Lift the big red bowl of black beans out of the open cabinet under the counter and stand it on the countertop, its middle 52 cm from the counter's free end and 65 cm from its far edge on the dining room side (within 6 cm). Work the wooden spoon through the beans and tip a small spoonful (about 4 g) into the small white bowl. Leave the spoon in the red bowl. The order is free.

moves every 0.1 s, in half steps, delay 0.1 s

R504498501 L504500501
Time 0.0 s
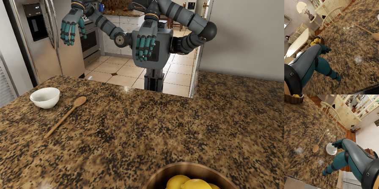C533 R421561466501600500470501405096t515488623i521606624m504606625r487607622l472604602e415540549 L499566437500600501530499595096t515512623i521394624m504394625r487393622l472396602e567544446

R504500501
R505508504503504497500
R507520505508508490500
R508534507513512484500
R511546511518518477500e502494494
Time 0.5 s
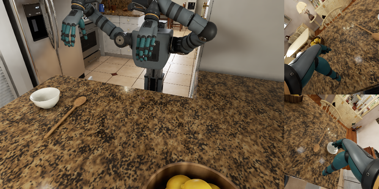C533 R422563466504600503467504406096t515488623i521606624m504606625r487607622l472604602e415540548 L499567437500600501530499595096t515512623i521394624m504394625r487393622l472396602e567544446

R515556517523526470500e505490493
R519564523529532466500e504492491
R520570530534540464500e503492488
R524574536542548461500e503490486
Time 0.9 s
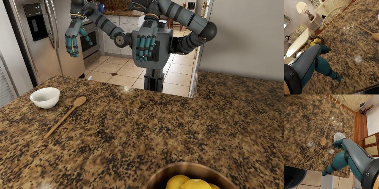C533 R426577470532593519452533419096t515488623i521606624m504606625r487607622l472604602e416538547 L499567437500600501530499595096t515512623i521394624m504394625r487393622l472396602e567544446

R528576543547554458500e502490484
R529574551551562458500e504490484
R531570556557570460500e504490484
R533564558562576463500e503490482
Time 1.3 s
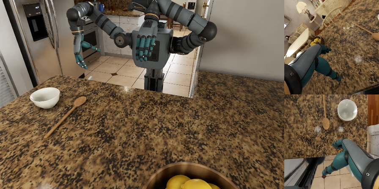C533 R433593480569567527443573464096t515488623i521606624m504606625r487607622l472604602e416537545 L499567437500600501530499595096t515512623i521394624m504394625r487393622l472396602e567544446

R534556561570582466500e504490480
R533548563575586468500e504490480
R534540561581588470500e504490480
R533532558587590472500e504492480
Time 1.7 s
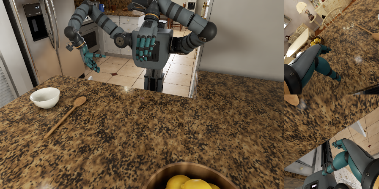C533 R441604492593536500467585541096t515488623i521606624m504606625r487607622l472604602e417534541 L499566437500600501530499595096t515512623i521394624m504394625r487393622l472396602e567544446

R530524555590590476500
R525518551591588478500
R521512545593584477500
R516508541594582475500
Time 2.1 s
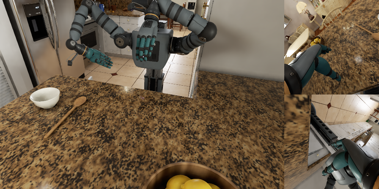C533 R446609502585532458529537588096t515488623i521606624m504606625r487607622l472604602e419532538 L499567437500600501530499595096t515512623i521394624m504394625r487393622l472396602e567544446

R512504535591580476500e502494486
R510502530587578477500e504494491
R505500526583574475500e505494487
R500498522577570475500e505494487
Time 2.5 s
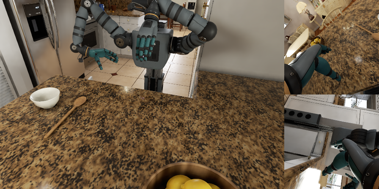C533 R447611509561554442578472556096t515488623i521606624m504606625r487607622l472604602e420530535 L499567437500600501530499595096t515512623i521394624m504394625r487393622l472396602e567544446

R496498520571566474500e505494487
R493498517562562475500e504496489
R492498514555556477500e504496489
R490498513547552480500e506494491
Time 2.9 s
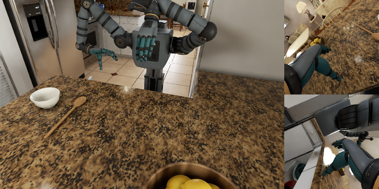C533 R445611513545573449582443491096t515488623i521606624m504606625r487607622l472604602e422529533 L499567437500600501530499595096t515512623i521394624m504394625r487393622l472396602e567544446

R489498511540546481500e505496493
R490496509530538484500
R492496510524530488500
R494498509518524492500
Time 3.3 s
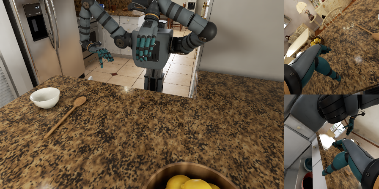C533 R442611515540581456563441450096t515488623i521606624m504606625r487607622l472604602e423528531 L499567437500600501530499595096t515512623i521394624m504394625r487393622l472396602e567544446

R496500505511516494500
hold
hold
R504500501500500500500
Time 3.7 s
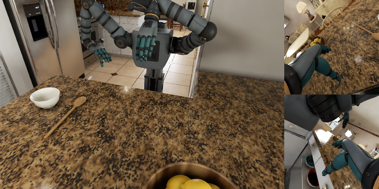C533 R441611516539582459555443440096t515488623i521606624m504606625r487607622l472604602e423528530 L499567437500600501530499595096t515512623i521394624m504394625r487393622l472396602e567544446

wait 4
R504498501
R506498502
hold
hold
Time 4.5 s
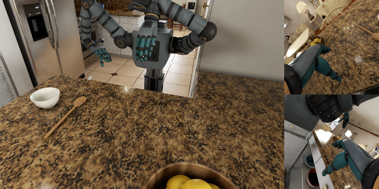C533 R441611516540582459555443439096t515488623i521606624m504606625r487607622l472604602e423528530 L499567437500600501530499595096t515512623i521394624m504394625r487393622l472396602e567544446

hold
R504514501t500504501i500495501m500495500r500495500l500497502 L515502495e517498505
R504532500t500510501i500490501m500489500r500489500l500492504 L531504487e539496511
R507558499t500511501i500488501m500488500r500488500l500491505 L548508476e558498517
R510580497t500513500i500488500m500488500r500488500l501492504 L561510471e565510515
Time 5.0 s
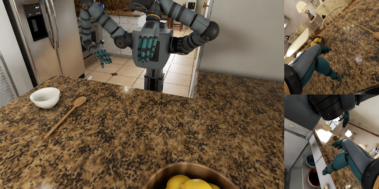C533 R441616516540582459555443440089t515495624i521598626m504599625r488599622l472599605e418533533 L503567435500600501530499595096t515512623i521394624m504394625r487393622l472396602e575543448

R512592498t500512500i500489500m500488500r500488500l501494503 L566512470e563524510
R513598499t500512500i500489500m500488500r500488500l501491502 L565512468e557530508
R514600497t500512500i500489500m500488500r500488500l500489502 L565512466
R513600494t500512500i500495500m500498500r500495500 L567512469
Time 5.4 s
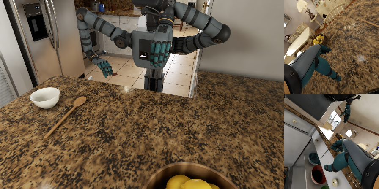C533 R444637515540582459555442440060t515509624i521584626m504584625r488584622l473588609e406552540 L517570428500600501530499595096t515512623i521394624m504394625r487393622l472396602e588549451

R513600494500500504500t499500500i500499500m500499500r500499500l500498500 L568512469
R514598497t500501500i500498500m500497500r500498500l500497500 L567512469
R512592498t501512498i500491499m500493499l500497500 L567514467
R510584497t500501500i500498500m500498500r500498500l500499500 L567512467
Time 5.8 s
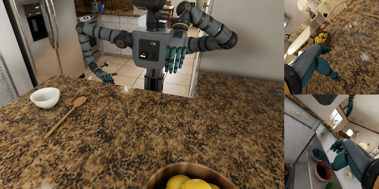C533 R446657513539582458556443440052t515514624i521580626m504581625r488581622l473583609e403568546 L530573421500600501530499595096t515512623i521394624m504394625r487393622l472396602e596555453

R508564497t500507499i500496499m500498499l500499500 L565512468
R507542499t500494500i500503500m500501500 L565512468
R504520500t500496500i500502500 L565514468
R502506501500502500500m500501501 L562514469
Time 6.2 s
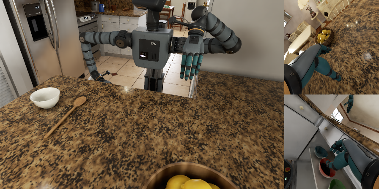C533 R448672513539582459556443440042t515519624i521576625m504577625r488578622l473581609e404584551 L546576413500600501530499595096t515512623i521394624m504394625r487393622l472396602e606563460

L551510475
L536504484
L520502493
hold
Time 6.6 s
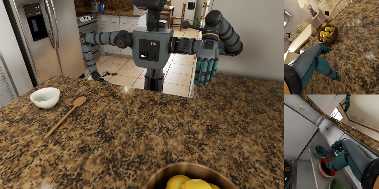C533 R448672513539582458556443439047t515516624i521577625m504578626r488578622l473581609e404584551 L555578407500600501530499595096t515512623i521394624m504394625r487393622l472396602e609566462

hold
hold
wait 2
R499498502 L500498504
hold
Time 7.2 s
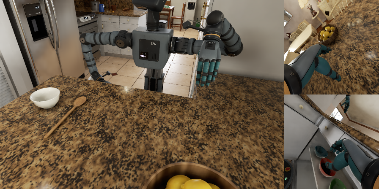C533 R448672513538582458556443439047t515516624i521577625m504578626r488578622l473581609e404584551 L555578407500600501530499595096t515512623i521394624m504394625r487393622l472396602e609566462

R499500502
hold
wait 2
R502506501e500506500 L501508503e502502505
R502520501e500520500 L501520503e502516505
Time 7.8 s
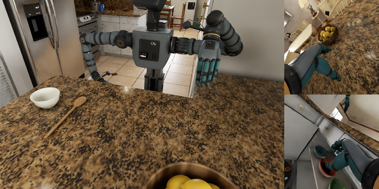C533 R448673513538582458556443439047t515516624i521577625m504578626r488578622l473581609e404584551 L555579408500600501530499595096t515512623i521394624m504394625r487393622l472396602e609566463

R501534503e500534500 L503532503e500534500
R500544500e500544500 L502544501e502544501
R500554500e502554501 L502554501e503548503
R501552503e502552501 L501552503e502548501
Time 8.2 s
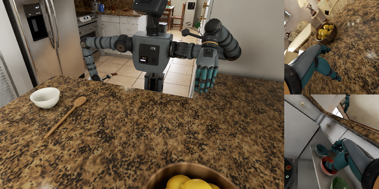C533 R448683512539582458555443439047t515516624i521577625m504578626r488578622l473581609e404594551 L555588408500600501530499595096t515512623i521394624m504394625r487393622l472396602e610575463

R501540503e500540500 L501540503e500542500
R499538502e500538500 L501538503e498540499
R501542503e500542500 L501540503e498542499
R502544501e500544500 L501544503e500544500
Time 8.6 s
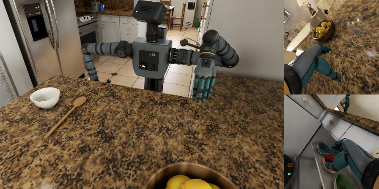C533 R448692513539582458555443439047t515516624i521577625m504578626r488578622l473581609e404604551 L555598408500600501530499595096t515512623i521394624m504394625r487393622l472396602e610584464

R500544500e500542500 L501544503e500544500
R499544502e500542500 L501544503e501544498
R501536503e500536500 L502536501e499538497
R502524501e499524497 L502524501e497530497
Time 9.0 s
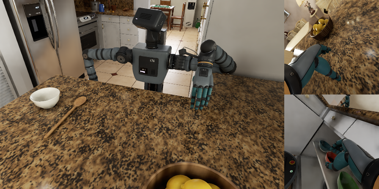C533 R448701513539582458555443439047t515516624i521577625m504578626r488578622l473581609e404613551 L556607408500600501530499595096t515512623i521394624m504394625r487393622l472396602e610593463

R502512501e497512497 L501510503e495518496
hold
hold
hold
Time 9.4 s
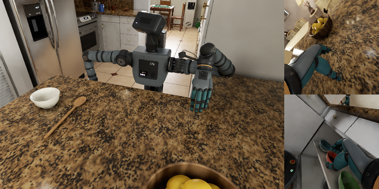C533 R448703513538582458556443439047t515516624i521577625m504578626r488578622l473581609e404614551 L555608408500600501530499595096t515512623i521394624m504394625r487393622l472396602e610596463

hold
R505506493499504502500
R512512486497510501500
R524520473493518501500
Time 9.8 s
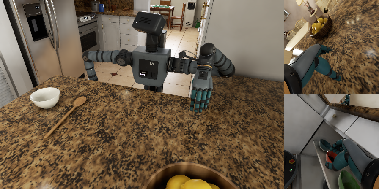C533 R449704511537582456554443438047t515516624i521577625m504578626r488578622l473581609e404616551 L555608408500600501530499595096t515512623i521394624m504394625r487393622l472396602e610596463

R531528461492524503500
R535534451492530503500
R538538448490532504500
R539538447490532504500
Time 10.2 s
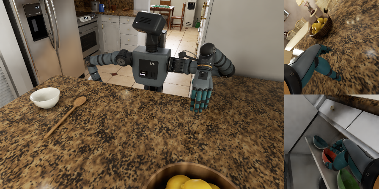C533 R455710502526580446543440432047t515516624i521577625m504578626r488578622l473581609e407625553 L556608408500600501530499595096t515512623i521394624m504394625r487393622l472396602e610596463

R536536441490532504500e543580522
R532534435490532504500e551580518
R530532430490534504500e557580508
R525528422490534504500
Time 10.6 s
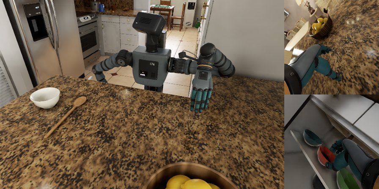C533 R462719485507575434525435428047t515516624i521578625m504578626r488578622l473581609e419647557 L556608408500600501530499595096t515512623i521394624m504394625r487393622l472396602e609596463

R520526418490532503500
R516522418490528503500
R512518423492526503500 L499500502
R508512443495520502500
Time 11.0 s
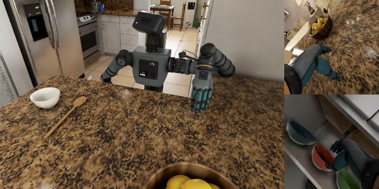C533 R465724467490571430510431429047t515516624i521578625m504578626r488578622l473581609e434662553 L556608408500600501530499595096t515512623i521394624m504394625r487393622l472396602e609596463

R506506464495512502500
R502504484497506501500
hold
hold
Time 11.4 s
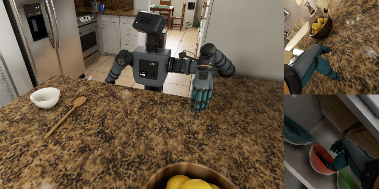C533 R466725461485569429507429429047t515516624i521578625m504578626r488578622l473581609e438666551 L556609408500600501530499595096t515512623i521394624m504394625r487393622l472396602e609596463

hold
R499514497
R496532490
R494548483498500499500
R493558480
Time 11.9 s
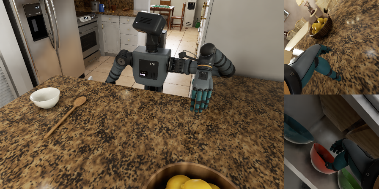C533 R465730460485569429507429430047t515516624i521578625m504578626r488578622l473581609e441668546 L556609408500600501530499595096t515512623i521394624m504394625r487393622l472396602e609596463

R493558484
R493550486
R494538489
R497528492
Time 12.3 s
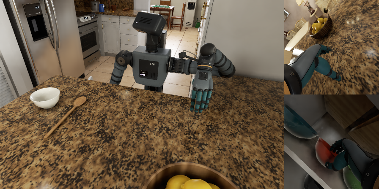C533 R464742456485568429507429430047t515516624i521578625m504578626r488578622l473581609e448673537 L556609408500600501530499595096t515512623i521394624m504394625r487393622l472396602e609596463

R499516497
hold
hold
R497500501
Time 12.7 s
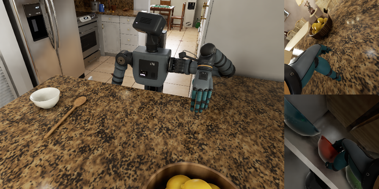C533 R464745455485569429507429430047t515516624i521578625m504578626r488578622l473581609e450673535 L556609408500600501530499595096t515512623i521394624m504394625r487393622l472396602e610596463

hold
Rt500505500i500495500m500495499r500495500l500496500
hold
Rm500495500r500495500l500496500
Rt500504500i500496500m500496500r500495500l500496500
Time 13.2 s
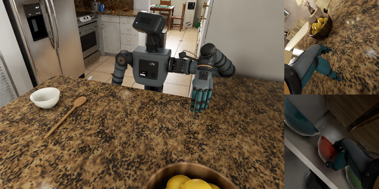C533 R464745455485569429507429430038t515520624i521573625m504573625r488574622l473577609e450673535 L556609408500600501530499595096t515512623i521394624m504394625r487393622l472396602e610596463

Ri500496500m500496500r500495500l500496500
Rt500503500i500496500m500495500r500495500l500496500
Rt500503500i500496500m500496500r500495500l500495500
Rt500503500i500496500m500496500r500495500l500495500
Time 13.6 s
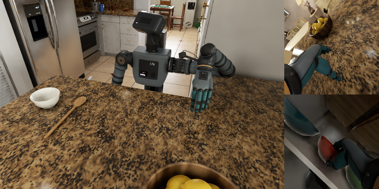C533 R464745455485569429507429430030t515523624i521568625m504568625r488568622l472572609e450673535 L556609408500600501530499595096t515512623i521394624m504394625r487393622l472396602e610596463

Rt500503500i500496500m500495500r500495500l500495500
Rt500504500i500496500r500495500l500495500
Rt500504500i500496500m500496500r500495500l500495500
Rt500504500i500496500m500495500r500495500l500494500
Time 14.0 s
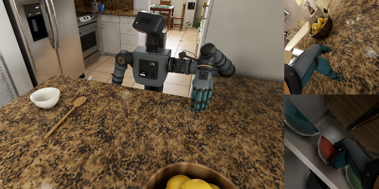C533 R464745455485569429507429430021t515527624i521563625m504563625r488562622l472565609e450673535 L556609408500600501530499595096t515512623i521394624m504394625r487393622l472396602e610596463

Rt500504500i500496500r500495500l500494500
Rt500504500i500495500m500495500r500495500l500494500
Rt500504500i500495500m500495500r500494500l500494500
Rt500504500i500495500m500495500r500494500l500494500
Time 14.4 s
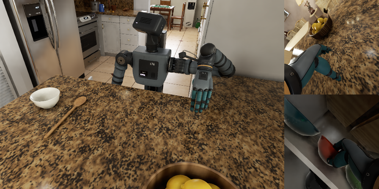C533 R464745455485569429507429430011t516532624i521558625m504557625r488555622l472558609e450673535 L556609408500600501530499595096t515512623i521394624m504394625r487393622l472396602e610596463

Rt499504500i500501500m500495500l500495500
Rt499500500i500501500m500495500
Rt500508498i500494498m500499499r500498500l501498500
Rt502524491i499484495m500496497
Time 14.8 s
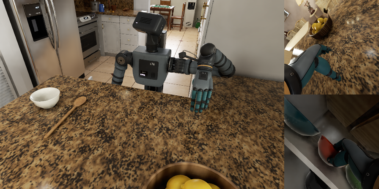C533 R464745455485569429506429430006t515534624i521558626m504552625r488551622l472553610e450673535 L556609408500600501530499595096t515512623i521394624m504394625r487393622l472396602e610596463

Rt505537481i499477490m501493495
Rt505540477i498477489m501492495
Rt506540477m500492496r500499500l500499500
Rt506538478l501497499
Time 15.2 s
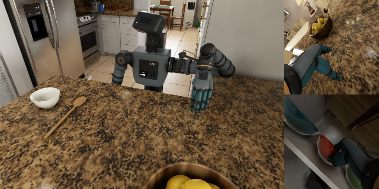C533 R463745455485570430506430429000t516538623i521553624m505551623r488550622l473553610e449673535 L556609408500600501530499595096t515512623i521394624m504394625r487393622l472396602e609596463

Rm500491495
Rl499496499
hold
hold
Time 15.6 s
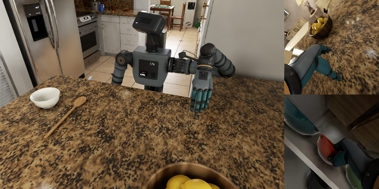C533 R463745455485570430506430429000t516538623i522553624m504550623r488549622l473551609e449673535 L556609408500600501530499595096t515512623i521394624m504394625r487393622l472396602e609596463

R504486501493500501500
R505474504491500501500t504538478l499499499
R503460508487500501500
R503450514484500502500
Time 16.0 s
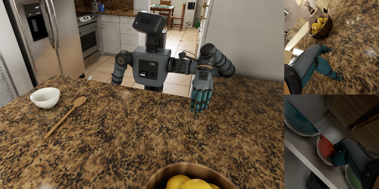C533 R464741456485569429506429430000t517537623i522553624m504549623r488549622l474552609e447672538 L556609407500600501530499595096t515512623i521394624m504394625r487393622l472396602e610596463

R509456532486498503500i498481491m501493496l499497499e479488526
R516462552490496503500
R524470570492492503500
R526476581491490501500
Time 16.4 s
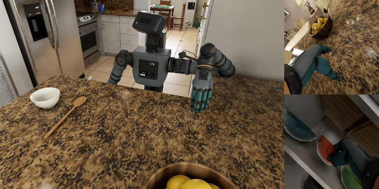C533 R468734466487566426509427433000t517537623i519553624m504549623r488549622l473551609e442669547 L556608408500600501530499595096t515512623i521394624m504394625r487393622l472396602e610596463

R529480589491490501500
R528480591493488501500
R529480589493482501500
R530480585494476500500t502539478m501492495
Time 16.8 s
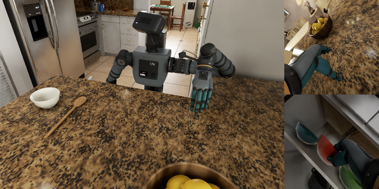C533 R474731486495566425516426435000t517537623i519553624m504549623r488549622l473551609e440664557 L556608408500600501530499595096t515512623i521394624m504394625r487393622l472396602e610596463

R528478576494472500500e475482509
R524480564494470500500e473484502
R520482551493470501500e477486499
R518482546496468500500
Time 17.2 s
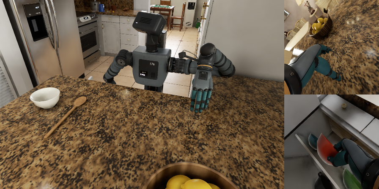C533 R481728500511566425530426440000t517537624i519553624m505549623r488549622l473551609e433659559 L556609408500600501530499595096t515512623i521394624m504394625r487393622l472396602e609596463

R517482539494468500500
R516484535494468500500
R516484535494470500500t501539478i500482492
R516484535494470498500
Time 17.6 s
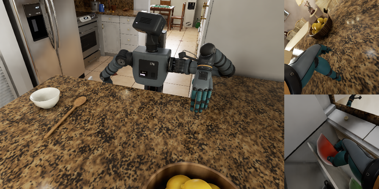C533 R485725509529566431544427448000t517537624i520553624m505549623r488549622l473551609e427655557 L556609408500600501530499595096t515512623i521394624m504394625r487393622l472396602e609596463

R516484535494468498500
R517484533494468498500
R517484533494470498500
R517482533495470496500t500539478i498483493
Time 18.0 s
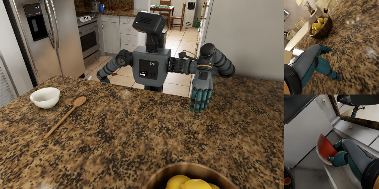C533 R489723516544566439555427460000t517537624i522552624m505549623r488549622l474552609e423652555 L556609408500600501530499595096t515512623i521394624m504394625r487393622l472396602e609596463

R515480532495468496500
R514472529495468496500
R511454526497472497500
R507434520495474496500
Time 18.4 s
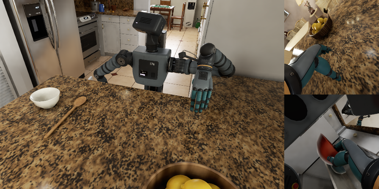C533 R493717523557567452563427473000t517537624i520552624m505549623r488549622l473552609e417647552 L556609408500600501530499595096t515512623i521394624m504394625r487393622l472396602e609596463

R501428507495482496500
R498432499496490494500
R499446497496494494500
R501462498
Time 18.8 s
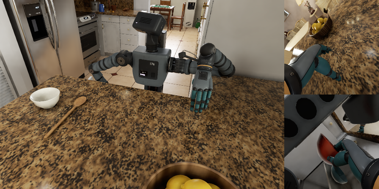C533 R493704524561567458566428480000t517537624i520552625m505549623r488549622l473552609e410636551 L556609408500600501530499595096t515512623i521394624m504394625r487393622l472396602e609596463

R500478500
R500490500494500493500
hold
Rt500539478i500483492m500491494
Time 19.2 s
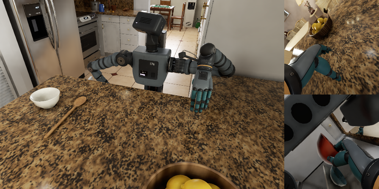C533 R493702523562567458566427480000t517537624i520552625m505549623r488549622l473552609e410635551 L556609408500600501530499595096t515512623i521394624m504394625r487393622l472396602e609596463

hold
hold
hold
R499494502
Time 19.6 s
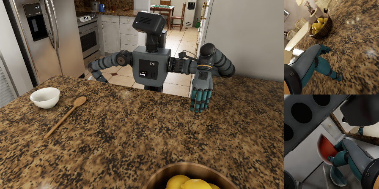C533 R493702523562567458566427480000t516537624i518552624m502549623r488549622l472551609e410635551 L556609408500600501530499595096t515512623i521394624m504394625r487393622l472396602e609596463

hold
hold
R499492502 L499498502
R499486502t500539478i502482492m503491494e498494495 L499490502e500492500
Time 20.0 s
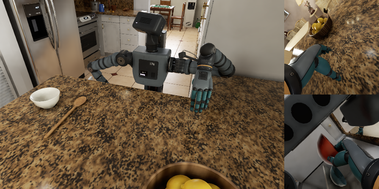C533 R493702523562567458566427480000t516537624i518552624m502549623r488549622l472551609e410635551 L556609408500600501530499595096t515512623i521394624m504394625r487393622l472396602e609596463

R500478500e500486494 L501482503e500482500
R500470500e501478496 L501474503e500474500
R501462503e503470499 L501466503e500466500
R501454503496500494500e502462501 L499458502e500458500
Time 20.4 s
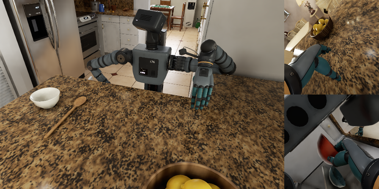C533 R493696523562567458566427480000t515537624i518552624m503549623r488549622l472551609e409629550 L556603408500600501530499595096t515512623i521394624m504394625r487393622l472396602e609590463

R501446503494500493500e500456500 L499452502e498454499
R499442502494500493500e497450501 L499444502e495452496
R499444502t499539478l499497499e497452501 L501448503e497454497
R499448502494500493500e498454499 L501452503e498456499
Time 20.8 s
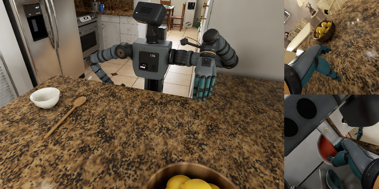C533 R493685523562566458565426481000t515537624i518552624m503549623r488549622l472551609e409619551 L556591408500600501530499595096t515512623i521394624m504394625r487393622l472396602e609580463

R500452500e498458499 L501456503e500458500
R500452500l499499500e498458499 L499456502e498458499
R499456502e500460500 L499460502e500460500
R499454502e500458500 L499460502e500458500
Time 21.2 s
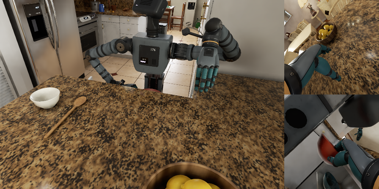C533 R493676523562565457565426482000t515537624i518552624m503549623r488549622l471552610e409610550 L555582407500600501530499595096t515512623i521394624m504394625r487393622l472396602e609570462

R501452503e500456500 L501456503e500458500
R502450501e498456499 L500454504e500456500
R500454500e498458499 L501458503e500458500
R499454502496500494500t498539478m502490493l500498499e498458499 L499458502e500460500
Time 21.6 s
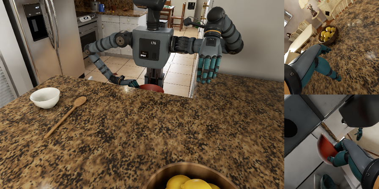C533 R493666523562565457565426482000t515537624i518552624m503549623r488549622l471552610e409600550 L556573408500600501530499595096t515512623i521394624m504394625r487393622l472396602e609561463

R499456502e500458500 L499460502e500460500
R501454503e500458500 L500458504e500458500
R501454503e500456500 L501458503e500458500
R499450502e498454499 L501454503e498456499
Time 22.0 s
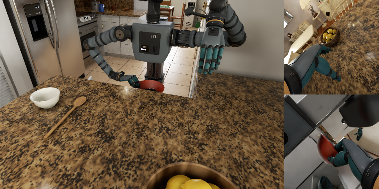C533 R493657523563565457565426482000t514537624i518552624m502549623r488549622l471552609e409591550 L556563408500600501530499595096t515512623i521394624m504394625r487393622l472396602e609552463

R499450502e498454499 L499456502e498456499
R500450500e498454499 L499456502e498456499
R502452501e498456499 L501456503e500458500
R501452503e498456499 L501454503e500458500
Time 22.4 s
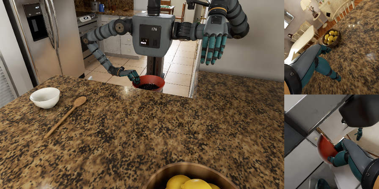C533 R493647523563565457565426482000t514537624i518552624m502549623r488549622l471552609e409581550 L556554407500600501530499595096t515512623i521394624m504394625r487393622l472396602e609542463

R501454503e498456499 L500456504e500458500
R499452502e498456499 L499456504e500456500
R499454502e500458500 L499460502e500458500
R499460502t498539478l499497499e503462499 L499466502e502462501
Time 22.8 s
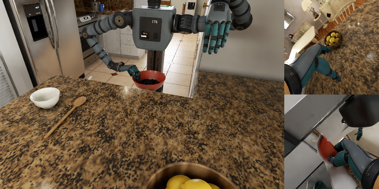C533 R493638523563565457565426482000t514537624i518552624m502549623r488549622l471552609e409572550 L555544408500600501530499595096t515512623i521394624m504394625r487393622l472396602e609532463

R501470503e503472499 L501474503e503470503
R501480503e503486499 L501482503e501480503
R499488502
hold
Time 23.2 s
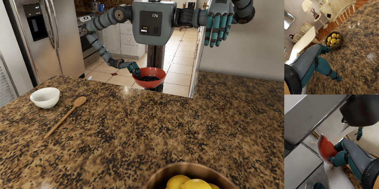C533 R493634523563565457564426482000t514537624i518552624m502549623r488549622l471551609e410568550 L556541408500600501530499595096t515512623i521394624m504394625r487393622l472396602e610528463

hold
hold
hold
R501482503
R501468503
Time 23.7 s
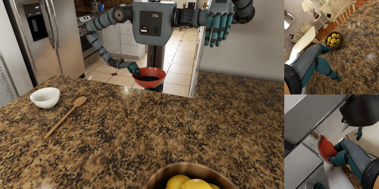C533 R493633523563565457564426482000t514536624i518552624m502549623r488549622l471551609e409567550 L555541407500600501530499595096t515512623i521394624m504394625r487393622l472396602e609528463

R501450503
R499434502
R498414499494502493500
R494406489494506493500t497539478l498498500
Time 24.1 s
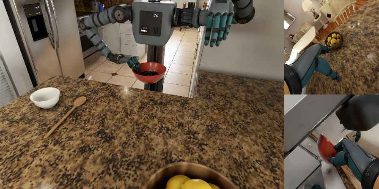C533 R493620523562565457565426481000t514536624i518552624m502549623r488549622l471551609e406557551 L555541407500600501530499595096t515512623i521394624m504394625r487393622l472396602e609528463

R481420460497512492500
R469444432497520492500
R466468413494524493500
R464486408494526493500
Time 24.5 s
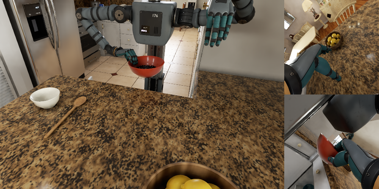C533 R487609509557565449561425473000t513537624i518552624m502549623r488549622l470552610e404546550 L555541407500600501530499595096t515512623i521394624m504394625r487393622l472396602e609528463

R462494407496528494500
R461494405495528496500
R461494403493528495500
R462496401493528495500
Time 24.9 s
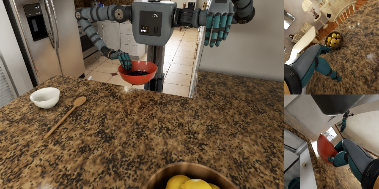C533 R478609488546565439554425461000t513536624i518552624m502549623r488549622l470552610e404549549 L555541407500600501530499595096t515512623i521394624m504394625r487393622l472396602e610528463

R462496401494528498500
R464498402494528498500
R467500400493528497500
R467500400493526497500
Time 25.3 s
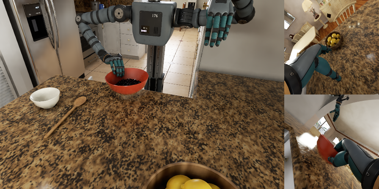C533 R469610465533565432545425451000t513536624i518552624m502549623r488549622l470552610e404557546 L555541407500600501530499595096t515512623i521394624m504394625r487393622l472396602e610528463

R468498403493526497500e507548466
R469496410492526499500e510546465
R473498422494522500500e514546471
R479500440494516500500
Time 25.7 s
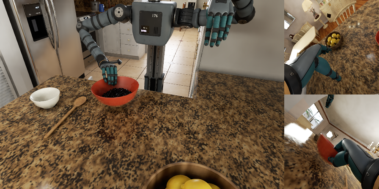C533 R462612446521565427535425443000t513536624i518552624m502549623r488549622l470552610e406566539 L555541407500600501530499595096t515512623i521394624m504394625r487393622l472396602e610528463

R488508461494510500500
R494514478494508500500i502483492l500497499
R497520490496504500500
R499520497497502501500
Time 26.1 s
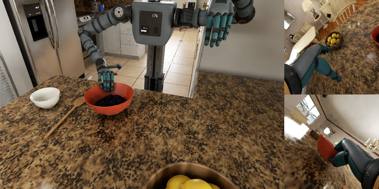C533 R460616439517566427532426441000t513536624i518552624m502549623r488549622l470552610e409572536 L555541407500600501530499595096t515512623i521394624m504394625r487393622l472396602e610528463

R502520501
R503516503496500500500
R501506503
R501500503496500500500
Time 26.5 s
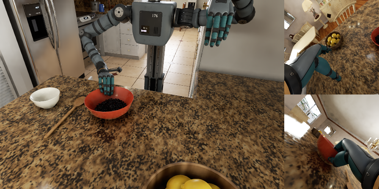C533 R460620439517567428533427440000t513537623i518552624m502549623r488549622l470552610e410574536 L556541408500600501530499595096t515512623i521394624m504394625r487393622l472396602e610528463

hold
hold
hold
hold
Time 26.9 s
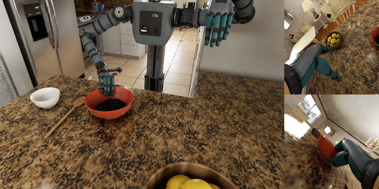C533 R460620439516567428533427440000t513537623i518552624m502549623r488549622l470552610e410574535 L556541407500600501530499595096t515512623i521394624m504394625r487393622l472396602e610528463

hold
R500496504495500496500
hold
hold
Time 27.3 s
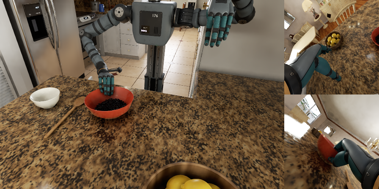C533 R460620439517567427532427440000t513537623i518552624m502549623r488549622l470552610e410574536 L556541407500600501530499595096t515512623i521394624m504394625r487393622l472396602e610528463

R501494503
R502498501501500503500t500532483i501485493l501498499
Rt498515495i501494498m501496498l500499499
Rt500499500i501500500m500501500l500501500
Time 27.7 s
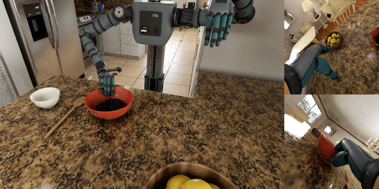C533 R460620439516568429534428439000t513537623i517552624m502550623r488549622l471552610e410574536 L556541408500600501530499595096t515512623i521394624m504394625r487393622l472396602e610528463

Ri501501500m500501500r500501500l500501500
Rt500499500i500501500m500502500r500502500l500502500
Rt500499499i500501499m500502499r500503500l499502500 L499498504
Rt500496500i500504500m499505500r500505500l499505500
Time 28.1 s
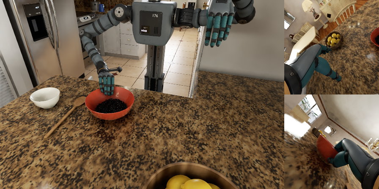C533 R460620439516568428533428440005t513534624i518556625m502552623r487551622l471555610e410574535 L556541407500600501530499595096t515512623i521394624m504394625r487393622l472396602e610528463

Rt501490500i501511500m499511500r500514500l501512499
R500500504498500499500t501486500i502519500m500516501r498522501l502524498
Rt501486501i503519501m501518502r499522501l503516500
Rt501491501i502511501r500512499l500512500
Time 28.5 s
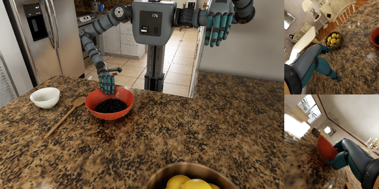C533 R460620439516567428533427440034t514521624i519573625m501568624r486571623l472576609e410574536 L556540408500600501530499595096t515512623i521394624m504394625r487393622l472396602e610528463

Rm502508501r501505499l500503500
Rt501499500m502504500
hold
hold
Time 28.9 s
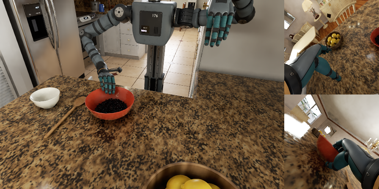C533 R460620439516567428533427440044t515517624i520577626m504576625r487576622l472579609e410574536 L556541408500600501530499595096t515512623i521394624m504394625r487393622l472396602e610528463

hold
R499500502
hold
Ri501500500
R501498503499500502500e506508507
Re511516515
Re514520519
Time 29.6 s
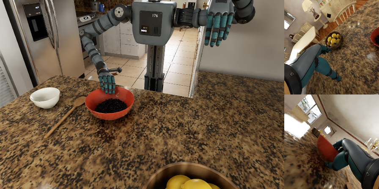C533 R460620439516567427534427440044t515517624i521576626m504576625r487576622l472579609e411576537 L556540407500600501530499595096t515512623i521394624m504394625r487393622l472396602e610528463

Re517522517
Re519522518
Re519522518
Re517520516
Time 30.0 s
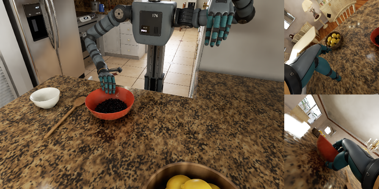C533 R460620439516567427534427440044t515517624i521576626m504576625r487576622l472579609e415580542 L556540408500600501530499595096t515512623i521394624m504394625r487393622l472396602e610528463

Re518520514
Re518518514
hold
R500488504e512508513
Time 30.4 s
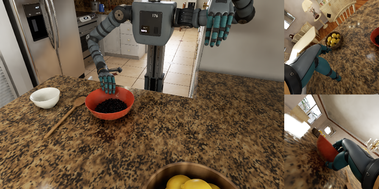C533 R460620439516567427534427440044t515517624i521576626m504576625r487576622l472579609e418583545 L556540407500600501530499595096t515512623i521394624m504394625r487393622l472396602e610528463

R499474508e511506520
R498454516502500501500e511502530
R496438522
R488436525509498506500
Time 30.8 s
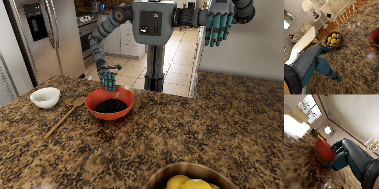C533 R459613441515568428534428439044t515517624i521576626m504576625r487576622l472579609e421584552 L556541407500600501530499595096t515512623i521394624m504394625r487393622l472396602e610528463

R475442524519496512500e523510529
R462454519526494517500e499494508
R455466514529494518500e467470487
R451476508529494518500e448454473
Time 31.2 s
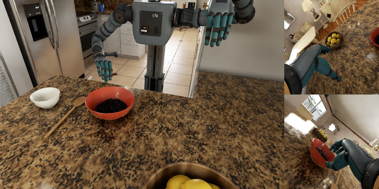C533 R453602446511579440543442431044t515517624i521576626m504576625r487576622l472579609e420582555 L556540408500600501530499595096t515512623i521394624m504394625r487393622l472396602e610528463

R449484503529492518500e446448463
R443494492529492518500
R436506483529494518500
R429518474529494518500
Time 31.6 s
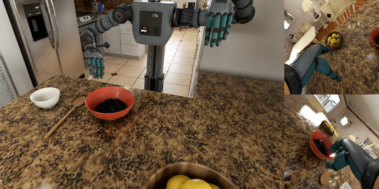C533 R441600446501592460553465423044t515517624i521576626m504576625r487576622l472579609e410571545 L555540407500600501530499595096t515512623i521394624m504394625r487393622l472396602e610528463

R427524466529494518500
R430524465529494518500
R437520468526494515500
R453514477519496512500
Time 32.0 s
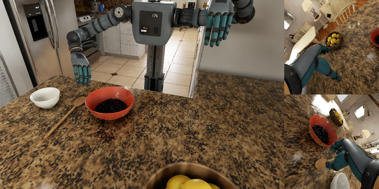C533 R425606439490598482560491420044t515517624i521576626m504576625r487576622l472579609e408571529 L555540407500600501530499595096t515512623i521394624m504394625r487393622l472396602e610528463

R471510486512498509500
R484504496506498507500
hold
hold
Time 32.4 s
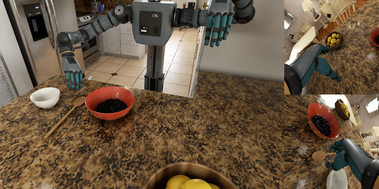C533 R418608437485598490562501421044t515517624i521576626m504576625r487576622l472579609e409572523 L556540408500600501530499595096t515512623i521394624m504394625r487393622l472396602e610528463

hold
hold
Rt500497501i499503501m500496499
Rt500489501i498513501m501484490r501490496l501495500
Rt500479501i496522500m501470470r502472480l503479493
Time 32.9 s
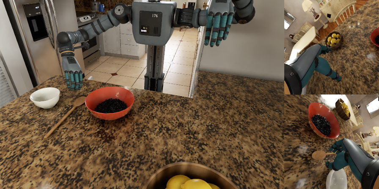C533 R419608437485598490562501421046t515516625i521578626m504574624r487576622l472578609e409572523 L556540407500600501530499595096t515512623i521394624m504394625r487393622l472396602e610528463

Rt500475498i495524497m502472460r502466460l507462473
R501500503t500481497i496517497m501486465r501477454l505467458
Rm501495481r501490468l503483459
Rm501498492r501498486l501497478
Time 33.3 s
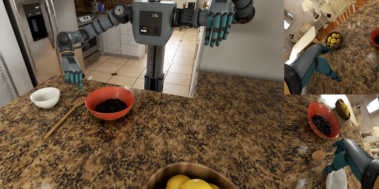C533 R419608437485598490562501421069t515490624i516605624m506544582r489541577l479539576e409572524 L556540408500600501530499595096t515512623i521394624m504394625r487393622l472396602e610528463

Rm500499494r501500497l501500494
Rr500500498l501500498
Rr500500498l500500498
Rr500500498
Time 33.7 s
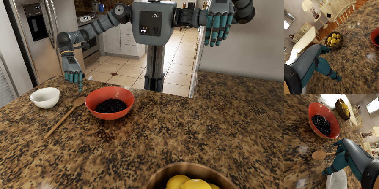C533 R419608437485598490562501421072t515488623i516606624m506543574r490540569l479539561e409572524 L556540408500600501530499595096t515512623i521394624m504394625r487393622l472396602e610528463

Rr500500498
Rr500500498l500500499
hold
hold
hold
Rr500501499
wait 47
R502512501t500506502i499493502
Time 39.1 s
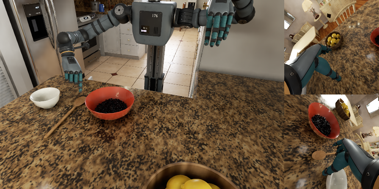C533 R419608437485598490562501421072t515488623i516606624m506543574r490540566l479539560e409572524 L556540408500600501530499595096t515512623i521394624m504394625r487393622l472396602e610528463

R504528500t500510502i499490502
R506540500501502498500t500509501
R507544499i500494500
R507546499t500503500i500496500
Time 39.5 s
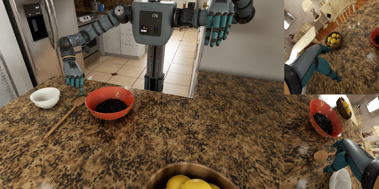C533 R420616436486599490561501421057t515498624i515595626m506543574r490540566l479539560e410575523 L556540408500600501530499595096t515512623i521394624m504394625r487393622l472396602e610528463

R508548501t500505500i500496500
R506546500498500499500t500505500i500496499
R506544500i500496498
R504536500t500504496i500496495
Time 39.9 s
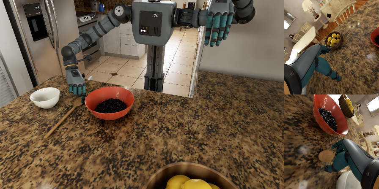C533 R421626435487599490561500421049t515503624i515590625m506543574r490540566l479539560e413579523 L556540408500600501530499595096t515512623i521394624m504394625r487393622l472396602e610528463

R502526501500502500500t500505494i500495493
R501522503t500504493i500496493
R501518503t500503494i500496492
R501514503t500507491i500496493
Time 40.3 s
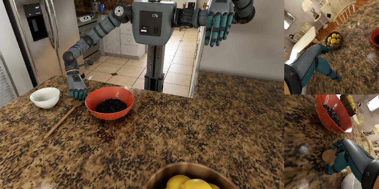C533 R421630435486599490560501420042t514507617i515584616m506543574r490540566l479539560e414580523 L556540408500600501530499595096t515512623i521394624m504394625r487393622l472396602e610528463

Rt502507491i501496492
R502506501t502507492i501496494
Rt500505500i500495500
Rt500515501i502485500m500500497r500500498l500501498
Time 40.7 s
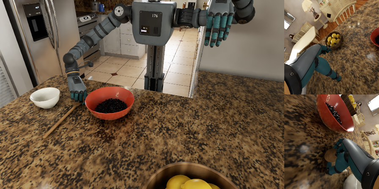C533 R421632435487599490561500420031t516515609i516579609m506543574r490540566l479539560e415581523 L556541407500600501530499595096t515512623i521394624m504394625r487393622l472396602e610528463

Rt502524493i504477491r500500497l501500497
Rt503526488i505477486m500500497l501500497
R500500504t503525486i504478485m500500497r500500497l501501497
Rt502525486i504479487m500500497r500500497l501500497
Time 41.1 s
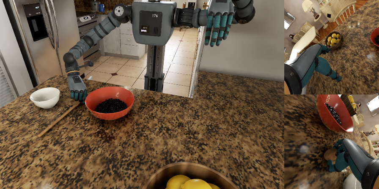C533 R421632435486599490561500420022t517520609i517571609m506544571r490540563l479539556e414581523 L556540408500600501530499595096t515512623i521394624m504394625r487393622l472396602e610528463

Rm500500497l500500498
Rm500500497r500500497l500500498
Rt502526487m500500497l500500498
hold
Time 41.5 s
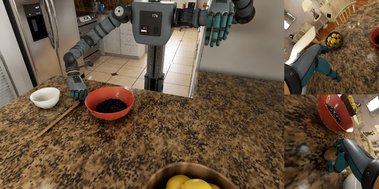C533 R421632435486598489561500420022t517520609i521569609m507546570r490540559l479539554e414581524 L556540408500600501530499595096t515512623i521394624m504394625r487393622l472396602e610528463

Ri500482488m500500497r500501498l500501498
R501502507
R505502515
R509500527501498498500m499500497r499501498l500501499
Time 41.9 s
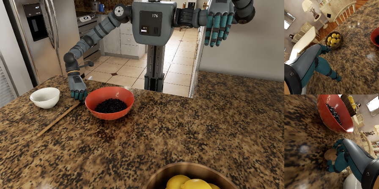C533 R422632437486598489561500420023t517521609i519569609m507547568r490541558l479540552e414580525 L556541407500600501530499595096t515512623i521394624m504394625r487393622l472396602e610528463

R514502540
R517502548502498501500
R516502552502498501500r500502499l500501500
R518502552503496499500
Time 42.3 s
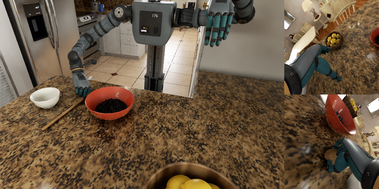C533 R425632446486598489562500422023t517521609i518569609m506548567r490542556l478541551e412578534 L556540408500600501530499595096t515512623i521394624m504394625r487393622l472396602e610528463

R520502553
R520502553503498499500
R518502552503496499500
R518502552501496498500
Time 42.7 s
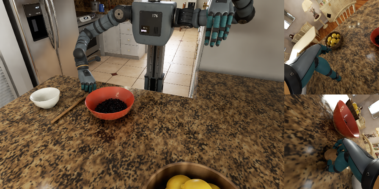C533 R429632457486598489564500423023t517521609i518569609m506549567r490543556l478542551e410572543 L556540408500600501530499595096t515512623i521394624m504394625r487393622l472396602e610528463

R519502555
R519502555503498499500
R519502555502496501500
R518502552
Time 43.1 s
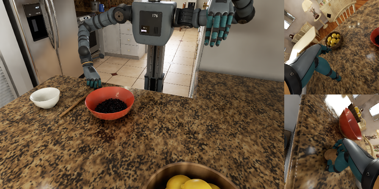C533 R433632468486598488566500425023t517521609i518569609m506549567r490543556l478542551e407561550 L556540408500600501530499595096t515512623i521394624m504394625r487393622l472396602e610528463

R517502550503496499500
R515502543t503525487i502482489
R512502535
R507502525
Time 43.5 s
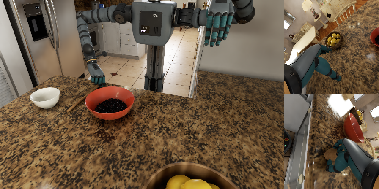C533 R436632476487598488567500426023t517521609i518569609m507549567r490543556l478542551e404548549 L556540408500600501530499595096t515512623i521394624m504394625r487393622l472396602e610528463

hold
hold
hold
R500498504500500500500
hold
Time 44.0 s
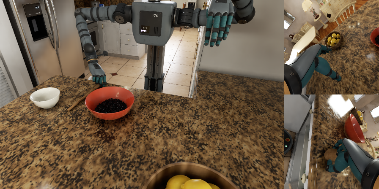C533 R436632477487599489568500426023t518521609i518569609m507549567r490543556l478542551e403546548 L556541408500600501530499595096t515512623i521394624m504394625r487393622l472396602e610528463

Re501500498
Re500498496
hold
Re500500500
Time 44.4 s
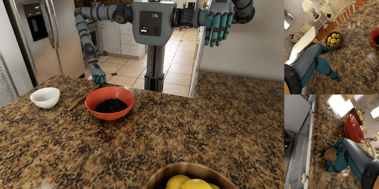C533 R436632477487598488568500426023t518521609i518569609m507548567r490543556l478542551e403546548 L556541408500600501530499595096t515512623i521394624m504394625r487393622l472396602e609528463

Re500500500
Rt502518494i502487493m500499499
R500500504t500504499i500497499m500499500
R500500506t500499500i500501500m500500501
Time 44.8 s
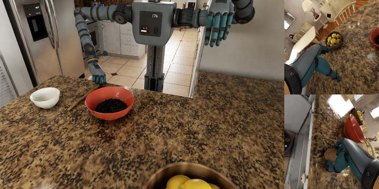C533 R436632477487598488568500426023t518521609i518569609m507548566r490543556l478542551e403545548 L556540408500600501530499595096t515512623i521394624m504394625r487393622l472396602e609528463

R500498506t500498500i500502500m500500501
R500494504t500498499i500502499
R503484503t500497499i500502499e498484495
R501474503501500498500t498494500i498508499m500499501r500499502l500499501e496476499
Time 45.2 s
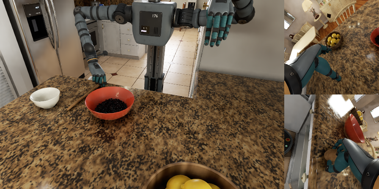C533 R436631477487599489568501426026t518519609i518572609m507548567r490543556l478542551e403542546 L555540407500600501530499595096t515512623i521394624m504394625r487393622l472396602e610528463

R500466500503498499500t497490507i497512505m500498503r500496504l501498505e502472501
R495464491505496498500t498493505i498510506m499498503r500499505l500499503
R489470478509492495500i499505505m499498503r500499503l501498506
R486476464513486490500t499500500m500498503r500501505
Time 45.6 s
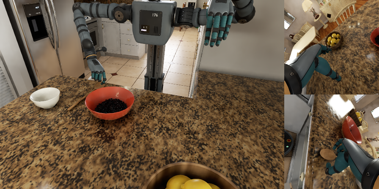C533 R435624476489599492569502428040t515510614i515584614m506546570r490541560l478540555e403540546 L556541408500600501530499595096t515512623i521394624m504394625r487393622l472396602e610527463

R484476455518480488500i500499500m500498503e510618491
R481478449521478485500t500501500m500498503l500500502e516630455
R480484447521478485500m500499502r500500502
R482490448521478485500
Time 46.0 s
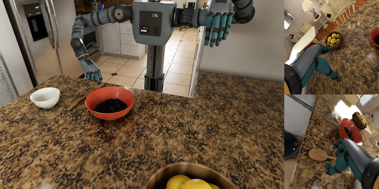C533 R432620465500600504579503439038t515510614i515583614m506544574r490541564l478539559e406565538 L555540408500600501530499595096t515512623i521394624m504394625r487393622l472396602e609528463

R482496448522476487500r500499501
R482498448522476487500r500499501
R481498451520480489500
R484498459517484490500
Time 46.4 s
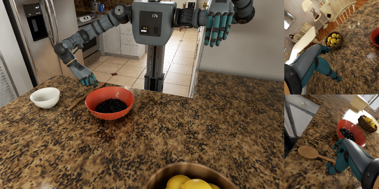C533 R428619453509597521589502454038t515511614i515583614m506543574r490540566l478539559e412573513 L556540407500600501530499595096t515512623i521394624m504394625r487393622l472396602e610528463

R488500471512488492500
R493500484508492497500
R498500495
hold
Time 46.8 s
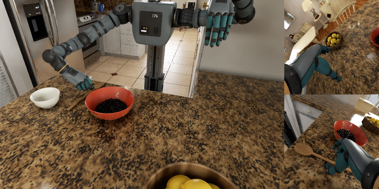C533 R426619448512595530593501462038t515511614i515583614m506543574r490540566l478539559e416571501 L556541407500600501530499595096t515512623i521394624m504394625r487393622l472396602e610528463

hold
R499500504500500500500
hold
R501498503
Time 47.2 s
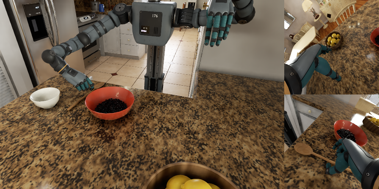C533 R426619448511595530593501462038t515511614i515583614m506543574r490540566l478539559e416571501 L556540408500600501530499595096t515512623i521394624m504394625r487393622l472396602e610528463

R501502503t500504494i500496494
R497512503t501509493i501491493
R494524504498502499500t502511494i502489495
R492532503497504501500t500503500i500497500m500500499
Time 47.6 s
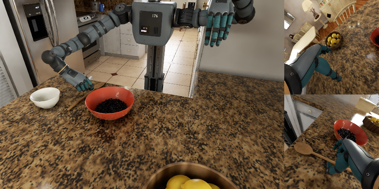C533 R425621448512595530593501462028t516517608i516577608m506543574r490540566l478539559e416572501 L556540408500600501530499595096t515512623i521394624m504394625r487393622l472396602e610528463

R492536503t500499499i500499499m499500500
R495532502t500502499i500497499m499500500
R497526503t501501498m500500501
R499522504t501504499m501500500
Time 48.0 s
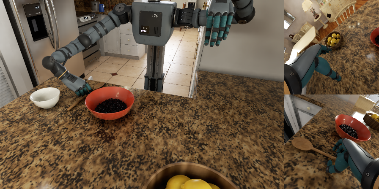C533 R423628448512595529592501461023t516520607i517572608m505543574r490540566l478539559e418573499 L556540407500600501530499595096t515512623i521394624m504394625r487393622l472396602e610528463

R501522503t500503500
R501520503t500506499i501493498m500500498r500500499l501500499
R501516503t500499500i500500501m500500499l501500500
Rt500499500i500501500m500500501r500500501
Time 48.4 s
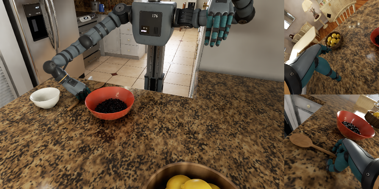C533 R423633448512595529592501461016t517525606i517567607m506543573r490540565l479539559e420574498 L556540407500600501530499595096t515512623i521394624m504394625r487393622l472396602e610528463

Rt500499501m500500501r500500501l500500501
R500500504i500502500
hold
hold
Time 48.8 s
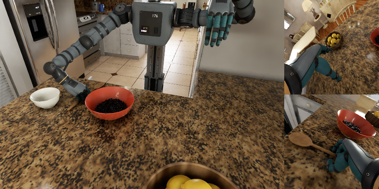C533 R423633447511595529592501461018t517524606i517570607m506543574r490540566l479539559e420574497 L556540408500600501530499595096t515512623i521394624m504394625r487393622l472396602e610528463

Rt500503500i500497500
Rt500505500i500495500
hold
Ri500496500
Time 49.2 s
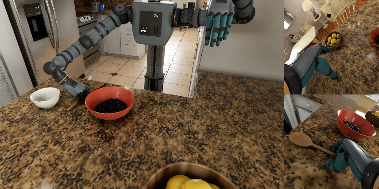C533 R423633447511595529592501461012t517527606i517566607m506543574r490540566l479539560e420574497 L556540408500600501530499595096t515512623i521394624m504394625r487393622l472396602e610528463

Rt500502500i500495500
hold
Rt500502500i500495500
Rt500503500i500501500
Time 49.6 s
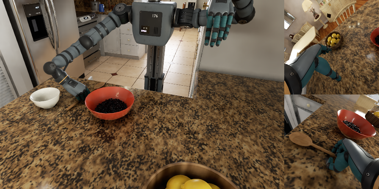C533 R423634447511595529592501461008t517529606i518562608m506543574r490540566l479539560e420574498 L556541407500600501530499595096t515512623i521394624m504394625r487393622l472396602e610528463

Rt500503500
Rt500504500
hold
Rt500504500
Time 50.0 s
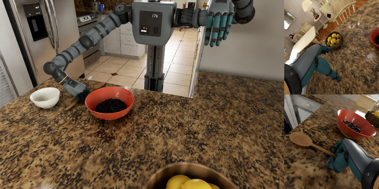C533 R423634448511595529592501461005t518533606i518563608m506543574r490540566l479539560e420574498 L556540408500600501530499595096t515512623i521394624m504394625r487393622l472396602e610528463

hold
hold
hold
R503502503t500502500
Rt501503498i501495498r500500499l500500499
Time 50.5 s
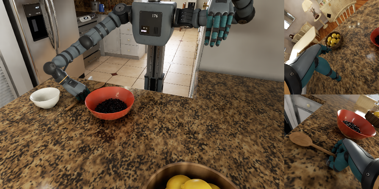C533 R423634448511595529592501461003t518535606i518563607m506543574r490540566l479539560e420574498 L556540408500600501530499595096t515512623i521394624m504394625r487393622l472396602e610528463

Rt501512493i502486493m500500497r500500497l500500498
Rt502519487i504480487l501500497
R500500504t503519488i504483490m500500497r500500497
Rt502515492i503486493m500500497r500500497l501501497
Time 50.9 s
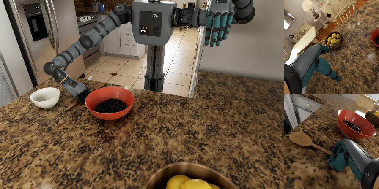C533 R423634448511595529592501461000t518538604i519558605m506543571r490540564l479539557e420574497 L556541407500600501530499595096t515512623i521394624m504394625r487393622l472396602e610528463

R501494503t502513494i503488495m500500497r500500497
R503480503t501510495i502490495m500500497r500500497l500500498
R501464503500502500500t501507496i500492496m500500497r500500497l500500498
R501446503499506502500t501508495i495492495m500500497l500500498
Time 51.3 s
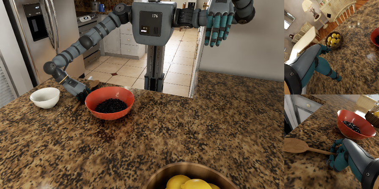C533 R423631447511595529592501460000t517539605i523558607m506544568r490540560l479540555e419574499 L556540407500600501530499595096t515512623i521394624m504394625r487393622l472396602e610528463

R500428500499512504500t503507496i499492496m500500497r500501497l500501498
R501412498499518504500m500500497l500501498
R502402494498524506500m500501498
R501408492496528509500r499501499l500501499
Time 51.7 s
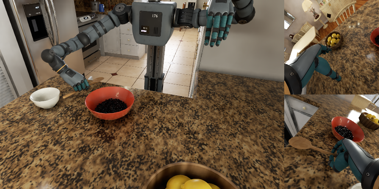C533 R423615446511596526587503451000t518538605i518559607m506544564r490541557l479541552e413570506 L556540408500600501530499595096t515512623i521394624m504394625r487393622l472396602e610528463

R499422491496532509500t502511494i502490495m500501499l500501499
R497442490496536509500r499501499
R497458490496536509500t502510495r500502499
R497470490496534511500i502491495
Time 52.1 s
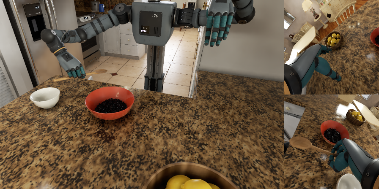C533 R423599444510597521571508430000t518538605i519559607m506545563r490542556l478542551e409567512 L556540408500600501530499595096t515512623i521394624m504394625r487393622l472396602e610528463

R497478492496534511500t501510495
R497480492496536509500e491488518
R497480492496536511500
R497480490496534511500
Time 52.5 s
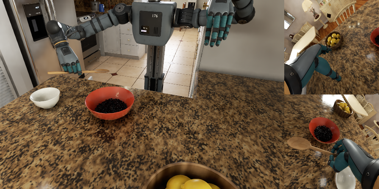C533 R422594441506599516550510414000t518538605i519559607m506545563r490543556l478542551e407564516 L555540408500600501530499595096t515512623i521394624m504394625r487393622l472396602e610528463

R499480491496534511500t502510495i501490495
R497480490496536511500
R497480490496536511500
R499480491496534511500t503512494i502489494
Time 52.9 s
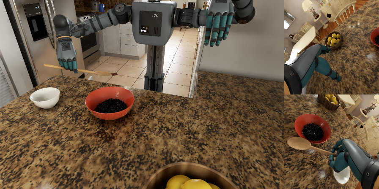C533 R421590438501599511524511403000t518538605i519559607m506545563r490543556l478542551e406563517 L556540408500600501530499595096t515512623i521394624m504394625r487393622l472396602e610528463

R499480491496534511500t502511494
R497480490496534511500t502514492i502487492
R497480490496536511500t503516490i502484490
R499480491496536511500t503514492i501486491
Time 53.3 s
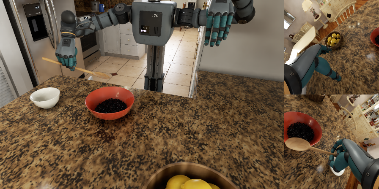C533 R420586436495600509497508400000t518538605i520559607m506545563r490543556l478542551e406562514 L556540408500600501530499595096t515512623i521394624m504394625r487393622l472396602e610528463

R497480490496534511500t502510495i500489494m500501499r500500499
R497480490496534511500t502512493i502488493
R500482489497534512500t502510495i502490495
R504486489498532514500i502491495
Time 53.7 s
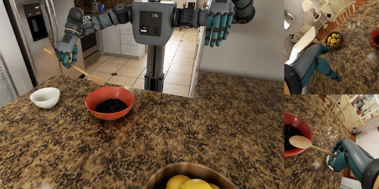C533 R419582433490599507473504404000t518538605i518558607m506546562r490543555l478542551e408562510 L556540407500600501530499595096t515512623i521394624m504394625r487393622l472396602e610528463

R512494487501528520500m500499501
R527506487507516525500
R533516487511506526500
R528516490509502521500
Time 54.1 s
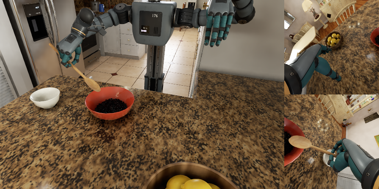C533 R423581430475596513454500411000t518538605i519558607m506545563r490543555l478542551e414562497 L556540407500600501530499595096t515512623i521394624m504394625r487393622l472396602e610528463

R519510497506500513500i502490494
hold
R501500503t501509496
R499500504500500500500
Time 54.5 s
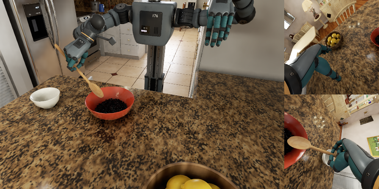C533 R426583428467593517454500411000t518538605i520558607m506545563r490543555l478542551e416562494 L556541407500600501530499595096t515512623i521394624m504394625r487393622l472396602e610528463

hold
R499500502
R500504500503500503500
R502510501505502509500
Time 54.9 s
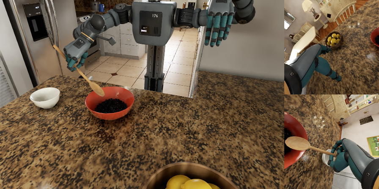C533 R426583428466593517454500411000t518538606i520558607m506545563r490543555l478542551e417562493 L556540407500600501530499595096t515512623i521394624m504394625r487393622l472396602e610528463

R504518500507502514500
R505524498510502519500
R505526498510502519500
R506528496509502516500
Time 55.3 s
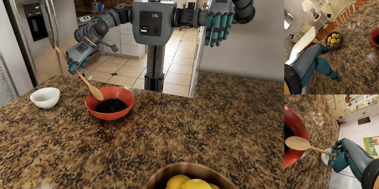C533 R426588428456587524452500412000t518538606i520558607m506545563r490543555l478542551e420563489 L556541407500600501530499595096t515512623i521394624m504394625r487393622l472396602e610528463

R510532496t503510495
R515534495501500503500
R518532492499500497500
R520530489496500494500
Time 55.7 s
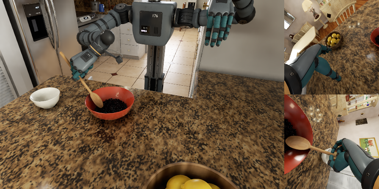C533 R429595426452583527452500412000t519538606i520558607m506545563r490543555l478542551e424566487 L556541407500600501530499595096t515512623i521394624m504394625r487393622l472396602e610528463

R522528483492500488500
R528522485491500484500
R536516497493500484500e509508495
R540508512494500489500
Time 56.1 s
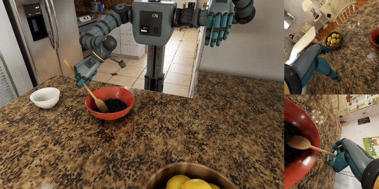C533 R435601422460589523451501413000t519538606i520558607m506545563r490543555l478542551e426569486 L556541407500600501530499595096t515512623i521394624m504394625r487393622l472396602e610528463

R540498525r500500501
R536492534500500500500t502513493i501488492
R530488538504498506500t502515492i502486491e496472488
R520486541506498511500t502517490i503484489e479418477
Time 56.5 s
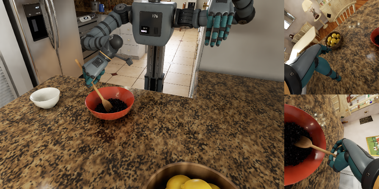C533 R444600427462590521452500412000t520538606i518558607m506545563r490543556l478542551e427568485 L556540407500600501530499595096t515512623i521394624m504394625r487393622l472396602e610528463

R504478543509500516500t501519488i504482487e476392475
R486474540510502517500t501520487i505480485e487396480
R468474526511502515500t501520487i505479485e490422492
R456476513508502512500e488446504
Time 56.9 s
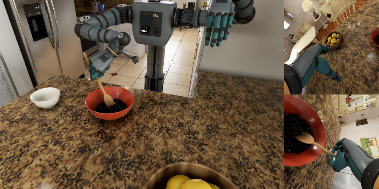C533 R443595435451583526452499412000t520539605i518559607m506545563r490543556l478542551e422548482 L556541407500600501530499595096t515512623i521394624m504394625r487393622l472396602e610528463

R454480503504502506500t501517489i504481487r500500499e485460511
R455486495t500513493i503485490m500501499r499501498l500501499e484466513
R460492493t499509496i502489493m500501498e485470516
R471500493499500497500t500507497i502490494m500501499e492478510
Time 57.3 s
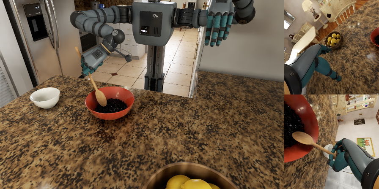C533 R433592435448580530451500413000t520539605i519559607m506545562r490543555l478542550e419539485 L556540407500600501530499595096t515512623i521394624m504394625r487393622l472396602e610528463

R488514491497500497500t500508496r500500501
R501524492498500495500m500499501l501499501
R509528495496498494500
R513524494495498491500
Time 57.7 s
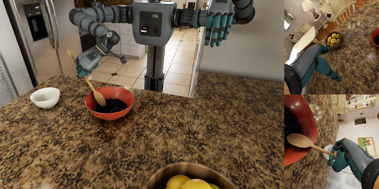C533 R432596433450582529451501413000t519538606i520558607m506545562r490543556l478542550e418540485 L556541407500600501530499595096t515512623i521394624m504394625r487393622l472396602e610528463

R515522495493500486500
R517522494490500481500
R515524495489500478500t501510495i501489493
R513522494487500478500t501509495i500490493
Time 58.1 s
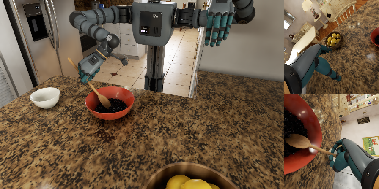C533 R435601431460588523452501413000t519538606i520558607m506545562r490543556l478542551e417544487 L556541407500600501530499595096t515512623i521394624m504394625r487393622l472396602e610528463

R512524496489500478500
R510522497489500478500
R507522499490500481500
R504520500490500483500
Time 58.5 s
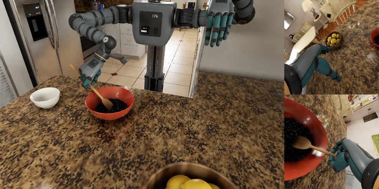C533 R438606429475595516451502413000t518538606i518558607m506545562r490543556l478542551e414547491 L556540407500600501530499595096t515512623i521394624m504394625r487393622l472396602e610528463

R504520500490500483500
R504518500491500484500
R504514501493500486500
R501508503493500486500
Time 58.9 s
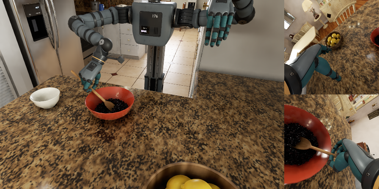C533 R440611428486599509452502412000t518538606i518558607m506545562r490543556l478542551e412550495 L556540407500600501530499595096t515512623i521394624m504394625r487393622l472396602e610528463

R499506504493500486500
R499504504493500486500
R496502505493500486500i502490494
R493498506491500484500t502512493i503488492
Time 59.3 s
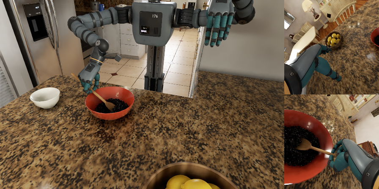C533 R440612428497600504452502412000t518538606i518558607m506545562r490543556l478542551e409551500 L556541407500600501530499595096t515512623i521394624m504394625r487393622l472396602e610528463

R493494506490500481500t502515492i503486491
R491496507490500481500t502515491i503485490
R488498508489500480500t502513493i503488492
R489498506487500478500t502511494i502489493
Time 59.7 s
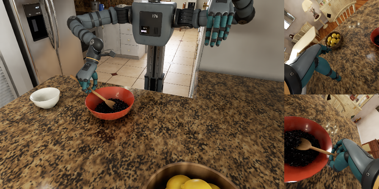C533 R439612429510599497452503412000t519538606i519558607m506545562r490543556l478542551e406551508 L556540407500600501530499595096t515512623i521394624m504394625r487393622l472396602e610528463

R491498507488500476500t502512493i502487492
R491498507488500476500t501510495i502490494
R491498507488500476500t501511494i501488493
R491498507487500473500t501509496i501490494
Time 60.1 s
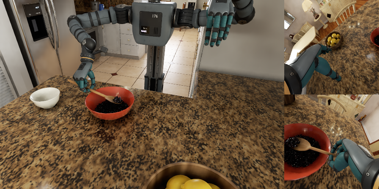C533 R437612429528595488453503412000t519538606i519558607m506545562r490543556l478542551e403552517 L556540408500600501530499595096t515512623i521394624m504394625r487393622l472396602e610528463

R493498508486500475500
R493496506489502480500t501509495
R496498505493502486500
R499498504496500490500t501510495
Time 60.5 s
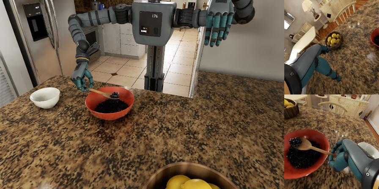C533 R436611430543588480453503412000t519538606i519558607m506545562r490543556l478542551e402552523 L555540408500600501530499595096t515512623i521394624m504394625r487393622l472396602e610528463

hold
Rt502512493i503488492
Rt501511494i502489493
Rt502512493i502487492
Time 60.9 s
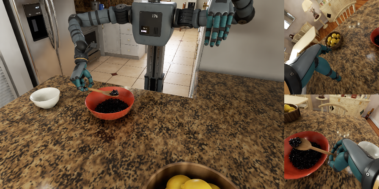C533 R436611430546586479453504412000t519537606i521558607m506545562r490543556l478542551e402552523 L556540407500600501530499595096t515512623i521394624m504394625r487393622l472396602e610528463

Rt502510495i500489493
Rt502511494
R502502501t501509495i502490494
Rt501510495i500489493
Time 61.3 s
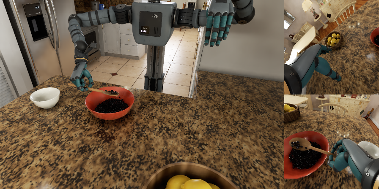C533 R436611430546586479453504412000t519537606i521558607m506545562r490543556l478542551e402552523 L556540408500600501530499595096t515512623i521394624m504394625r487393622l472396602e610528463

Ri500490493
Ri502490494
hold
hold
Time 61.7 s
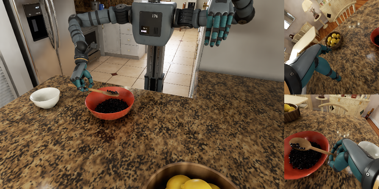C533 R436611430546586479453504412000t519538606i520558607m506545562r490543556l478542551e402552523 L556540407500600501530499595096t515512623i521394624m504394625r487393622l472396602e610528463

hold
hold
hold
R499496502501500503500
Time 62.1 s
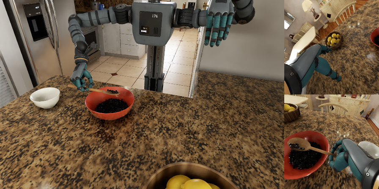C533 R436611430546586479453504412000t519537606i520558607m506545562r490543556l478542551e402552523 L556540408500600501530499595096t515512623i521394624m504394625r487393622l472396602e610528463

R499492502504502506500
R501484503510502513500
R500480504515502517500
R499474502517504522500
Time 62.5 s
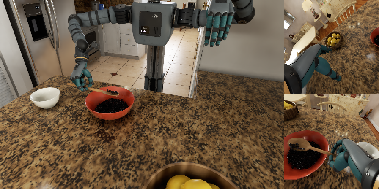C533 R436609430540590484452505412000t519537606i520558607m506545562r490543556l478542551e402551520 L555540408500600501530499595096t515512623i521394624m504394625r487393622l472396602e610528463

R499472504520504525500t502512493i501488492e506478457
R500468504524504527500t502511494i501489493e509478450
R499468504523506529500t502513493i502487492e513482447
R499468504523506529500t502515491i503485490
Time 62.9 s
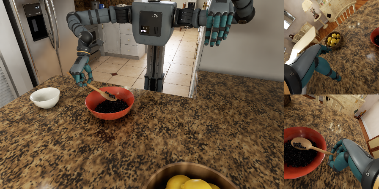C533 R435603431521598498448509415000t519538606i518558607m506545562r490543556l478542551e404546511 L556541407500600501530499595096t515512623i521394624m504394625r487393622l472396602e610528463

R499468504523504529500t503518489i504483488
R499470504525504529500t503520487i503481486
R498470506525504529500
R499470504523504529500
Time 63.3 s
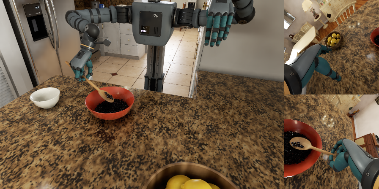C533 R434597432499599515442512419000t519538606i518558607m506545562r490543556l478542551e409542499 L556541407500600501530499595096t515512623i521394624m504394625r487393622l472396602e610528463

R499472504523506529500t503519488i504482487
R496472505523506529500t502515491i503485490m500501499r500500499l500500499
R496474505523504529500t501510494i502489493e540478449
R496486505521504528500t502509496i502490494e539472455
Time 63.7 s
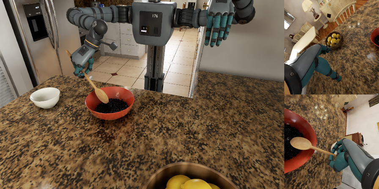C533 R432590433479592533436513424000t519538606i519558607m506545562r490543555l478542550e416537488 L556541407500600501530499595096t515512623i521394624m504394625r487393622l472396602e610528463

R493498506517502526500m500500501l500500501e536474463
R493508506513500522500t501509495e532484470
R496516505509500516500e528490474
R501522503504500510500e524500477
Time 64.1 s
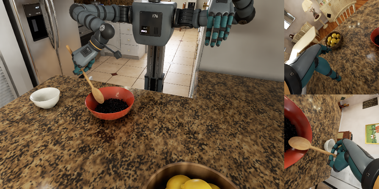C533 R431590434463582544433510426000t519538606i520558607m506546562r490543555l478542551e423533482 L556540407500600501530499595096t515512623i521394624m504394625r487393622l472396602e610528463

R507526499
R510528497
R510528496498500495500
R512526496496500490500
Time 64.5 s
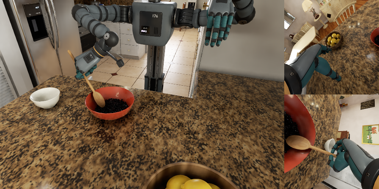C533 R432596433461580545433509427000t519538606i520558607m506546562r490543555l478542551e425535479 L556541407500600501530499595096t515512623i521394624m504394625r487393622l472396602e610528463

R515522495491500486500
R517522496490500483500
R517522496489500478500
R513522494487500478500
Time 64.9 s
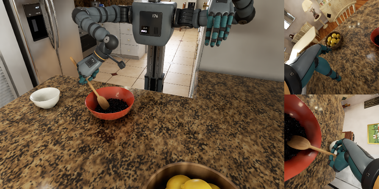C533 R436601431471587540434512426000t519538606i520558607m506546562r490543555l478542551e423538481 L556541407500600501530499595096t515512623i521394624m504394625r487393622l472396602e610528463

R510524496487500478500
R507522499489500478500
R506520500490500481500
R506520500491500484500
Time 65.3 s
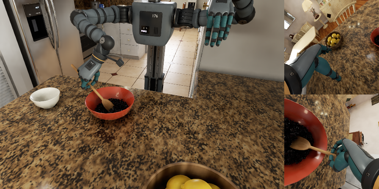C533 R439606430484593533436516425000t519538606i520558607m506546562r490543555l478542551e420541484 L556541407500600501530499595096t515512623i521394624m504394625r487393622l472396602e610528463

R504520501491500484500
R502518501491500484500
R502514501493500484500
R501508503493500486500
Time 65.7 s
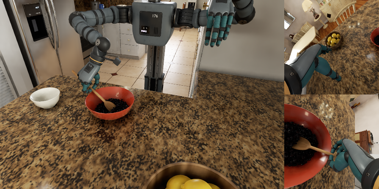C533 R440610429496596527438519424000t519538606i520558607m506546562r490543555l478542551e416544488 L556541407500600501530499595096t515512623i521394624m504394625r487393622l472396602e610528463

R500504504493500486500
R498500506493500486500
R496498505491500486500
R494496504491500484500
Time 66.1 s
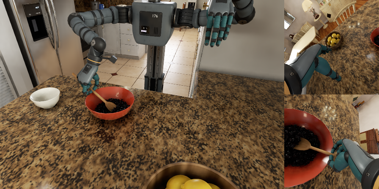C533 R441612429508597521440522423000t519538606i520558607m506546562r490543555l478542551e412546494 L556541407500600501530499595096t515512623i521394624m504394625r487393622l472396602e610528463

R491494505491500484500t502511495i501489493r500500501l501500500
R491492507490500481500t502513493i502487491
R489494511489500478500t502512493
R487494510488500476500t501509495i502490494r500500499
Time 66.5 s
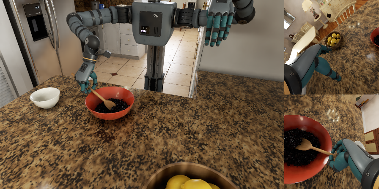C533 R439611430521597515443524421000t519538606i518558607m506546562r490543556l478542551e408546501 L556541407500600501530499595096t515512623i521394624m504394625r487393622l472396602e610528463

R488496508488500476500
R489496506486500475500
R489494506486500475500
R491494507488500476500
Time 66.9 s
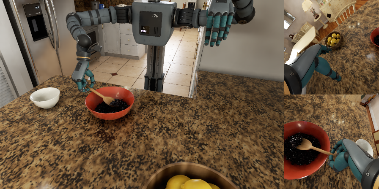C533 R437610430538592506448526419000t519538606i518558607m506546562r490543555l478542551e404548511 L556540408500600501530499595096t515512623i521394624m504394625r487393622l472396602e610528463

R491494505489500478500
R493496506491500484500
R496496505494500489500
hold
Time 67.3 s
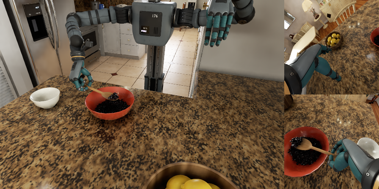C533 R436608431551586500452528417000t519538606i518558607m506546562r490543555l478542551e403549516 L556540408500600501530499595096t515512623i521394624m504394625r487393622l472396602e610528463

hold
hold
hold
hold
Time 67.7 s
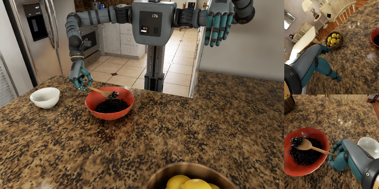C533 R436608431552585499453528416000t519538606i518558607m506546562r490543555l478542551e403549516 L556541407500600501530499595096t515512623i521394624m504394625r487393622l472396602e610528463

hold
hold
R493498506498502499500
R486498509
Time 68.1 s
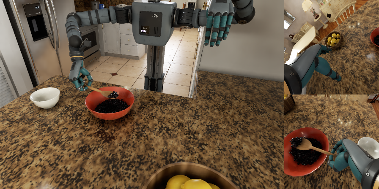C533 R436608431552585499453528416000t519538606i518558607m506546562r490543555l478542551e403549517 L556540407500600501530499595096t515512623i521394624m504394625r487393622l472396602e610528463

R474500511499504497500
R464500516499504497500
R453500520498506495500
R445500523498508495500
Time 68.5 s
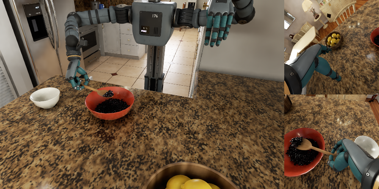C533 R429608433553584496451528418000t519538606i518558607m506546562r490543555l478542551e402548522 L556540407500600501530499595096t515512623i521394624m504394625r487393622l472396602e610528463

R433500527498508495500
R427500531496508494500
R425502530495510496500
R425502530499512497500
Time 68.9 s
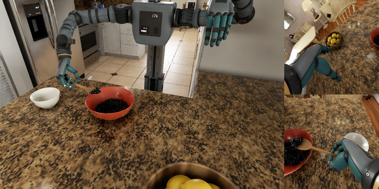C533 R414609439557582491446528420000t519538606i518558607m506546562r490543555l478542551e401547530 L555540408500600501530499595096t515512623i521394624m504394625r487393622l472396602e610528463

R425502530499512497500
R425502530498512499500
R426504533500512500500
R426504533502512501500
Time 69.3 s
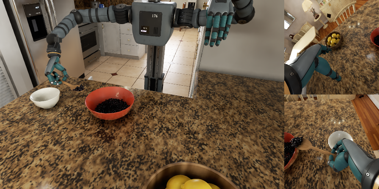C533 R400609444557581485441528425000t519538606i518558607m506546562r490543555l478542551e401547534 L555540408500600501530499595096t515512623i521394624m504394625r487393622l472396602e610528463

R425504530501512503500
R425506532501514503500
R427506531503514503500e497496490
R430504530503512503500
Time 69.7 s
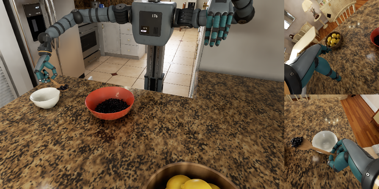C533 R380611452554582480432528432000t519538606i518558607m506546562r490543555l478542551e401546535 L555540408500600501530499595096t515512623i521394624m504394625r487393622l472396602e610528463

R436502526501512503500t501510495i503489493
R445504525502510501500t500509495i502490493
R455502521502508501500t500509495
R464502516499506502500
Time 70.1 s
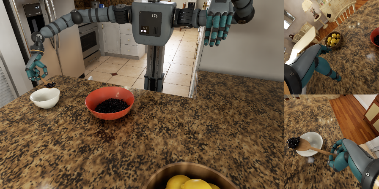C533 R366612457552583478427529438000t518537607i520558607m506546562r490543555l478542551e401548532 L555540408500600501530499595096t515512623i521394624m504394625r487393622l472396602e610528463

R473502513499506502500
R486500509
R494498504
hold
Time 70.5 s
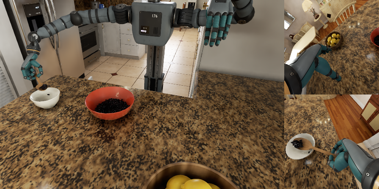C533 R361613459550583476425528441000t518537606i518558607m506546562r490543555l478542551e401549531 L555540408500600501530499595096t515512623i521394624m504394625r487393622l472396602e610528463

hold
hold
hold
R504496501
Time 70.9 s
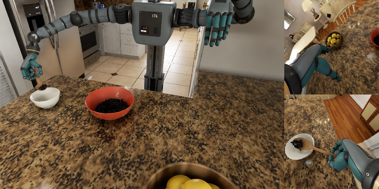C533 R361613459550583476425528440000t518537606i518558607m506546562r490543555l478542551e401549530 L555540408500600501530499595096t515512623i521394624m504394625r487393622l472396602e610528463

hold
R504496501
hold
hold
R504496501501500503500
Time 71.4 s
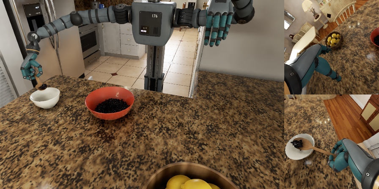C533 R361612459550583476425528441000t518537606i518558607m506546562r490543555l478542551e401549531 L555540408500600501530499595096t515512623i521394624m504394625r487393622l472396602e610528463

R504494501504500506500
R504490501506500507500
R504488500507498509500
R504486500509498514500
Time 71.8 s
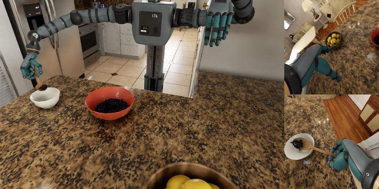C533 R361611459547586479424527441000t518537606i518558607m506546562r490543555l478542551e401547532 L555540408500600501530499595096t515512623i521394624m504394625r487393622l472396602e610528463

R507484499510498517500
R508480497511498520500
R508478497513496520500t501511494i503489493
R509476495513494522500t501510495
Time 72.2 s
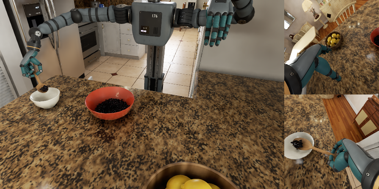C533 R361608458535593487421521442000t518537606i518558607m506546562r490543555l478542551e401545534 L555540408500600501530499595096t515512623i521394624m504394625r487393622l472396602e610528463

R509476493510494523500t501512493i502488492
R511476494507494525500
R512478492506492524500i497489493
R510476491506492524500t502515491i498487492
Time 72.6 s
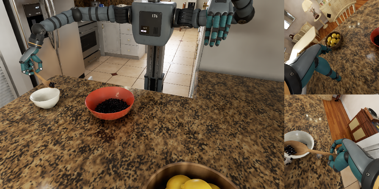C533 R362603457518598496421511439000t518537607i523558607m506546562r490543555l478542551e401543535 L555540408500600501530499595096t515512623i521394624m504394625r487393622l472396602e610528463

R510476491507492525500t502514492i500488492
R511476489507492525500i503487492
R511476489506492524500t502512493
R510478491506492524500t502509495i502490494
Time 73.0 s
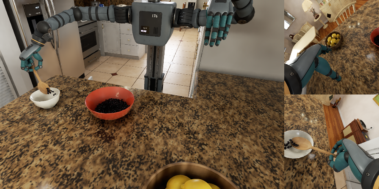C533 R363599455499600501424500435000t518538606i518558607m506546562r490543555l478542551e401543535 L555540408500600501530499595096t515512623i521394624m504394625r487393622l472396602e610528463

R509478493506492524500
R512480492506492522500
R509482493505494519500
R509484495504496517500
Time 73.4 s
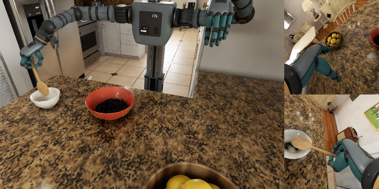C533 R364594453482598505429490431000t518538606i518558607m506546562r490543555l478542551e401543534 L555540408500600501530499595096t515512623i521394624m504394625r487393622l472396602e610528463

R506488496503496514500
R505492498503496510500
R504494501504498506500
hold
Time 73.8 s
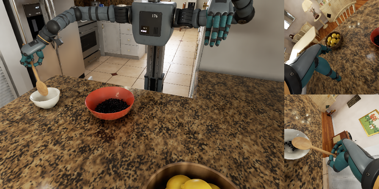C533 R365592452473596507432486428000t518538606i518558607m506546562r490543555l478542551e401543534 L555540408500600501530499595096t515512623i521394624m504394625r487393622l472396602e610528463

R502498501499500502500
hold
hold
hold
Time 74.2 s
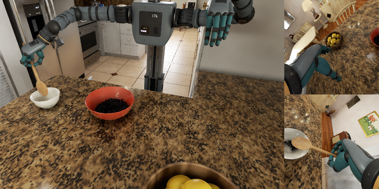C533 R365592452471595508432485428000t519538606i518558607m506546562r490543555l478542551e401543534 L555540408500600501530499595096t515512623i521394624m504394625r487393622l472396602e610528463

hold
R503490503501502496500
R503480503502502490500
R507468503505504483500
R516462502509508478500
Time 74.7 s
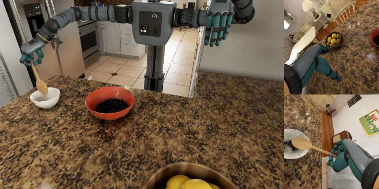C533 R365589452477597509430490429000t519538606i518558607m506546562r490543555l478542551e401542532 L555540408500600501530499595096t515512623i521394624m504394625r487393622l472396602e610528463

R546468497512508477500
R577482490513504479500e502486462
R592490485514502482500t501511494i503489493e504486458
R594494486514504482500t501513492i503487491e506490453
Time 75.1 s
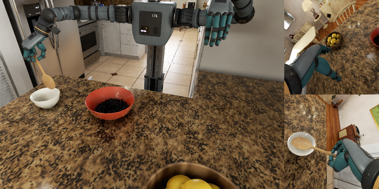C533 R377584450493598518427508432000t519538606i518558607m506546562r490543555l478542551e401539525 L555540407500600501530499595096t515512623i521394624m504394625r487393622l472396602e610527463

R590496491514504482500t501515491i503485490e506496453
R579494491512502486500t502518488i501482487e508494454
R557496493509502488500t502520487i504481486
R536498497506502491500t503519488
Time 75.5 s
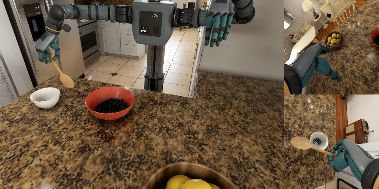C533 R396583448505596528427523435000t518538606i518558607m506546562r490543555l478542551e402538517 L556541407500600501530499595096t515512623i521394624m504394625r487393622l472396602e610528463

R517498500t502517489i503483488
R506500502t502512493i503487492m500500499l500500499
Rt501509495i502490494
hold
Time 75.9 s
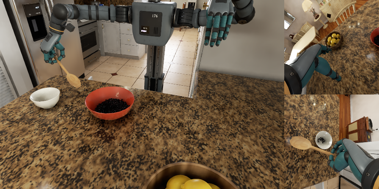C533 R399583448508595529427526436000t518538606i518558607m506546562r490543555l478542550e402538516 L555540408500600501530499595096t515512623i521394624m504394625r487393622l472396602e610528463

Rm500500501l500500501
hold
hold
R501500503
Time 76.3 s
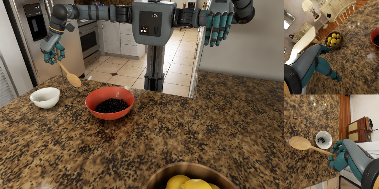C533 R399583447508595529427526436000t519538606i519559608m506546562r490543555l478542550e402538516 L555540408500600501530499595096t515512623i521394624m504394625r487393622l472396602e610528463

hold
hold
hold
R504498495500494500500
R510498487497488501500
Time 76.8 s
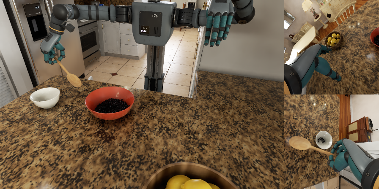C533 R400583447508595530429526435000t519538606i519559608m506546563r490543555l477542551e402538516 L555540408500600501530499595096t515512623i521394624m504394625r487393622l472396602e610528463

R519500475496480505500
R525500465493474506500
R530498458492468503500
R531498456491466505500
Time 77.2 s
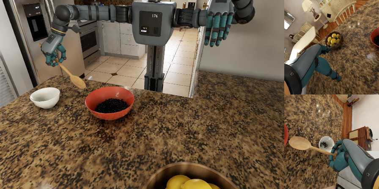C533 R404583439499596526442521422000t519538606i519559608m506546563r490543555l477542551e403538512 L556540407500600501530499595096t515512623i521394624m504394625r487393622l472396602e610528463

R531498454491466505500
R533498455491466505500
R532498457491466505500
R530500458491466505500
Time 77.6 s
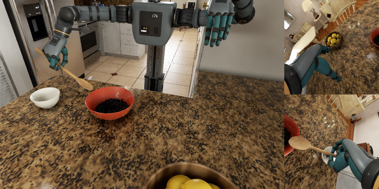C533 R411583428489598519464514408000t519538606i519559608m506546563r490543555l477542551e405539507 L556540407500600501530499595096t515512623i521394624m504394625r487393622l472396602e610528463

R528500457491466505500
R531500456491466505500t501510494i501489492r500500501l501500500e511498472
R531500456491466505500t501513493i502486491
R530500458491466505500t502515491i503485489
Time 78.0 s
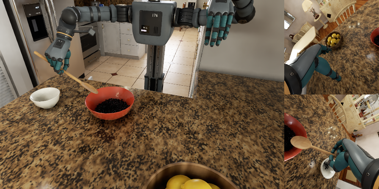C533 R417583418481598510488507401000t518538606i518558607m506546563r490543556l478542551e407539502 L556540407500600501530499595096t515512623i521394624m504394625r487393622l472396602e610527464

R533504460491466505500t502518489i504483488
R535506460491466505500t503520487i505481486
R536514465493466506500t503522485i505479484
R540524471493466506500
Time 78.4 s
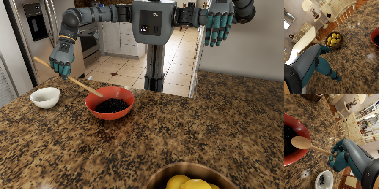C533 R424585408476597499514502401000t518538606i518558607m506546563r490543556l478542551e410541496 L556541407500600501530499595096t515512623i521394624m504394625r487393622l472396602e610527464

R542534476495466507500
R542540480495468507500
R539540488496472505500t502518488i504482487r500500499
R533538494499480502500t502514492i504485490m500500499
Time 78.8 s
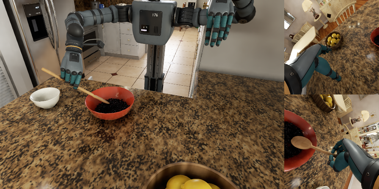C533 R433593402472596490538501407000t518538606i518558607m506546563r490543556l478542551e413545492 L556541407500600501530499595096t515512623i521394624m504394625r487393622l472396602e610527464

R522538500501490496500t501510495i502489493l500500499
R515538506503496493500t501509495i502490493
R511538511504498491500e504514495
R509536510504500491500m500500501l500500501e504512495
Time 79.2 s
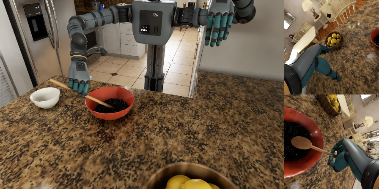C533 R437602403477597491543501410000t518538606i518558607m506546562r490543555l478542550e414549491 L556541407500600501530499595096t515512623i521394624m504394625r487393622l472396602e610528464

R506528507504502489500
R508524507504500489500
R508522507504500489500
R508522507506500490500
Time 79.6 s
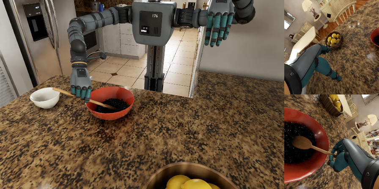C533 R439608404485599494542501409000t519538606i518558607m506546563r490543555l478542551e415552491 L556540407500600501530499595096t515512623i521394624m504394625r487393622l472396602e610528463

R508520507506500490500
R508518507506500491500
R504510506502500494500
hold
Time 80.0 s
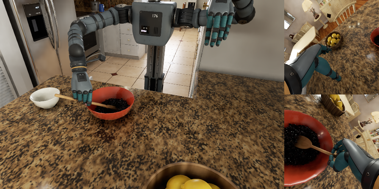C533 R441612404491600498542502409000t519538606i518558607m506546563r490543555l478542551e416554490 L556541407500600501530499595096t515512623i521394624m504394625r487393622l472396602e610528463

hold
hold
hold
hold
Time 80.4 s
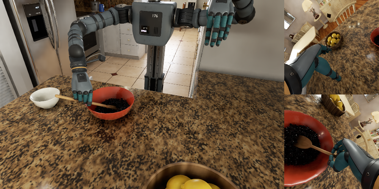C533 R441612404491600498542502409000t519538606i518558607m506546563r490543555l478542551e416554490 L556541407500600501530499595096t515512623i521394624m504394625r487393622l472396602e610528463

R499500504
hold
hold
R499498504
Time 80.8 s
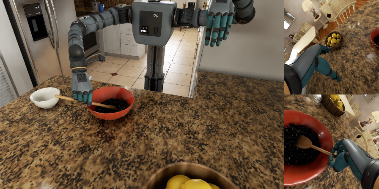C533 R440612405491600498542502409000t519538606i518558607m506546563r490543555l478542551e416554491 L556541407500600501530499595096t515512623i521394624m504394625r487393622l472396602e610528463

hold
hold
hold
hold
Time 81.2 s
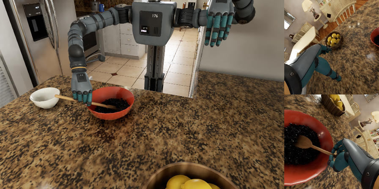C533 R440612405491600498542502409000t519538606i518558607m506546563r490543555l478542551e416554491 L556541407500600501530499595096t515512623i521394624m504394625r487393622l472396602e610528463

hold
hold
hold
hold
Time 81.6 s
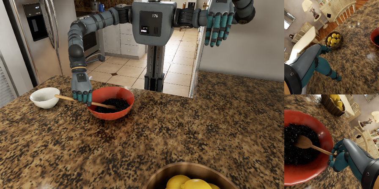C533 R440612405491600498542502409000t519538606i518558607m506546563r490543555l478542551e416554491 L556541407500600501530499595096t515512623i521394624m504394625r487393622l472396602e610528463

hold
hold
hold
hold
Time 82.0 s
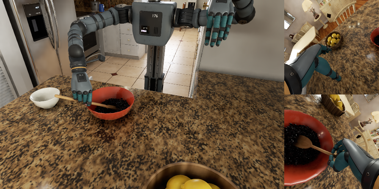C533 R440612405491600498542502409000t519538606i518558607m506546563r490543555l478542551e416554491 L556541407500600501530499595096t515512623i521394624m504394625r487393622l472396602e610528463

hold
hold
hold
hold
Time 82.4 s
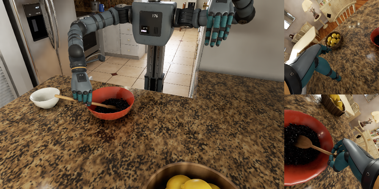C533 R440612405491600498542502409000t519538606i518558607m506546563r490543555l478542551e416554491 L556541407500600501530499595096t515512623i521394624m504394625r487393622l472396602e610528463

hold
hold
hold
hold
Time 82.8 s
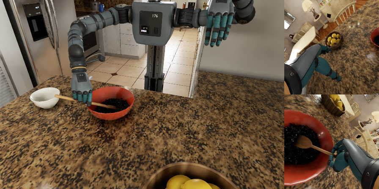C533 R440612405491600498542502409000t519538606i518558607m506546563r490543555l478542551e416554491 L556541407500600501530499595096t515512623i521394624m504394625r487393622l472396602e610528463

hold
hold
hold
hold
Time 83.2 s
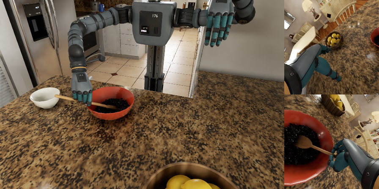C533 R440612405491600498542502409000t519538606i518558607m506546563r490543555l478542551e416554491 L556541407500600501530499595096t515512623i521394624m504394625r487393622l472396602e610528463

hold
hold
hold
hold
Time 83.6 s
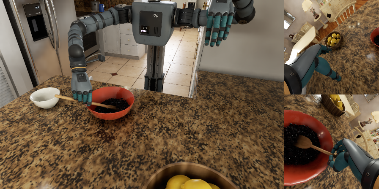C533 R440612405491600498542502409000t519538606i518558607m506546563r490543555l478542551e416554491 L556541407500600501530499595096t515512623i521394624m504394625r487393622l472396602e610528463

hold
hold
hold
hold
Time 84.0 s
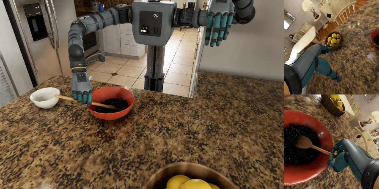C533 R440612405491600498542502409000t519538606i518558607m506546563r490543555l478542551e416554491 L556541407500600501530499595096t515512623i521394624m504394625r487393622l472396602e610528463

hold
hold
hold
hold
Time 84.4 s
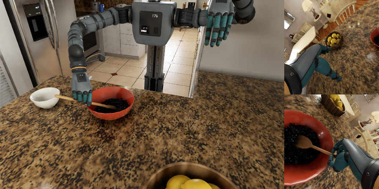C533 R440612405491600498542502409000t519538606i518558607m506546563r490543555l478542551e416554491 L556541407500600501530499595096t515512623i521394624m504394625r487393622l472396602e610528463

hold
Rt499509495l501500500
hold
hold
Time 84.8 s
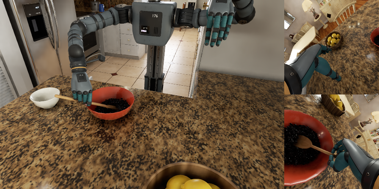C533 R440612405491600498542502409000t518538606i518558607m506546563r490543555l478542551e416554491 L556541407500600501530499595096t515512623i521394624m504394625r487393622l472396602e610528463

hold
hold
hold
hold
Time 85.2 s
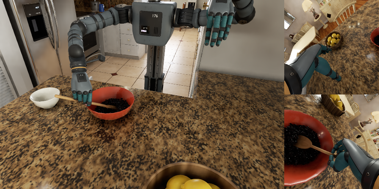C533 R440612405491600498542502409000t518538606i518558607m506546563r490543555l478542551e416554491 L556541407500600501530499595096t515512623i521394624m504394625r487393622l472396602e610528463

Rt500505498i501495497
Rt501500500i500499500
Rt500499500i500501500
Rt500498500i500502500
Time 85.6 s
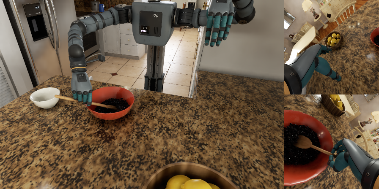C533 R440612405491600498542502409001t519537606i518559608m506546563r490543555l478542551e416554491 L556541407500600501530499595096t515512623i521394624m504394625r487393622l472396602e610528463

Rt500497500i500503500
Rt500497500i500503500
Rt499491501i499508500m500499504r500498504l500499503
Rt499490501m500499506r500499504
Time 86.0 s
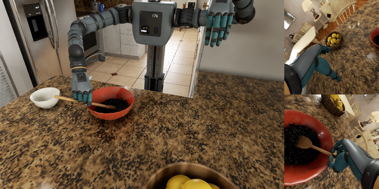C533 R440612405491600498542502409007t518533606i518563607m506545563r490543556l478542551e416554491 L556541407500600501530499595096t515512623i521394624m504394625r487393622l472396602e610528463

Rr500498507l501498506
Rt499496499m500500506r500499504l500499503
Ri500501500m500499505l500500503
Rm500499505r500500502l500500502
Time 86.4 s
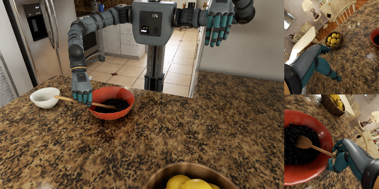C533 R440612405491600498542502409017t517525606i517568607m506544571r490541562l478540556e416554491 L556541407500600501530499595096t515512623i521394624m504394625r487393622l472396602e610528463

R500494504
R500488504r500500502
R499480504r500500502l500500501
R499478504
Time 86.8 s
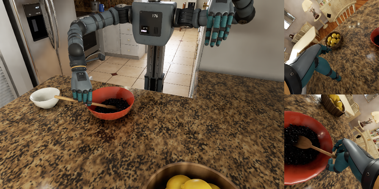C533 R440610405491600498542502409017t517525606i517569607m506543574r490541564l478540558e415553491 L556541407500600501530499595096t515512623i521394624m504394625r487393622l472396602e610528463

R498468506r500500502
R496452511l501499501
R483452526499500504500
R462466547496502509500
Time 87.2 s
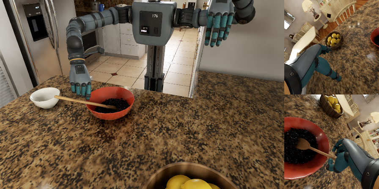C533 R438601407490599497542502409017t517525606i517569607m506543574r490541566l479539559e413549494 L556541407500600501530499595096t515512623i521394624m504394625r487393622l472396602e610528463

R444486564493502512500e461486564
R436500573492502514500e463486571
R437516572492502514500
R440532564494502515500
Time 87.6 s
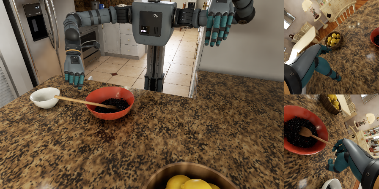C533 R425601421479598492541501409017t517525606i517569607m506544574r490541566l479539559e404547510 L556540408500600501530499595096t515512623i521394624m504394625r487393622l472396602e610528463

R448550550495502513500
R459564533496502509500
R468572522497502507500
R474574517497502507500
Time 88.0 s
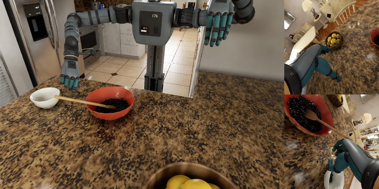C533 R415614429472595489539501408017t517525606i517569607m506544574r490541566l479539559e403550519 L556540408500600501530499595096t515512623i521394624m504394625r487393622l472396602e610528463

R480562513496500505500
R486544509497500503500
R491526507
R499510504499500502500
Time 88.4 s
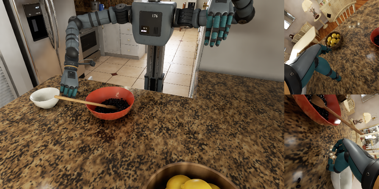C533 R411625431469594487539500408017t517525606i517569607m506543574r490541566l479539559e403554519 L555540408500600501530499595096t515512623i521394624m504394625r487393622l472396602e610528463

hold
hold
hold
hold
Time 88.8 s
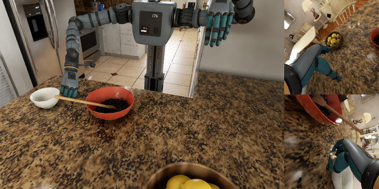C533 R411625431469594487539500408017t517525606i517569607m506543574r490540566l479539559e403554519 L556540408500600501530499595096t515512623i521394624m504394625r487393622l472396602e610528463

hold
R502498501
hold
hold
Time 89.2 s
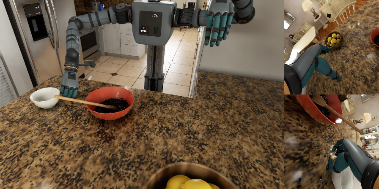C533 R411625431469594487539500408017t517525606i517569607m506543574r490540566l479539559e403554519 L556540408500600501530499595096t515512623i521394624m504394625r487393622l472396602e610528463

hold
hold
hold
hold
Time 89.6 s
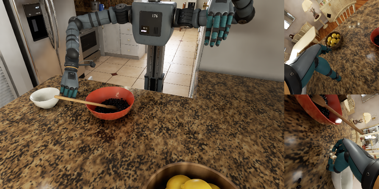C533 R411625431469594487539500408017t517525606i517569607m506543574r490541566l479539559e403554519 L556540408500600501530499595096t515512623i521394624m504394625r487393622l472396602e610528463

hold
hold
R501502503501504496500t500502500i500498500
R499504502503508493500t500505500i500495500
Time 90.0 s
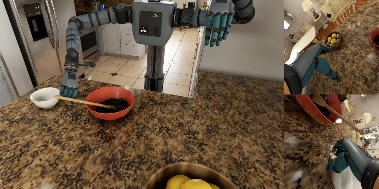C533 R411625431469594488538500407016t517525606i517569607m506543574r490541566l479539559e403554519 L556540408500600501530499595096t515512623i521394624m504394625r487393622l472396602e610528463

R499508502503514488500i500496500
R499510504504518484500t501505499i501495498m500500499r500500499l500500499
R497512503506520481500t500499500i500499500m500500501r499500500l500500501
R497512503505518483500t500500499i500497499m499500500l500501500
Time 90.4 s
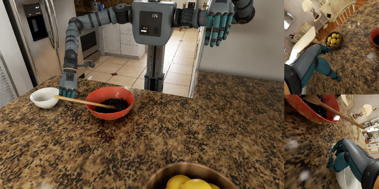C533 R411627431480598494526500403009t517530606i518563606m506543574r490540566l479539559e404555518 L556540408500600501530499595096t515512623i521394624m504394625r487393622l472396602e610528463

R499514504503514486500t501507497i502491497m500500498r500500498l500500498
R499516504504510491500t501500500i500499500m500501500r501500500l501500500
R501518503t500499502i499503502m500500501l500499501
R501518503r500500501
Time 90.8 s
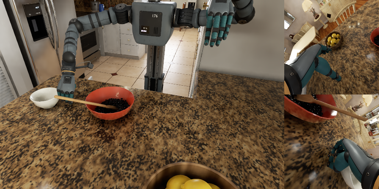C533 R411631431487599498518501402007t518531605i518561607m506544574r491540566l479539559e404557516 L555540408500600501530499595096t515512623i521394624m504394625r487393622l472396602e610528463

Ri499503501
Ri500501500
hold
R501500503
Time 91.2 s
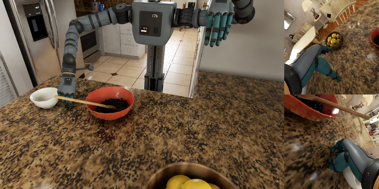C533 R411632431486599498518501402009t517530607i518564608m506543574r490540566l478539560e404557516 L556540408500600501530499595096t515512623i521394624m504394625r487393622l472396602e610528463

hold
hold
hold
hold
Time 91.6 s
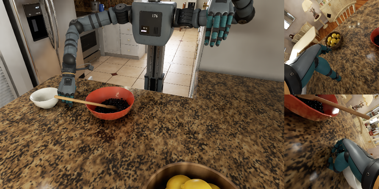C533 R411633431486599498518501402009t517530607i518564608m506543574r490540566l478539560e404557516 L556540408500600501530499595096t515512623i521394624m504394625r487393622l472396602e610528463

hold
hold
hold
hold
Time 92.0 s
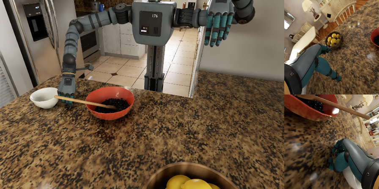C533 R411633431486599498518501402009t517530607i518564608m506543574r490540566l478539560e404557516 L556540408500600501530499595096t515512623i521394624m504394625r487393622l472396602e610528463

hold
hold
R501500503
hold
R501502503
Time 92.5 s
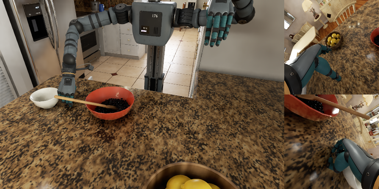C533 R411633431486599498518501402009t517530607i518564608m506543574r490540566l478539560e404557516 L556540408500600501530499595096t515512623i521394624m504394625r487393622l472396602e610528463

R501502503
R501502503
R501502503
hold
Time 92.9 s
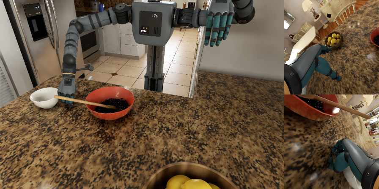C533 R411633431486599498518501402009t517530607i518564608m506543574r490540566l478539560e405558516 L556540408500600501530499595096t515512623i521394624m504394625r487393622l472396602e610528463

hold
hold
hold
hold
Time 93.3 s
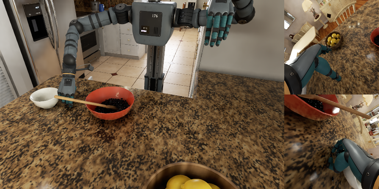C533 R411633431486599498518501402009t517530607i518564608m506543574r490540566l478539560e405558516 L556540408500600501530499595096t515512623i521394624m504394625r487393622l472396602e610528463

hold
Rt500503499i500498500
Rt500505499i500495500
Rt500505500
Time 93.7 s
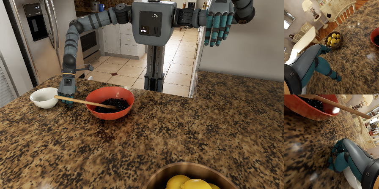C533 R411633431486599498518501402008t517531606i518564607m506543574r490540566l478539560e405558516 L556540408500600501530499595096t515512623i521394624m504394625r487393622l472396602e610528463

Ri500495500
R501500503i500495500
Rt500501500
Rt500502500i500496501
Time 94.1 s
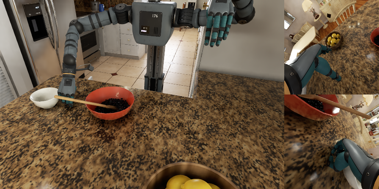C533 R411633431486599498518501402001t517535607i518558607m506543574r490540566l478539560e405558516 L556540408500600501530499595096t515512623i521394624m504394625r487393622l472396602e610528463

Rt500503500i500496501
Rt500503500i500495500
Rt500503500i501495500
Rt500504499i501495499
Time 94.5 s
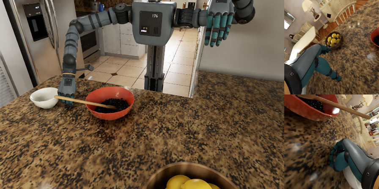C533 R411633431486599498518501402000t517538607i519554608m506543574r490540566l478539560e405558516 L556540407500600501530499595096t515512623i521394624m504394625r487393622l472396602e610528463

Rt500504499i501495499
Rt500505499i500495498
R501502503i500496499
Rt500505500
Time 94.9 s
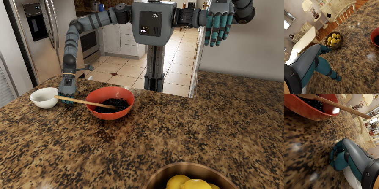C533 R411633431486599498518501402000t517540607i519550608m506543574r490540566l478539560e405558516 L556540408500600501530499595096t515512623i521394624m504394625r487393622l472396602e610528463

hold
hold
Rt501502498i500499499l501501499
R499502502t501503497i500498498m500500499r500500499
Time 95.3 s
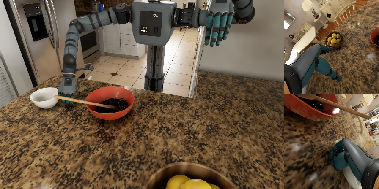C533 R411633431486599498518501402000t517541608i519551609m506543574r490540566l478539560e405558516 L556540408500600501530499595096t515512623i521394624m504394625r487393622l472396602e610528463

Ri501497498m500500498r500500498l501501498
Rt501505497i501496498m500500497r500500497l500500497
Rm500500497r500500497
R501500503m500500497r500500497l500500498
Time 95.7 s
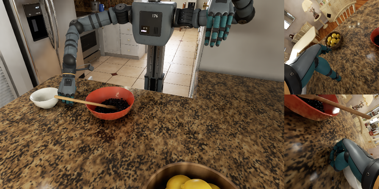C533 R411633431486599498518501402000t517540607i520551608m506543572r490540564l479540557e405558516 L556541407500600501530499595096t515512623i521394624m504394625r487393622l472396602e610528463

Rm500500497r500500497l501501498
Rm500500497r500500497l501501498
Rm500500497r500500497l500501498
Rm500500497r500501498l500500498
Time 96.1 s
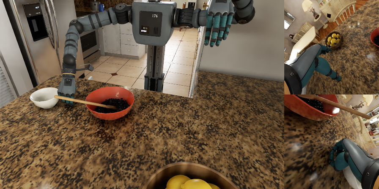C533 R411633431486599498518501402000t517541607i520551608m506543568r490540560l479540555e405558516 L556540408500600501530499595096t515512623i521394624m504394625r487393622l472396602e610528463

Rr500501498l500500498
Rm500501498l500501498
Rr499501499
Rm500501499r499501499
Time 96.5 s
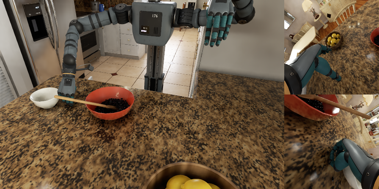C533 R411633431486599498518501402000t517541607i520551608m506544565r490541558l479541552e405558516 L556540408500600501530499595096t515512623i521394624m504394625r487393622l472396602e610528463

hold
hold
hold
hold
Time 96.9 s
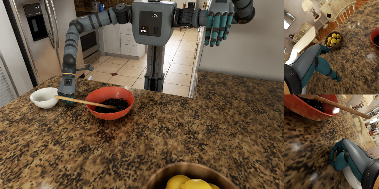C533 R411633431486599498518501402000t517541607i520551608m506545565r490542557l478542552e405558516 L556540408500600501530499595096t515512623i521394624m504394625r487393622l472396602e610528463

hold
hold
hold
hold
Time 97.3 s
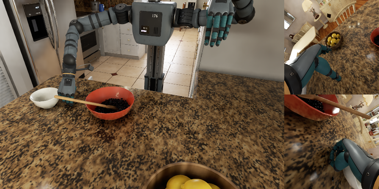C533 R411633431486599498518501402000t517541607i520551608m506545565r490542557l478542552e405558516 L556540408500600501530499595096t515512623i521394624m504394625r487393622l472396602e610528463

R501490503500498500500i500497498
R503482503501496498500t501500499i500501499m500499503r500500502l501499502
R504484501499488497500t501494500i499508500m500499505r500499506l500499503
R506494502500478496500t501491500i499511500m500499508r500499505l501498506
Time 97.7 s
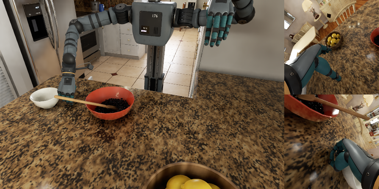C533 R411631431487599498521501402000t517540606i519552607m506544566r490542558l479541553e404557517 L556540407500600501530499595096t515512623i521394624m504394625r487393622l472396602e610528463

R506498502502470494500t500492501l500499504
R506498500503466493500t500495500m500500505r500500502l500500503
R508498501501464492500r500500502l500500502
R510500502501462492500r500500502
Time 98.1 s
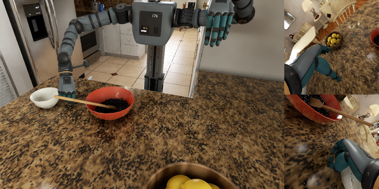C533 R412631431492600498540501408006t518532607i518562608m506543573r490541563l478540557e405557515 L556540408500600501530499595096t515512623i521394624m504394625r487393622l472396602e610528463

R510500502501462492500r500500502
R510498502500464494500
R508498501502466494500r500499501
R508500501502468494500
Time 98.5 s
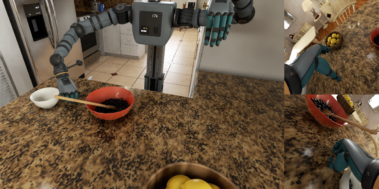C533 R414631431499600497566498425007t518531606i518562608m506543574r490541565l478540559e408562509 L555540407500600501530499595096t515512623i521394624m504394625r487393622l472396602e610528463

R506502500500476496500
R506508502501486498500
R503512503501494498500
R500514504
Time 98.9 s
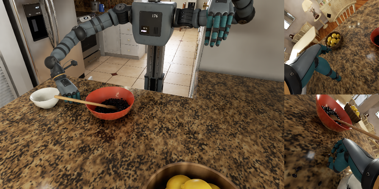C533 R416632431503600498577497436007t518531606i518562608m506543574r490540566l478540559e411564504 L556540407500600501530499595096t515512623i521394624m504394625r487393622l472396602e610528463

R500510504
hold
hold
hold
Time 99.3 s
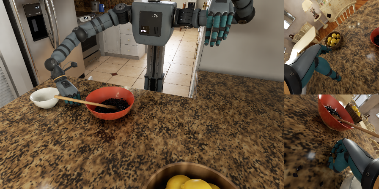C533 R416634431503600498577496436007t518531606i518562608m506543574r490540566l478540559e411565504 L556540408500600501530499595096t515512623i521394624m504394625r487393622l472396602e610528463

hold
Rt500499501
hold
hold
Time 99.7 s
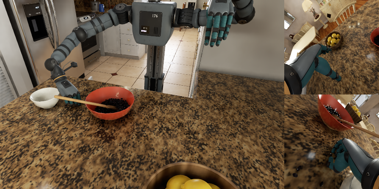C533 R416634431503600498577496436007t518531606i518562608m506543574r490540566l478540559e411565504 L556540408500600501530499595096t515512623i521394624m504394625r487393622l472396602e610528463

hold
hold
hold
hold
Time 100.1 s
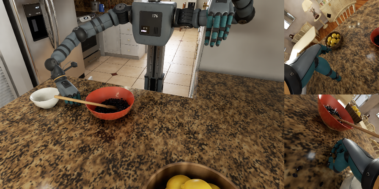C533 R416634431503600498577496436007t518531606i518562608m506543574r490540566l478540559e411565504 L556540408500600501530499595096t515512623i521394624m504394625r487393622l472396602e610528463

Rt499499501
hold
hold
hold
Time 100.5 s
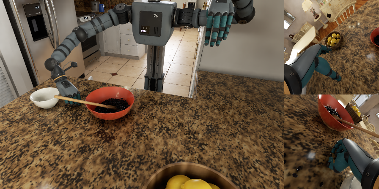C533 R416634431503600498577496436007t517531606i518562608m506543574r490540566l478540559e411565504 L556540408500600501530499595096t515512623i521394624m504394625r487393622l472396602e610528463

Rt500499501
hold
Rt500499502
hold
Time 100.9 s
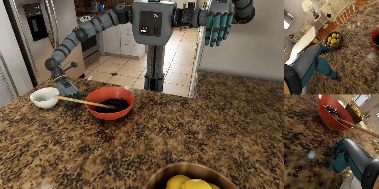C533 R416634431503600498577496436007t517531606i518562608m506543574r490540566l478540559e411565504 L556540408500600501530499595096t515512623i521394624m504394625r487393622l472396602e610528463

hold
hold
hold
hold
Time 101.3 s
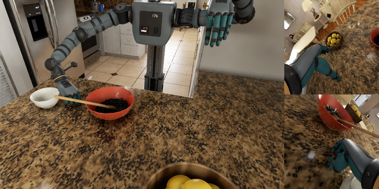C533 R416633431503600498577496436007t518531607i518562608m506543574r490540566l478540559e411565504 L556540408500600501530499595096t515512623i521394624m504394625r487393622l472396602e610528463

hold
Rt499499501
hold
hold
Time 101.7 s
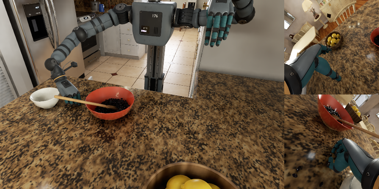C533 R416633431503600498577496436007t518531607i518562608m506543574r490540566l478540559e411565504 L556540408500600501530499595096t515512623i521394624m504394625r487393622l472396602e610528463

hold
Rt500499500
hold
hold
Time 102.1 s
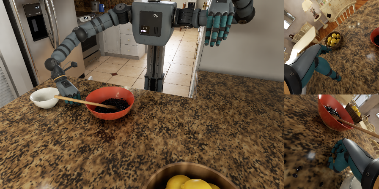C533 R416633431503600498577497436007t517531606i518562608m506543574r490540566l478540559e411565504 L556540408500600501530499595096t515512623i521394624m504394625r487393622l472396602e610528463

hold
hold
hold
hold
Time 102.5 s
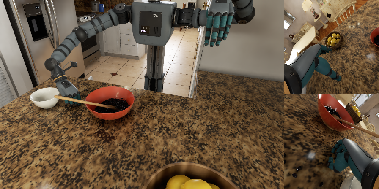C533 R416634431503600498577496436007t518531606i518562608m506543574r490540566l478540559e411565504 L556540408500600501530499595096t515512623i521394624m504394625r487393622l472396602e610528463

hold
hold
hold
Rt499500501
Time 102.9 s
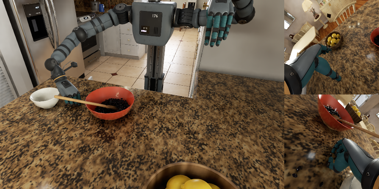C533 R416634431503600498577496436007t518531606i518562608m506543574r490540566l478540559e411565504 L556540408500600501530499595096t515512623i521394624m504394625r487393622l472396602e610528463

R503502503t500504500i500496500
R506502502t500505500
Rt500504500i500498500
Rt500502499i500499499m500500499r500500499
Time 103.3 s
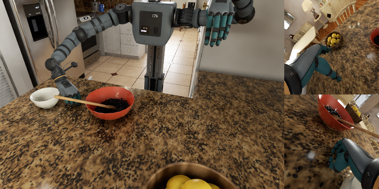C533 R416634431503600498577496436002t517534606i518559608m506543574r490540566l478540559e411565504 L556540408500600501530499595096t515512623i521394624m504394625r487393622l472396602e610528463

Rt500502499i500497499m500500497r500500497l500500498
Rl501500497
Rm500500497r500500497
Rt500502500i500498500m500500497r500500497l501501498
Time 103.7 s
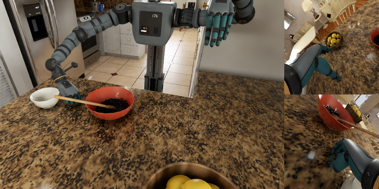C533 R416634431503600498577496436000t517536605i519557607m506543572r490540563l479540557e411565504 L556541407500600501530499595096t515512623i521394624m504394625r487393622l472396602e610528463

Rm500500497l500500498
Ri500498500m500500497r500500497l500500498
Rt500502500m500500497r500501497l500500498
R498500506t500501500r500501498l500501498
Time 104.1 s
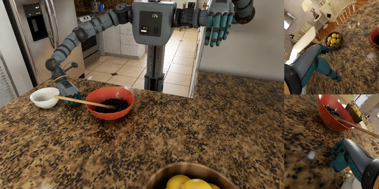C533 R416634431503600498577496436000t517538605i519555607m506543568r490540560l479540554e411565504 L556540408500600501530499595096t515512623i521394624m504394625r487393622l472396602e610528463

Rm500501499r500502500l500501500
R500500504m500501501r500501501l500500501
Rt500499501i500500501m500500502r500500502l501499502
Rm500500503r500500503l501499502
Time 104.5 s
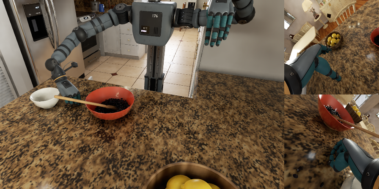C533 R416634431503600498577496436000t517539605i519555607m507544567r490541560l478541554e411565505 L556540407500600501530499595096t515512623i521394624m504394625r487393622l472396602e610528463

Rm500500503l501499502
Rm500500503r500500502l500500502
Rr500499502
Rm500500502l500500501
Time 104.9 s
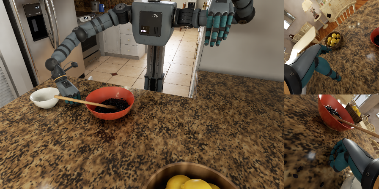C533 R416634431503600498577496436000t517538606i519555607m507544571r490541562l479540557e411565505 L556540408500600501530499595096t515512623i521394624m504394625r487393622l472396602e610528463

Rl500500501
Rr500500501
hold
hold
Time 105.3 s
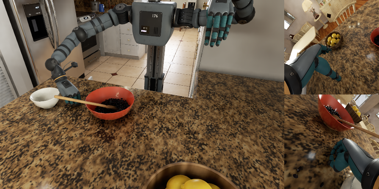C533 R416634431503600498577496436000t517538606i519555607m507544572r490540564l478540558e411565505 L556540407500600501530499595096t515512623i521394624m504394625r487393622l472396602e610528463

Rm500500501
hold
hold
hold
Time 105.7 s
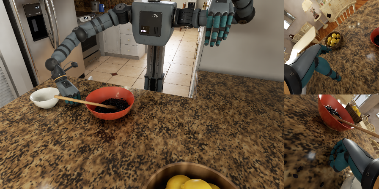C533 R416634431503600498577496436000t517538606i519555607m507544573r490540564l478540558e411565505 L556540407500600501530499595096t515512623i521394624m504394625r487393622l472396602e610528463

Rl501500501
hold
hold
hold
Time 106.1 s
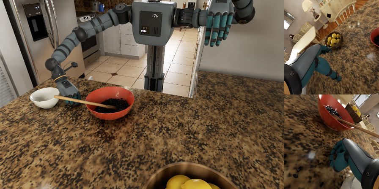C533 R416634431503600498577496436000t517538606i519555607m507544573r490540564l479540559e411565505 L556540407500600501530499595096t515512623i521394624m504394625r487393622l472396602e610528463

hold
hold
hold
hold
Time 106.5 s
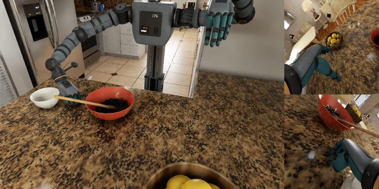C533 R416634431503600498577496436000t517538606i519555607m507544573r490540564l479540559e411565505 L556540407500600501530499595096t515512623i521394624m504394625r487393622l472396602e610528463

hold
hold
hold
hold
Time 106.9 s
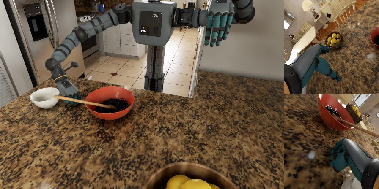C533 R416634431503600498577496436000t517538606i519555607m507544573r490540564l479540559e411565505 L556540407500600501530499595096t515512623i521394624m504394625r487393622l472396602e610528463

hold
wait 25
R501498503
R501496503
R501492503
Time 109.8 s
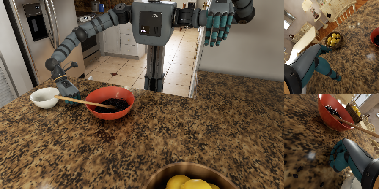C533 R416634431503600498577497436000t517538606i519555608m507544573r490540564l479540559e411565505 L556540407500600501530499595096t515512623i521394624m504394625r487393622l472396602e610528463

R501486503t500498500i499503500m500500502r500500502l500499501
R501484503
R501502503
Ri500501500
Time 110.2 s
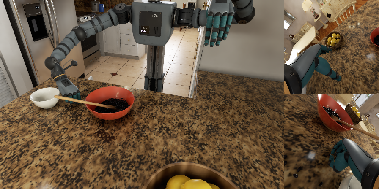C533 R416631431503600498577497436000t517536606i518558608m507544574r490540566l479539559e410564505 L556540408500600501530499595096t515512623i521394624m504394625r487393622l472396602e610528463

hold
hold
hold
hold
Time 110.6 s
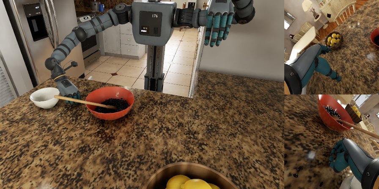C533 R416633431503600498577497436000t517536606i518558608m507544575r490540566l479539560e411564505 L556540407500600501530499595096t515512623i521394624m504394625r487393622l472396602e610528463

hold
hold
hold
hold
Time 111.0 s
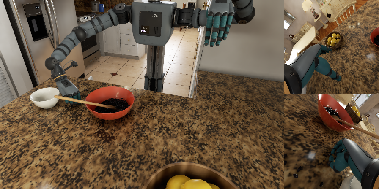C533 R416633431503600498577496436000t517536606i518558608m507544575r490540566l479539560e411564505 L556540408500600501530499595096t515512623i521394624m504394625r487393622l472396602e610528463

hold
hold
hold
hold
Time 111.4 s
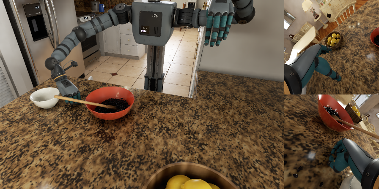C533 R416633431503600498577496436000t517536606i518558608m507544575r490540566l479539560e411564505 L556540408500600501530499595096t515512623i521394624m504394625r487393622l472396602e610528463

R503502503
R505506504
hold
hold
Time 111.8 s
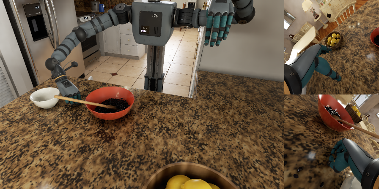C533 R416634431503600498577496436000t517536606i518558608m507544575r490540566l479539560e411565505 L556540408500600501530499595096t515512623i521394624m504394625r487393622l472396602e610528463

hold
hold
hold
R502498501
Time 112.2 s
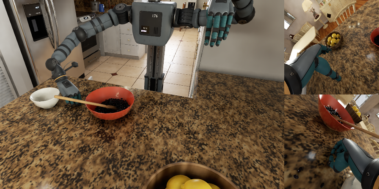C533 R417634431503600498577496436000t517536606i518558608m507544575r490540566l479539560e411565505 L556540408500600501530499595096t515512623i521394624m504394625r487393622l472396602e610528463

Rt501500501
hold
hold
R503500503
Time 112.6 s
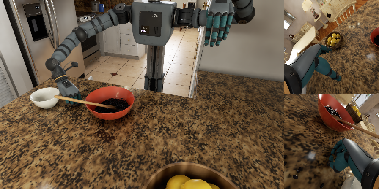C533 R417633431503600498577497436000t518536606i518558608m507544575r490540566l479539560e411565505 L556540407500600501530499595096t515512623i521394624m504394625r487393622l472396602e610528463

Rt499500500
R501500503
hold
Rt500501500i500498500
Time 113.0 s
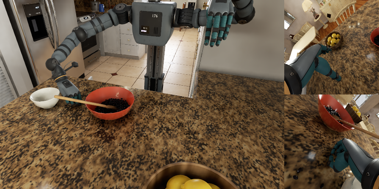C533 R417634431503600498577497436000t517536606i518558608m507544575r490540566l479539560e411565505 L556540408500600501530499595096t515512623i521394624m504394625r487393622l472396602e610528463

Rt500504500i500495500
hold
Ri501495500
Rt500503500i501495500
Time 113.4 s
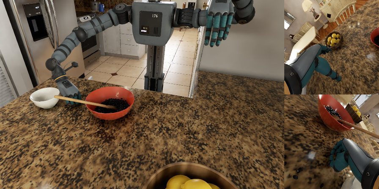C533 R417634431503600498577496436000t517539606i519554608m507544575r490540566l479539560e411565505 L556540407500600501530499595096t515512623i521394624m504394625r487393622l472396602e610528463

Rt500504500i501495499
Ri500495499
Rt500504500
Rt500505499
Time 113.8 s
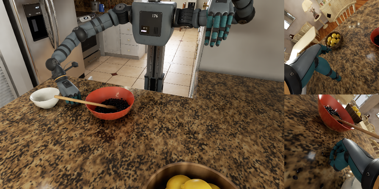C533 R417633431503600498577496436000t517541607i519551608m507544575r490540566l479539560e411565505 L556540408500600501530499595096t515512623i521394624m504394625r487393622l472396602e610528463

Ri501496498
Rt500501499i500500499
Rt501502498i500498498m499500499r500500499
Rt501504497i500496497m500500498r500500498l500501498
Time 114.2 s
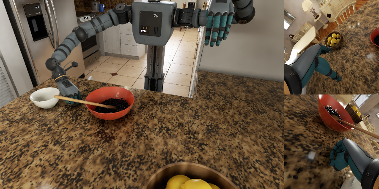C533 R417633431503600498577496436000t517541607i519552609m507544575r490540566l479539560e411565505 L556540408500600501530499595096t515512623i521394624m504394625r487393622l472396602e610528463

Rt501505497i501495497m500500497r500500497l500500497
Rm500500497r500500497l501500497
Rm500500497r500500497l501500497
Rm500500497r500500497
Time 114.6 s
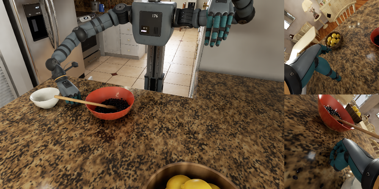C533 R417633431503600498577497436000t517541607i519551608m506544571r490540563l479539557e411565505 L556541407500600501530499595096t515512623i521394624m504394625r487393622l472396602e610528463

Rm500500497r500500497l500500498
Rm500500497r500500497l500501498
Rm500500497
Rm500500497r500501498
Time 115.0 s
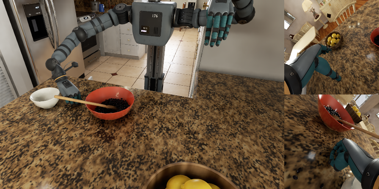C533 R417634431503600498577496436000t517541607i519551608m507544568r491540560l479540554e411565505 L556540407500600501530499595096t515512623i521394624m504394625r487393622l472396602e610528463

Rm500500497l500501499
Rm500501498
Rr499501499l500501499
hold
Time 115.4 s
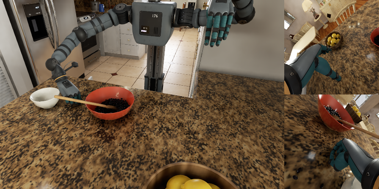C533 R417634431503600498577497436000t517541607i519551608m507545565r491541558l479541553e411565505 L556540407500600501530499595096t515512623i521394624m504394625r487393622l472396602e610528463

Rr499501499
hold
hold
hold
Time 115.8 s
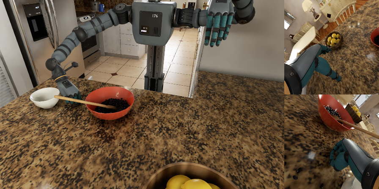C533 R417633431503600498577497436000t517541607i519551608m507545564r490542557l478541552e411565505 L556540407500600501530499595096t515512623i521394624m504394625r487393622l472396602e610528463

hold
hold
hold
hold
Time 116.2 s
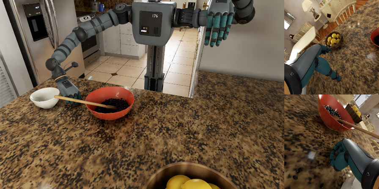C533 R417633431503600498577497436000t517541607i519551608m507545564r490542557l478541552e411565505 L556540407500600501530499595096t515512623i521394624m504394625r487393622l472396602e610528463

R501496503
R501494503
R501490503r500501500
R501486503
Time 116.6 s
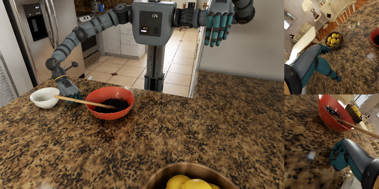C533 R417633431503600498577497436000t517541607i519551608m507545564r490542557l478541552e410564505 L556540407500600501530499595096t515512623i521394624m504394625r487393622l472396602e610528463

R501484503
R501484503
R501490503
hold
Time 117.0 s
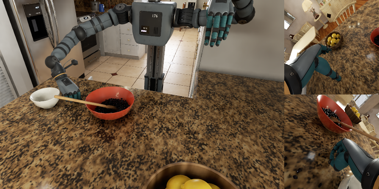C533 R417630431503600498577496436000t517541607i519551608m507545564r490543558l478541552e410563506 L556540408500600501530499595096t515512623i521394624m504394625r487393622l472396602e610528463

R501498503
hold
hold
hold
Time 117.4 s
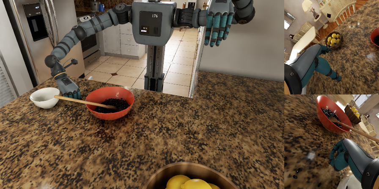C533 R417630431503600498577496436000t517541607i519551608m507545564r490543558l478541552e410563506 L556540407500600501530499595096t515512623i521394624m504394625r487393622l472396602e610528463

hold
hold
R504500506496498499500
R510502508493494495500
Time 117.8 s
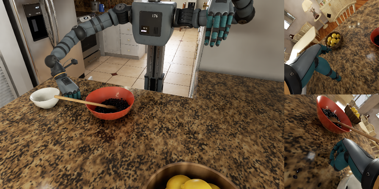C533 R417630431503600498577496436000t517541607i519551608m507545564r490543558l478541552e409563506 L556540407500600501530499595096t515512623i521394624m504394625r487393622l472396602e610528463

R515504510488490493500
R519506512484486491500
R517506511484488491500
R513506510488490493500
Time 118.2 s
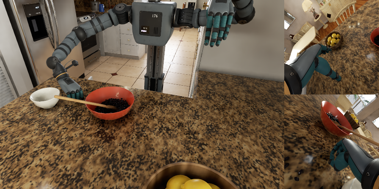C533 R420631433509599489581486444000t517541607i519551608m507545564r490543558l478541552e409566509 L556540408500600501530499595096t515512623i521394624m504394625r487393622l472396602e610528463

R509510510
R506512511498498499500
hold
R502500505
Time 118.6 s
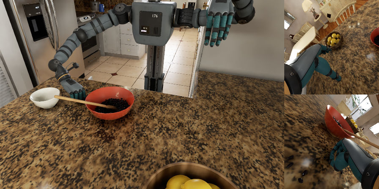C533 R422633434512598485583482447000t517541607i519551608m507545564r490543558l478541552e410568511 L556540407500600501530499595096t515512623i521394624m504394625r487393622l472396602e610528463

hold
R501500503
hold
hold
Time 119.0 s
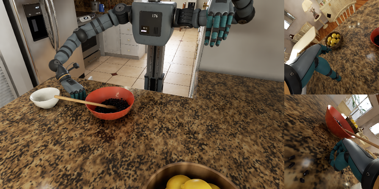C533 R422633434512598485583482447000t517541607i519551608m507545564r490543558l478541552e410568511 L556540408500600501530499595096t515512623i521394624m504394625r487393622l472396602e610528463

hold
hold
hold
R503500503
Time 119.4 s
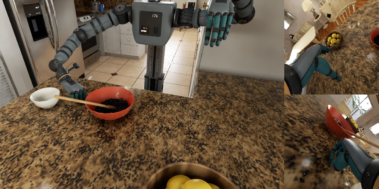C533 R422633434512598485583482447000t517541607i519551608m507545564r490543558l478541552e410568511 L556540408500600501530499595096t515512623i521394624m504394625r487393622l472396602e610528463

R504500510
R506500517
R509502527
R511502532
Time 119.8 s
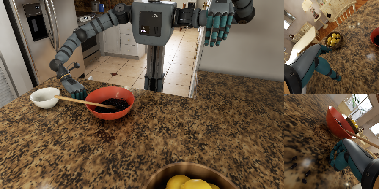C533 R423633436512598485583482447000t517541606i519551608m507545564r490543558l478541552e408567514 L556541407500600501530499595096t515512623i521394624m504394625r487393622l472396602e610528463

R512500539i501495498
R515500543
R515502543
R515502543499500497500i501495497
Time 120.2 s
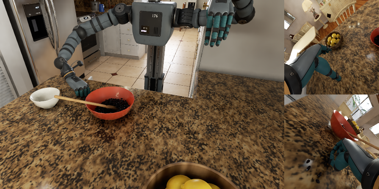C533 R426633445511598485583482447000t517541607i519551608m507545564r490543558l478541552e406565523 L556540408500600501530499595096t515512623i521394624m504394625r487393622l472396602e610528463

R516500545
R516502545
R515502543
R515500543
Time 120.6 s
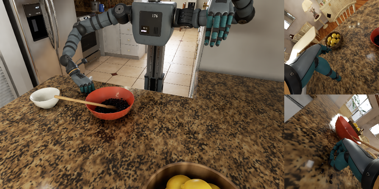C533 R429633454512598484583481447000t516541606i520551608m507545564r490543558l478541552e404562531 L556540408500600501530499595096t515512623i521394624m504394625r487393622l472396602e610528463

R515500543
R515502543
R515500543
R515500543
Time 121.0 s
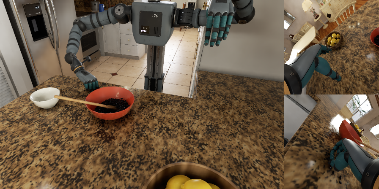C533 R432633463512598484583481447000t517541606i520551608m507545564r490543558l478541552e403557538 L556540408500600501530499595096t515512623i521394624m504394625r487393622l472396602e610528463

R515502543
R516500541
R515500538
R512502535
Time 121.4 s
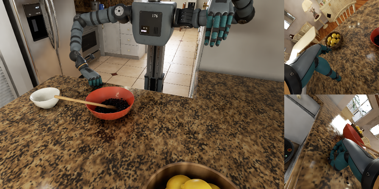C533 R436633471512598484583481447000t517541606i520551608m507545564r490543558l478541552e403553543 L555540408500600501530499595096t515512623i521394624m504394625r487393622l472396602e610528463

R509502527
R506500517
R503500510
hold
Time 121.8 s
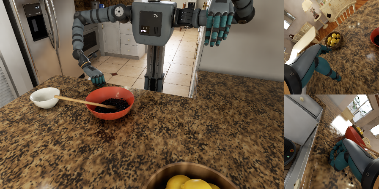C533 R437633476512598485583481447000t517541606i520551608m507545564r490543558l478541552e403550544 L556540408500600501530499595096t515512623i521394624m504394625r487393622l472396602e610528463

hold
hold
hold
hold
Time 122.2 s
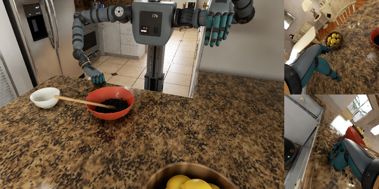C533 R437633476513598485583481447000t517541606i520551608m507545564r490543558l478541552e403550544 L555540407500600501530499595096t515512623i521394624m504394625r487393622l472396602e610528463

Ri500496498
hold
hold
R499488497i501496498 L490508504497502501500t500499500i500501500m500502500r500502500l500501501
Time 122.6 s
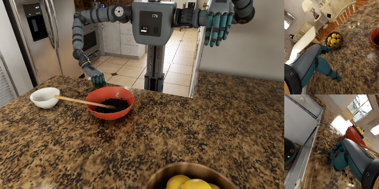C533 R437633476513598485583481447000t517541606i519551608m507545564r490543558l478541552e403550544 L555540408500600501530499595096t515512623i521394624m504394625r487393622l472396602e610528463

R495476491 L474520505494506504500t500493501i500507501m500507500r500507500l500505503
R480474485500506500500 L457534504490510504500t500489501i500512501m500512500r500512500l500508504
R464478483500516500500 L440546504484512507500t500485501i500514501m500512500r500512500l500508504
R445486482500526500500 L426554507482516508500t500487500i500512500m500512500r500512500l501508504
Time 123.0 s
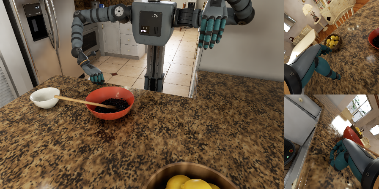C533 R434629473512598484581481444000t517541607i520551608m507545564r490543558l478541552e403548545 L548546408498600495535506594085t515504624i521404625m504403625r488402622l472402606e610531463

R432492481500532500500 L422558507481516510500t500488500i500511500m500512500r500512500l501507503
R428498482500534500500 L422558507481516510500t500487500i500511500m500512500r500512500l501510502
R426498481499534502500 L421560509481518510500t500493500i500505500m500511500r500510500l500512501
R426498481499534502500 L420562511481518510500t500496500i500505500m500505500r500505500l500504500
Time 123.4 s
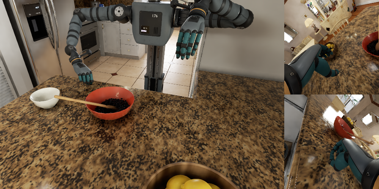C533 R419627469508598482565481427000t517541607i520551608m507545564r490543558l478541552e403546546 L530559408490598481545521587055t515488624i521418626m504417625r488417622l473413609e608535460

R428498482500534500500 L423564514481518510500t500501500i500501500m500500499r500503500l499504500e477522471
R429498482500534500500 L426562522478518511500t500490499i500507499m500501499e474524472
R429496482499534502500 L430562530478520511500t500499500i500502500m500501500l500502500
R432496481499532502500 L433560538478520511500t500494499i500504499m500502500l500501500
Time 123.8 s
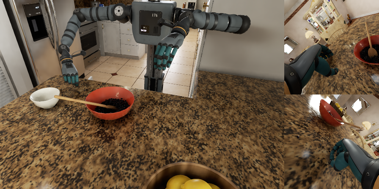C533 R402627464503598481544481412000t517541607i520551608m507545564r490543558l478541552e403547545 L512573411479593469555537575046t515483624i521423625m504421625r488421622l472419609e603541454

R435498480499530502500 L435558545476520512500t500503500i500498500
R443506481499522502500 L438556553476520512500m500501500
R453512483499512502500 L442552559476520512500
R465514484 L444552564476520512500
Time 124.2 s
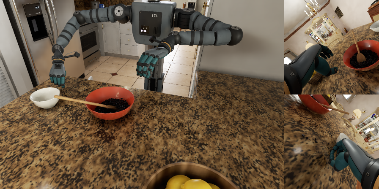C533 R388628460499598480527481405000t517541607i520551608m507545564r490543558l478541552e403552542 L497585421467584458561553558046t515483624i521422625m504422625r488421622l472419609e595555449

R477512487500502500500 L446554565476520512500e460572497
R490506494 L449550562477520510500
L455544559479518509500
L467532545486514507500
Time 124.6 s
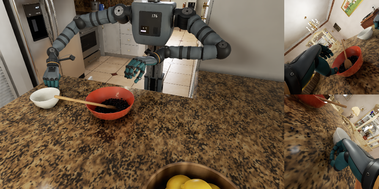C533 R383630457499598480525481405000t517541607i520551608m507545564r490543558l478541552e403556539 L484596435453574451564566539047t515484624i521422625m504423625r488421622l472419609e586570450

L480520529491510505500
L492510514495504502500
L500502504497502501500
hold
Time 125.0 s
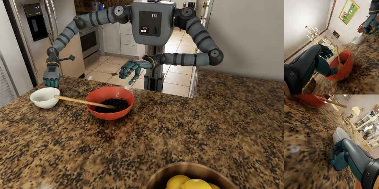C533 R383630457499598480525481405000t517541607i520551608m507545564r490543558l478541552e403556539 L480600440448569449564571531047t515484624i521422625m504423625r488421622l472419609e584574452

hold
hold
hold
hold
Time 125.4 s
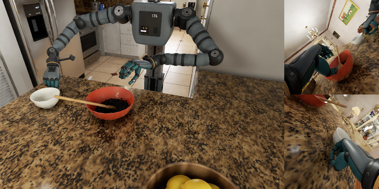C533 R383630457499598480525481405000t517541607i520551608m507545564r490543558l478541552e403556539 L480600440448569449564571530047t515484624i521422625m504423625r488421622l472419609e584574452

R504498501 L504498500
hold
hold
L504500501
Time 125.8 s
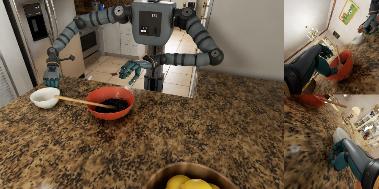C533 R383630457499598480525481405000t517541607i520551608m507545564r490543558l478541552e403556539 L480600440448569449564571530047t515484624i521422625m504423625r488421622l472419609e585574452

hold
hold
hold
hold
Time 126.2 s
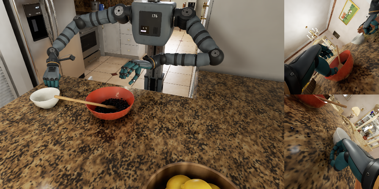C533 R383630457499598480525481405000t517541607i520551608m507545564r490543558l478541552e403556539 L480600440448569449564571530047t515484624i521422625m504423625r488421622l472419609e585574452

hold
L501514498
L496532494
L493548491500498500500e483518504
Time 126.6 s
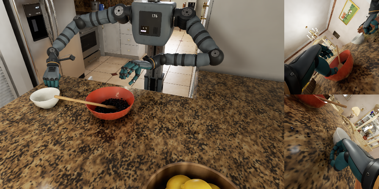C533 R383630457499598480525481405000t517541607i520551608m507545564r490543558l478541552e403556539 L480603439448569449564571531047t515484624i521422625m504423625r488421622l472419609e584575452

L492560488e481520505
L494558487e482522508
L495550491e484520507
L497538492
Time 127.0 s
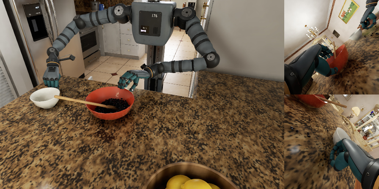C533 R383630457499598480525481405000t517541607i520551608m507545564r490543558l478541552e403556539 L478615436449569449564570531047t515484624i521422625m504423625r488421622l472419609e581580454

L498530495
L499516497
hold
hold
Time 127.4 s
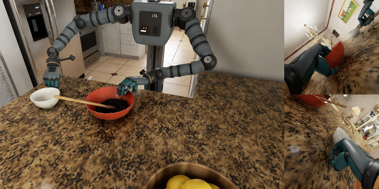C533 R383630457499598480525481405000t517541607i520551608m507545564r490543558l478541552e403555539 L477620435449569449564571531047t515484624i521422625m504423625r488421622l472419609e579582455

hold
hold
hold
hold
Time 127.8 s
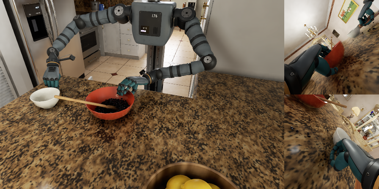C533 R383630457499598480525481405000t517541607i520551608m507545564r490543558l478541552e403555539 L477620435449569449564570531047t515484624i521422625m504423625r488421622l472419609e579582455

hold
Lt500497500i500504500m500503500r500504500l500503500
Lt500496500i500505500m500504500r500505500l500504500
Lt500496500m500504500r500505500l500504500
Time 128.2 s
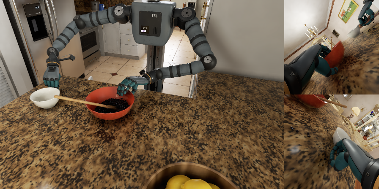C533 R383630457499598480525481405000t517541607i520551608m507545564r490543558l478541552e403555539 L477620435449569449564570531044t515483624i521424625m504424625r488423622l472421609e579582455

Lt500496500i500504500m500504500r500505500l500504500
Lt500497500i500504500m500504500r500505500l500504500
Lt500497500m500504500r500505500l500505500
Lt500497500i500504500m500504500r500505500l500505500
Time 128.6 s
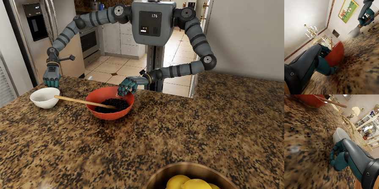C533 R383630457499598480525481405000t517541607i520551608m507545564r490543558l478541552e403555539 L477620435449569449564570531034t515478624i521429625m504429625r488430622l472426609e579582455

Lt500497500i500504500m500504500r500505500l500505500
Lt500496500m500504500r500505500l500505500
Li500504500m500504500r500505500l500505500
Lt500496500i500504500m500504500r500505500l500506500
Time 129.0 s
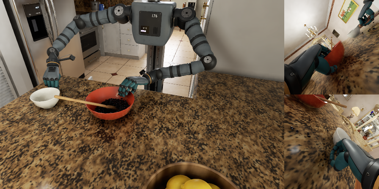C533 R383630457499598480525481405000t517541607i520551608m507545564r490543558l478541552e403555539 L477620435449569449564570531026t515475624i521434625m504434625r488436622l472432609e579582455

Lt499496500m500504500r500505500l501506500
Li500498500m500504500r500505500l501506500
L504500501t500496500m500504500r500505500l500506500
Lt500496500m500504500r500505500l500506500
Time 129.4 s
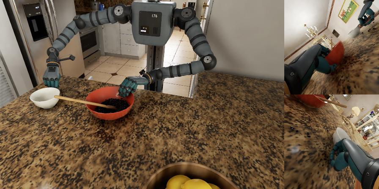C533 R383630457499598480525481405000t517541607i520551608m507545564r490543558l478541552e403555539 L477620435449569449564570531019t515471624i521434625m504439625r488442622l473439609e579582455

Lt500496500m500504500r500505500l500506500
Lt500496500m500504500r500505500l500505500
Lt500496500m500504500l500501500
Lt500496500m500504500
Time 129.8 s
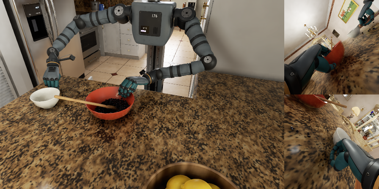C533 R383630457499598480525481405000t517541607i520551608m507545564r490543558l478541552e403555539 L477620435449569449564570531013t515466624i521433625m504444625r488448622l472445610e579582455

Lt500501500m500504500
Lt500498499m499500500r500496500l501498499
Lt502481493i500509498m500503498r500495500
Lt504466484i499518494m501507496r500496500
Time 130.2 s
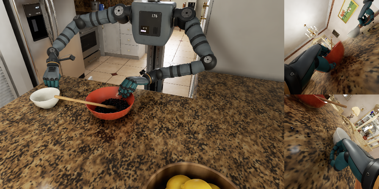C533 R383630457499598480525481405000t517541607i520551608m507545564r490543558l478541552e403555539 L477620435449569449564570531010t515465624i521433625m504447625r488447622l473443609e580582455

Lt505460477i499522491m501510494l500501500
Lt504465479i499520493
Li500518494l500503499
Ll501503499
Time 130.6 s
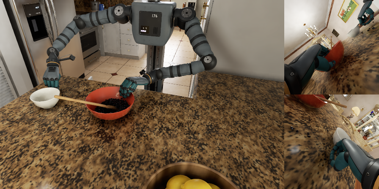C533 R383630457499598480525481405000t517541607i520551608m507545564r490543558l478541552e403555539 L477621435449570449564570532000t517458622i519439623m504449623r488444622l473443609e579582455

Lt503466480m501508496
Lt502466480
hold
hold
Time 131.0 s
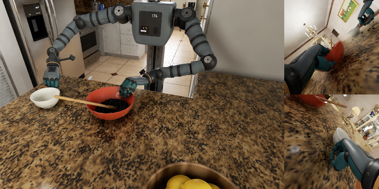C533 R383630457499598480525481405000t517541607i520551608m507545564r490543558l478541552e403555539 L477621435450570450564569532000t518458622i520439624m505450623r488444622l473443609e579581455

hold
hold
hold
hold
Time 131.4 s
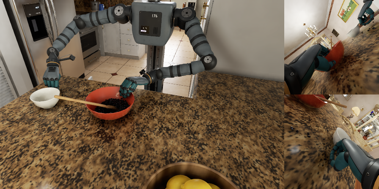C533 R383630457499598480525481405000t517541607i520551608m507545564r490543558l478541552e403555539 L477621435450570450564569532000t518458622i520439624m505450623r488444622l473443609e579581454

hold
Lt500466480i500516494
hold
hold
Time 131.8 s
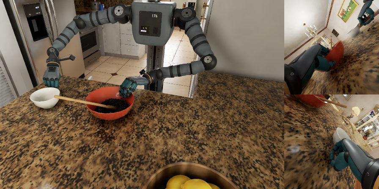C533 R383630457499598480525481405000t517541607i520551608m507545564r490543558l478541552e403555539 L477621435449570450564569532000t518458622i520439624m505450623r488444622l473443609e579581454

L501486503494500504500
L501476503493500506500m500508495l502503499
L505462504490502509500
L510450508489504511500
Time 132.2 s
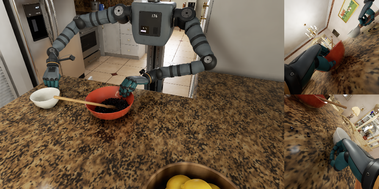C533 R383630457499598480525481405000t517541607i520551608m507545564r490543558l478541552e403555539 L477618435449569449563570532000t518459623i520439623m505450623r488444622l473442609e580581455

L520454521490506509500
L534464539491510507500e535482505
L546476557493516506500e544480513
L554484565493520506500t498465479i500515495l501503499e554478522
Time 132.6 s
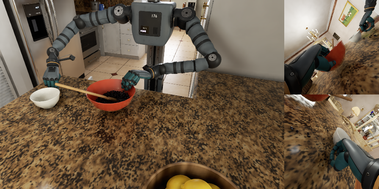C533 R383630457499598480525481405000t517541607i520551608m507545564r490543558l478541552e403555539 L481611441443566451563573525000t518459623i520439623m505450623r488444622l474442609e589577456

L559490573496522505500e557478529
L560490576496522505500e556474531
L559490578496522505500
L559490578496522505500
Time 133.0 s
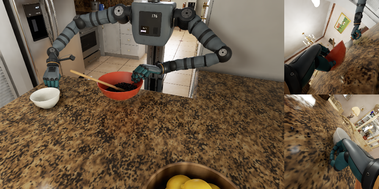C533 R383630457499598480525481405000t517541607i520551608m507545564r490543558l478541552e403555539 L494609457436565460566574515000t518459623i521440623m505450623r488444622l474441609e602570463

L557490579496522505500
L557492579496522505500
L554494580498524506500
L552496579498524506500t497465479i500513495l502505498
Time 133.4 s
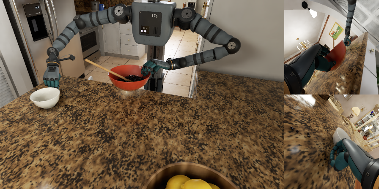C533 R383630457499598480525481405000t517541607i520551608m507545564r490543558l478541552e403556539 L506608474430565471568574503000t518459623i521440623m505450623r488444622l474441609e612562471

L552496579498524506500
L552496581500524506500
L551496583500524506500i499513496l501504499
L549498582500524506500
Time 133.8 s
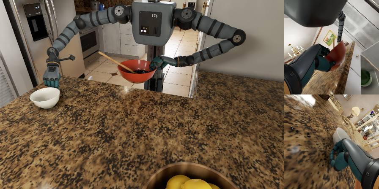C533 R383630457499598480525481405000t517541607i520551608m507545564r490543558l478541552e403556539 L517608492426566484567574491000t518459623i521440623m505450623r488444622l475441609e618554477

L540508583500524506500e507498516
L526518581500522506500
L493534566500518506500
L461546545500512506500t496465479
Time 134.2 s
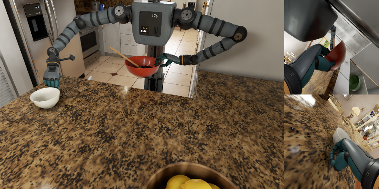C533 R383630457499598480525481405000t517541607i520551608m507545564r490543558l478541552e403556539 L523612509425566496565573480000t518459623i521439624m505450623r488444622l474440609e617559478

L442552526501506507500
L438552520500504506500
L437552518500504506500
L439550518
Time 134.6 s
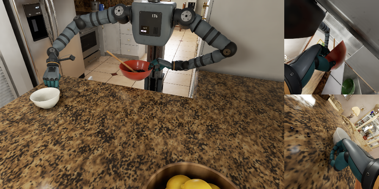C533 R383630457499598480525481405000t517541607i520551608m507545564r490543558l478541552e403556539 L512623514424566500564574477000t518459623i521439624m505450623r488444622l474440609e608574475

L439548518500502504500
L439548518
L439550517500502506500
L439550517500504506500
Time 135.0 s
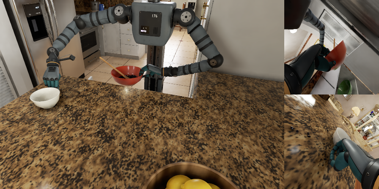C533 R383630457499598480525481405000t517541607i520551608m507545564r490543558l478541552e403556539 L496637518425566502564573476000t518459623i521439624m505450623r488444622l474440609e592592477

L441548517
L443546518498502506500t495465480l501505498
L451538515498502506500
L459530511500502506500
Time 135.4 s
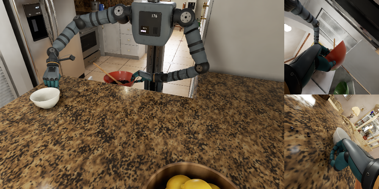C533 R383630457499598480525481405000t517541607i520551608m507545564r490543558l478541552e403556539 L482649522425566504563573474000t517460623i521439624m505450623r488444622l474440609e577601480

L473520509500502506500
L485510505
L495500502
L499496502500500506500
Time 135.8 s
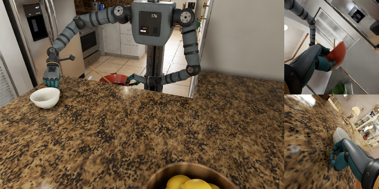C533 R383630457499598480525481405000t517541607i520551608m507545564r490543558l478541552e403556539 L476654523425567505563573474000t517460623i520440624m505450623r488444622l474440609e571603481

hold
L504494501
Lt495465479i500512496l501504499
hold
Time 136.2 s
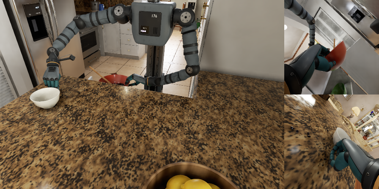C533 R383630457499598480525481405000t517541607i520551608m507545564r490543558l478541552e403556539 L476654523426567505563573474000t517460623i520440624m505450623r488444622l474440609e571603481

L504492501
hold
hold
hold
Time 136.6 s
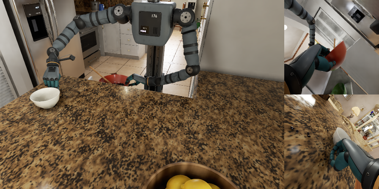C533 R383630457499598480525481405000t517541607i520551608m507545564r490543558l478541552e403556539 L476654523426567505563573474000t517460623i521440624m505450623r488444622l474440609e571603481

hold
hold
hold
hold
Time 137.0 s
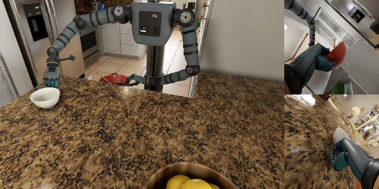C533 R383630457499598480525481405000t517541607i520551608m507545564r490543558l478541552e403556539 L476654523426567505563573474000t517460623i521440624m505450623r488444622l474440609e571603481

hold
L502492501
hold
hold
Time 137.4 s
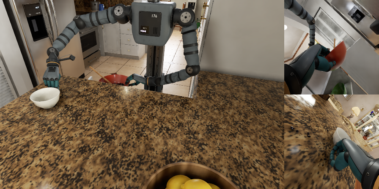C533 R383630457499598480525481405000t517541607i520551608m507545564r490543558l478541552e403556539 L476654523426567505563573474000t517460623i521440624m505450623r488444622l474440609e571603481

L504494501
hold
hold
hold
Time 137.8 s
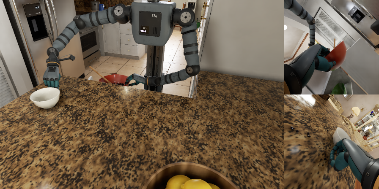C533 R383630457499598480525481405000t517541607i520551608m507545564r490543558l478541552e403556539 L476654523426567505563573474000t517460623i521440624m505450623r488444622l474440609e571603481

Lt494465479l500505498
hold
hold
hold
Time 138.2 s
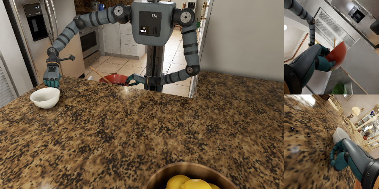C533 R383630457499598480525481405000t517541607i520551608m507545564r490543558l478541552e403556539 L476654523426567505563573474000t517460623i521440624m505450623r488444622l474440608e571603481

hold
hold
hold
hold
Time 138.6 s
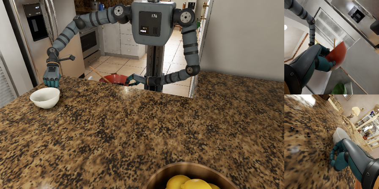C533 R383630457499598480525481405000t517541607i520551608m507545564r490543558l478541552e403556539 L476654523426567505563573474000t517460623i521440624m505450623r488444622l474440608e571603481

hold
hold
hold
hold
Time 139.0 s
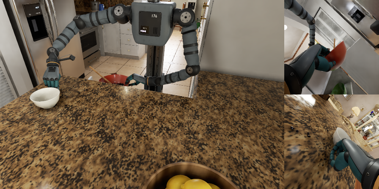C533 R383630457499598480525481405000t517541607i520551608m507545564r490543558l478541552e403556539 L476654523426567505563573474000t517460623i521440624m505450623r488444622l474440608e571603481

hold
hold
hold
hold
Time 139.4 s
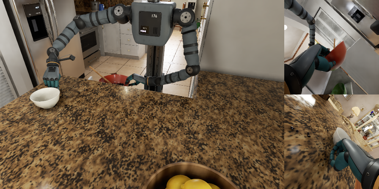C533 R383630457499598480525481405000t517541607i520551608m507545564r490543558l478541552e403556539 L476654523426567505563573474000t517460623i521440624m505450623r488444622l474440608e571603481

hold
hold
hold
hold
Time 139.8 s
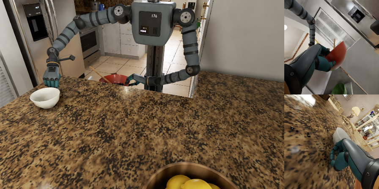C533 R383630457499598480525481405000t517541607i520551608m507545564r490543558l478541552e403556539 L476654523426567505563573474000t517460623i521440624m505450623r488444622l474440608e571603481

hold
hold
hold
hold
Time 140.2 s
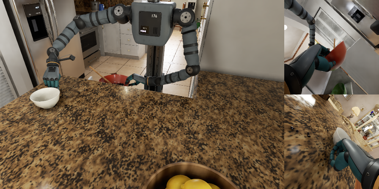C533 R383630457499598480525481405000t517541607i520551608m507545564r490543558l478541552e403556539 L476654523426567505563573474000t517460623i521440624m505450623r488444622l474440608e571603481

hold
hold
hold
hold
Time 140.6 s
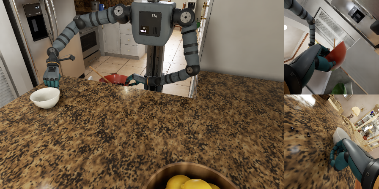C533 R383630457499598480525481405000t517541607i520551608m507545564r490543558l478541552e403556539 L476654523426567505563573474000t517460623i521440624m505450623r488444622l474440608e571603481

hold
hold
hold
hold
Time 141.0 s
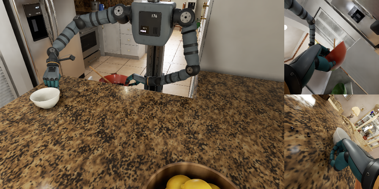C533 R383630457499598480525481405000t517541607i520551608m507545564r490543558l478541552e403556539 L476654523426567505563573474000t517460623i521440624m505450623r488444622l474440608e571603481

hold
hold
hold
Lm500509494
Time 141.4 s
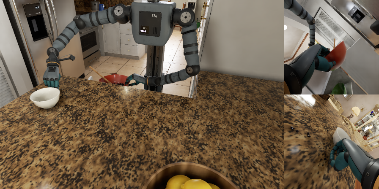C533 R383630457499598480525481405000t517541607i520551608m507545564r490543558l478541552e403556539 L476654523426567505563573474000t517460623i521440624m505450623r488444622l474440608e571603481

hold
hold
hold
hold
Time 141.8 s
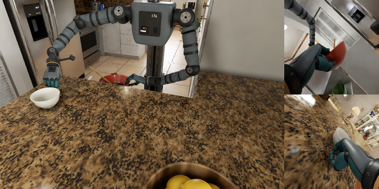C533 R383630457499598480525481405000t517541607i520551608m507545564r490543558l478541552e403556539 L476654523426567505563573474000t517460623i521440624m507450623r488444622l474440608e571603481

Lm498510493l501505499
hold
hold
Lm500508495
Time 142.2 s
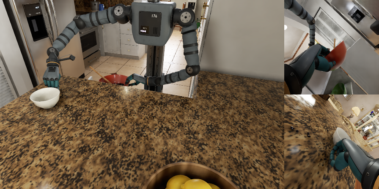C533 R383630457499598480525481405000t517541607i520551608m507545564r490543558l478541552e403556539 L476654523426567505563573474000t516460623i521440624m504450623r488444622l474439609e571603481

hold
hold
hold
hold
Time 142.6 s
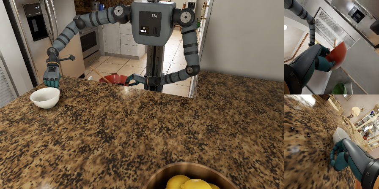C533 R383630457499598480525481405000t517541607i520551608m507545564r490543558l478541552e403556539 L476654523426567505563573474000t516460623i521440624m503450623r488444622l474439609e571603481

hold
hold
hold
hold
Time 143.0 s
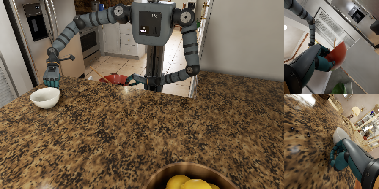C533 R383630457499598480525481405000t517541607i520551608m507545564r490543558l478541552e403556539 L476654523426567505563573474000t516460623i521440624m503450623r488444622l474439609e571603481

hold
hold
Lm502507496l500505498
hold
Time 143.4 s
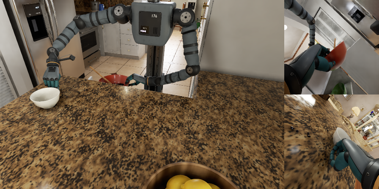C533 R383630457499598480525481405000t517541607i520551608m507545564r490543558l478541552e403556539 L476654523426567505563573474000t516460623i521440624m503450623r488444622l474439609e571603481

hold
Lm500509494
hold
hold
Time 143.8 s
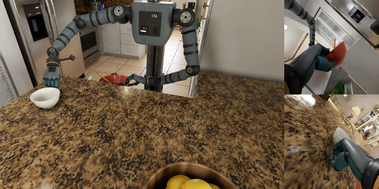C533 R383630457499598480525481405000t517541607i520551608m507545564r490543558l478541552e403556539 L476654523426567505563573474000t516460623i521440624m504450623r488444622l473439608e571603481

Lm501508495l500505499
R502502501500498500500 L501494498
R500504500 L500494496e495500502
R501504498499498502500 L499494493e494500500
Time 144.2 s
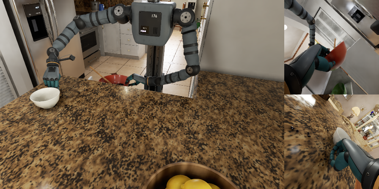C533 R383631457499598480526481405000t517541607i520551608m507545564r490543558l478541552e403556538 L476654523426567505563573474000t515460623i520440624m503450623r488444622l473438609e571603481

R501504498499498502500 L501496492e493500497
R502504501500498500500 L500496489
R502502501500498500500 L500494489
R502502501 L499494491
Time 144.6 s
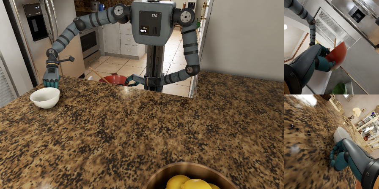C533 R383632457499598480527481406000t517541607i520551608m507545564r490543558l478541552e403558537 L475654520426567505563573474000t515460623i520440624m503450623r488444622l473438609e571602480

R502502501 L499494493499500508500
R502502501500498500500 L499494491498500510500
L498494488
L498494488
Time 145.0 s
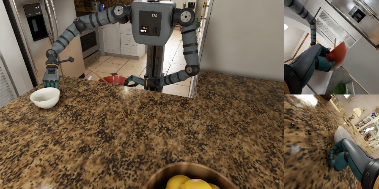C533 R382633457499598480528481406000t517541607i520551608m507545564r490543558l478541552e403559536 L474654518425566505562573473000t515460623i520440624m503450623r488444622l473438609e570602478

L499494491499500508500
L502494494
L501494498
hold
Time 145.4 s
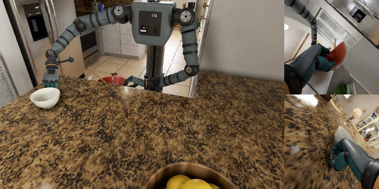C533 R382633456499598480529481406000t517541607i520551608m507545564r490543558l478541552e403559537 L473654516424565505562574473000t515460623i520440624m503450623r488444622l473438609e569602477

hold
hold
hold
L504494500501500509500
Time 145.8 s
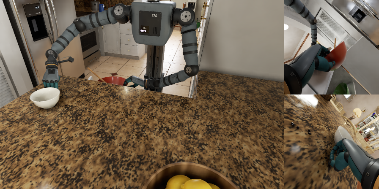C533 R382633457499598480529481406000t517541607i520551608m507545564r490543558l478541552e403559537 L473654516424565505562574473000t515460623i520440624m503450623r488444622l473438609e569602477

hold
hold
Li500511496l499506499
hold
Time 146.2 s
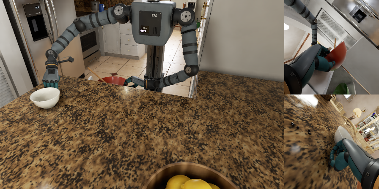C533 R382633456499598480529481406000t517541607i520551608m507545564r490543558l478541552e403559537 L473654516424565505561574473000t515460623i520440624m503450623r488444622l473438609e568602477

hold
Ll500507498
hold
hold
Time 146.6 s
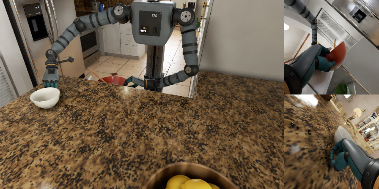C533 R382633456499598480529481406000t517541607i520551608m507545564r490543558l478541552e403559537 L473654516424565505561574473000t515460623i520439624m503450623r488444622l472439609e568602477

hold
hold
hold
hold
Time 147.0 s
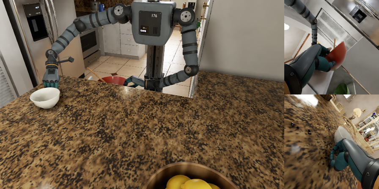C533 R382633456499598480529481406000t517541607i520551608m507545564r490543558l478541552e403559537 L473654516424565505561574474000t515460623i520439624m503450623r488444622l472440608e568602477

hold
hold
hold
hold
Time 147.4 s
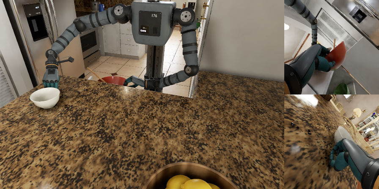C533 R382633456499598480529481406000t517541607i520551608m507545564r490543558l478541552e403559537 L473654516424565505561574474000t515460623i520439624m503450623r488444622l472440608e568602477

hold
hold
hold
hold
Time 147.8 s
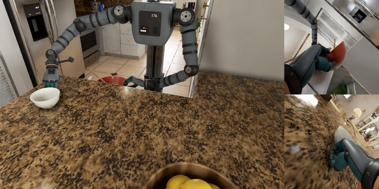C533 R382633456499598480529481406000t517541607i520551608m507545564r490543558l478541552e403559537 L473654516424565505561574473000t515460623i520439624m503450623r488444622l472440608e568602477

hold
hold
hold
hold
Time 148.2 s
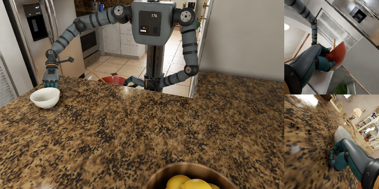C533 R382633456499598480529481406000t517541607i520551608m507545564r490543558l478541552e403559537 L473654516424565505561574473000t515460623i520439624m503450623r488444622l472440608e568602477

hold
hold
hold
hold
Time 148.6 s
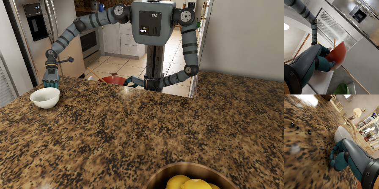C533 R382633456499598480529481406000t517541607i520551608m507545564r490543558l478541552e403559537 L473654516424565505561574473000t515460623i520439624m503450623r488444622l472440608e568602477

hold
hold
hold
hold
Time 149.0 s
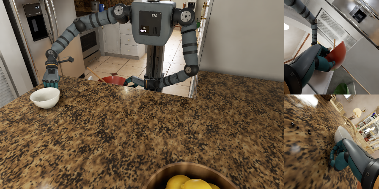C533 R382633456499598480529481406000t517541607i520551608m507545564r490543558l478541552e403559537 L473654516424565505561574473000t515460623i520439624m503450623r488444622l472440608e568602477

hold
hold
hold
hold
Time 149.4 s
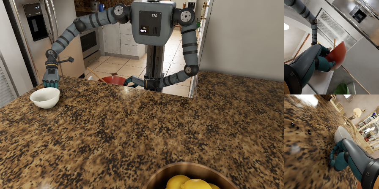C533 R382633456499598480529481406000t517541607i520551608m507545564r490543558l478541552e403559537 L473654516424565505561574473000t515460623i520439624m503450623r488444622l472440608e568602477

hold
R507498505
R512498507
R521500513
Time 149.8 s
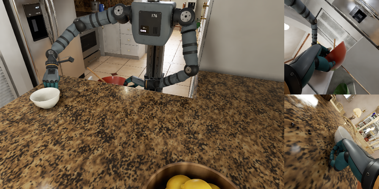C533 R383633457499598480529481406000t517541607i520551608m507545564r490543558l478541552e403558537 L473654516424565505561574474000t515460623i520439624m503450623r488444622l472440608e568602477

R527500517
R537500521i500495497
R542500523
R544500524i501495497
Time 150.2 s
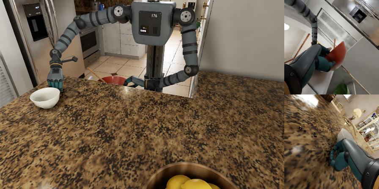C533 R389633460499598480529481406000t516541607i519551608m507545564r490543558l478541552e403554542 L473654516424565505561574473000t515460623i520439624m503450623r488444622l472440608e568602477

R544500524
R544500524
R544500524
R538476498490500503500
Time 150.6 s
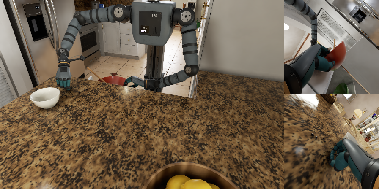C533 R397633465499598480529481406000t516541606i519551608m507545564r490543558l478541552e403550545 L473654516424565505561574474000t515460623i520439624m503450623r488444622l472440608e568602477

R533452466481500505500
R531444456476500506500
R526444463475500507500
R525450480480502507500
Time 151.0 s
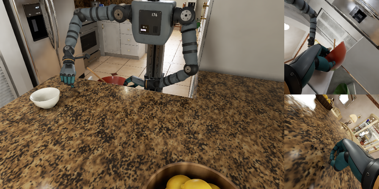C533 R404625459496595469529472409000t517541607i519551608m507545564r490543558l478541552e404548548 L473654516424565505561574474000t515460623i520439624m503450623r488444622l472440608e567601477

R547520549504502500500i501496498
R576596627532500491500
R580590629533504487500 Lt496464479i501511497m502509495
R566536578517508483500
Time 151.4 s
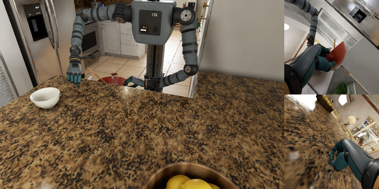C533 R415633472498597477528478407000t516541606i520551608m507545564r490543558l478541552e406548556 L473654516424565505561574474000t515460623i520439624m503450623r488444622l472440608e568601477

R551512544507496492500
R538508535501480507500
R533504535501476507500
R531502536506482502500
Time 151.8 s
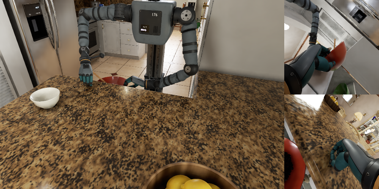C533 R423633478500598478532479408000t515542605i520552607m507545564r490543558l478541552e407548559 L473655516424565505561574474001t516460623i521439624m504450623r488444622l473440608e567601477

R526502532506486500500
R520502521504490501500 Lt496464478l501507498
R515502510500492500500
R509502506501494498500
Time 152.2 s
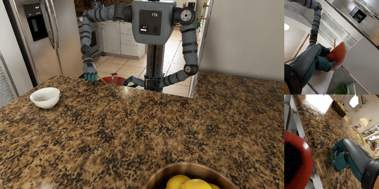C533 R428633483501598480542481411000t515542606i520551607m507545564r490543558l478541552e411551565 L473654516424565505561574473001t516460623i521439624m504450623r488444622l473440608e568601477

R507502505
hold
hold
Re507516509 Le508508501
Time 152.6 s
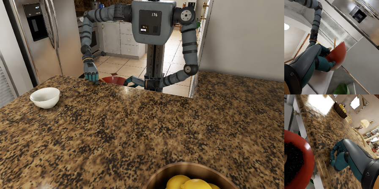C533 R429633484502598480544481412000t515542606i520551607m507545564r490543558l478541552e412552566 L473654516424565505561574474001t516460623i521439624m504450623r488444622l473440608e568601477

hold
hold
hold
hold
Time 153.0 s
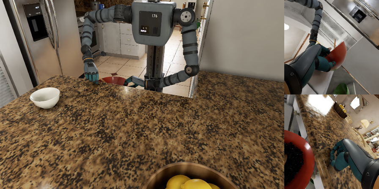C533 R429633484502598480544481412000t515542606i520551607m507545564r490543558l478541552e413553567 L473654516424565505561574473001t516460623i521439624m504450623r488444622l473440608e569602478

hold
hold
hold
hold
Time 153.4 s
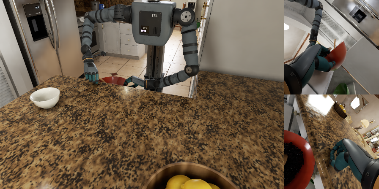C533 R429633484502598480544481412000t515542606i520551607m507545564r490543558l478541552e413553567 L473654516424565505561574473001t516460623i521439624m504450623r488444622l473440608e569602478

hold
hold
hold
hold
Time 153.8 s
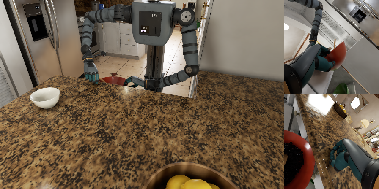C533 R429633484502598480544481412000t515542606i520551607m507545564r490543558l478541552e413553567 L473654516424565505561574473001t516460623i521439624m504450623r488444622l473440608e569602478

hold
hold
hold
hold
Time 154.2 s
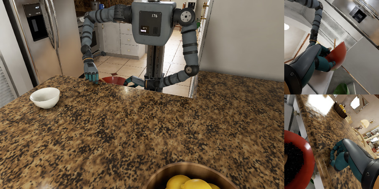C533 R429633484502598480544481412000t515542606i520551607m507545564r490543558l478541552e413553567 L473654516424565505561574473001t516460623i521439624m504450623r488444622l473440608e569602478

hold
hold
hold
hold
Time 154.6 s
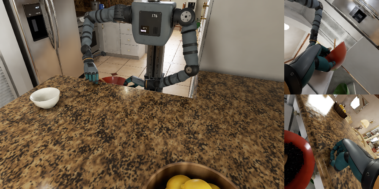C533 R429633484502598480544481412000t515542606i520551607m507545564r490543558l478541552e413553567 L473654516424565505561574473001t516460623i521439624m504450623r488444622l473440608e569602478

hold
hold
hold
hold
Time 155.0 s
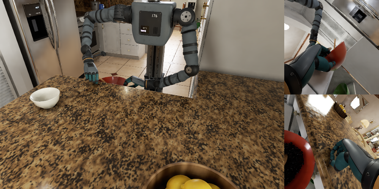C533 R429633484502598480544481412000t515542606i520551607m507545564r490543558l478541552e413553567 L473654516424565505561574473001t516460623i521439624m504450623r488444622l473440608e569602478

hold
hold
hold
hold
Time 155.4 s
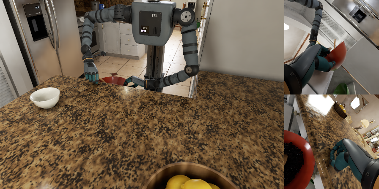C533 R429633484502598480544481412000t515542606i520551607m507545564r490543558l478541552e413553567 L473654516424565505561574473001t516460623i521439624m504450623r488444622l473440608e569602478

hold
hold
hold
hold
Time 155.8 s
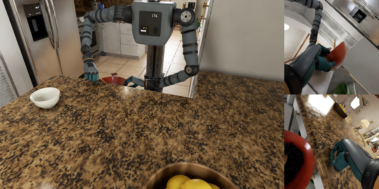C533 R429633484502598480544481412000t515542606i520551607m507545564r490543558l478541552e413553567 L473654516424565505561574473001t516460623i521439624m504450623r488444622l473440608e569602478

hold
hold
hold
hold
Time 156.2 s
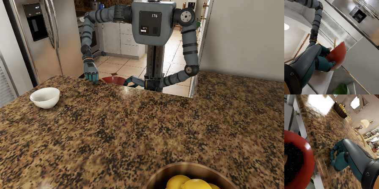C533 R429633484502598480544481412000t515542606i520551607m507545564r490543558l478541552e413553567 L473654516424565505561574473001t516460623i521439624m504450623r488444622l473440608e569602478

hold
Lt497463478i500510497m501509493l501506499
hold
hold
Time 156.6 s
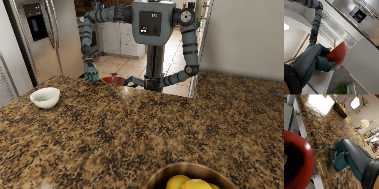C533 R429633484502598480544481412000t515542606i520551607m507545564r490543558l478541552e413553567 L473654516424565505561574473001t516460623i522439624m507450623r488444622l474440609e569602478

hold
hold
hold
hold
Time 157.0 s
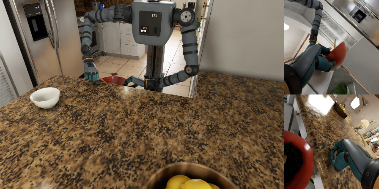C533 R429633484502598480544481412000t515542606i520551607m507545564r490543558l478541552e413553567 L473654516424565505561574473001t517461623i522439624m508450623r488444622l474440609e569602478

hold
hold
Lt496463478m497511493l501506498
hold
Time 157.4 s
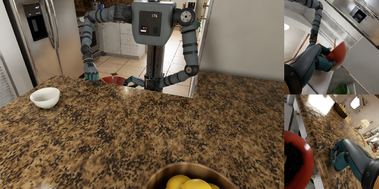C533 R429633484502598480544481412000t515542606i520551607m507545564r490543558l478541552e413553567 L473654516424565505561574473001t517461623i522439624m508450623r488444622l474440609e569602478

hold
hold
hold
hold
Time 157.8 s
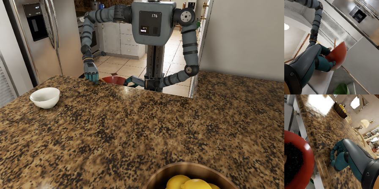C533 R429633484502598480544481412000t515542606i520551607m507545564r490543558l478541552e413553567 L473654516424565505561574473001t517460623i522439624m508450623r488444622l475440609e569602478

hold
hold
hold
hold
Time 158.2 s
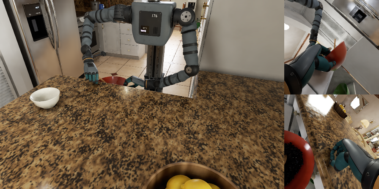C533 R429633484502598480544481412000t515542606i520551607m507545564r490543558l478541552e413553567 L473654516424565505561574473001t517460623i522439624m508450623r488444622l475440609e569602478

hold
hold
hold
hold
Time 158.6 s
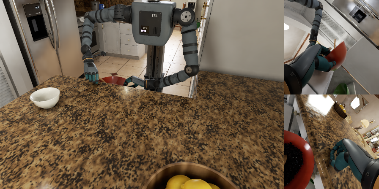C533 R429633484502598480544481412000t515542606i520551607m507545564r490543558l478541552e413553567 L473654516424565505561574473001t517460623i522439624m508450623r488444622l475440609e569602478

hold
hold
hold
hold
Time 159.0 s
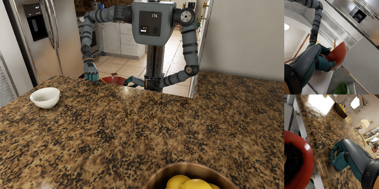C533 R429633484502598480544481412000t515542606i520551607m507545564r490543558l478541552e413553567 L473654516424565505561574473001t517460623i522439624m508450623r488444622l475440609e569602478

hold
hold
Lt497463478l501505498
hold
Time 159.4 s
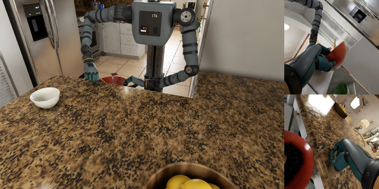C533 R429633484502598480544481412000t515542606i520551607m507545564r490543558l478541552e413553567 L473654516424565505561574473001t517460623i522439624m508450623r488444622l475440609e569602478

hold
R502488501e512512513 Lm498512492l501504499
R500478496e515516517
R493480474500496500500e501522492 Lt498463478m499511493l501504499
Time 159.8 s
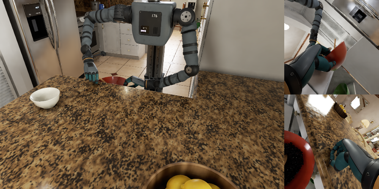C533 R428632484502598480544481412000t516541606i520551608m507545564r490543558l478541552e415555569 L473654516424565505561574473001t516460623i522439624m505450623r488444622l475439608e569602478

R485490451500492500500e486530464 Lm501507496l501504499
R481494441498490499500e481532451 L502494501m502505497l501504499
R481496441498490499500
R481498445498492499500 Lm502506496l500504499
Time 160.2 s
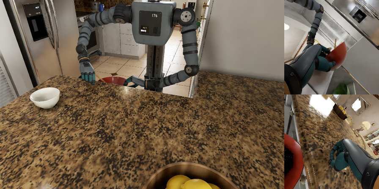C533 R425630473504598480549481415000t516541606i520551608m507545564r490543558l478541552e410560559 L473654516424565505561574473001t516460623i522439624m503450623r487444622l474438609e569602478

R481496445498492499500e493536454
R480496442498492499500e505556455 Lm502508495
R485500451497492501500
R492506467
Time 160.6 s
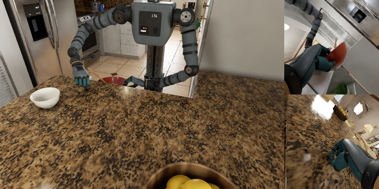C533 R420630461506598480554480418000t516541606i520551608m507545564r490543558l478541552e410570549 L473654516424565505561574473001t516460623i522439624m505450623r488444622l474438609e569602478

R498512484497498501500 Lm500510494l500506498
R502516494
R506514502
R510506508500500500500 Lm497511493l500505499
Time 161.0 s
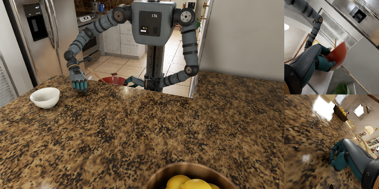C533 R419633457506598479556479420000t516541606i520551608m507545564r490543558l478541552e411574547 L473654516424565505561574473001t517460623i522439624m508450623r488444622l475439608e569602478

R515502517
R520502525i501495498 Lm497512492
R527502530
R530502533
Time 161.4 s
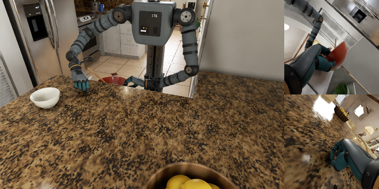C533 R422633460506598479556479420000t516541606i520551608m507545564r490543558l478541552e411571551 L473654516424565505561574473001t517460623i522439624m506450623r488444622l475439608e569602478

R529502535 Lm500509494
R529502535
R529502535
R532502534 Lm498511493
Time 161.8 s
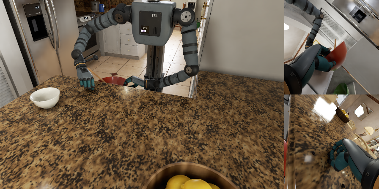C533 R427633467506598479556479420000t516541606i521551608m507545564r490543558l478541552e411567556 L473654516424565505561574473001t517461623i522439624m508450623r488444622l475439608e569602478

R532502534
R529502535500498500500e503482520
R529502535 Lm502506496
R529502535500496500500
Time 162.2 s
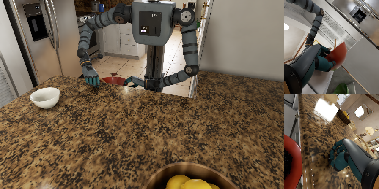C533 R433633474506598479556479420000t516541606i521551608m507545564r490543558l478541552e412562561 L473654516424565505561574473001t516460623i522439624m502451623r487444622l474439608e569602478

R529502535500494500500
R528500537502494501500 Lm501508495
R528500537502494501500
R529502535500492500500 Lm500510494
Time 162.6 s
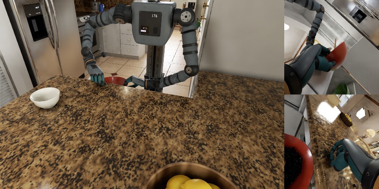C533 R438633481507598480559480422000t516541606i521551608m507545564r490543558l478541552e415561567 L473654516424565505561574473001t516460623i522439624m506450623r488444622l474439608e569602478

R525502534500490500500e529516531
R523502533501492498500e536522534
R521502528501494498500e532518528 Lt498463478m498511493
R517502522e524514520
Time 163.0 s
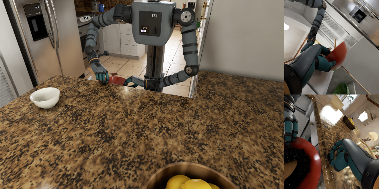C533 R443633488509598480564479426000t516541606i521551608m507545564r490543558l478541552e421564573 L473654516424565505561574473001t517461623i522439624m508450623r488444622l475439608e569602478

R512502513500496500500e516510513
R508502507 Lm503505497
hold
hold
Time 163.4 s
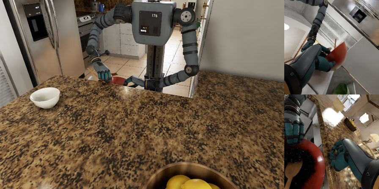C533 R444633490509598480565479427000t516541606i521551608m507545564r490543558l478541552e423565575 L473654516424565505561574474001t516461623i522439624m502451623r487444622l474439608e569602478

Ri499496498 Lm501508495l500505499
hold
hold
Ri501496498
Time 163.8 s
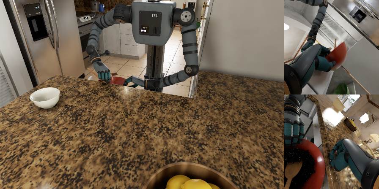C533 R445633490509598480565479427000t515541606i519551608m507545564r490543558l478541552e423565575 L473654516424565505561574473001t516460623i522439624m505450623r488444622l474438609e569602478

hold
hold
hold
hold
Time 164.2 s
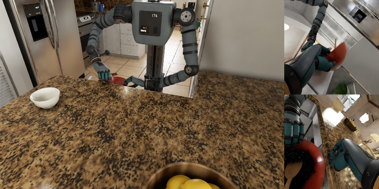C533 R444633490509598480565479427000t515541606i520551608m507545564r490543558l478541552e423565575 L473654516424565505561574473001t516460623i522439624m505450623r488444622l474438609e569602478

hold
hold
hold
hold
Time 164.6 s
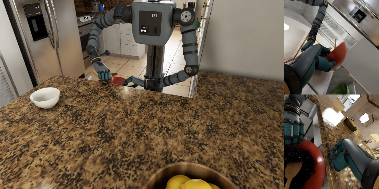C533 R444633490509598480565479427000t515541606i520551608m507545564r490543558l478541552e423565575 L473654516424565505561574473001t516460623i522439624m505450623r488444622l474438609e569602478

hold
hold
hold
hold
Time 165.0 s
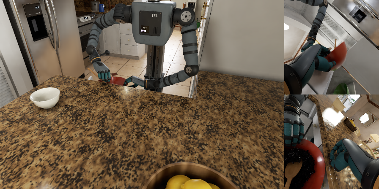C533 R444633490509598480565479427000t515541606i520551608m507545564r490543558l478541552e423565575 L473654516424565505561574473001t516460623i522439624m505450623r488444622l474438609e569602478

hold
hold
hold
hold
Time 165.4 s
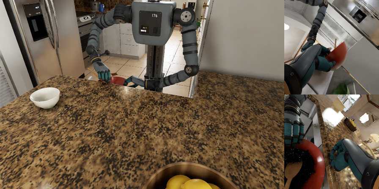C533 R444633490509598480565479427000t515541606i520551608m507545564r490543558l478541552e423565575 L473654516424565505561574473001t516460623i522439624m505450623r488444622l474438609e569602478

hold
hold
hold
hold
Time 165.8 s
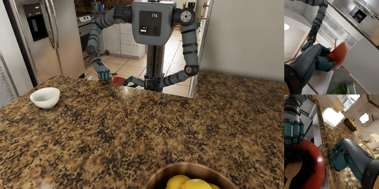C533 R444633490509598480565479427000t515541606i520551608m507545564r490543558l478541552e423565575 L473654516424565505561574473001t516460623i522439624m505450623r488444622l474438609e569602478

hold
hold
hold
hold
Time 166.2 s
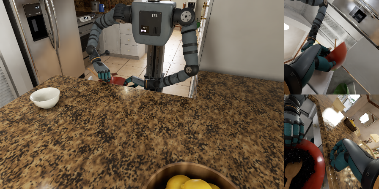C533 R444633490509598480565479427000t515541606i520551608m507545564r490543558l478541552e423565575 L473654516424565505561574473001t516460623i522439624m505450623r488444622l474438609e569602478

hold
hold
hold
hold
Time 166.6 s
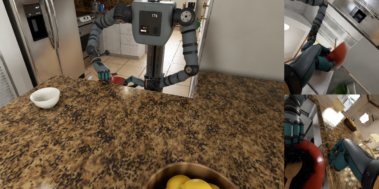C533 R444633490509598480565479427000t515541606i520551608m507545564r490543558l478541552e423565575 L473654516424565505561574473001t516460623i522439624m505450623r488444622l474438609e569602478

hold
hold
hold
hold
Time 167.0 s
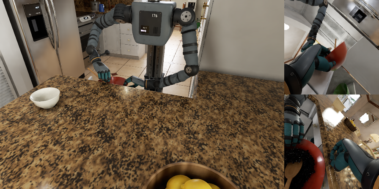C533 R444633490509598480565479427000t515541606i520551608m507545564r490543558l478541552e423565575 L473654516424565505561574473001t516460623i522439624m505450623r488444622l474438609e569602478

hold
hold
hold
hold
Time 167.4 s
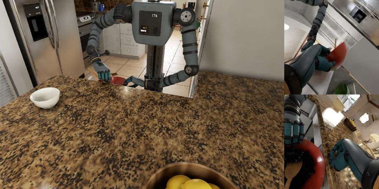C533 R444633490509598480565479427000t515541606i520551608m507545564r490543558l478541552e423565575 L473654516424565505561574473001t516460623i522439624m505450623r488444622l474438609e569602478

hold
hold
hold
R502488501e509506506
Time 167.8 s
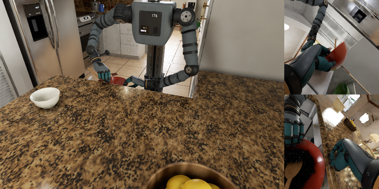C533 R444633490509598480565479427000t515541606i520551608m507545564r490543558l478541552e423565575 L473654516424565505561574473001t516460623i522439624m505450623r488444622l474438609e569602478

R499478497e515512510
R481478477500504500500e511528494
R463486457500506500500e492532471
R448494441500508500500
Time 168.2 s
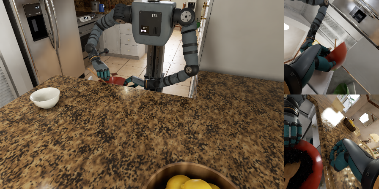C533 R442630488509598480564479426000t516541607i520551608m507545564r490543558l478541552e425569575 L473654516424565505561574473001t516460623i522439624m505450623r488444622l474438609e569602478

R440498430500508500500
R437498427499510502500
R437498427499510502500
R438498430499510502500
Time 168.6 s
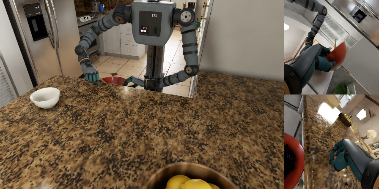C533 R427630471508598480559479422000t516541607i520551608m507545564r490543558l478541552e416573559 L473654516424565505561574473001t516460623i522439624m505450623r488444622l474438609e569602478

R440496430499508502500
R444496435497508501500
R454498443498508499500
R470504462
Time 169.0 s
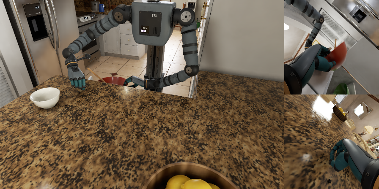C533 R414630456507598479554479418000t516541607i520551608m507545564r490543558l478541552e413578544 L473654516424565505561574473001t516460623i522439624m505450623r488444622l474438609e569602478

R485512479499502502500
R497516492
R502516501
R506508507
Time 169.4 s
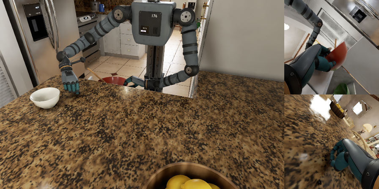C533 R410633451506598480553479418000t516541607i520551608m507545564r490543558l478541552e414580540 L473654516424565505561574473001t516460623i522439624m505450623r488444622l474438609e569602478

R513502512
R519500518
R524500527
R527500530
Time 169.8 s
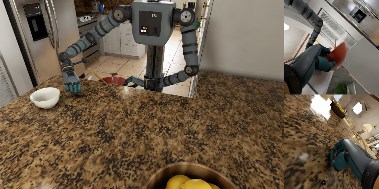C533 R413633454506598479553479418000t516541606i520551608m507545564r490543558l478541552e415579545 L473654516424565505561574473001t516460623i522439624m505450623r488444622l474438609e569602478

R528500533
R530500533
R530502532
R530502532
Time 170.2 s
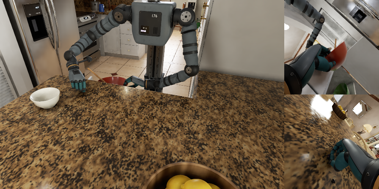C533 R418633461506598479553479418000t516541606i520551608m507545564r490543558l478541552e415577552 L473654516424565505561574473001t516460623i522439624m505450623r488444622l474438609e569602478

R530502533e503482531
R529502535
R530502533
R532502534
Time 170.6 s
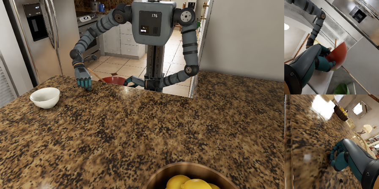C533 R424633467506598479553479418000t516541606i520551608m507545564r490543558l478541552e416573559 L473654516424565505561574473001t516460623i522439624m505450623r488444622l474438609e569602478

R532502534
R530502533 Ll499506499
R530502533500498500500
R530502533500496500500
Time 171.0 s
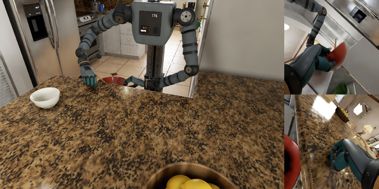C533 R430633474506598479553479418000t516541606i520551608m507545564r490543558l478541552e419571565 L473654516424565505561574473001t516461623i522439624m505450623r488444622l474439609e569602478

R530502533500496500500
R530502533500494500500 Ll500507498
R530502533500494500500
R530502533500492500500
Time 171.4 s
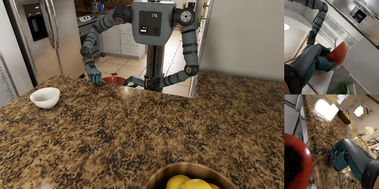C533 R435633481506598479556479420000t516541606i520551608m507545564r490543558l478541552e422570571 L473654516424565505561574473001t517461623i522439624m505450623r488444622l474439609e569602478

R529502535500492500500
R528502533500492500500
R525502529502492501500
R521502523503494499500
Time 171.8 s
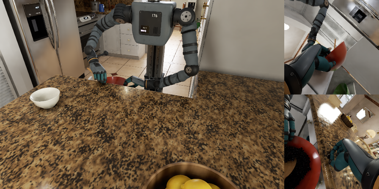C533 R441633487507598479560479423000t516541606i520551608m507545564r490543558l478541552e426568575 L473654516424565505561574473001t517461623i522439624m505450623r488444622l474440609e569602478

R515502517500496500500e514504512
R509502510e514508508 Lt498462478
hold
hold
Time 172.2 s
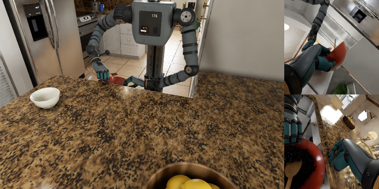C533 R443633490508598480562479424000t516541606i520551608m507545564r490543558l478541552e428569577 L473654516424565505561574473001t517461623i522439624m505450623r488444622l474440609e569602478

hold
hold
hold
hold
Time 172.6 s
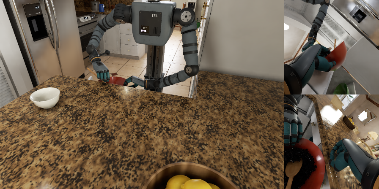C533 R443633490508598480562479424000t516541606i520551608m507545564r490543558l478541552e428569577 L473654516424565505561574473001t517461623i522439624m505450623r488444622l474440609e569602478

hold
hold
hold
hold
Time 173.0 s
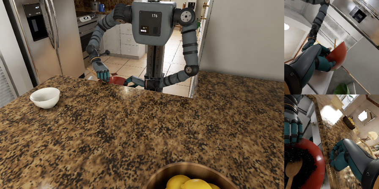C533 R443633490508598480562479424000t516541606i520551608m507545564r490543558l478541552e428569577 L473654516424565505561574473001t517461623i522439624m505450623r488444622l474440609e569602478

hold
hold
hold
hold
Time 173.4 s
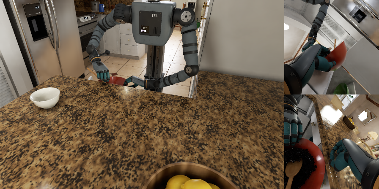C533 R443633490508598480562479424000t516541606i520551608m507545564r490543558l478541552e428569577 L473654516424565505561574473001t517461623i522439624m505450623r488444622l474440609e569602478

Lt497462477
hold
hold
hold
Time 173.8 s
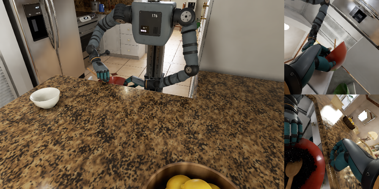C533 R443633490508598480562479424000t516541606i520551608m507545564r490543558l478541552e428569577 L473654516424565505561574473001t517461623i522439624m505450623r488444622l474440609e569602478

hold
hold
hold
R503500503
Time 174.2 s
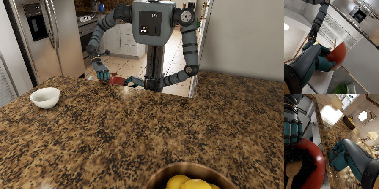C533 R443633490508598480562479424000t516541606i520551608m507545564r490543558l478541552e428569577 L473654516424565505561574473001t517461623i522439624m505450623r488444622l474440609e569602478

R501488503e511508504
R496478499500502500500e515512506
R476480484500510500500e504512495
R451488472500516500500
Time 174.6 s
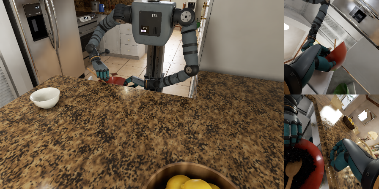C533 R442630490508598480561479423000t516541606i520551608m507545564r490543558l478541552e430571578 L473654516424565505561574473001t517461623i522439624m505450623r488444622l474440609e569602478

R431494462500522500500
R420496457500528500500
R416498456498530499500
R416498456498530499500
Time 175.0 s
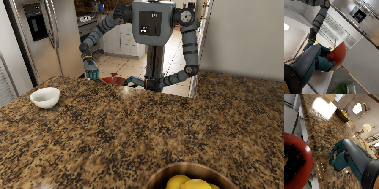C533 R428629482505598479548479415000t516541606i520551608m507545564r490543558l478541552e426572573 L473654516424565505561574473001t516461623i522439624m505450623r488444622l474440609e569602478

R416498456499530502500
R418498456499528502500
R428500460499526502500
R440500467499522502500e476498464
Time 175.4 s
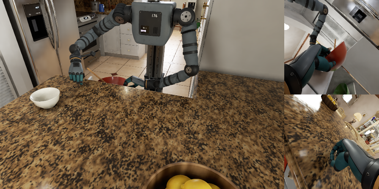C533 R406629471500598478526479406000t516541606i520551608m507545564r490543558l478541552e419575563 L473654516424565505561574473001t516461623i522439624m505450623r488444622l474440609e569602478

R460506477499514502500
R478510489500508500500
R493514497
R502516501 Ll501506498
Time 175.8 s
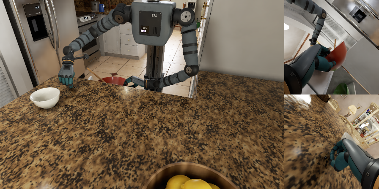C533 R398631466498598478517479404000t516541606i520551608m507545564r490543558l478541552e417575558 L473654516424565505561574473001t516461623i522439624m505450623r488444622l474440609e569602478

R509510504
R516502509
R525500512
R533500515
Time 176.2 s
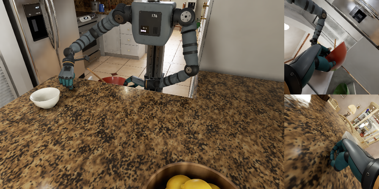C533 R399633467498598478517479404000t516541606i520551608m507545564r490543558l478541552e418576559 L473654516424565505561574473001t516461623i522439624m505450623r488444622l474440608e569602478

R537500519
R539500520
R539500520
R539500520
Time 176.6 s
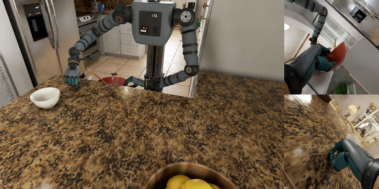C533 R407633471498598478517479404000t516541606i520551608m507545564r490543558l478541552e421575565 L473654516424565505561574473001t516461623i522439624m505450623r488444622l474440608e569602478

R541500521
R540500518
R540500518
R539500520
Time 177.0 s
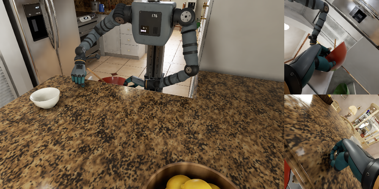C533 R414633474498598478517479404000t516541606i520551608m507545564r490543558l478541552e424574569 L473654516424565505561574473001t516461623i522439624m505450623r488444622l474440608e569602478

R541502521
R541502521
R541502521500496500500
R539502522500494500500
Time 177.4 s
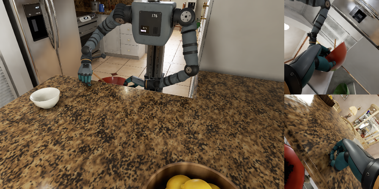C533 R422633478498598478517479404000t516541606i520551608m507545564r490543558l478541552e429574574 L473654516424565505561574473001t516461623i522439624m505450623r488444622l474440608e569602478

R539500522500490500500
R536500523500488500500
R534502522500484500500e502486512 Ll500505499
R532502522500480500500e509496510
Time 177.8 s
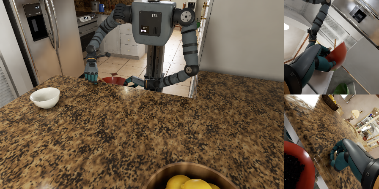C533 R430633483499598478523479405000t516541606i520551608m507545564r490543558l478541552e431572578 L473654516424565505561574473001t516461623i522439624m505450623r488444622l474440608e569602478

R532502522500478500500e514502508
R532502523500476500500e514504508
R528502522500478500500e507500505
R523502518500480500500e501498503
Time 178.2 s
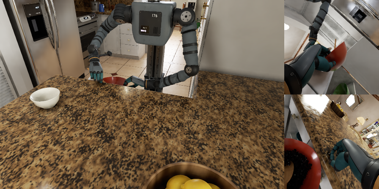C533 R437633488503597478540478411000t516541606i520551608m507545564r490543558l478541552e434571580 L473654516424565505561574473001t516461623i522439624m505450623r488444622l474439609e569602478

R520502515500484500500e502500501
R514500512500486500500e506506500
R513502512501490498500e511510500
R510502506500494500500e511510500
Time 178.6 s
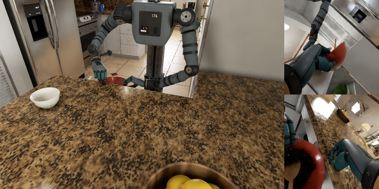C533 R440633491506597478550478416000t516541606i520551608m507545564r490543558l478541552e435572581 L473654516424565505561574474001t516461623i522439624m505450623r488444622l474439609e569602478

Re507508499
R504502501500498500500
hold
hold
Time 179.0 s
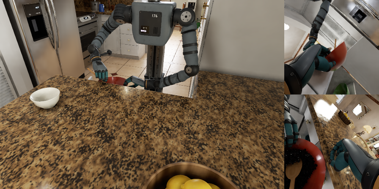C533 R441633491506597478551478417000t516541606i520551608m507545564r490543558l478541552e436573581 L473654516424565505561574473001t516461623i522439624m505450623r488444622l474439609e569602478

hold
hold
hold
hold
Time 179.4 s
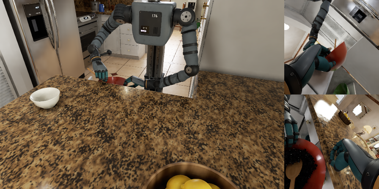C533 R441633491506597478552478417000t516541606i520551608m507545564r490543558l478541552e436573581 L473654516424565505561574473001t516461623i522439624m505450623r488444622l474439609e569602478

hold
hold
hold
hold
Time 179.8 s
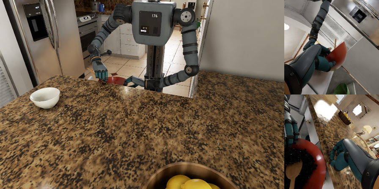C533 R441633491506597478552478417000t516541606i520551608m507545564r490543558l478541552e436573581 L473654516424565505561574473001t516461623i522439624m505450623r488444622l474439609e569602478

hold
hold
hold
hold
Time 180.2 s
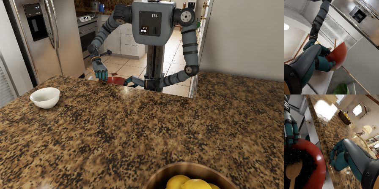C533 R441633491506597478552478417000t516541606i520551608m507545564r490543558l478541552e436573581 L473654516424565505561574473001t516461623i522439624m505450623r488444622l474439609e569602478

hold
hold
hold
hold
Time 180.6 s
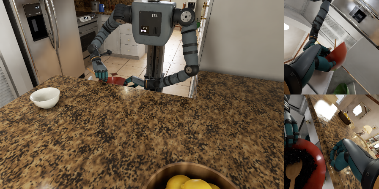C533 R441633491506597478552478417000t516541606i520551608m507545564r490543558l478541552e436573581 L473654516424565505561574473001t516461623i522439624m505450623r488444622l474439609e569602478

hold
hold
hold
hold
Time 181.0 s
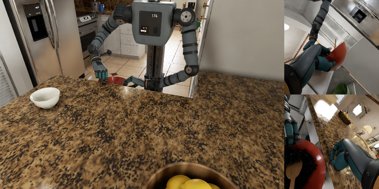C533 R441633491506597478552478417000t516541606i520551608m507545564r490543558l478541552e436573581 L473654516424565505561574473001t516461623i522439624m505450623r488444622l474439609e569602478

hold
hold
hold
hold
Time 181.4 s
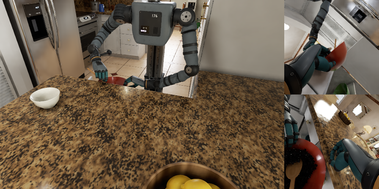C533 R441633491506597478552478417000t516541606i520551608m507545564r490543558l478541552e436573581 L473654516424565505561574473001t516461623i522439624m505450623r488444622l474439609e569602478

hold
hold
hold
hold
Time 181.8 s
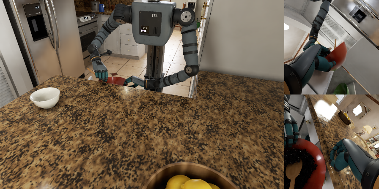C533 R441633491506597478552478417000t516541606i520551608m507545564r490543558l478541552e436573581 L473654516424565505561574473001t516461623i522439624m505450623r488444622l474439609e569602478

hold
hold
hold
Lm500507496
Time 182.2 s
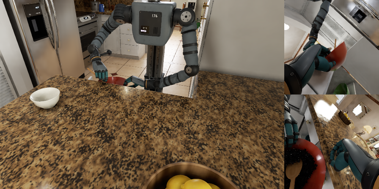C533 R441633491506597478552478417000t516541606i520551608m507545564r490543558l478541552e436573581 L473654516424565505561574473001t516461623i522439624m505450623r488444622l474439609e569602478

hold
hold
hold
hold
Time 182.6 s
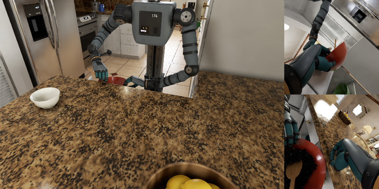C533 R441633491506597478552478417000t516541606i520551608m507545564r490543558l478541552e436573581 L473654516424565505561574473001t516461623i522439624m504450623r488444622l474439609e569602478

hold
hold
hold
hold
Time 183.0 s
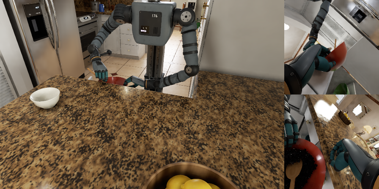C533 R441633491506597478552478417000t516541606i520551608m507545564r490543558l478541552e436573581 L473654516424565505561574473001t516461623i522439624m504450623r488444622l474439609e569602478

hold
hold
R499486497e507508499
R495470491e508512497
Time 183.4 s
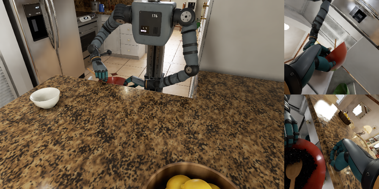C533 R441633491506598479552479417000t516541606i520551608m507545564r490543558l478541552e437574581 L473654516424565505561574473001t516461623i522439624m504450623r488444622l474439609e569602478

R483456484500502500500e494504493
R469448481502506501500e486506486 L504492501
R447448477506512500500e477512476 L507492509
R426452470508516501500e460504467 L512494518
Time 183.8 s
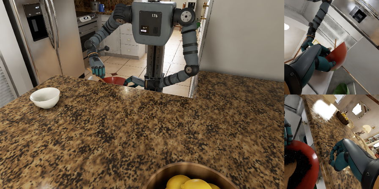C533 R435623487506598480549480415000t516541606i520551608m507545564r490543558l478541552e434576578 L473654516424565505561574473001t516461623i522439624m504450623r488444622l474439609e569602478

R416454466509520499500 L517494522501500507500
R413452465509520499500 L521494523
R412452467510520502500 L524488520501498509500
R413452469510520502500 L530480516
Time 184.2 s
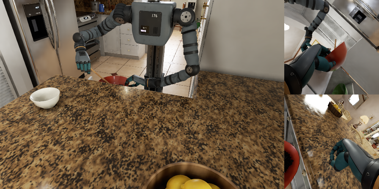C533 R418614481504599485538485409000t516541606i520551608m507545564r490543558l478541552e425573571 L476654520424565506561575474001t516461623i522439624m504450623r488444622l474439609e571603480

R413452469508520501500 L536468506501498507500i499511497l499506498
R412452467508520501500 L545458496501498507500
R412454467510520502500 L555448487501498509500
R414454468510520502500 L562438486501498509500
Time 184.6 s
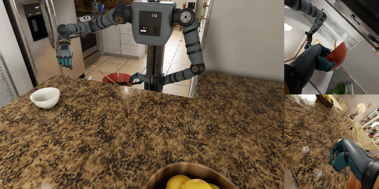C533 R396603473502600493522493403000t516541606i520551608m507545564r490543558l478541552e410562558 L485648521424564505562575476002t516461623i521438625m504450623r488444622l473440608e582598478

R418456469507520503500 L565434487501498509500
R427458473507518503500 L565436487501496509500i500513496
R445468482506514502500 L566436486501496509500
R463478490504510501500 L564436485501496509500e561442494
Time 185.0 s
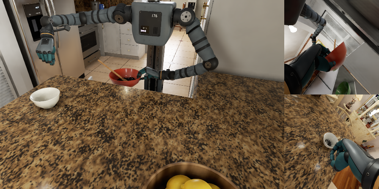C533 R378594466501600500508500400000t516541606i520551608m507545564r490543558l478541552e403546548 L499635518423564504562575478001t516461623i521438625m504450623r488444622l473440608e597587475

R483490495 L562436484e557438497
L564438487501498509500e552434495
L564438487501496509500e549428496
L561438483503496510500
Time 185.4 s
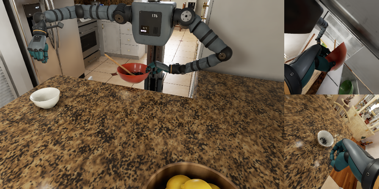C533 R374592465501600501505501400000t516541606i520551608m507545564r490543558l478541552e402541546 L513623514423564503562576480001t516461623i521438624m504450623r488444622l473440608e610571475

L557438476503494510500
L546440465501492509500
L518454445501484509500
L486470428501478507500
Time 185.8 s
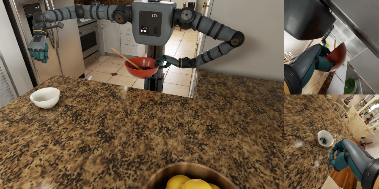C533 R374592465501600501505501400000t516541606i520551608m507545564r490543558l478541552e402541546 L524611507422563499562577485001t516461623i521439624m504450623r488444622l473440608e618555478

L465484421501476507500
R502498501 L455492424499476508500
L452496427499476508500
L450496426497476507500
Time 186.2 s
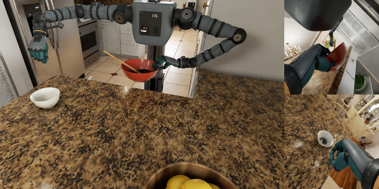C533 R374592465501600501505501400000t516541606i520551608m507545564r490543558l478541552e402541546 L516609489423563487564577498001t516461623i521439624m504450623r488444622l473440608e616558475

L450496426497476507500
L449494423497476507500
L447494423497476507500
L446496425495476507500
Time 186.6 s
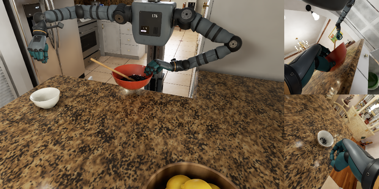C533 R374592465501600501505501400000t516541606i520551608m507545564r490543558l478541552e402541546 L506610474426563476563577508001t516461623i521439624m504450623r488444622l473440608e611565471

L444498426496476505500e451544467
L444496426496478505500
L444496424493478506500
L444496426493478506500
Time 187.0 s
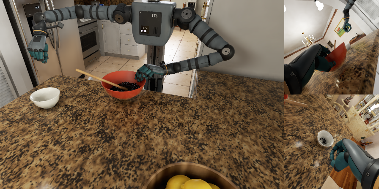C533 R374592465501600501505501400000t516541606i520551608m507545564r490543558l478541552e402541546 L493611457431563465561577519001t516461623i521438624m504450623r488444622l473440608e601573464

L446496431494478504500
L450496437494480504500e437524470
L459496447493484506500e443518475
L468500457493488506500e456516487
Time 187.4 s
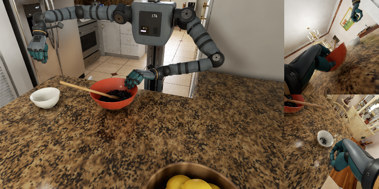C533 R374592465501600501505501400000t516541606i520551608m507545564r490543558l478541552e402542546 L481612441438563454557577529001t516461623i521438624m504450623r488444622l473440608e589580459

L481508473493492506500e469516496
L493514486e478516502
L500518496494498504500e487516506
L501520498e489514506
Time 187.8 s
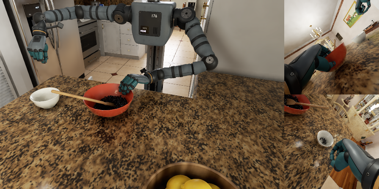C533 R374592465501600501505501400000t516541606i520551608m507545564r490543558l478541552e403542546 L476615434440563450554577532001t516461623i521438624m504450623r488444622l473440608e582583457

L502518501e489512506
L503514503e491510505
L503506503492500503500e494506504
L504504501
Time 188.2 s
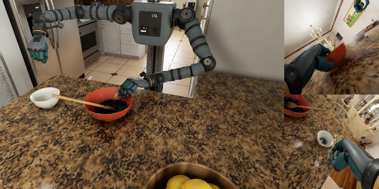C533 R374592465501600501505501400000t516541606i520551608m507545564r490543558l478541552e402542546 L476620434440562450554578532001t516460623i521439624m504450623r488444622l473440608e581585459

hold
hold
hold
hold
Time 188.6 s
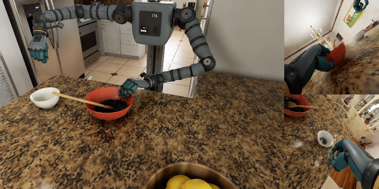C533 R374592465501600501505501400000t516541606i520551608m507545564r490543558l478541552e402541546 L476620434440562449554578531001t516460623i521439624m504450623r488444622l473440608e580585459

hold
hold
hold
hold
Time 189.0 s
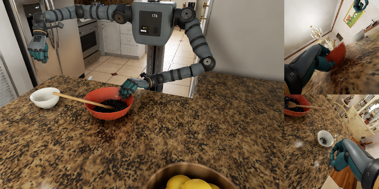C533 R374592465501600501505501400000t516541606i520551608m507545564r490543558l478541552e402541546 L476620434440562449554578531001t516460623i521439624m504450623r488444622l473440608e580585459

hold
hold
hold
hold
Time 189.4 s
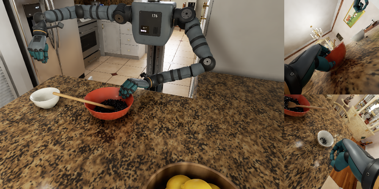C533 R374592465501600501505501400000t516541606i520551608m507545564r490543558l478541552e402541546 L476620434440562449554578531001t516460623i521439624m504450623r488444622l473440608e580585459

hold
hold
hold
hold
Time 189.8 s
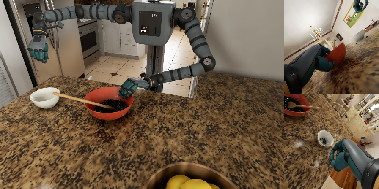C533 R374592465501600501505501400000t516541606i520551608m507545564r490543558l478541552e402541546 L476620434440562449554578531001t516460623i521439624m504450623r488444622l473440608e580585459

hold
hold
hold
hold
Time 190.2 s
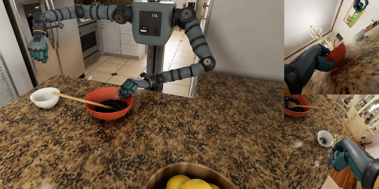C533 R374592465501600501505501400000t516541606i520551608m507545564r490543558l478541552e402541546 L476620434440562449554578531001t516460623i521439624m504450623r488444622l473440608e580585459

hold
hold
hold
hold
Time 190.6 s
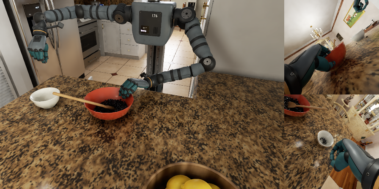C533 R374592465501600501505501400000t516541606i520551608m507545564r490543558l478541552e402541546 L476620434440562449554578531001t516460623i521439624m504450623r488444622l473440608e580585459

hold
hold
hold
hold
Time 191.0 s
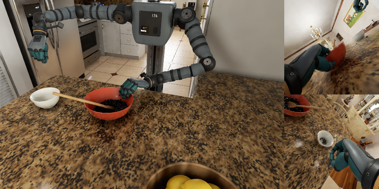C533 R374592465501600501505501400000t516541606i520551608m507545564r490543558l478541552e402541546 L476620434440562449554578531001t516460623i521439624m504450623r488444622l473440608e580585459

hold
hold
hold
hold
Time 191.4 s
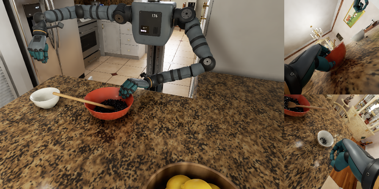C533 R374592465501600501505501400000t516541606i520551608m507545564r490543558l478541552e402541546 L476620434440562449554578531001t516460623i521439624m504450623r488444622l473440608e580585459

hold
hold
hold
hold
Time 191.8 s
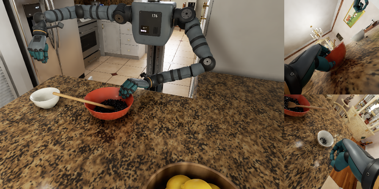C533 R374592465501600501505501400000t516541606i520551608m507545564r490543558l478541552e402541546 L476620434440562449554578531001t516460623i521439624m504450623r488444622l473440608e580585459

hold
hold
hold
hold
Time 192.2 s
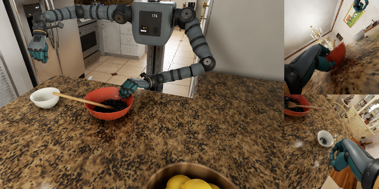C533 R374592465501600501505501400000t516541606i520551608m507545564r490543558l478541552e402541546 L476620434440562449554578531001t516460623i521439624m504450623r488444622l473440608e580585459

hold
hold
Lt498462477i500512496m501508495l500504499
hold
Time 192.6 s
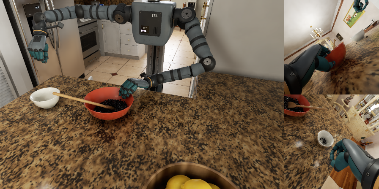C533 R374592465501600501505501400000t516541606i520551608m507545564r490543558l478541552e402541546 L476620434440562449554578531001t516460623i521439624m504450623r488444622l473440608e580585459

hold
hold
hold
hold
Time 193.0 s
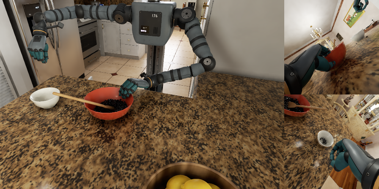C533 R374592465501600501505501400000t516541606i520551608m507545564r490543558l478541552e402541546 L476620434440562449554578531001t516460623i521439624m505450623r488444622l473440608e581585459

hold
hold
hold
hold
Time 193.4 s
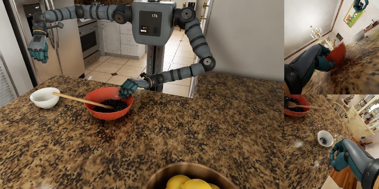C533 R374592465501600501505501400000t516541606i520551608m507545564r490543558l478541552e402541546 L476620434440562449554578531001t516460623i521439624m505450623r488444622l473440608e581585459

hold
hold
hold
hold
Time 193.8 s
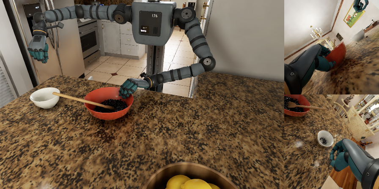C533 R374592465501600501505501400000t516541606i520551608m507545564r490543558l478541552e402541546 L476620434440562449554578531001t516460623i521439624m505450623r488444622l473440608e580585459

hold
hold
hold
hold
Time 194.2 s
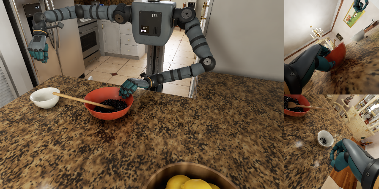C533 R374592465501600501505501400000t516541606i520551608m507545564r490543558l478541552e402541546 L476620434440562449554578531001t516460623i521439624m505450623r488444622l473440608e580585459

hold
hold
hold
hold
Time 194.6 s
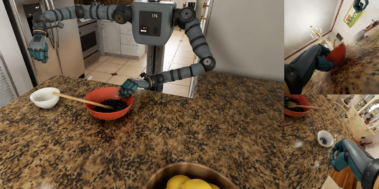C533 R374592465501600501505501400000t516541606i520551608m507545564r490543558l478541552e402541546 L476620434440562449554578531001t516460623i521439624m505450623r488444622l473440608e580585459

hold
hold
Lm500509494
hold
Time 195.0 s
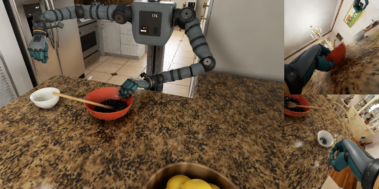C533 R374592465501600501505501400000t516541606i520551608m507545564r490543558l478541552e402541546 L476620434440562449554578531001t516460623i521439624m505450623r488444622l473440608e580585459

hold
hold
hold
L504496501498500506500
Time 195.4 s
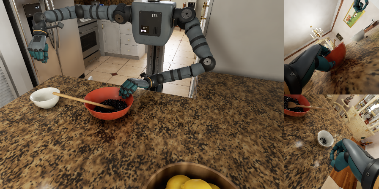C533 R374592465501600501505501400000t516541606i520551608m507545564r490543558l478541552e402541546 L476620434440562449554578531001t516460623i521439624m505449623r488444622l473440608e581585459

hold
hold
hold
L503494503498500506500
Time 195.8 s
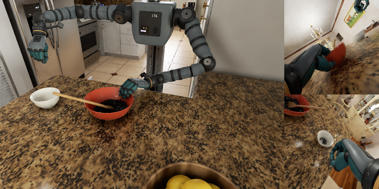C533 R374592465501600501505501400000t516541606i520551608m507545564r490543558l478541552e402541546 L476620434439561450553579532001t516460623i522439624m505449623r488444622l473440608e581585459

hold
hold
hold
L503494503498500506500m500510494l501504499
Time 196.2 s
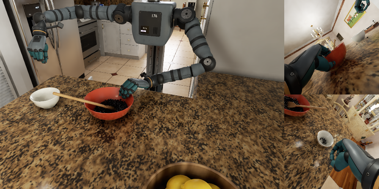C533 R374592465501600501505501400000t516541606i520551608m507545564r490543558l478541552e402541546 L476620434439561450553579532001t516460623i522439624m505449623r488444622l473440608e581585459

hold
hold
L503496503t498462476i499511497m497511493l500503500
L501500503498500499500t500465481i499509498
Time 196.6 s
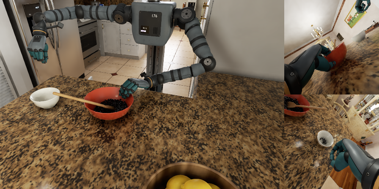C533 R374592465501600501505501400000t516541606i520551608m507545564r490543558l478541552e402542546 L476620434438561450552579533001t517460623i523439624m508449624r488444622l475439608e581585459

Rt501500501i499501501m500499501r500499501l500500501 Lt498483493i499504499m498505497l500502500
Rt499488507i497515507m500499505r500498504l501499504 Lt500501500i500501500m501500500l500500499
Rt498475510i496530510r500499504l500499503 L504500501t500502500i500500499m501499500r500499500l500499499
Rt498473508i497531508m499500508r500497504l501498505 Lt500502500i500500499m501498500r500498500l500498500
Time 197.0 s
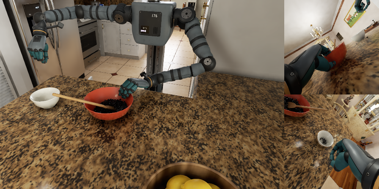C533 R374592465501600501505501400000t516536610i518559612m507544567r490541560l479541554e402541546 L476620434439562450553578533004t517461623i522436625m508448624r488444622l475438608e581585459

Rt499478504r500498504l500499504 Lt499502500i500499500m501498500r500497500l500498500
Rt500488501l501499503 Lt499505500i500497500m501494500r500495500l499496501
Rm500500502r500500502l500500502 Lt498514500i499489500m500487500r500490500l499491501
Rr500501501 Lt498519500i499482500m498477500r500485500l498486501
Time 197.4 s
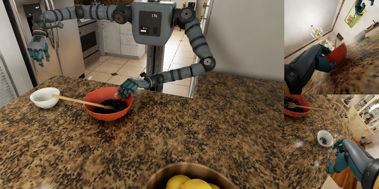C533 R374592465501600501505501400040t514510617i515585618m506544574r490539565l479539559e402541546 L476620434439561450552579532011t517465623i523433625m508445624r488440622l475435609e581585459

Rr500501501 Lt498517501i499484501m498480502r500488500l498484500
Rt501500500r500501501 Li499492501r500489500l499491500
Li499500500m497496501r500493500l499497500
Li499504500l500501500
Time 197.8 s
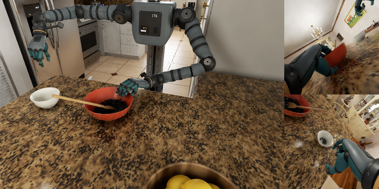C533 R374592465501600501505501400041t515509617i515585618m506544574r490540566l479539560e402541546 L476620434439561450552579532048t515483624i522416626m507424625r488426622l473419609e581586459

Li499505500
Li500504500
Li500503500
hold
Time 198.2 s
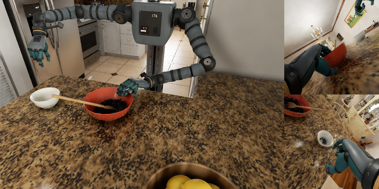C533 R374592465501600501505501400041t515509617i515585618m506544574r490540566l479539560e402541546 L476620434439561450552579532047t515484624i521421626m504423625r488422622l473420609e581586459

L503492503496500494500
L502484505495500491500
L505470509
L512452513
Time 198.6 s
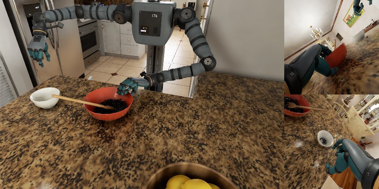C533 R374592465501600501505501400041t515509617i515585618m506544574r490540566l479539560e402541546 L476618434441562449555578530047t515484624i521422626m504423625r488422622l473420609e582584458

L516442519
L520442525e519476490
L524444531
L530450538
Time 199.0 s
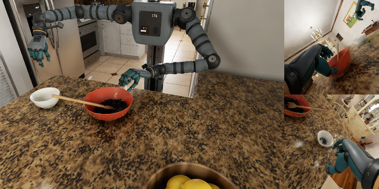C533 R374592465501600501505501400041t515509617i515585618m506544574r490540566l479539560e402541546 L480606439441562448555577530047t515484624i521422626m504423625r488422622l473420609e587580457

L527462535
L522476526
L511486515
hold
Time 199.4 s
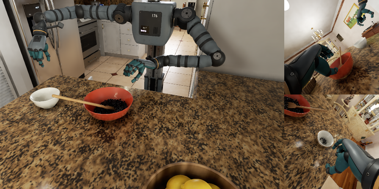C533 R374592465501600501505501400041t515509617i515585618m506544574r490540566l479539560e402541546 L485598445441562448555578530047t515484624i521422626m504423625r488422622l473420609e591578459

hold
L504500501
hold
hold
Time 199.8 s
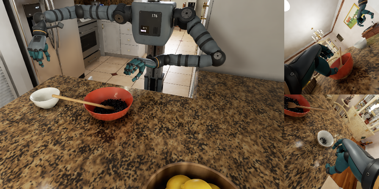C533 R374592465501600501505501400041t515509617i515585618m506544574r490540566l479539560e402541546 L485598445441562448555578530047t515484624i521422626m504423625r488422622l473420609e591578459

hold
hold
R505498504 L502502501
hold
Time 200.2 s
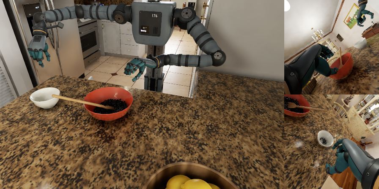C533 R374592465501600501505501400041t515509617i515585618m506544574r490540566l479539560e402541546 L485598446441562448555578530047t515484624i521422626m504423625r488422622l473420609e591578459

L503502503
hold
hold
hold
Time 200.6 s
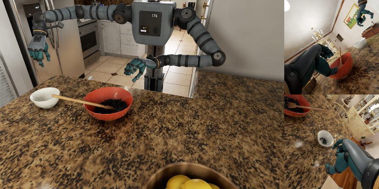C533 R374592465501600501505501400041t515509617i515585618m506544574r490540566l479539560e402542546 L485598446441562448555578530047t515484624i521422626m504423625r488422622l473420609e591578459

hold
hold
hold
hold
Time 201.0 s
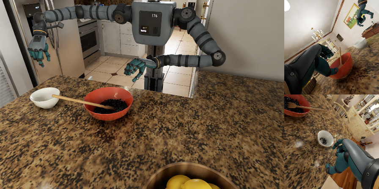C533 R374592465501600501505501400041t515509617i515585618m506544574r490540566l479539560e402542546 L485599446441562449555578530047t515484624i521422626m504423625r488422622l473420609e591578459

hold
hold
hold
hold
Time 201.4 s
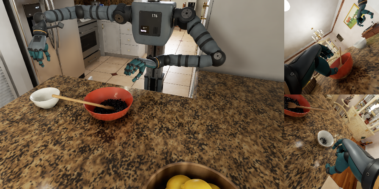C533 R374592465501600501505501400041t515509617i515585618m506544574r490540566l479539560e402541546 L485598446441562448555578530047t515484624i521422626m504423625r488422622l473420609e591578459

hold
hold
hold
hold
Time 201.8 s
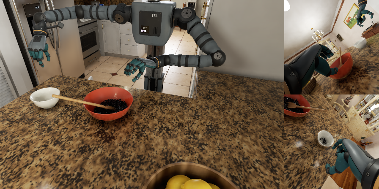C533 R374592465501600501505501400041t515509617i515585618m506544574r490540566l479539560e402541546 L485598446441562448555578530047t515484624i521422626m504423625r488422622l473420609e591578459

done
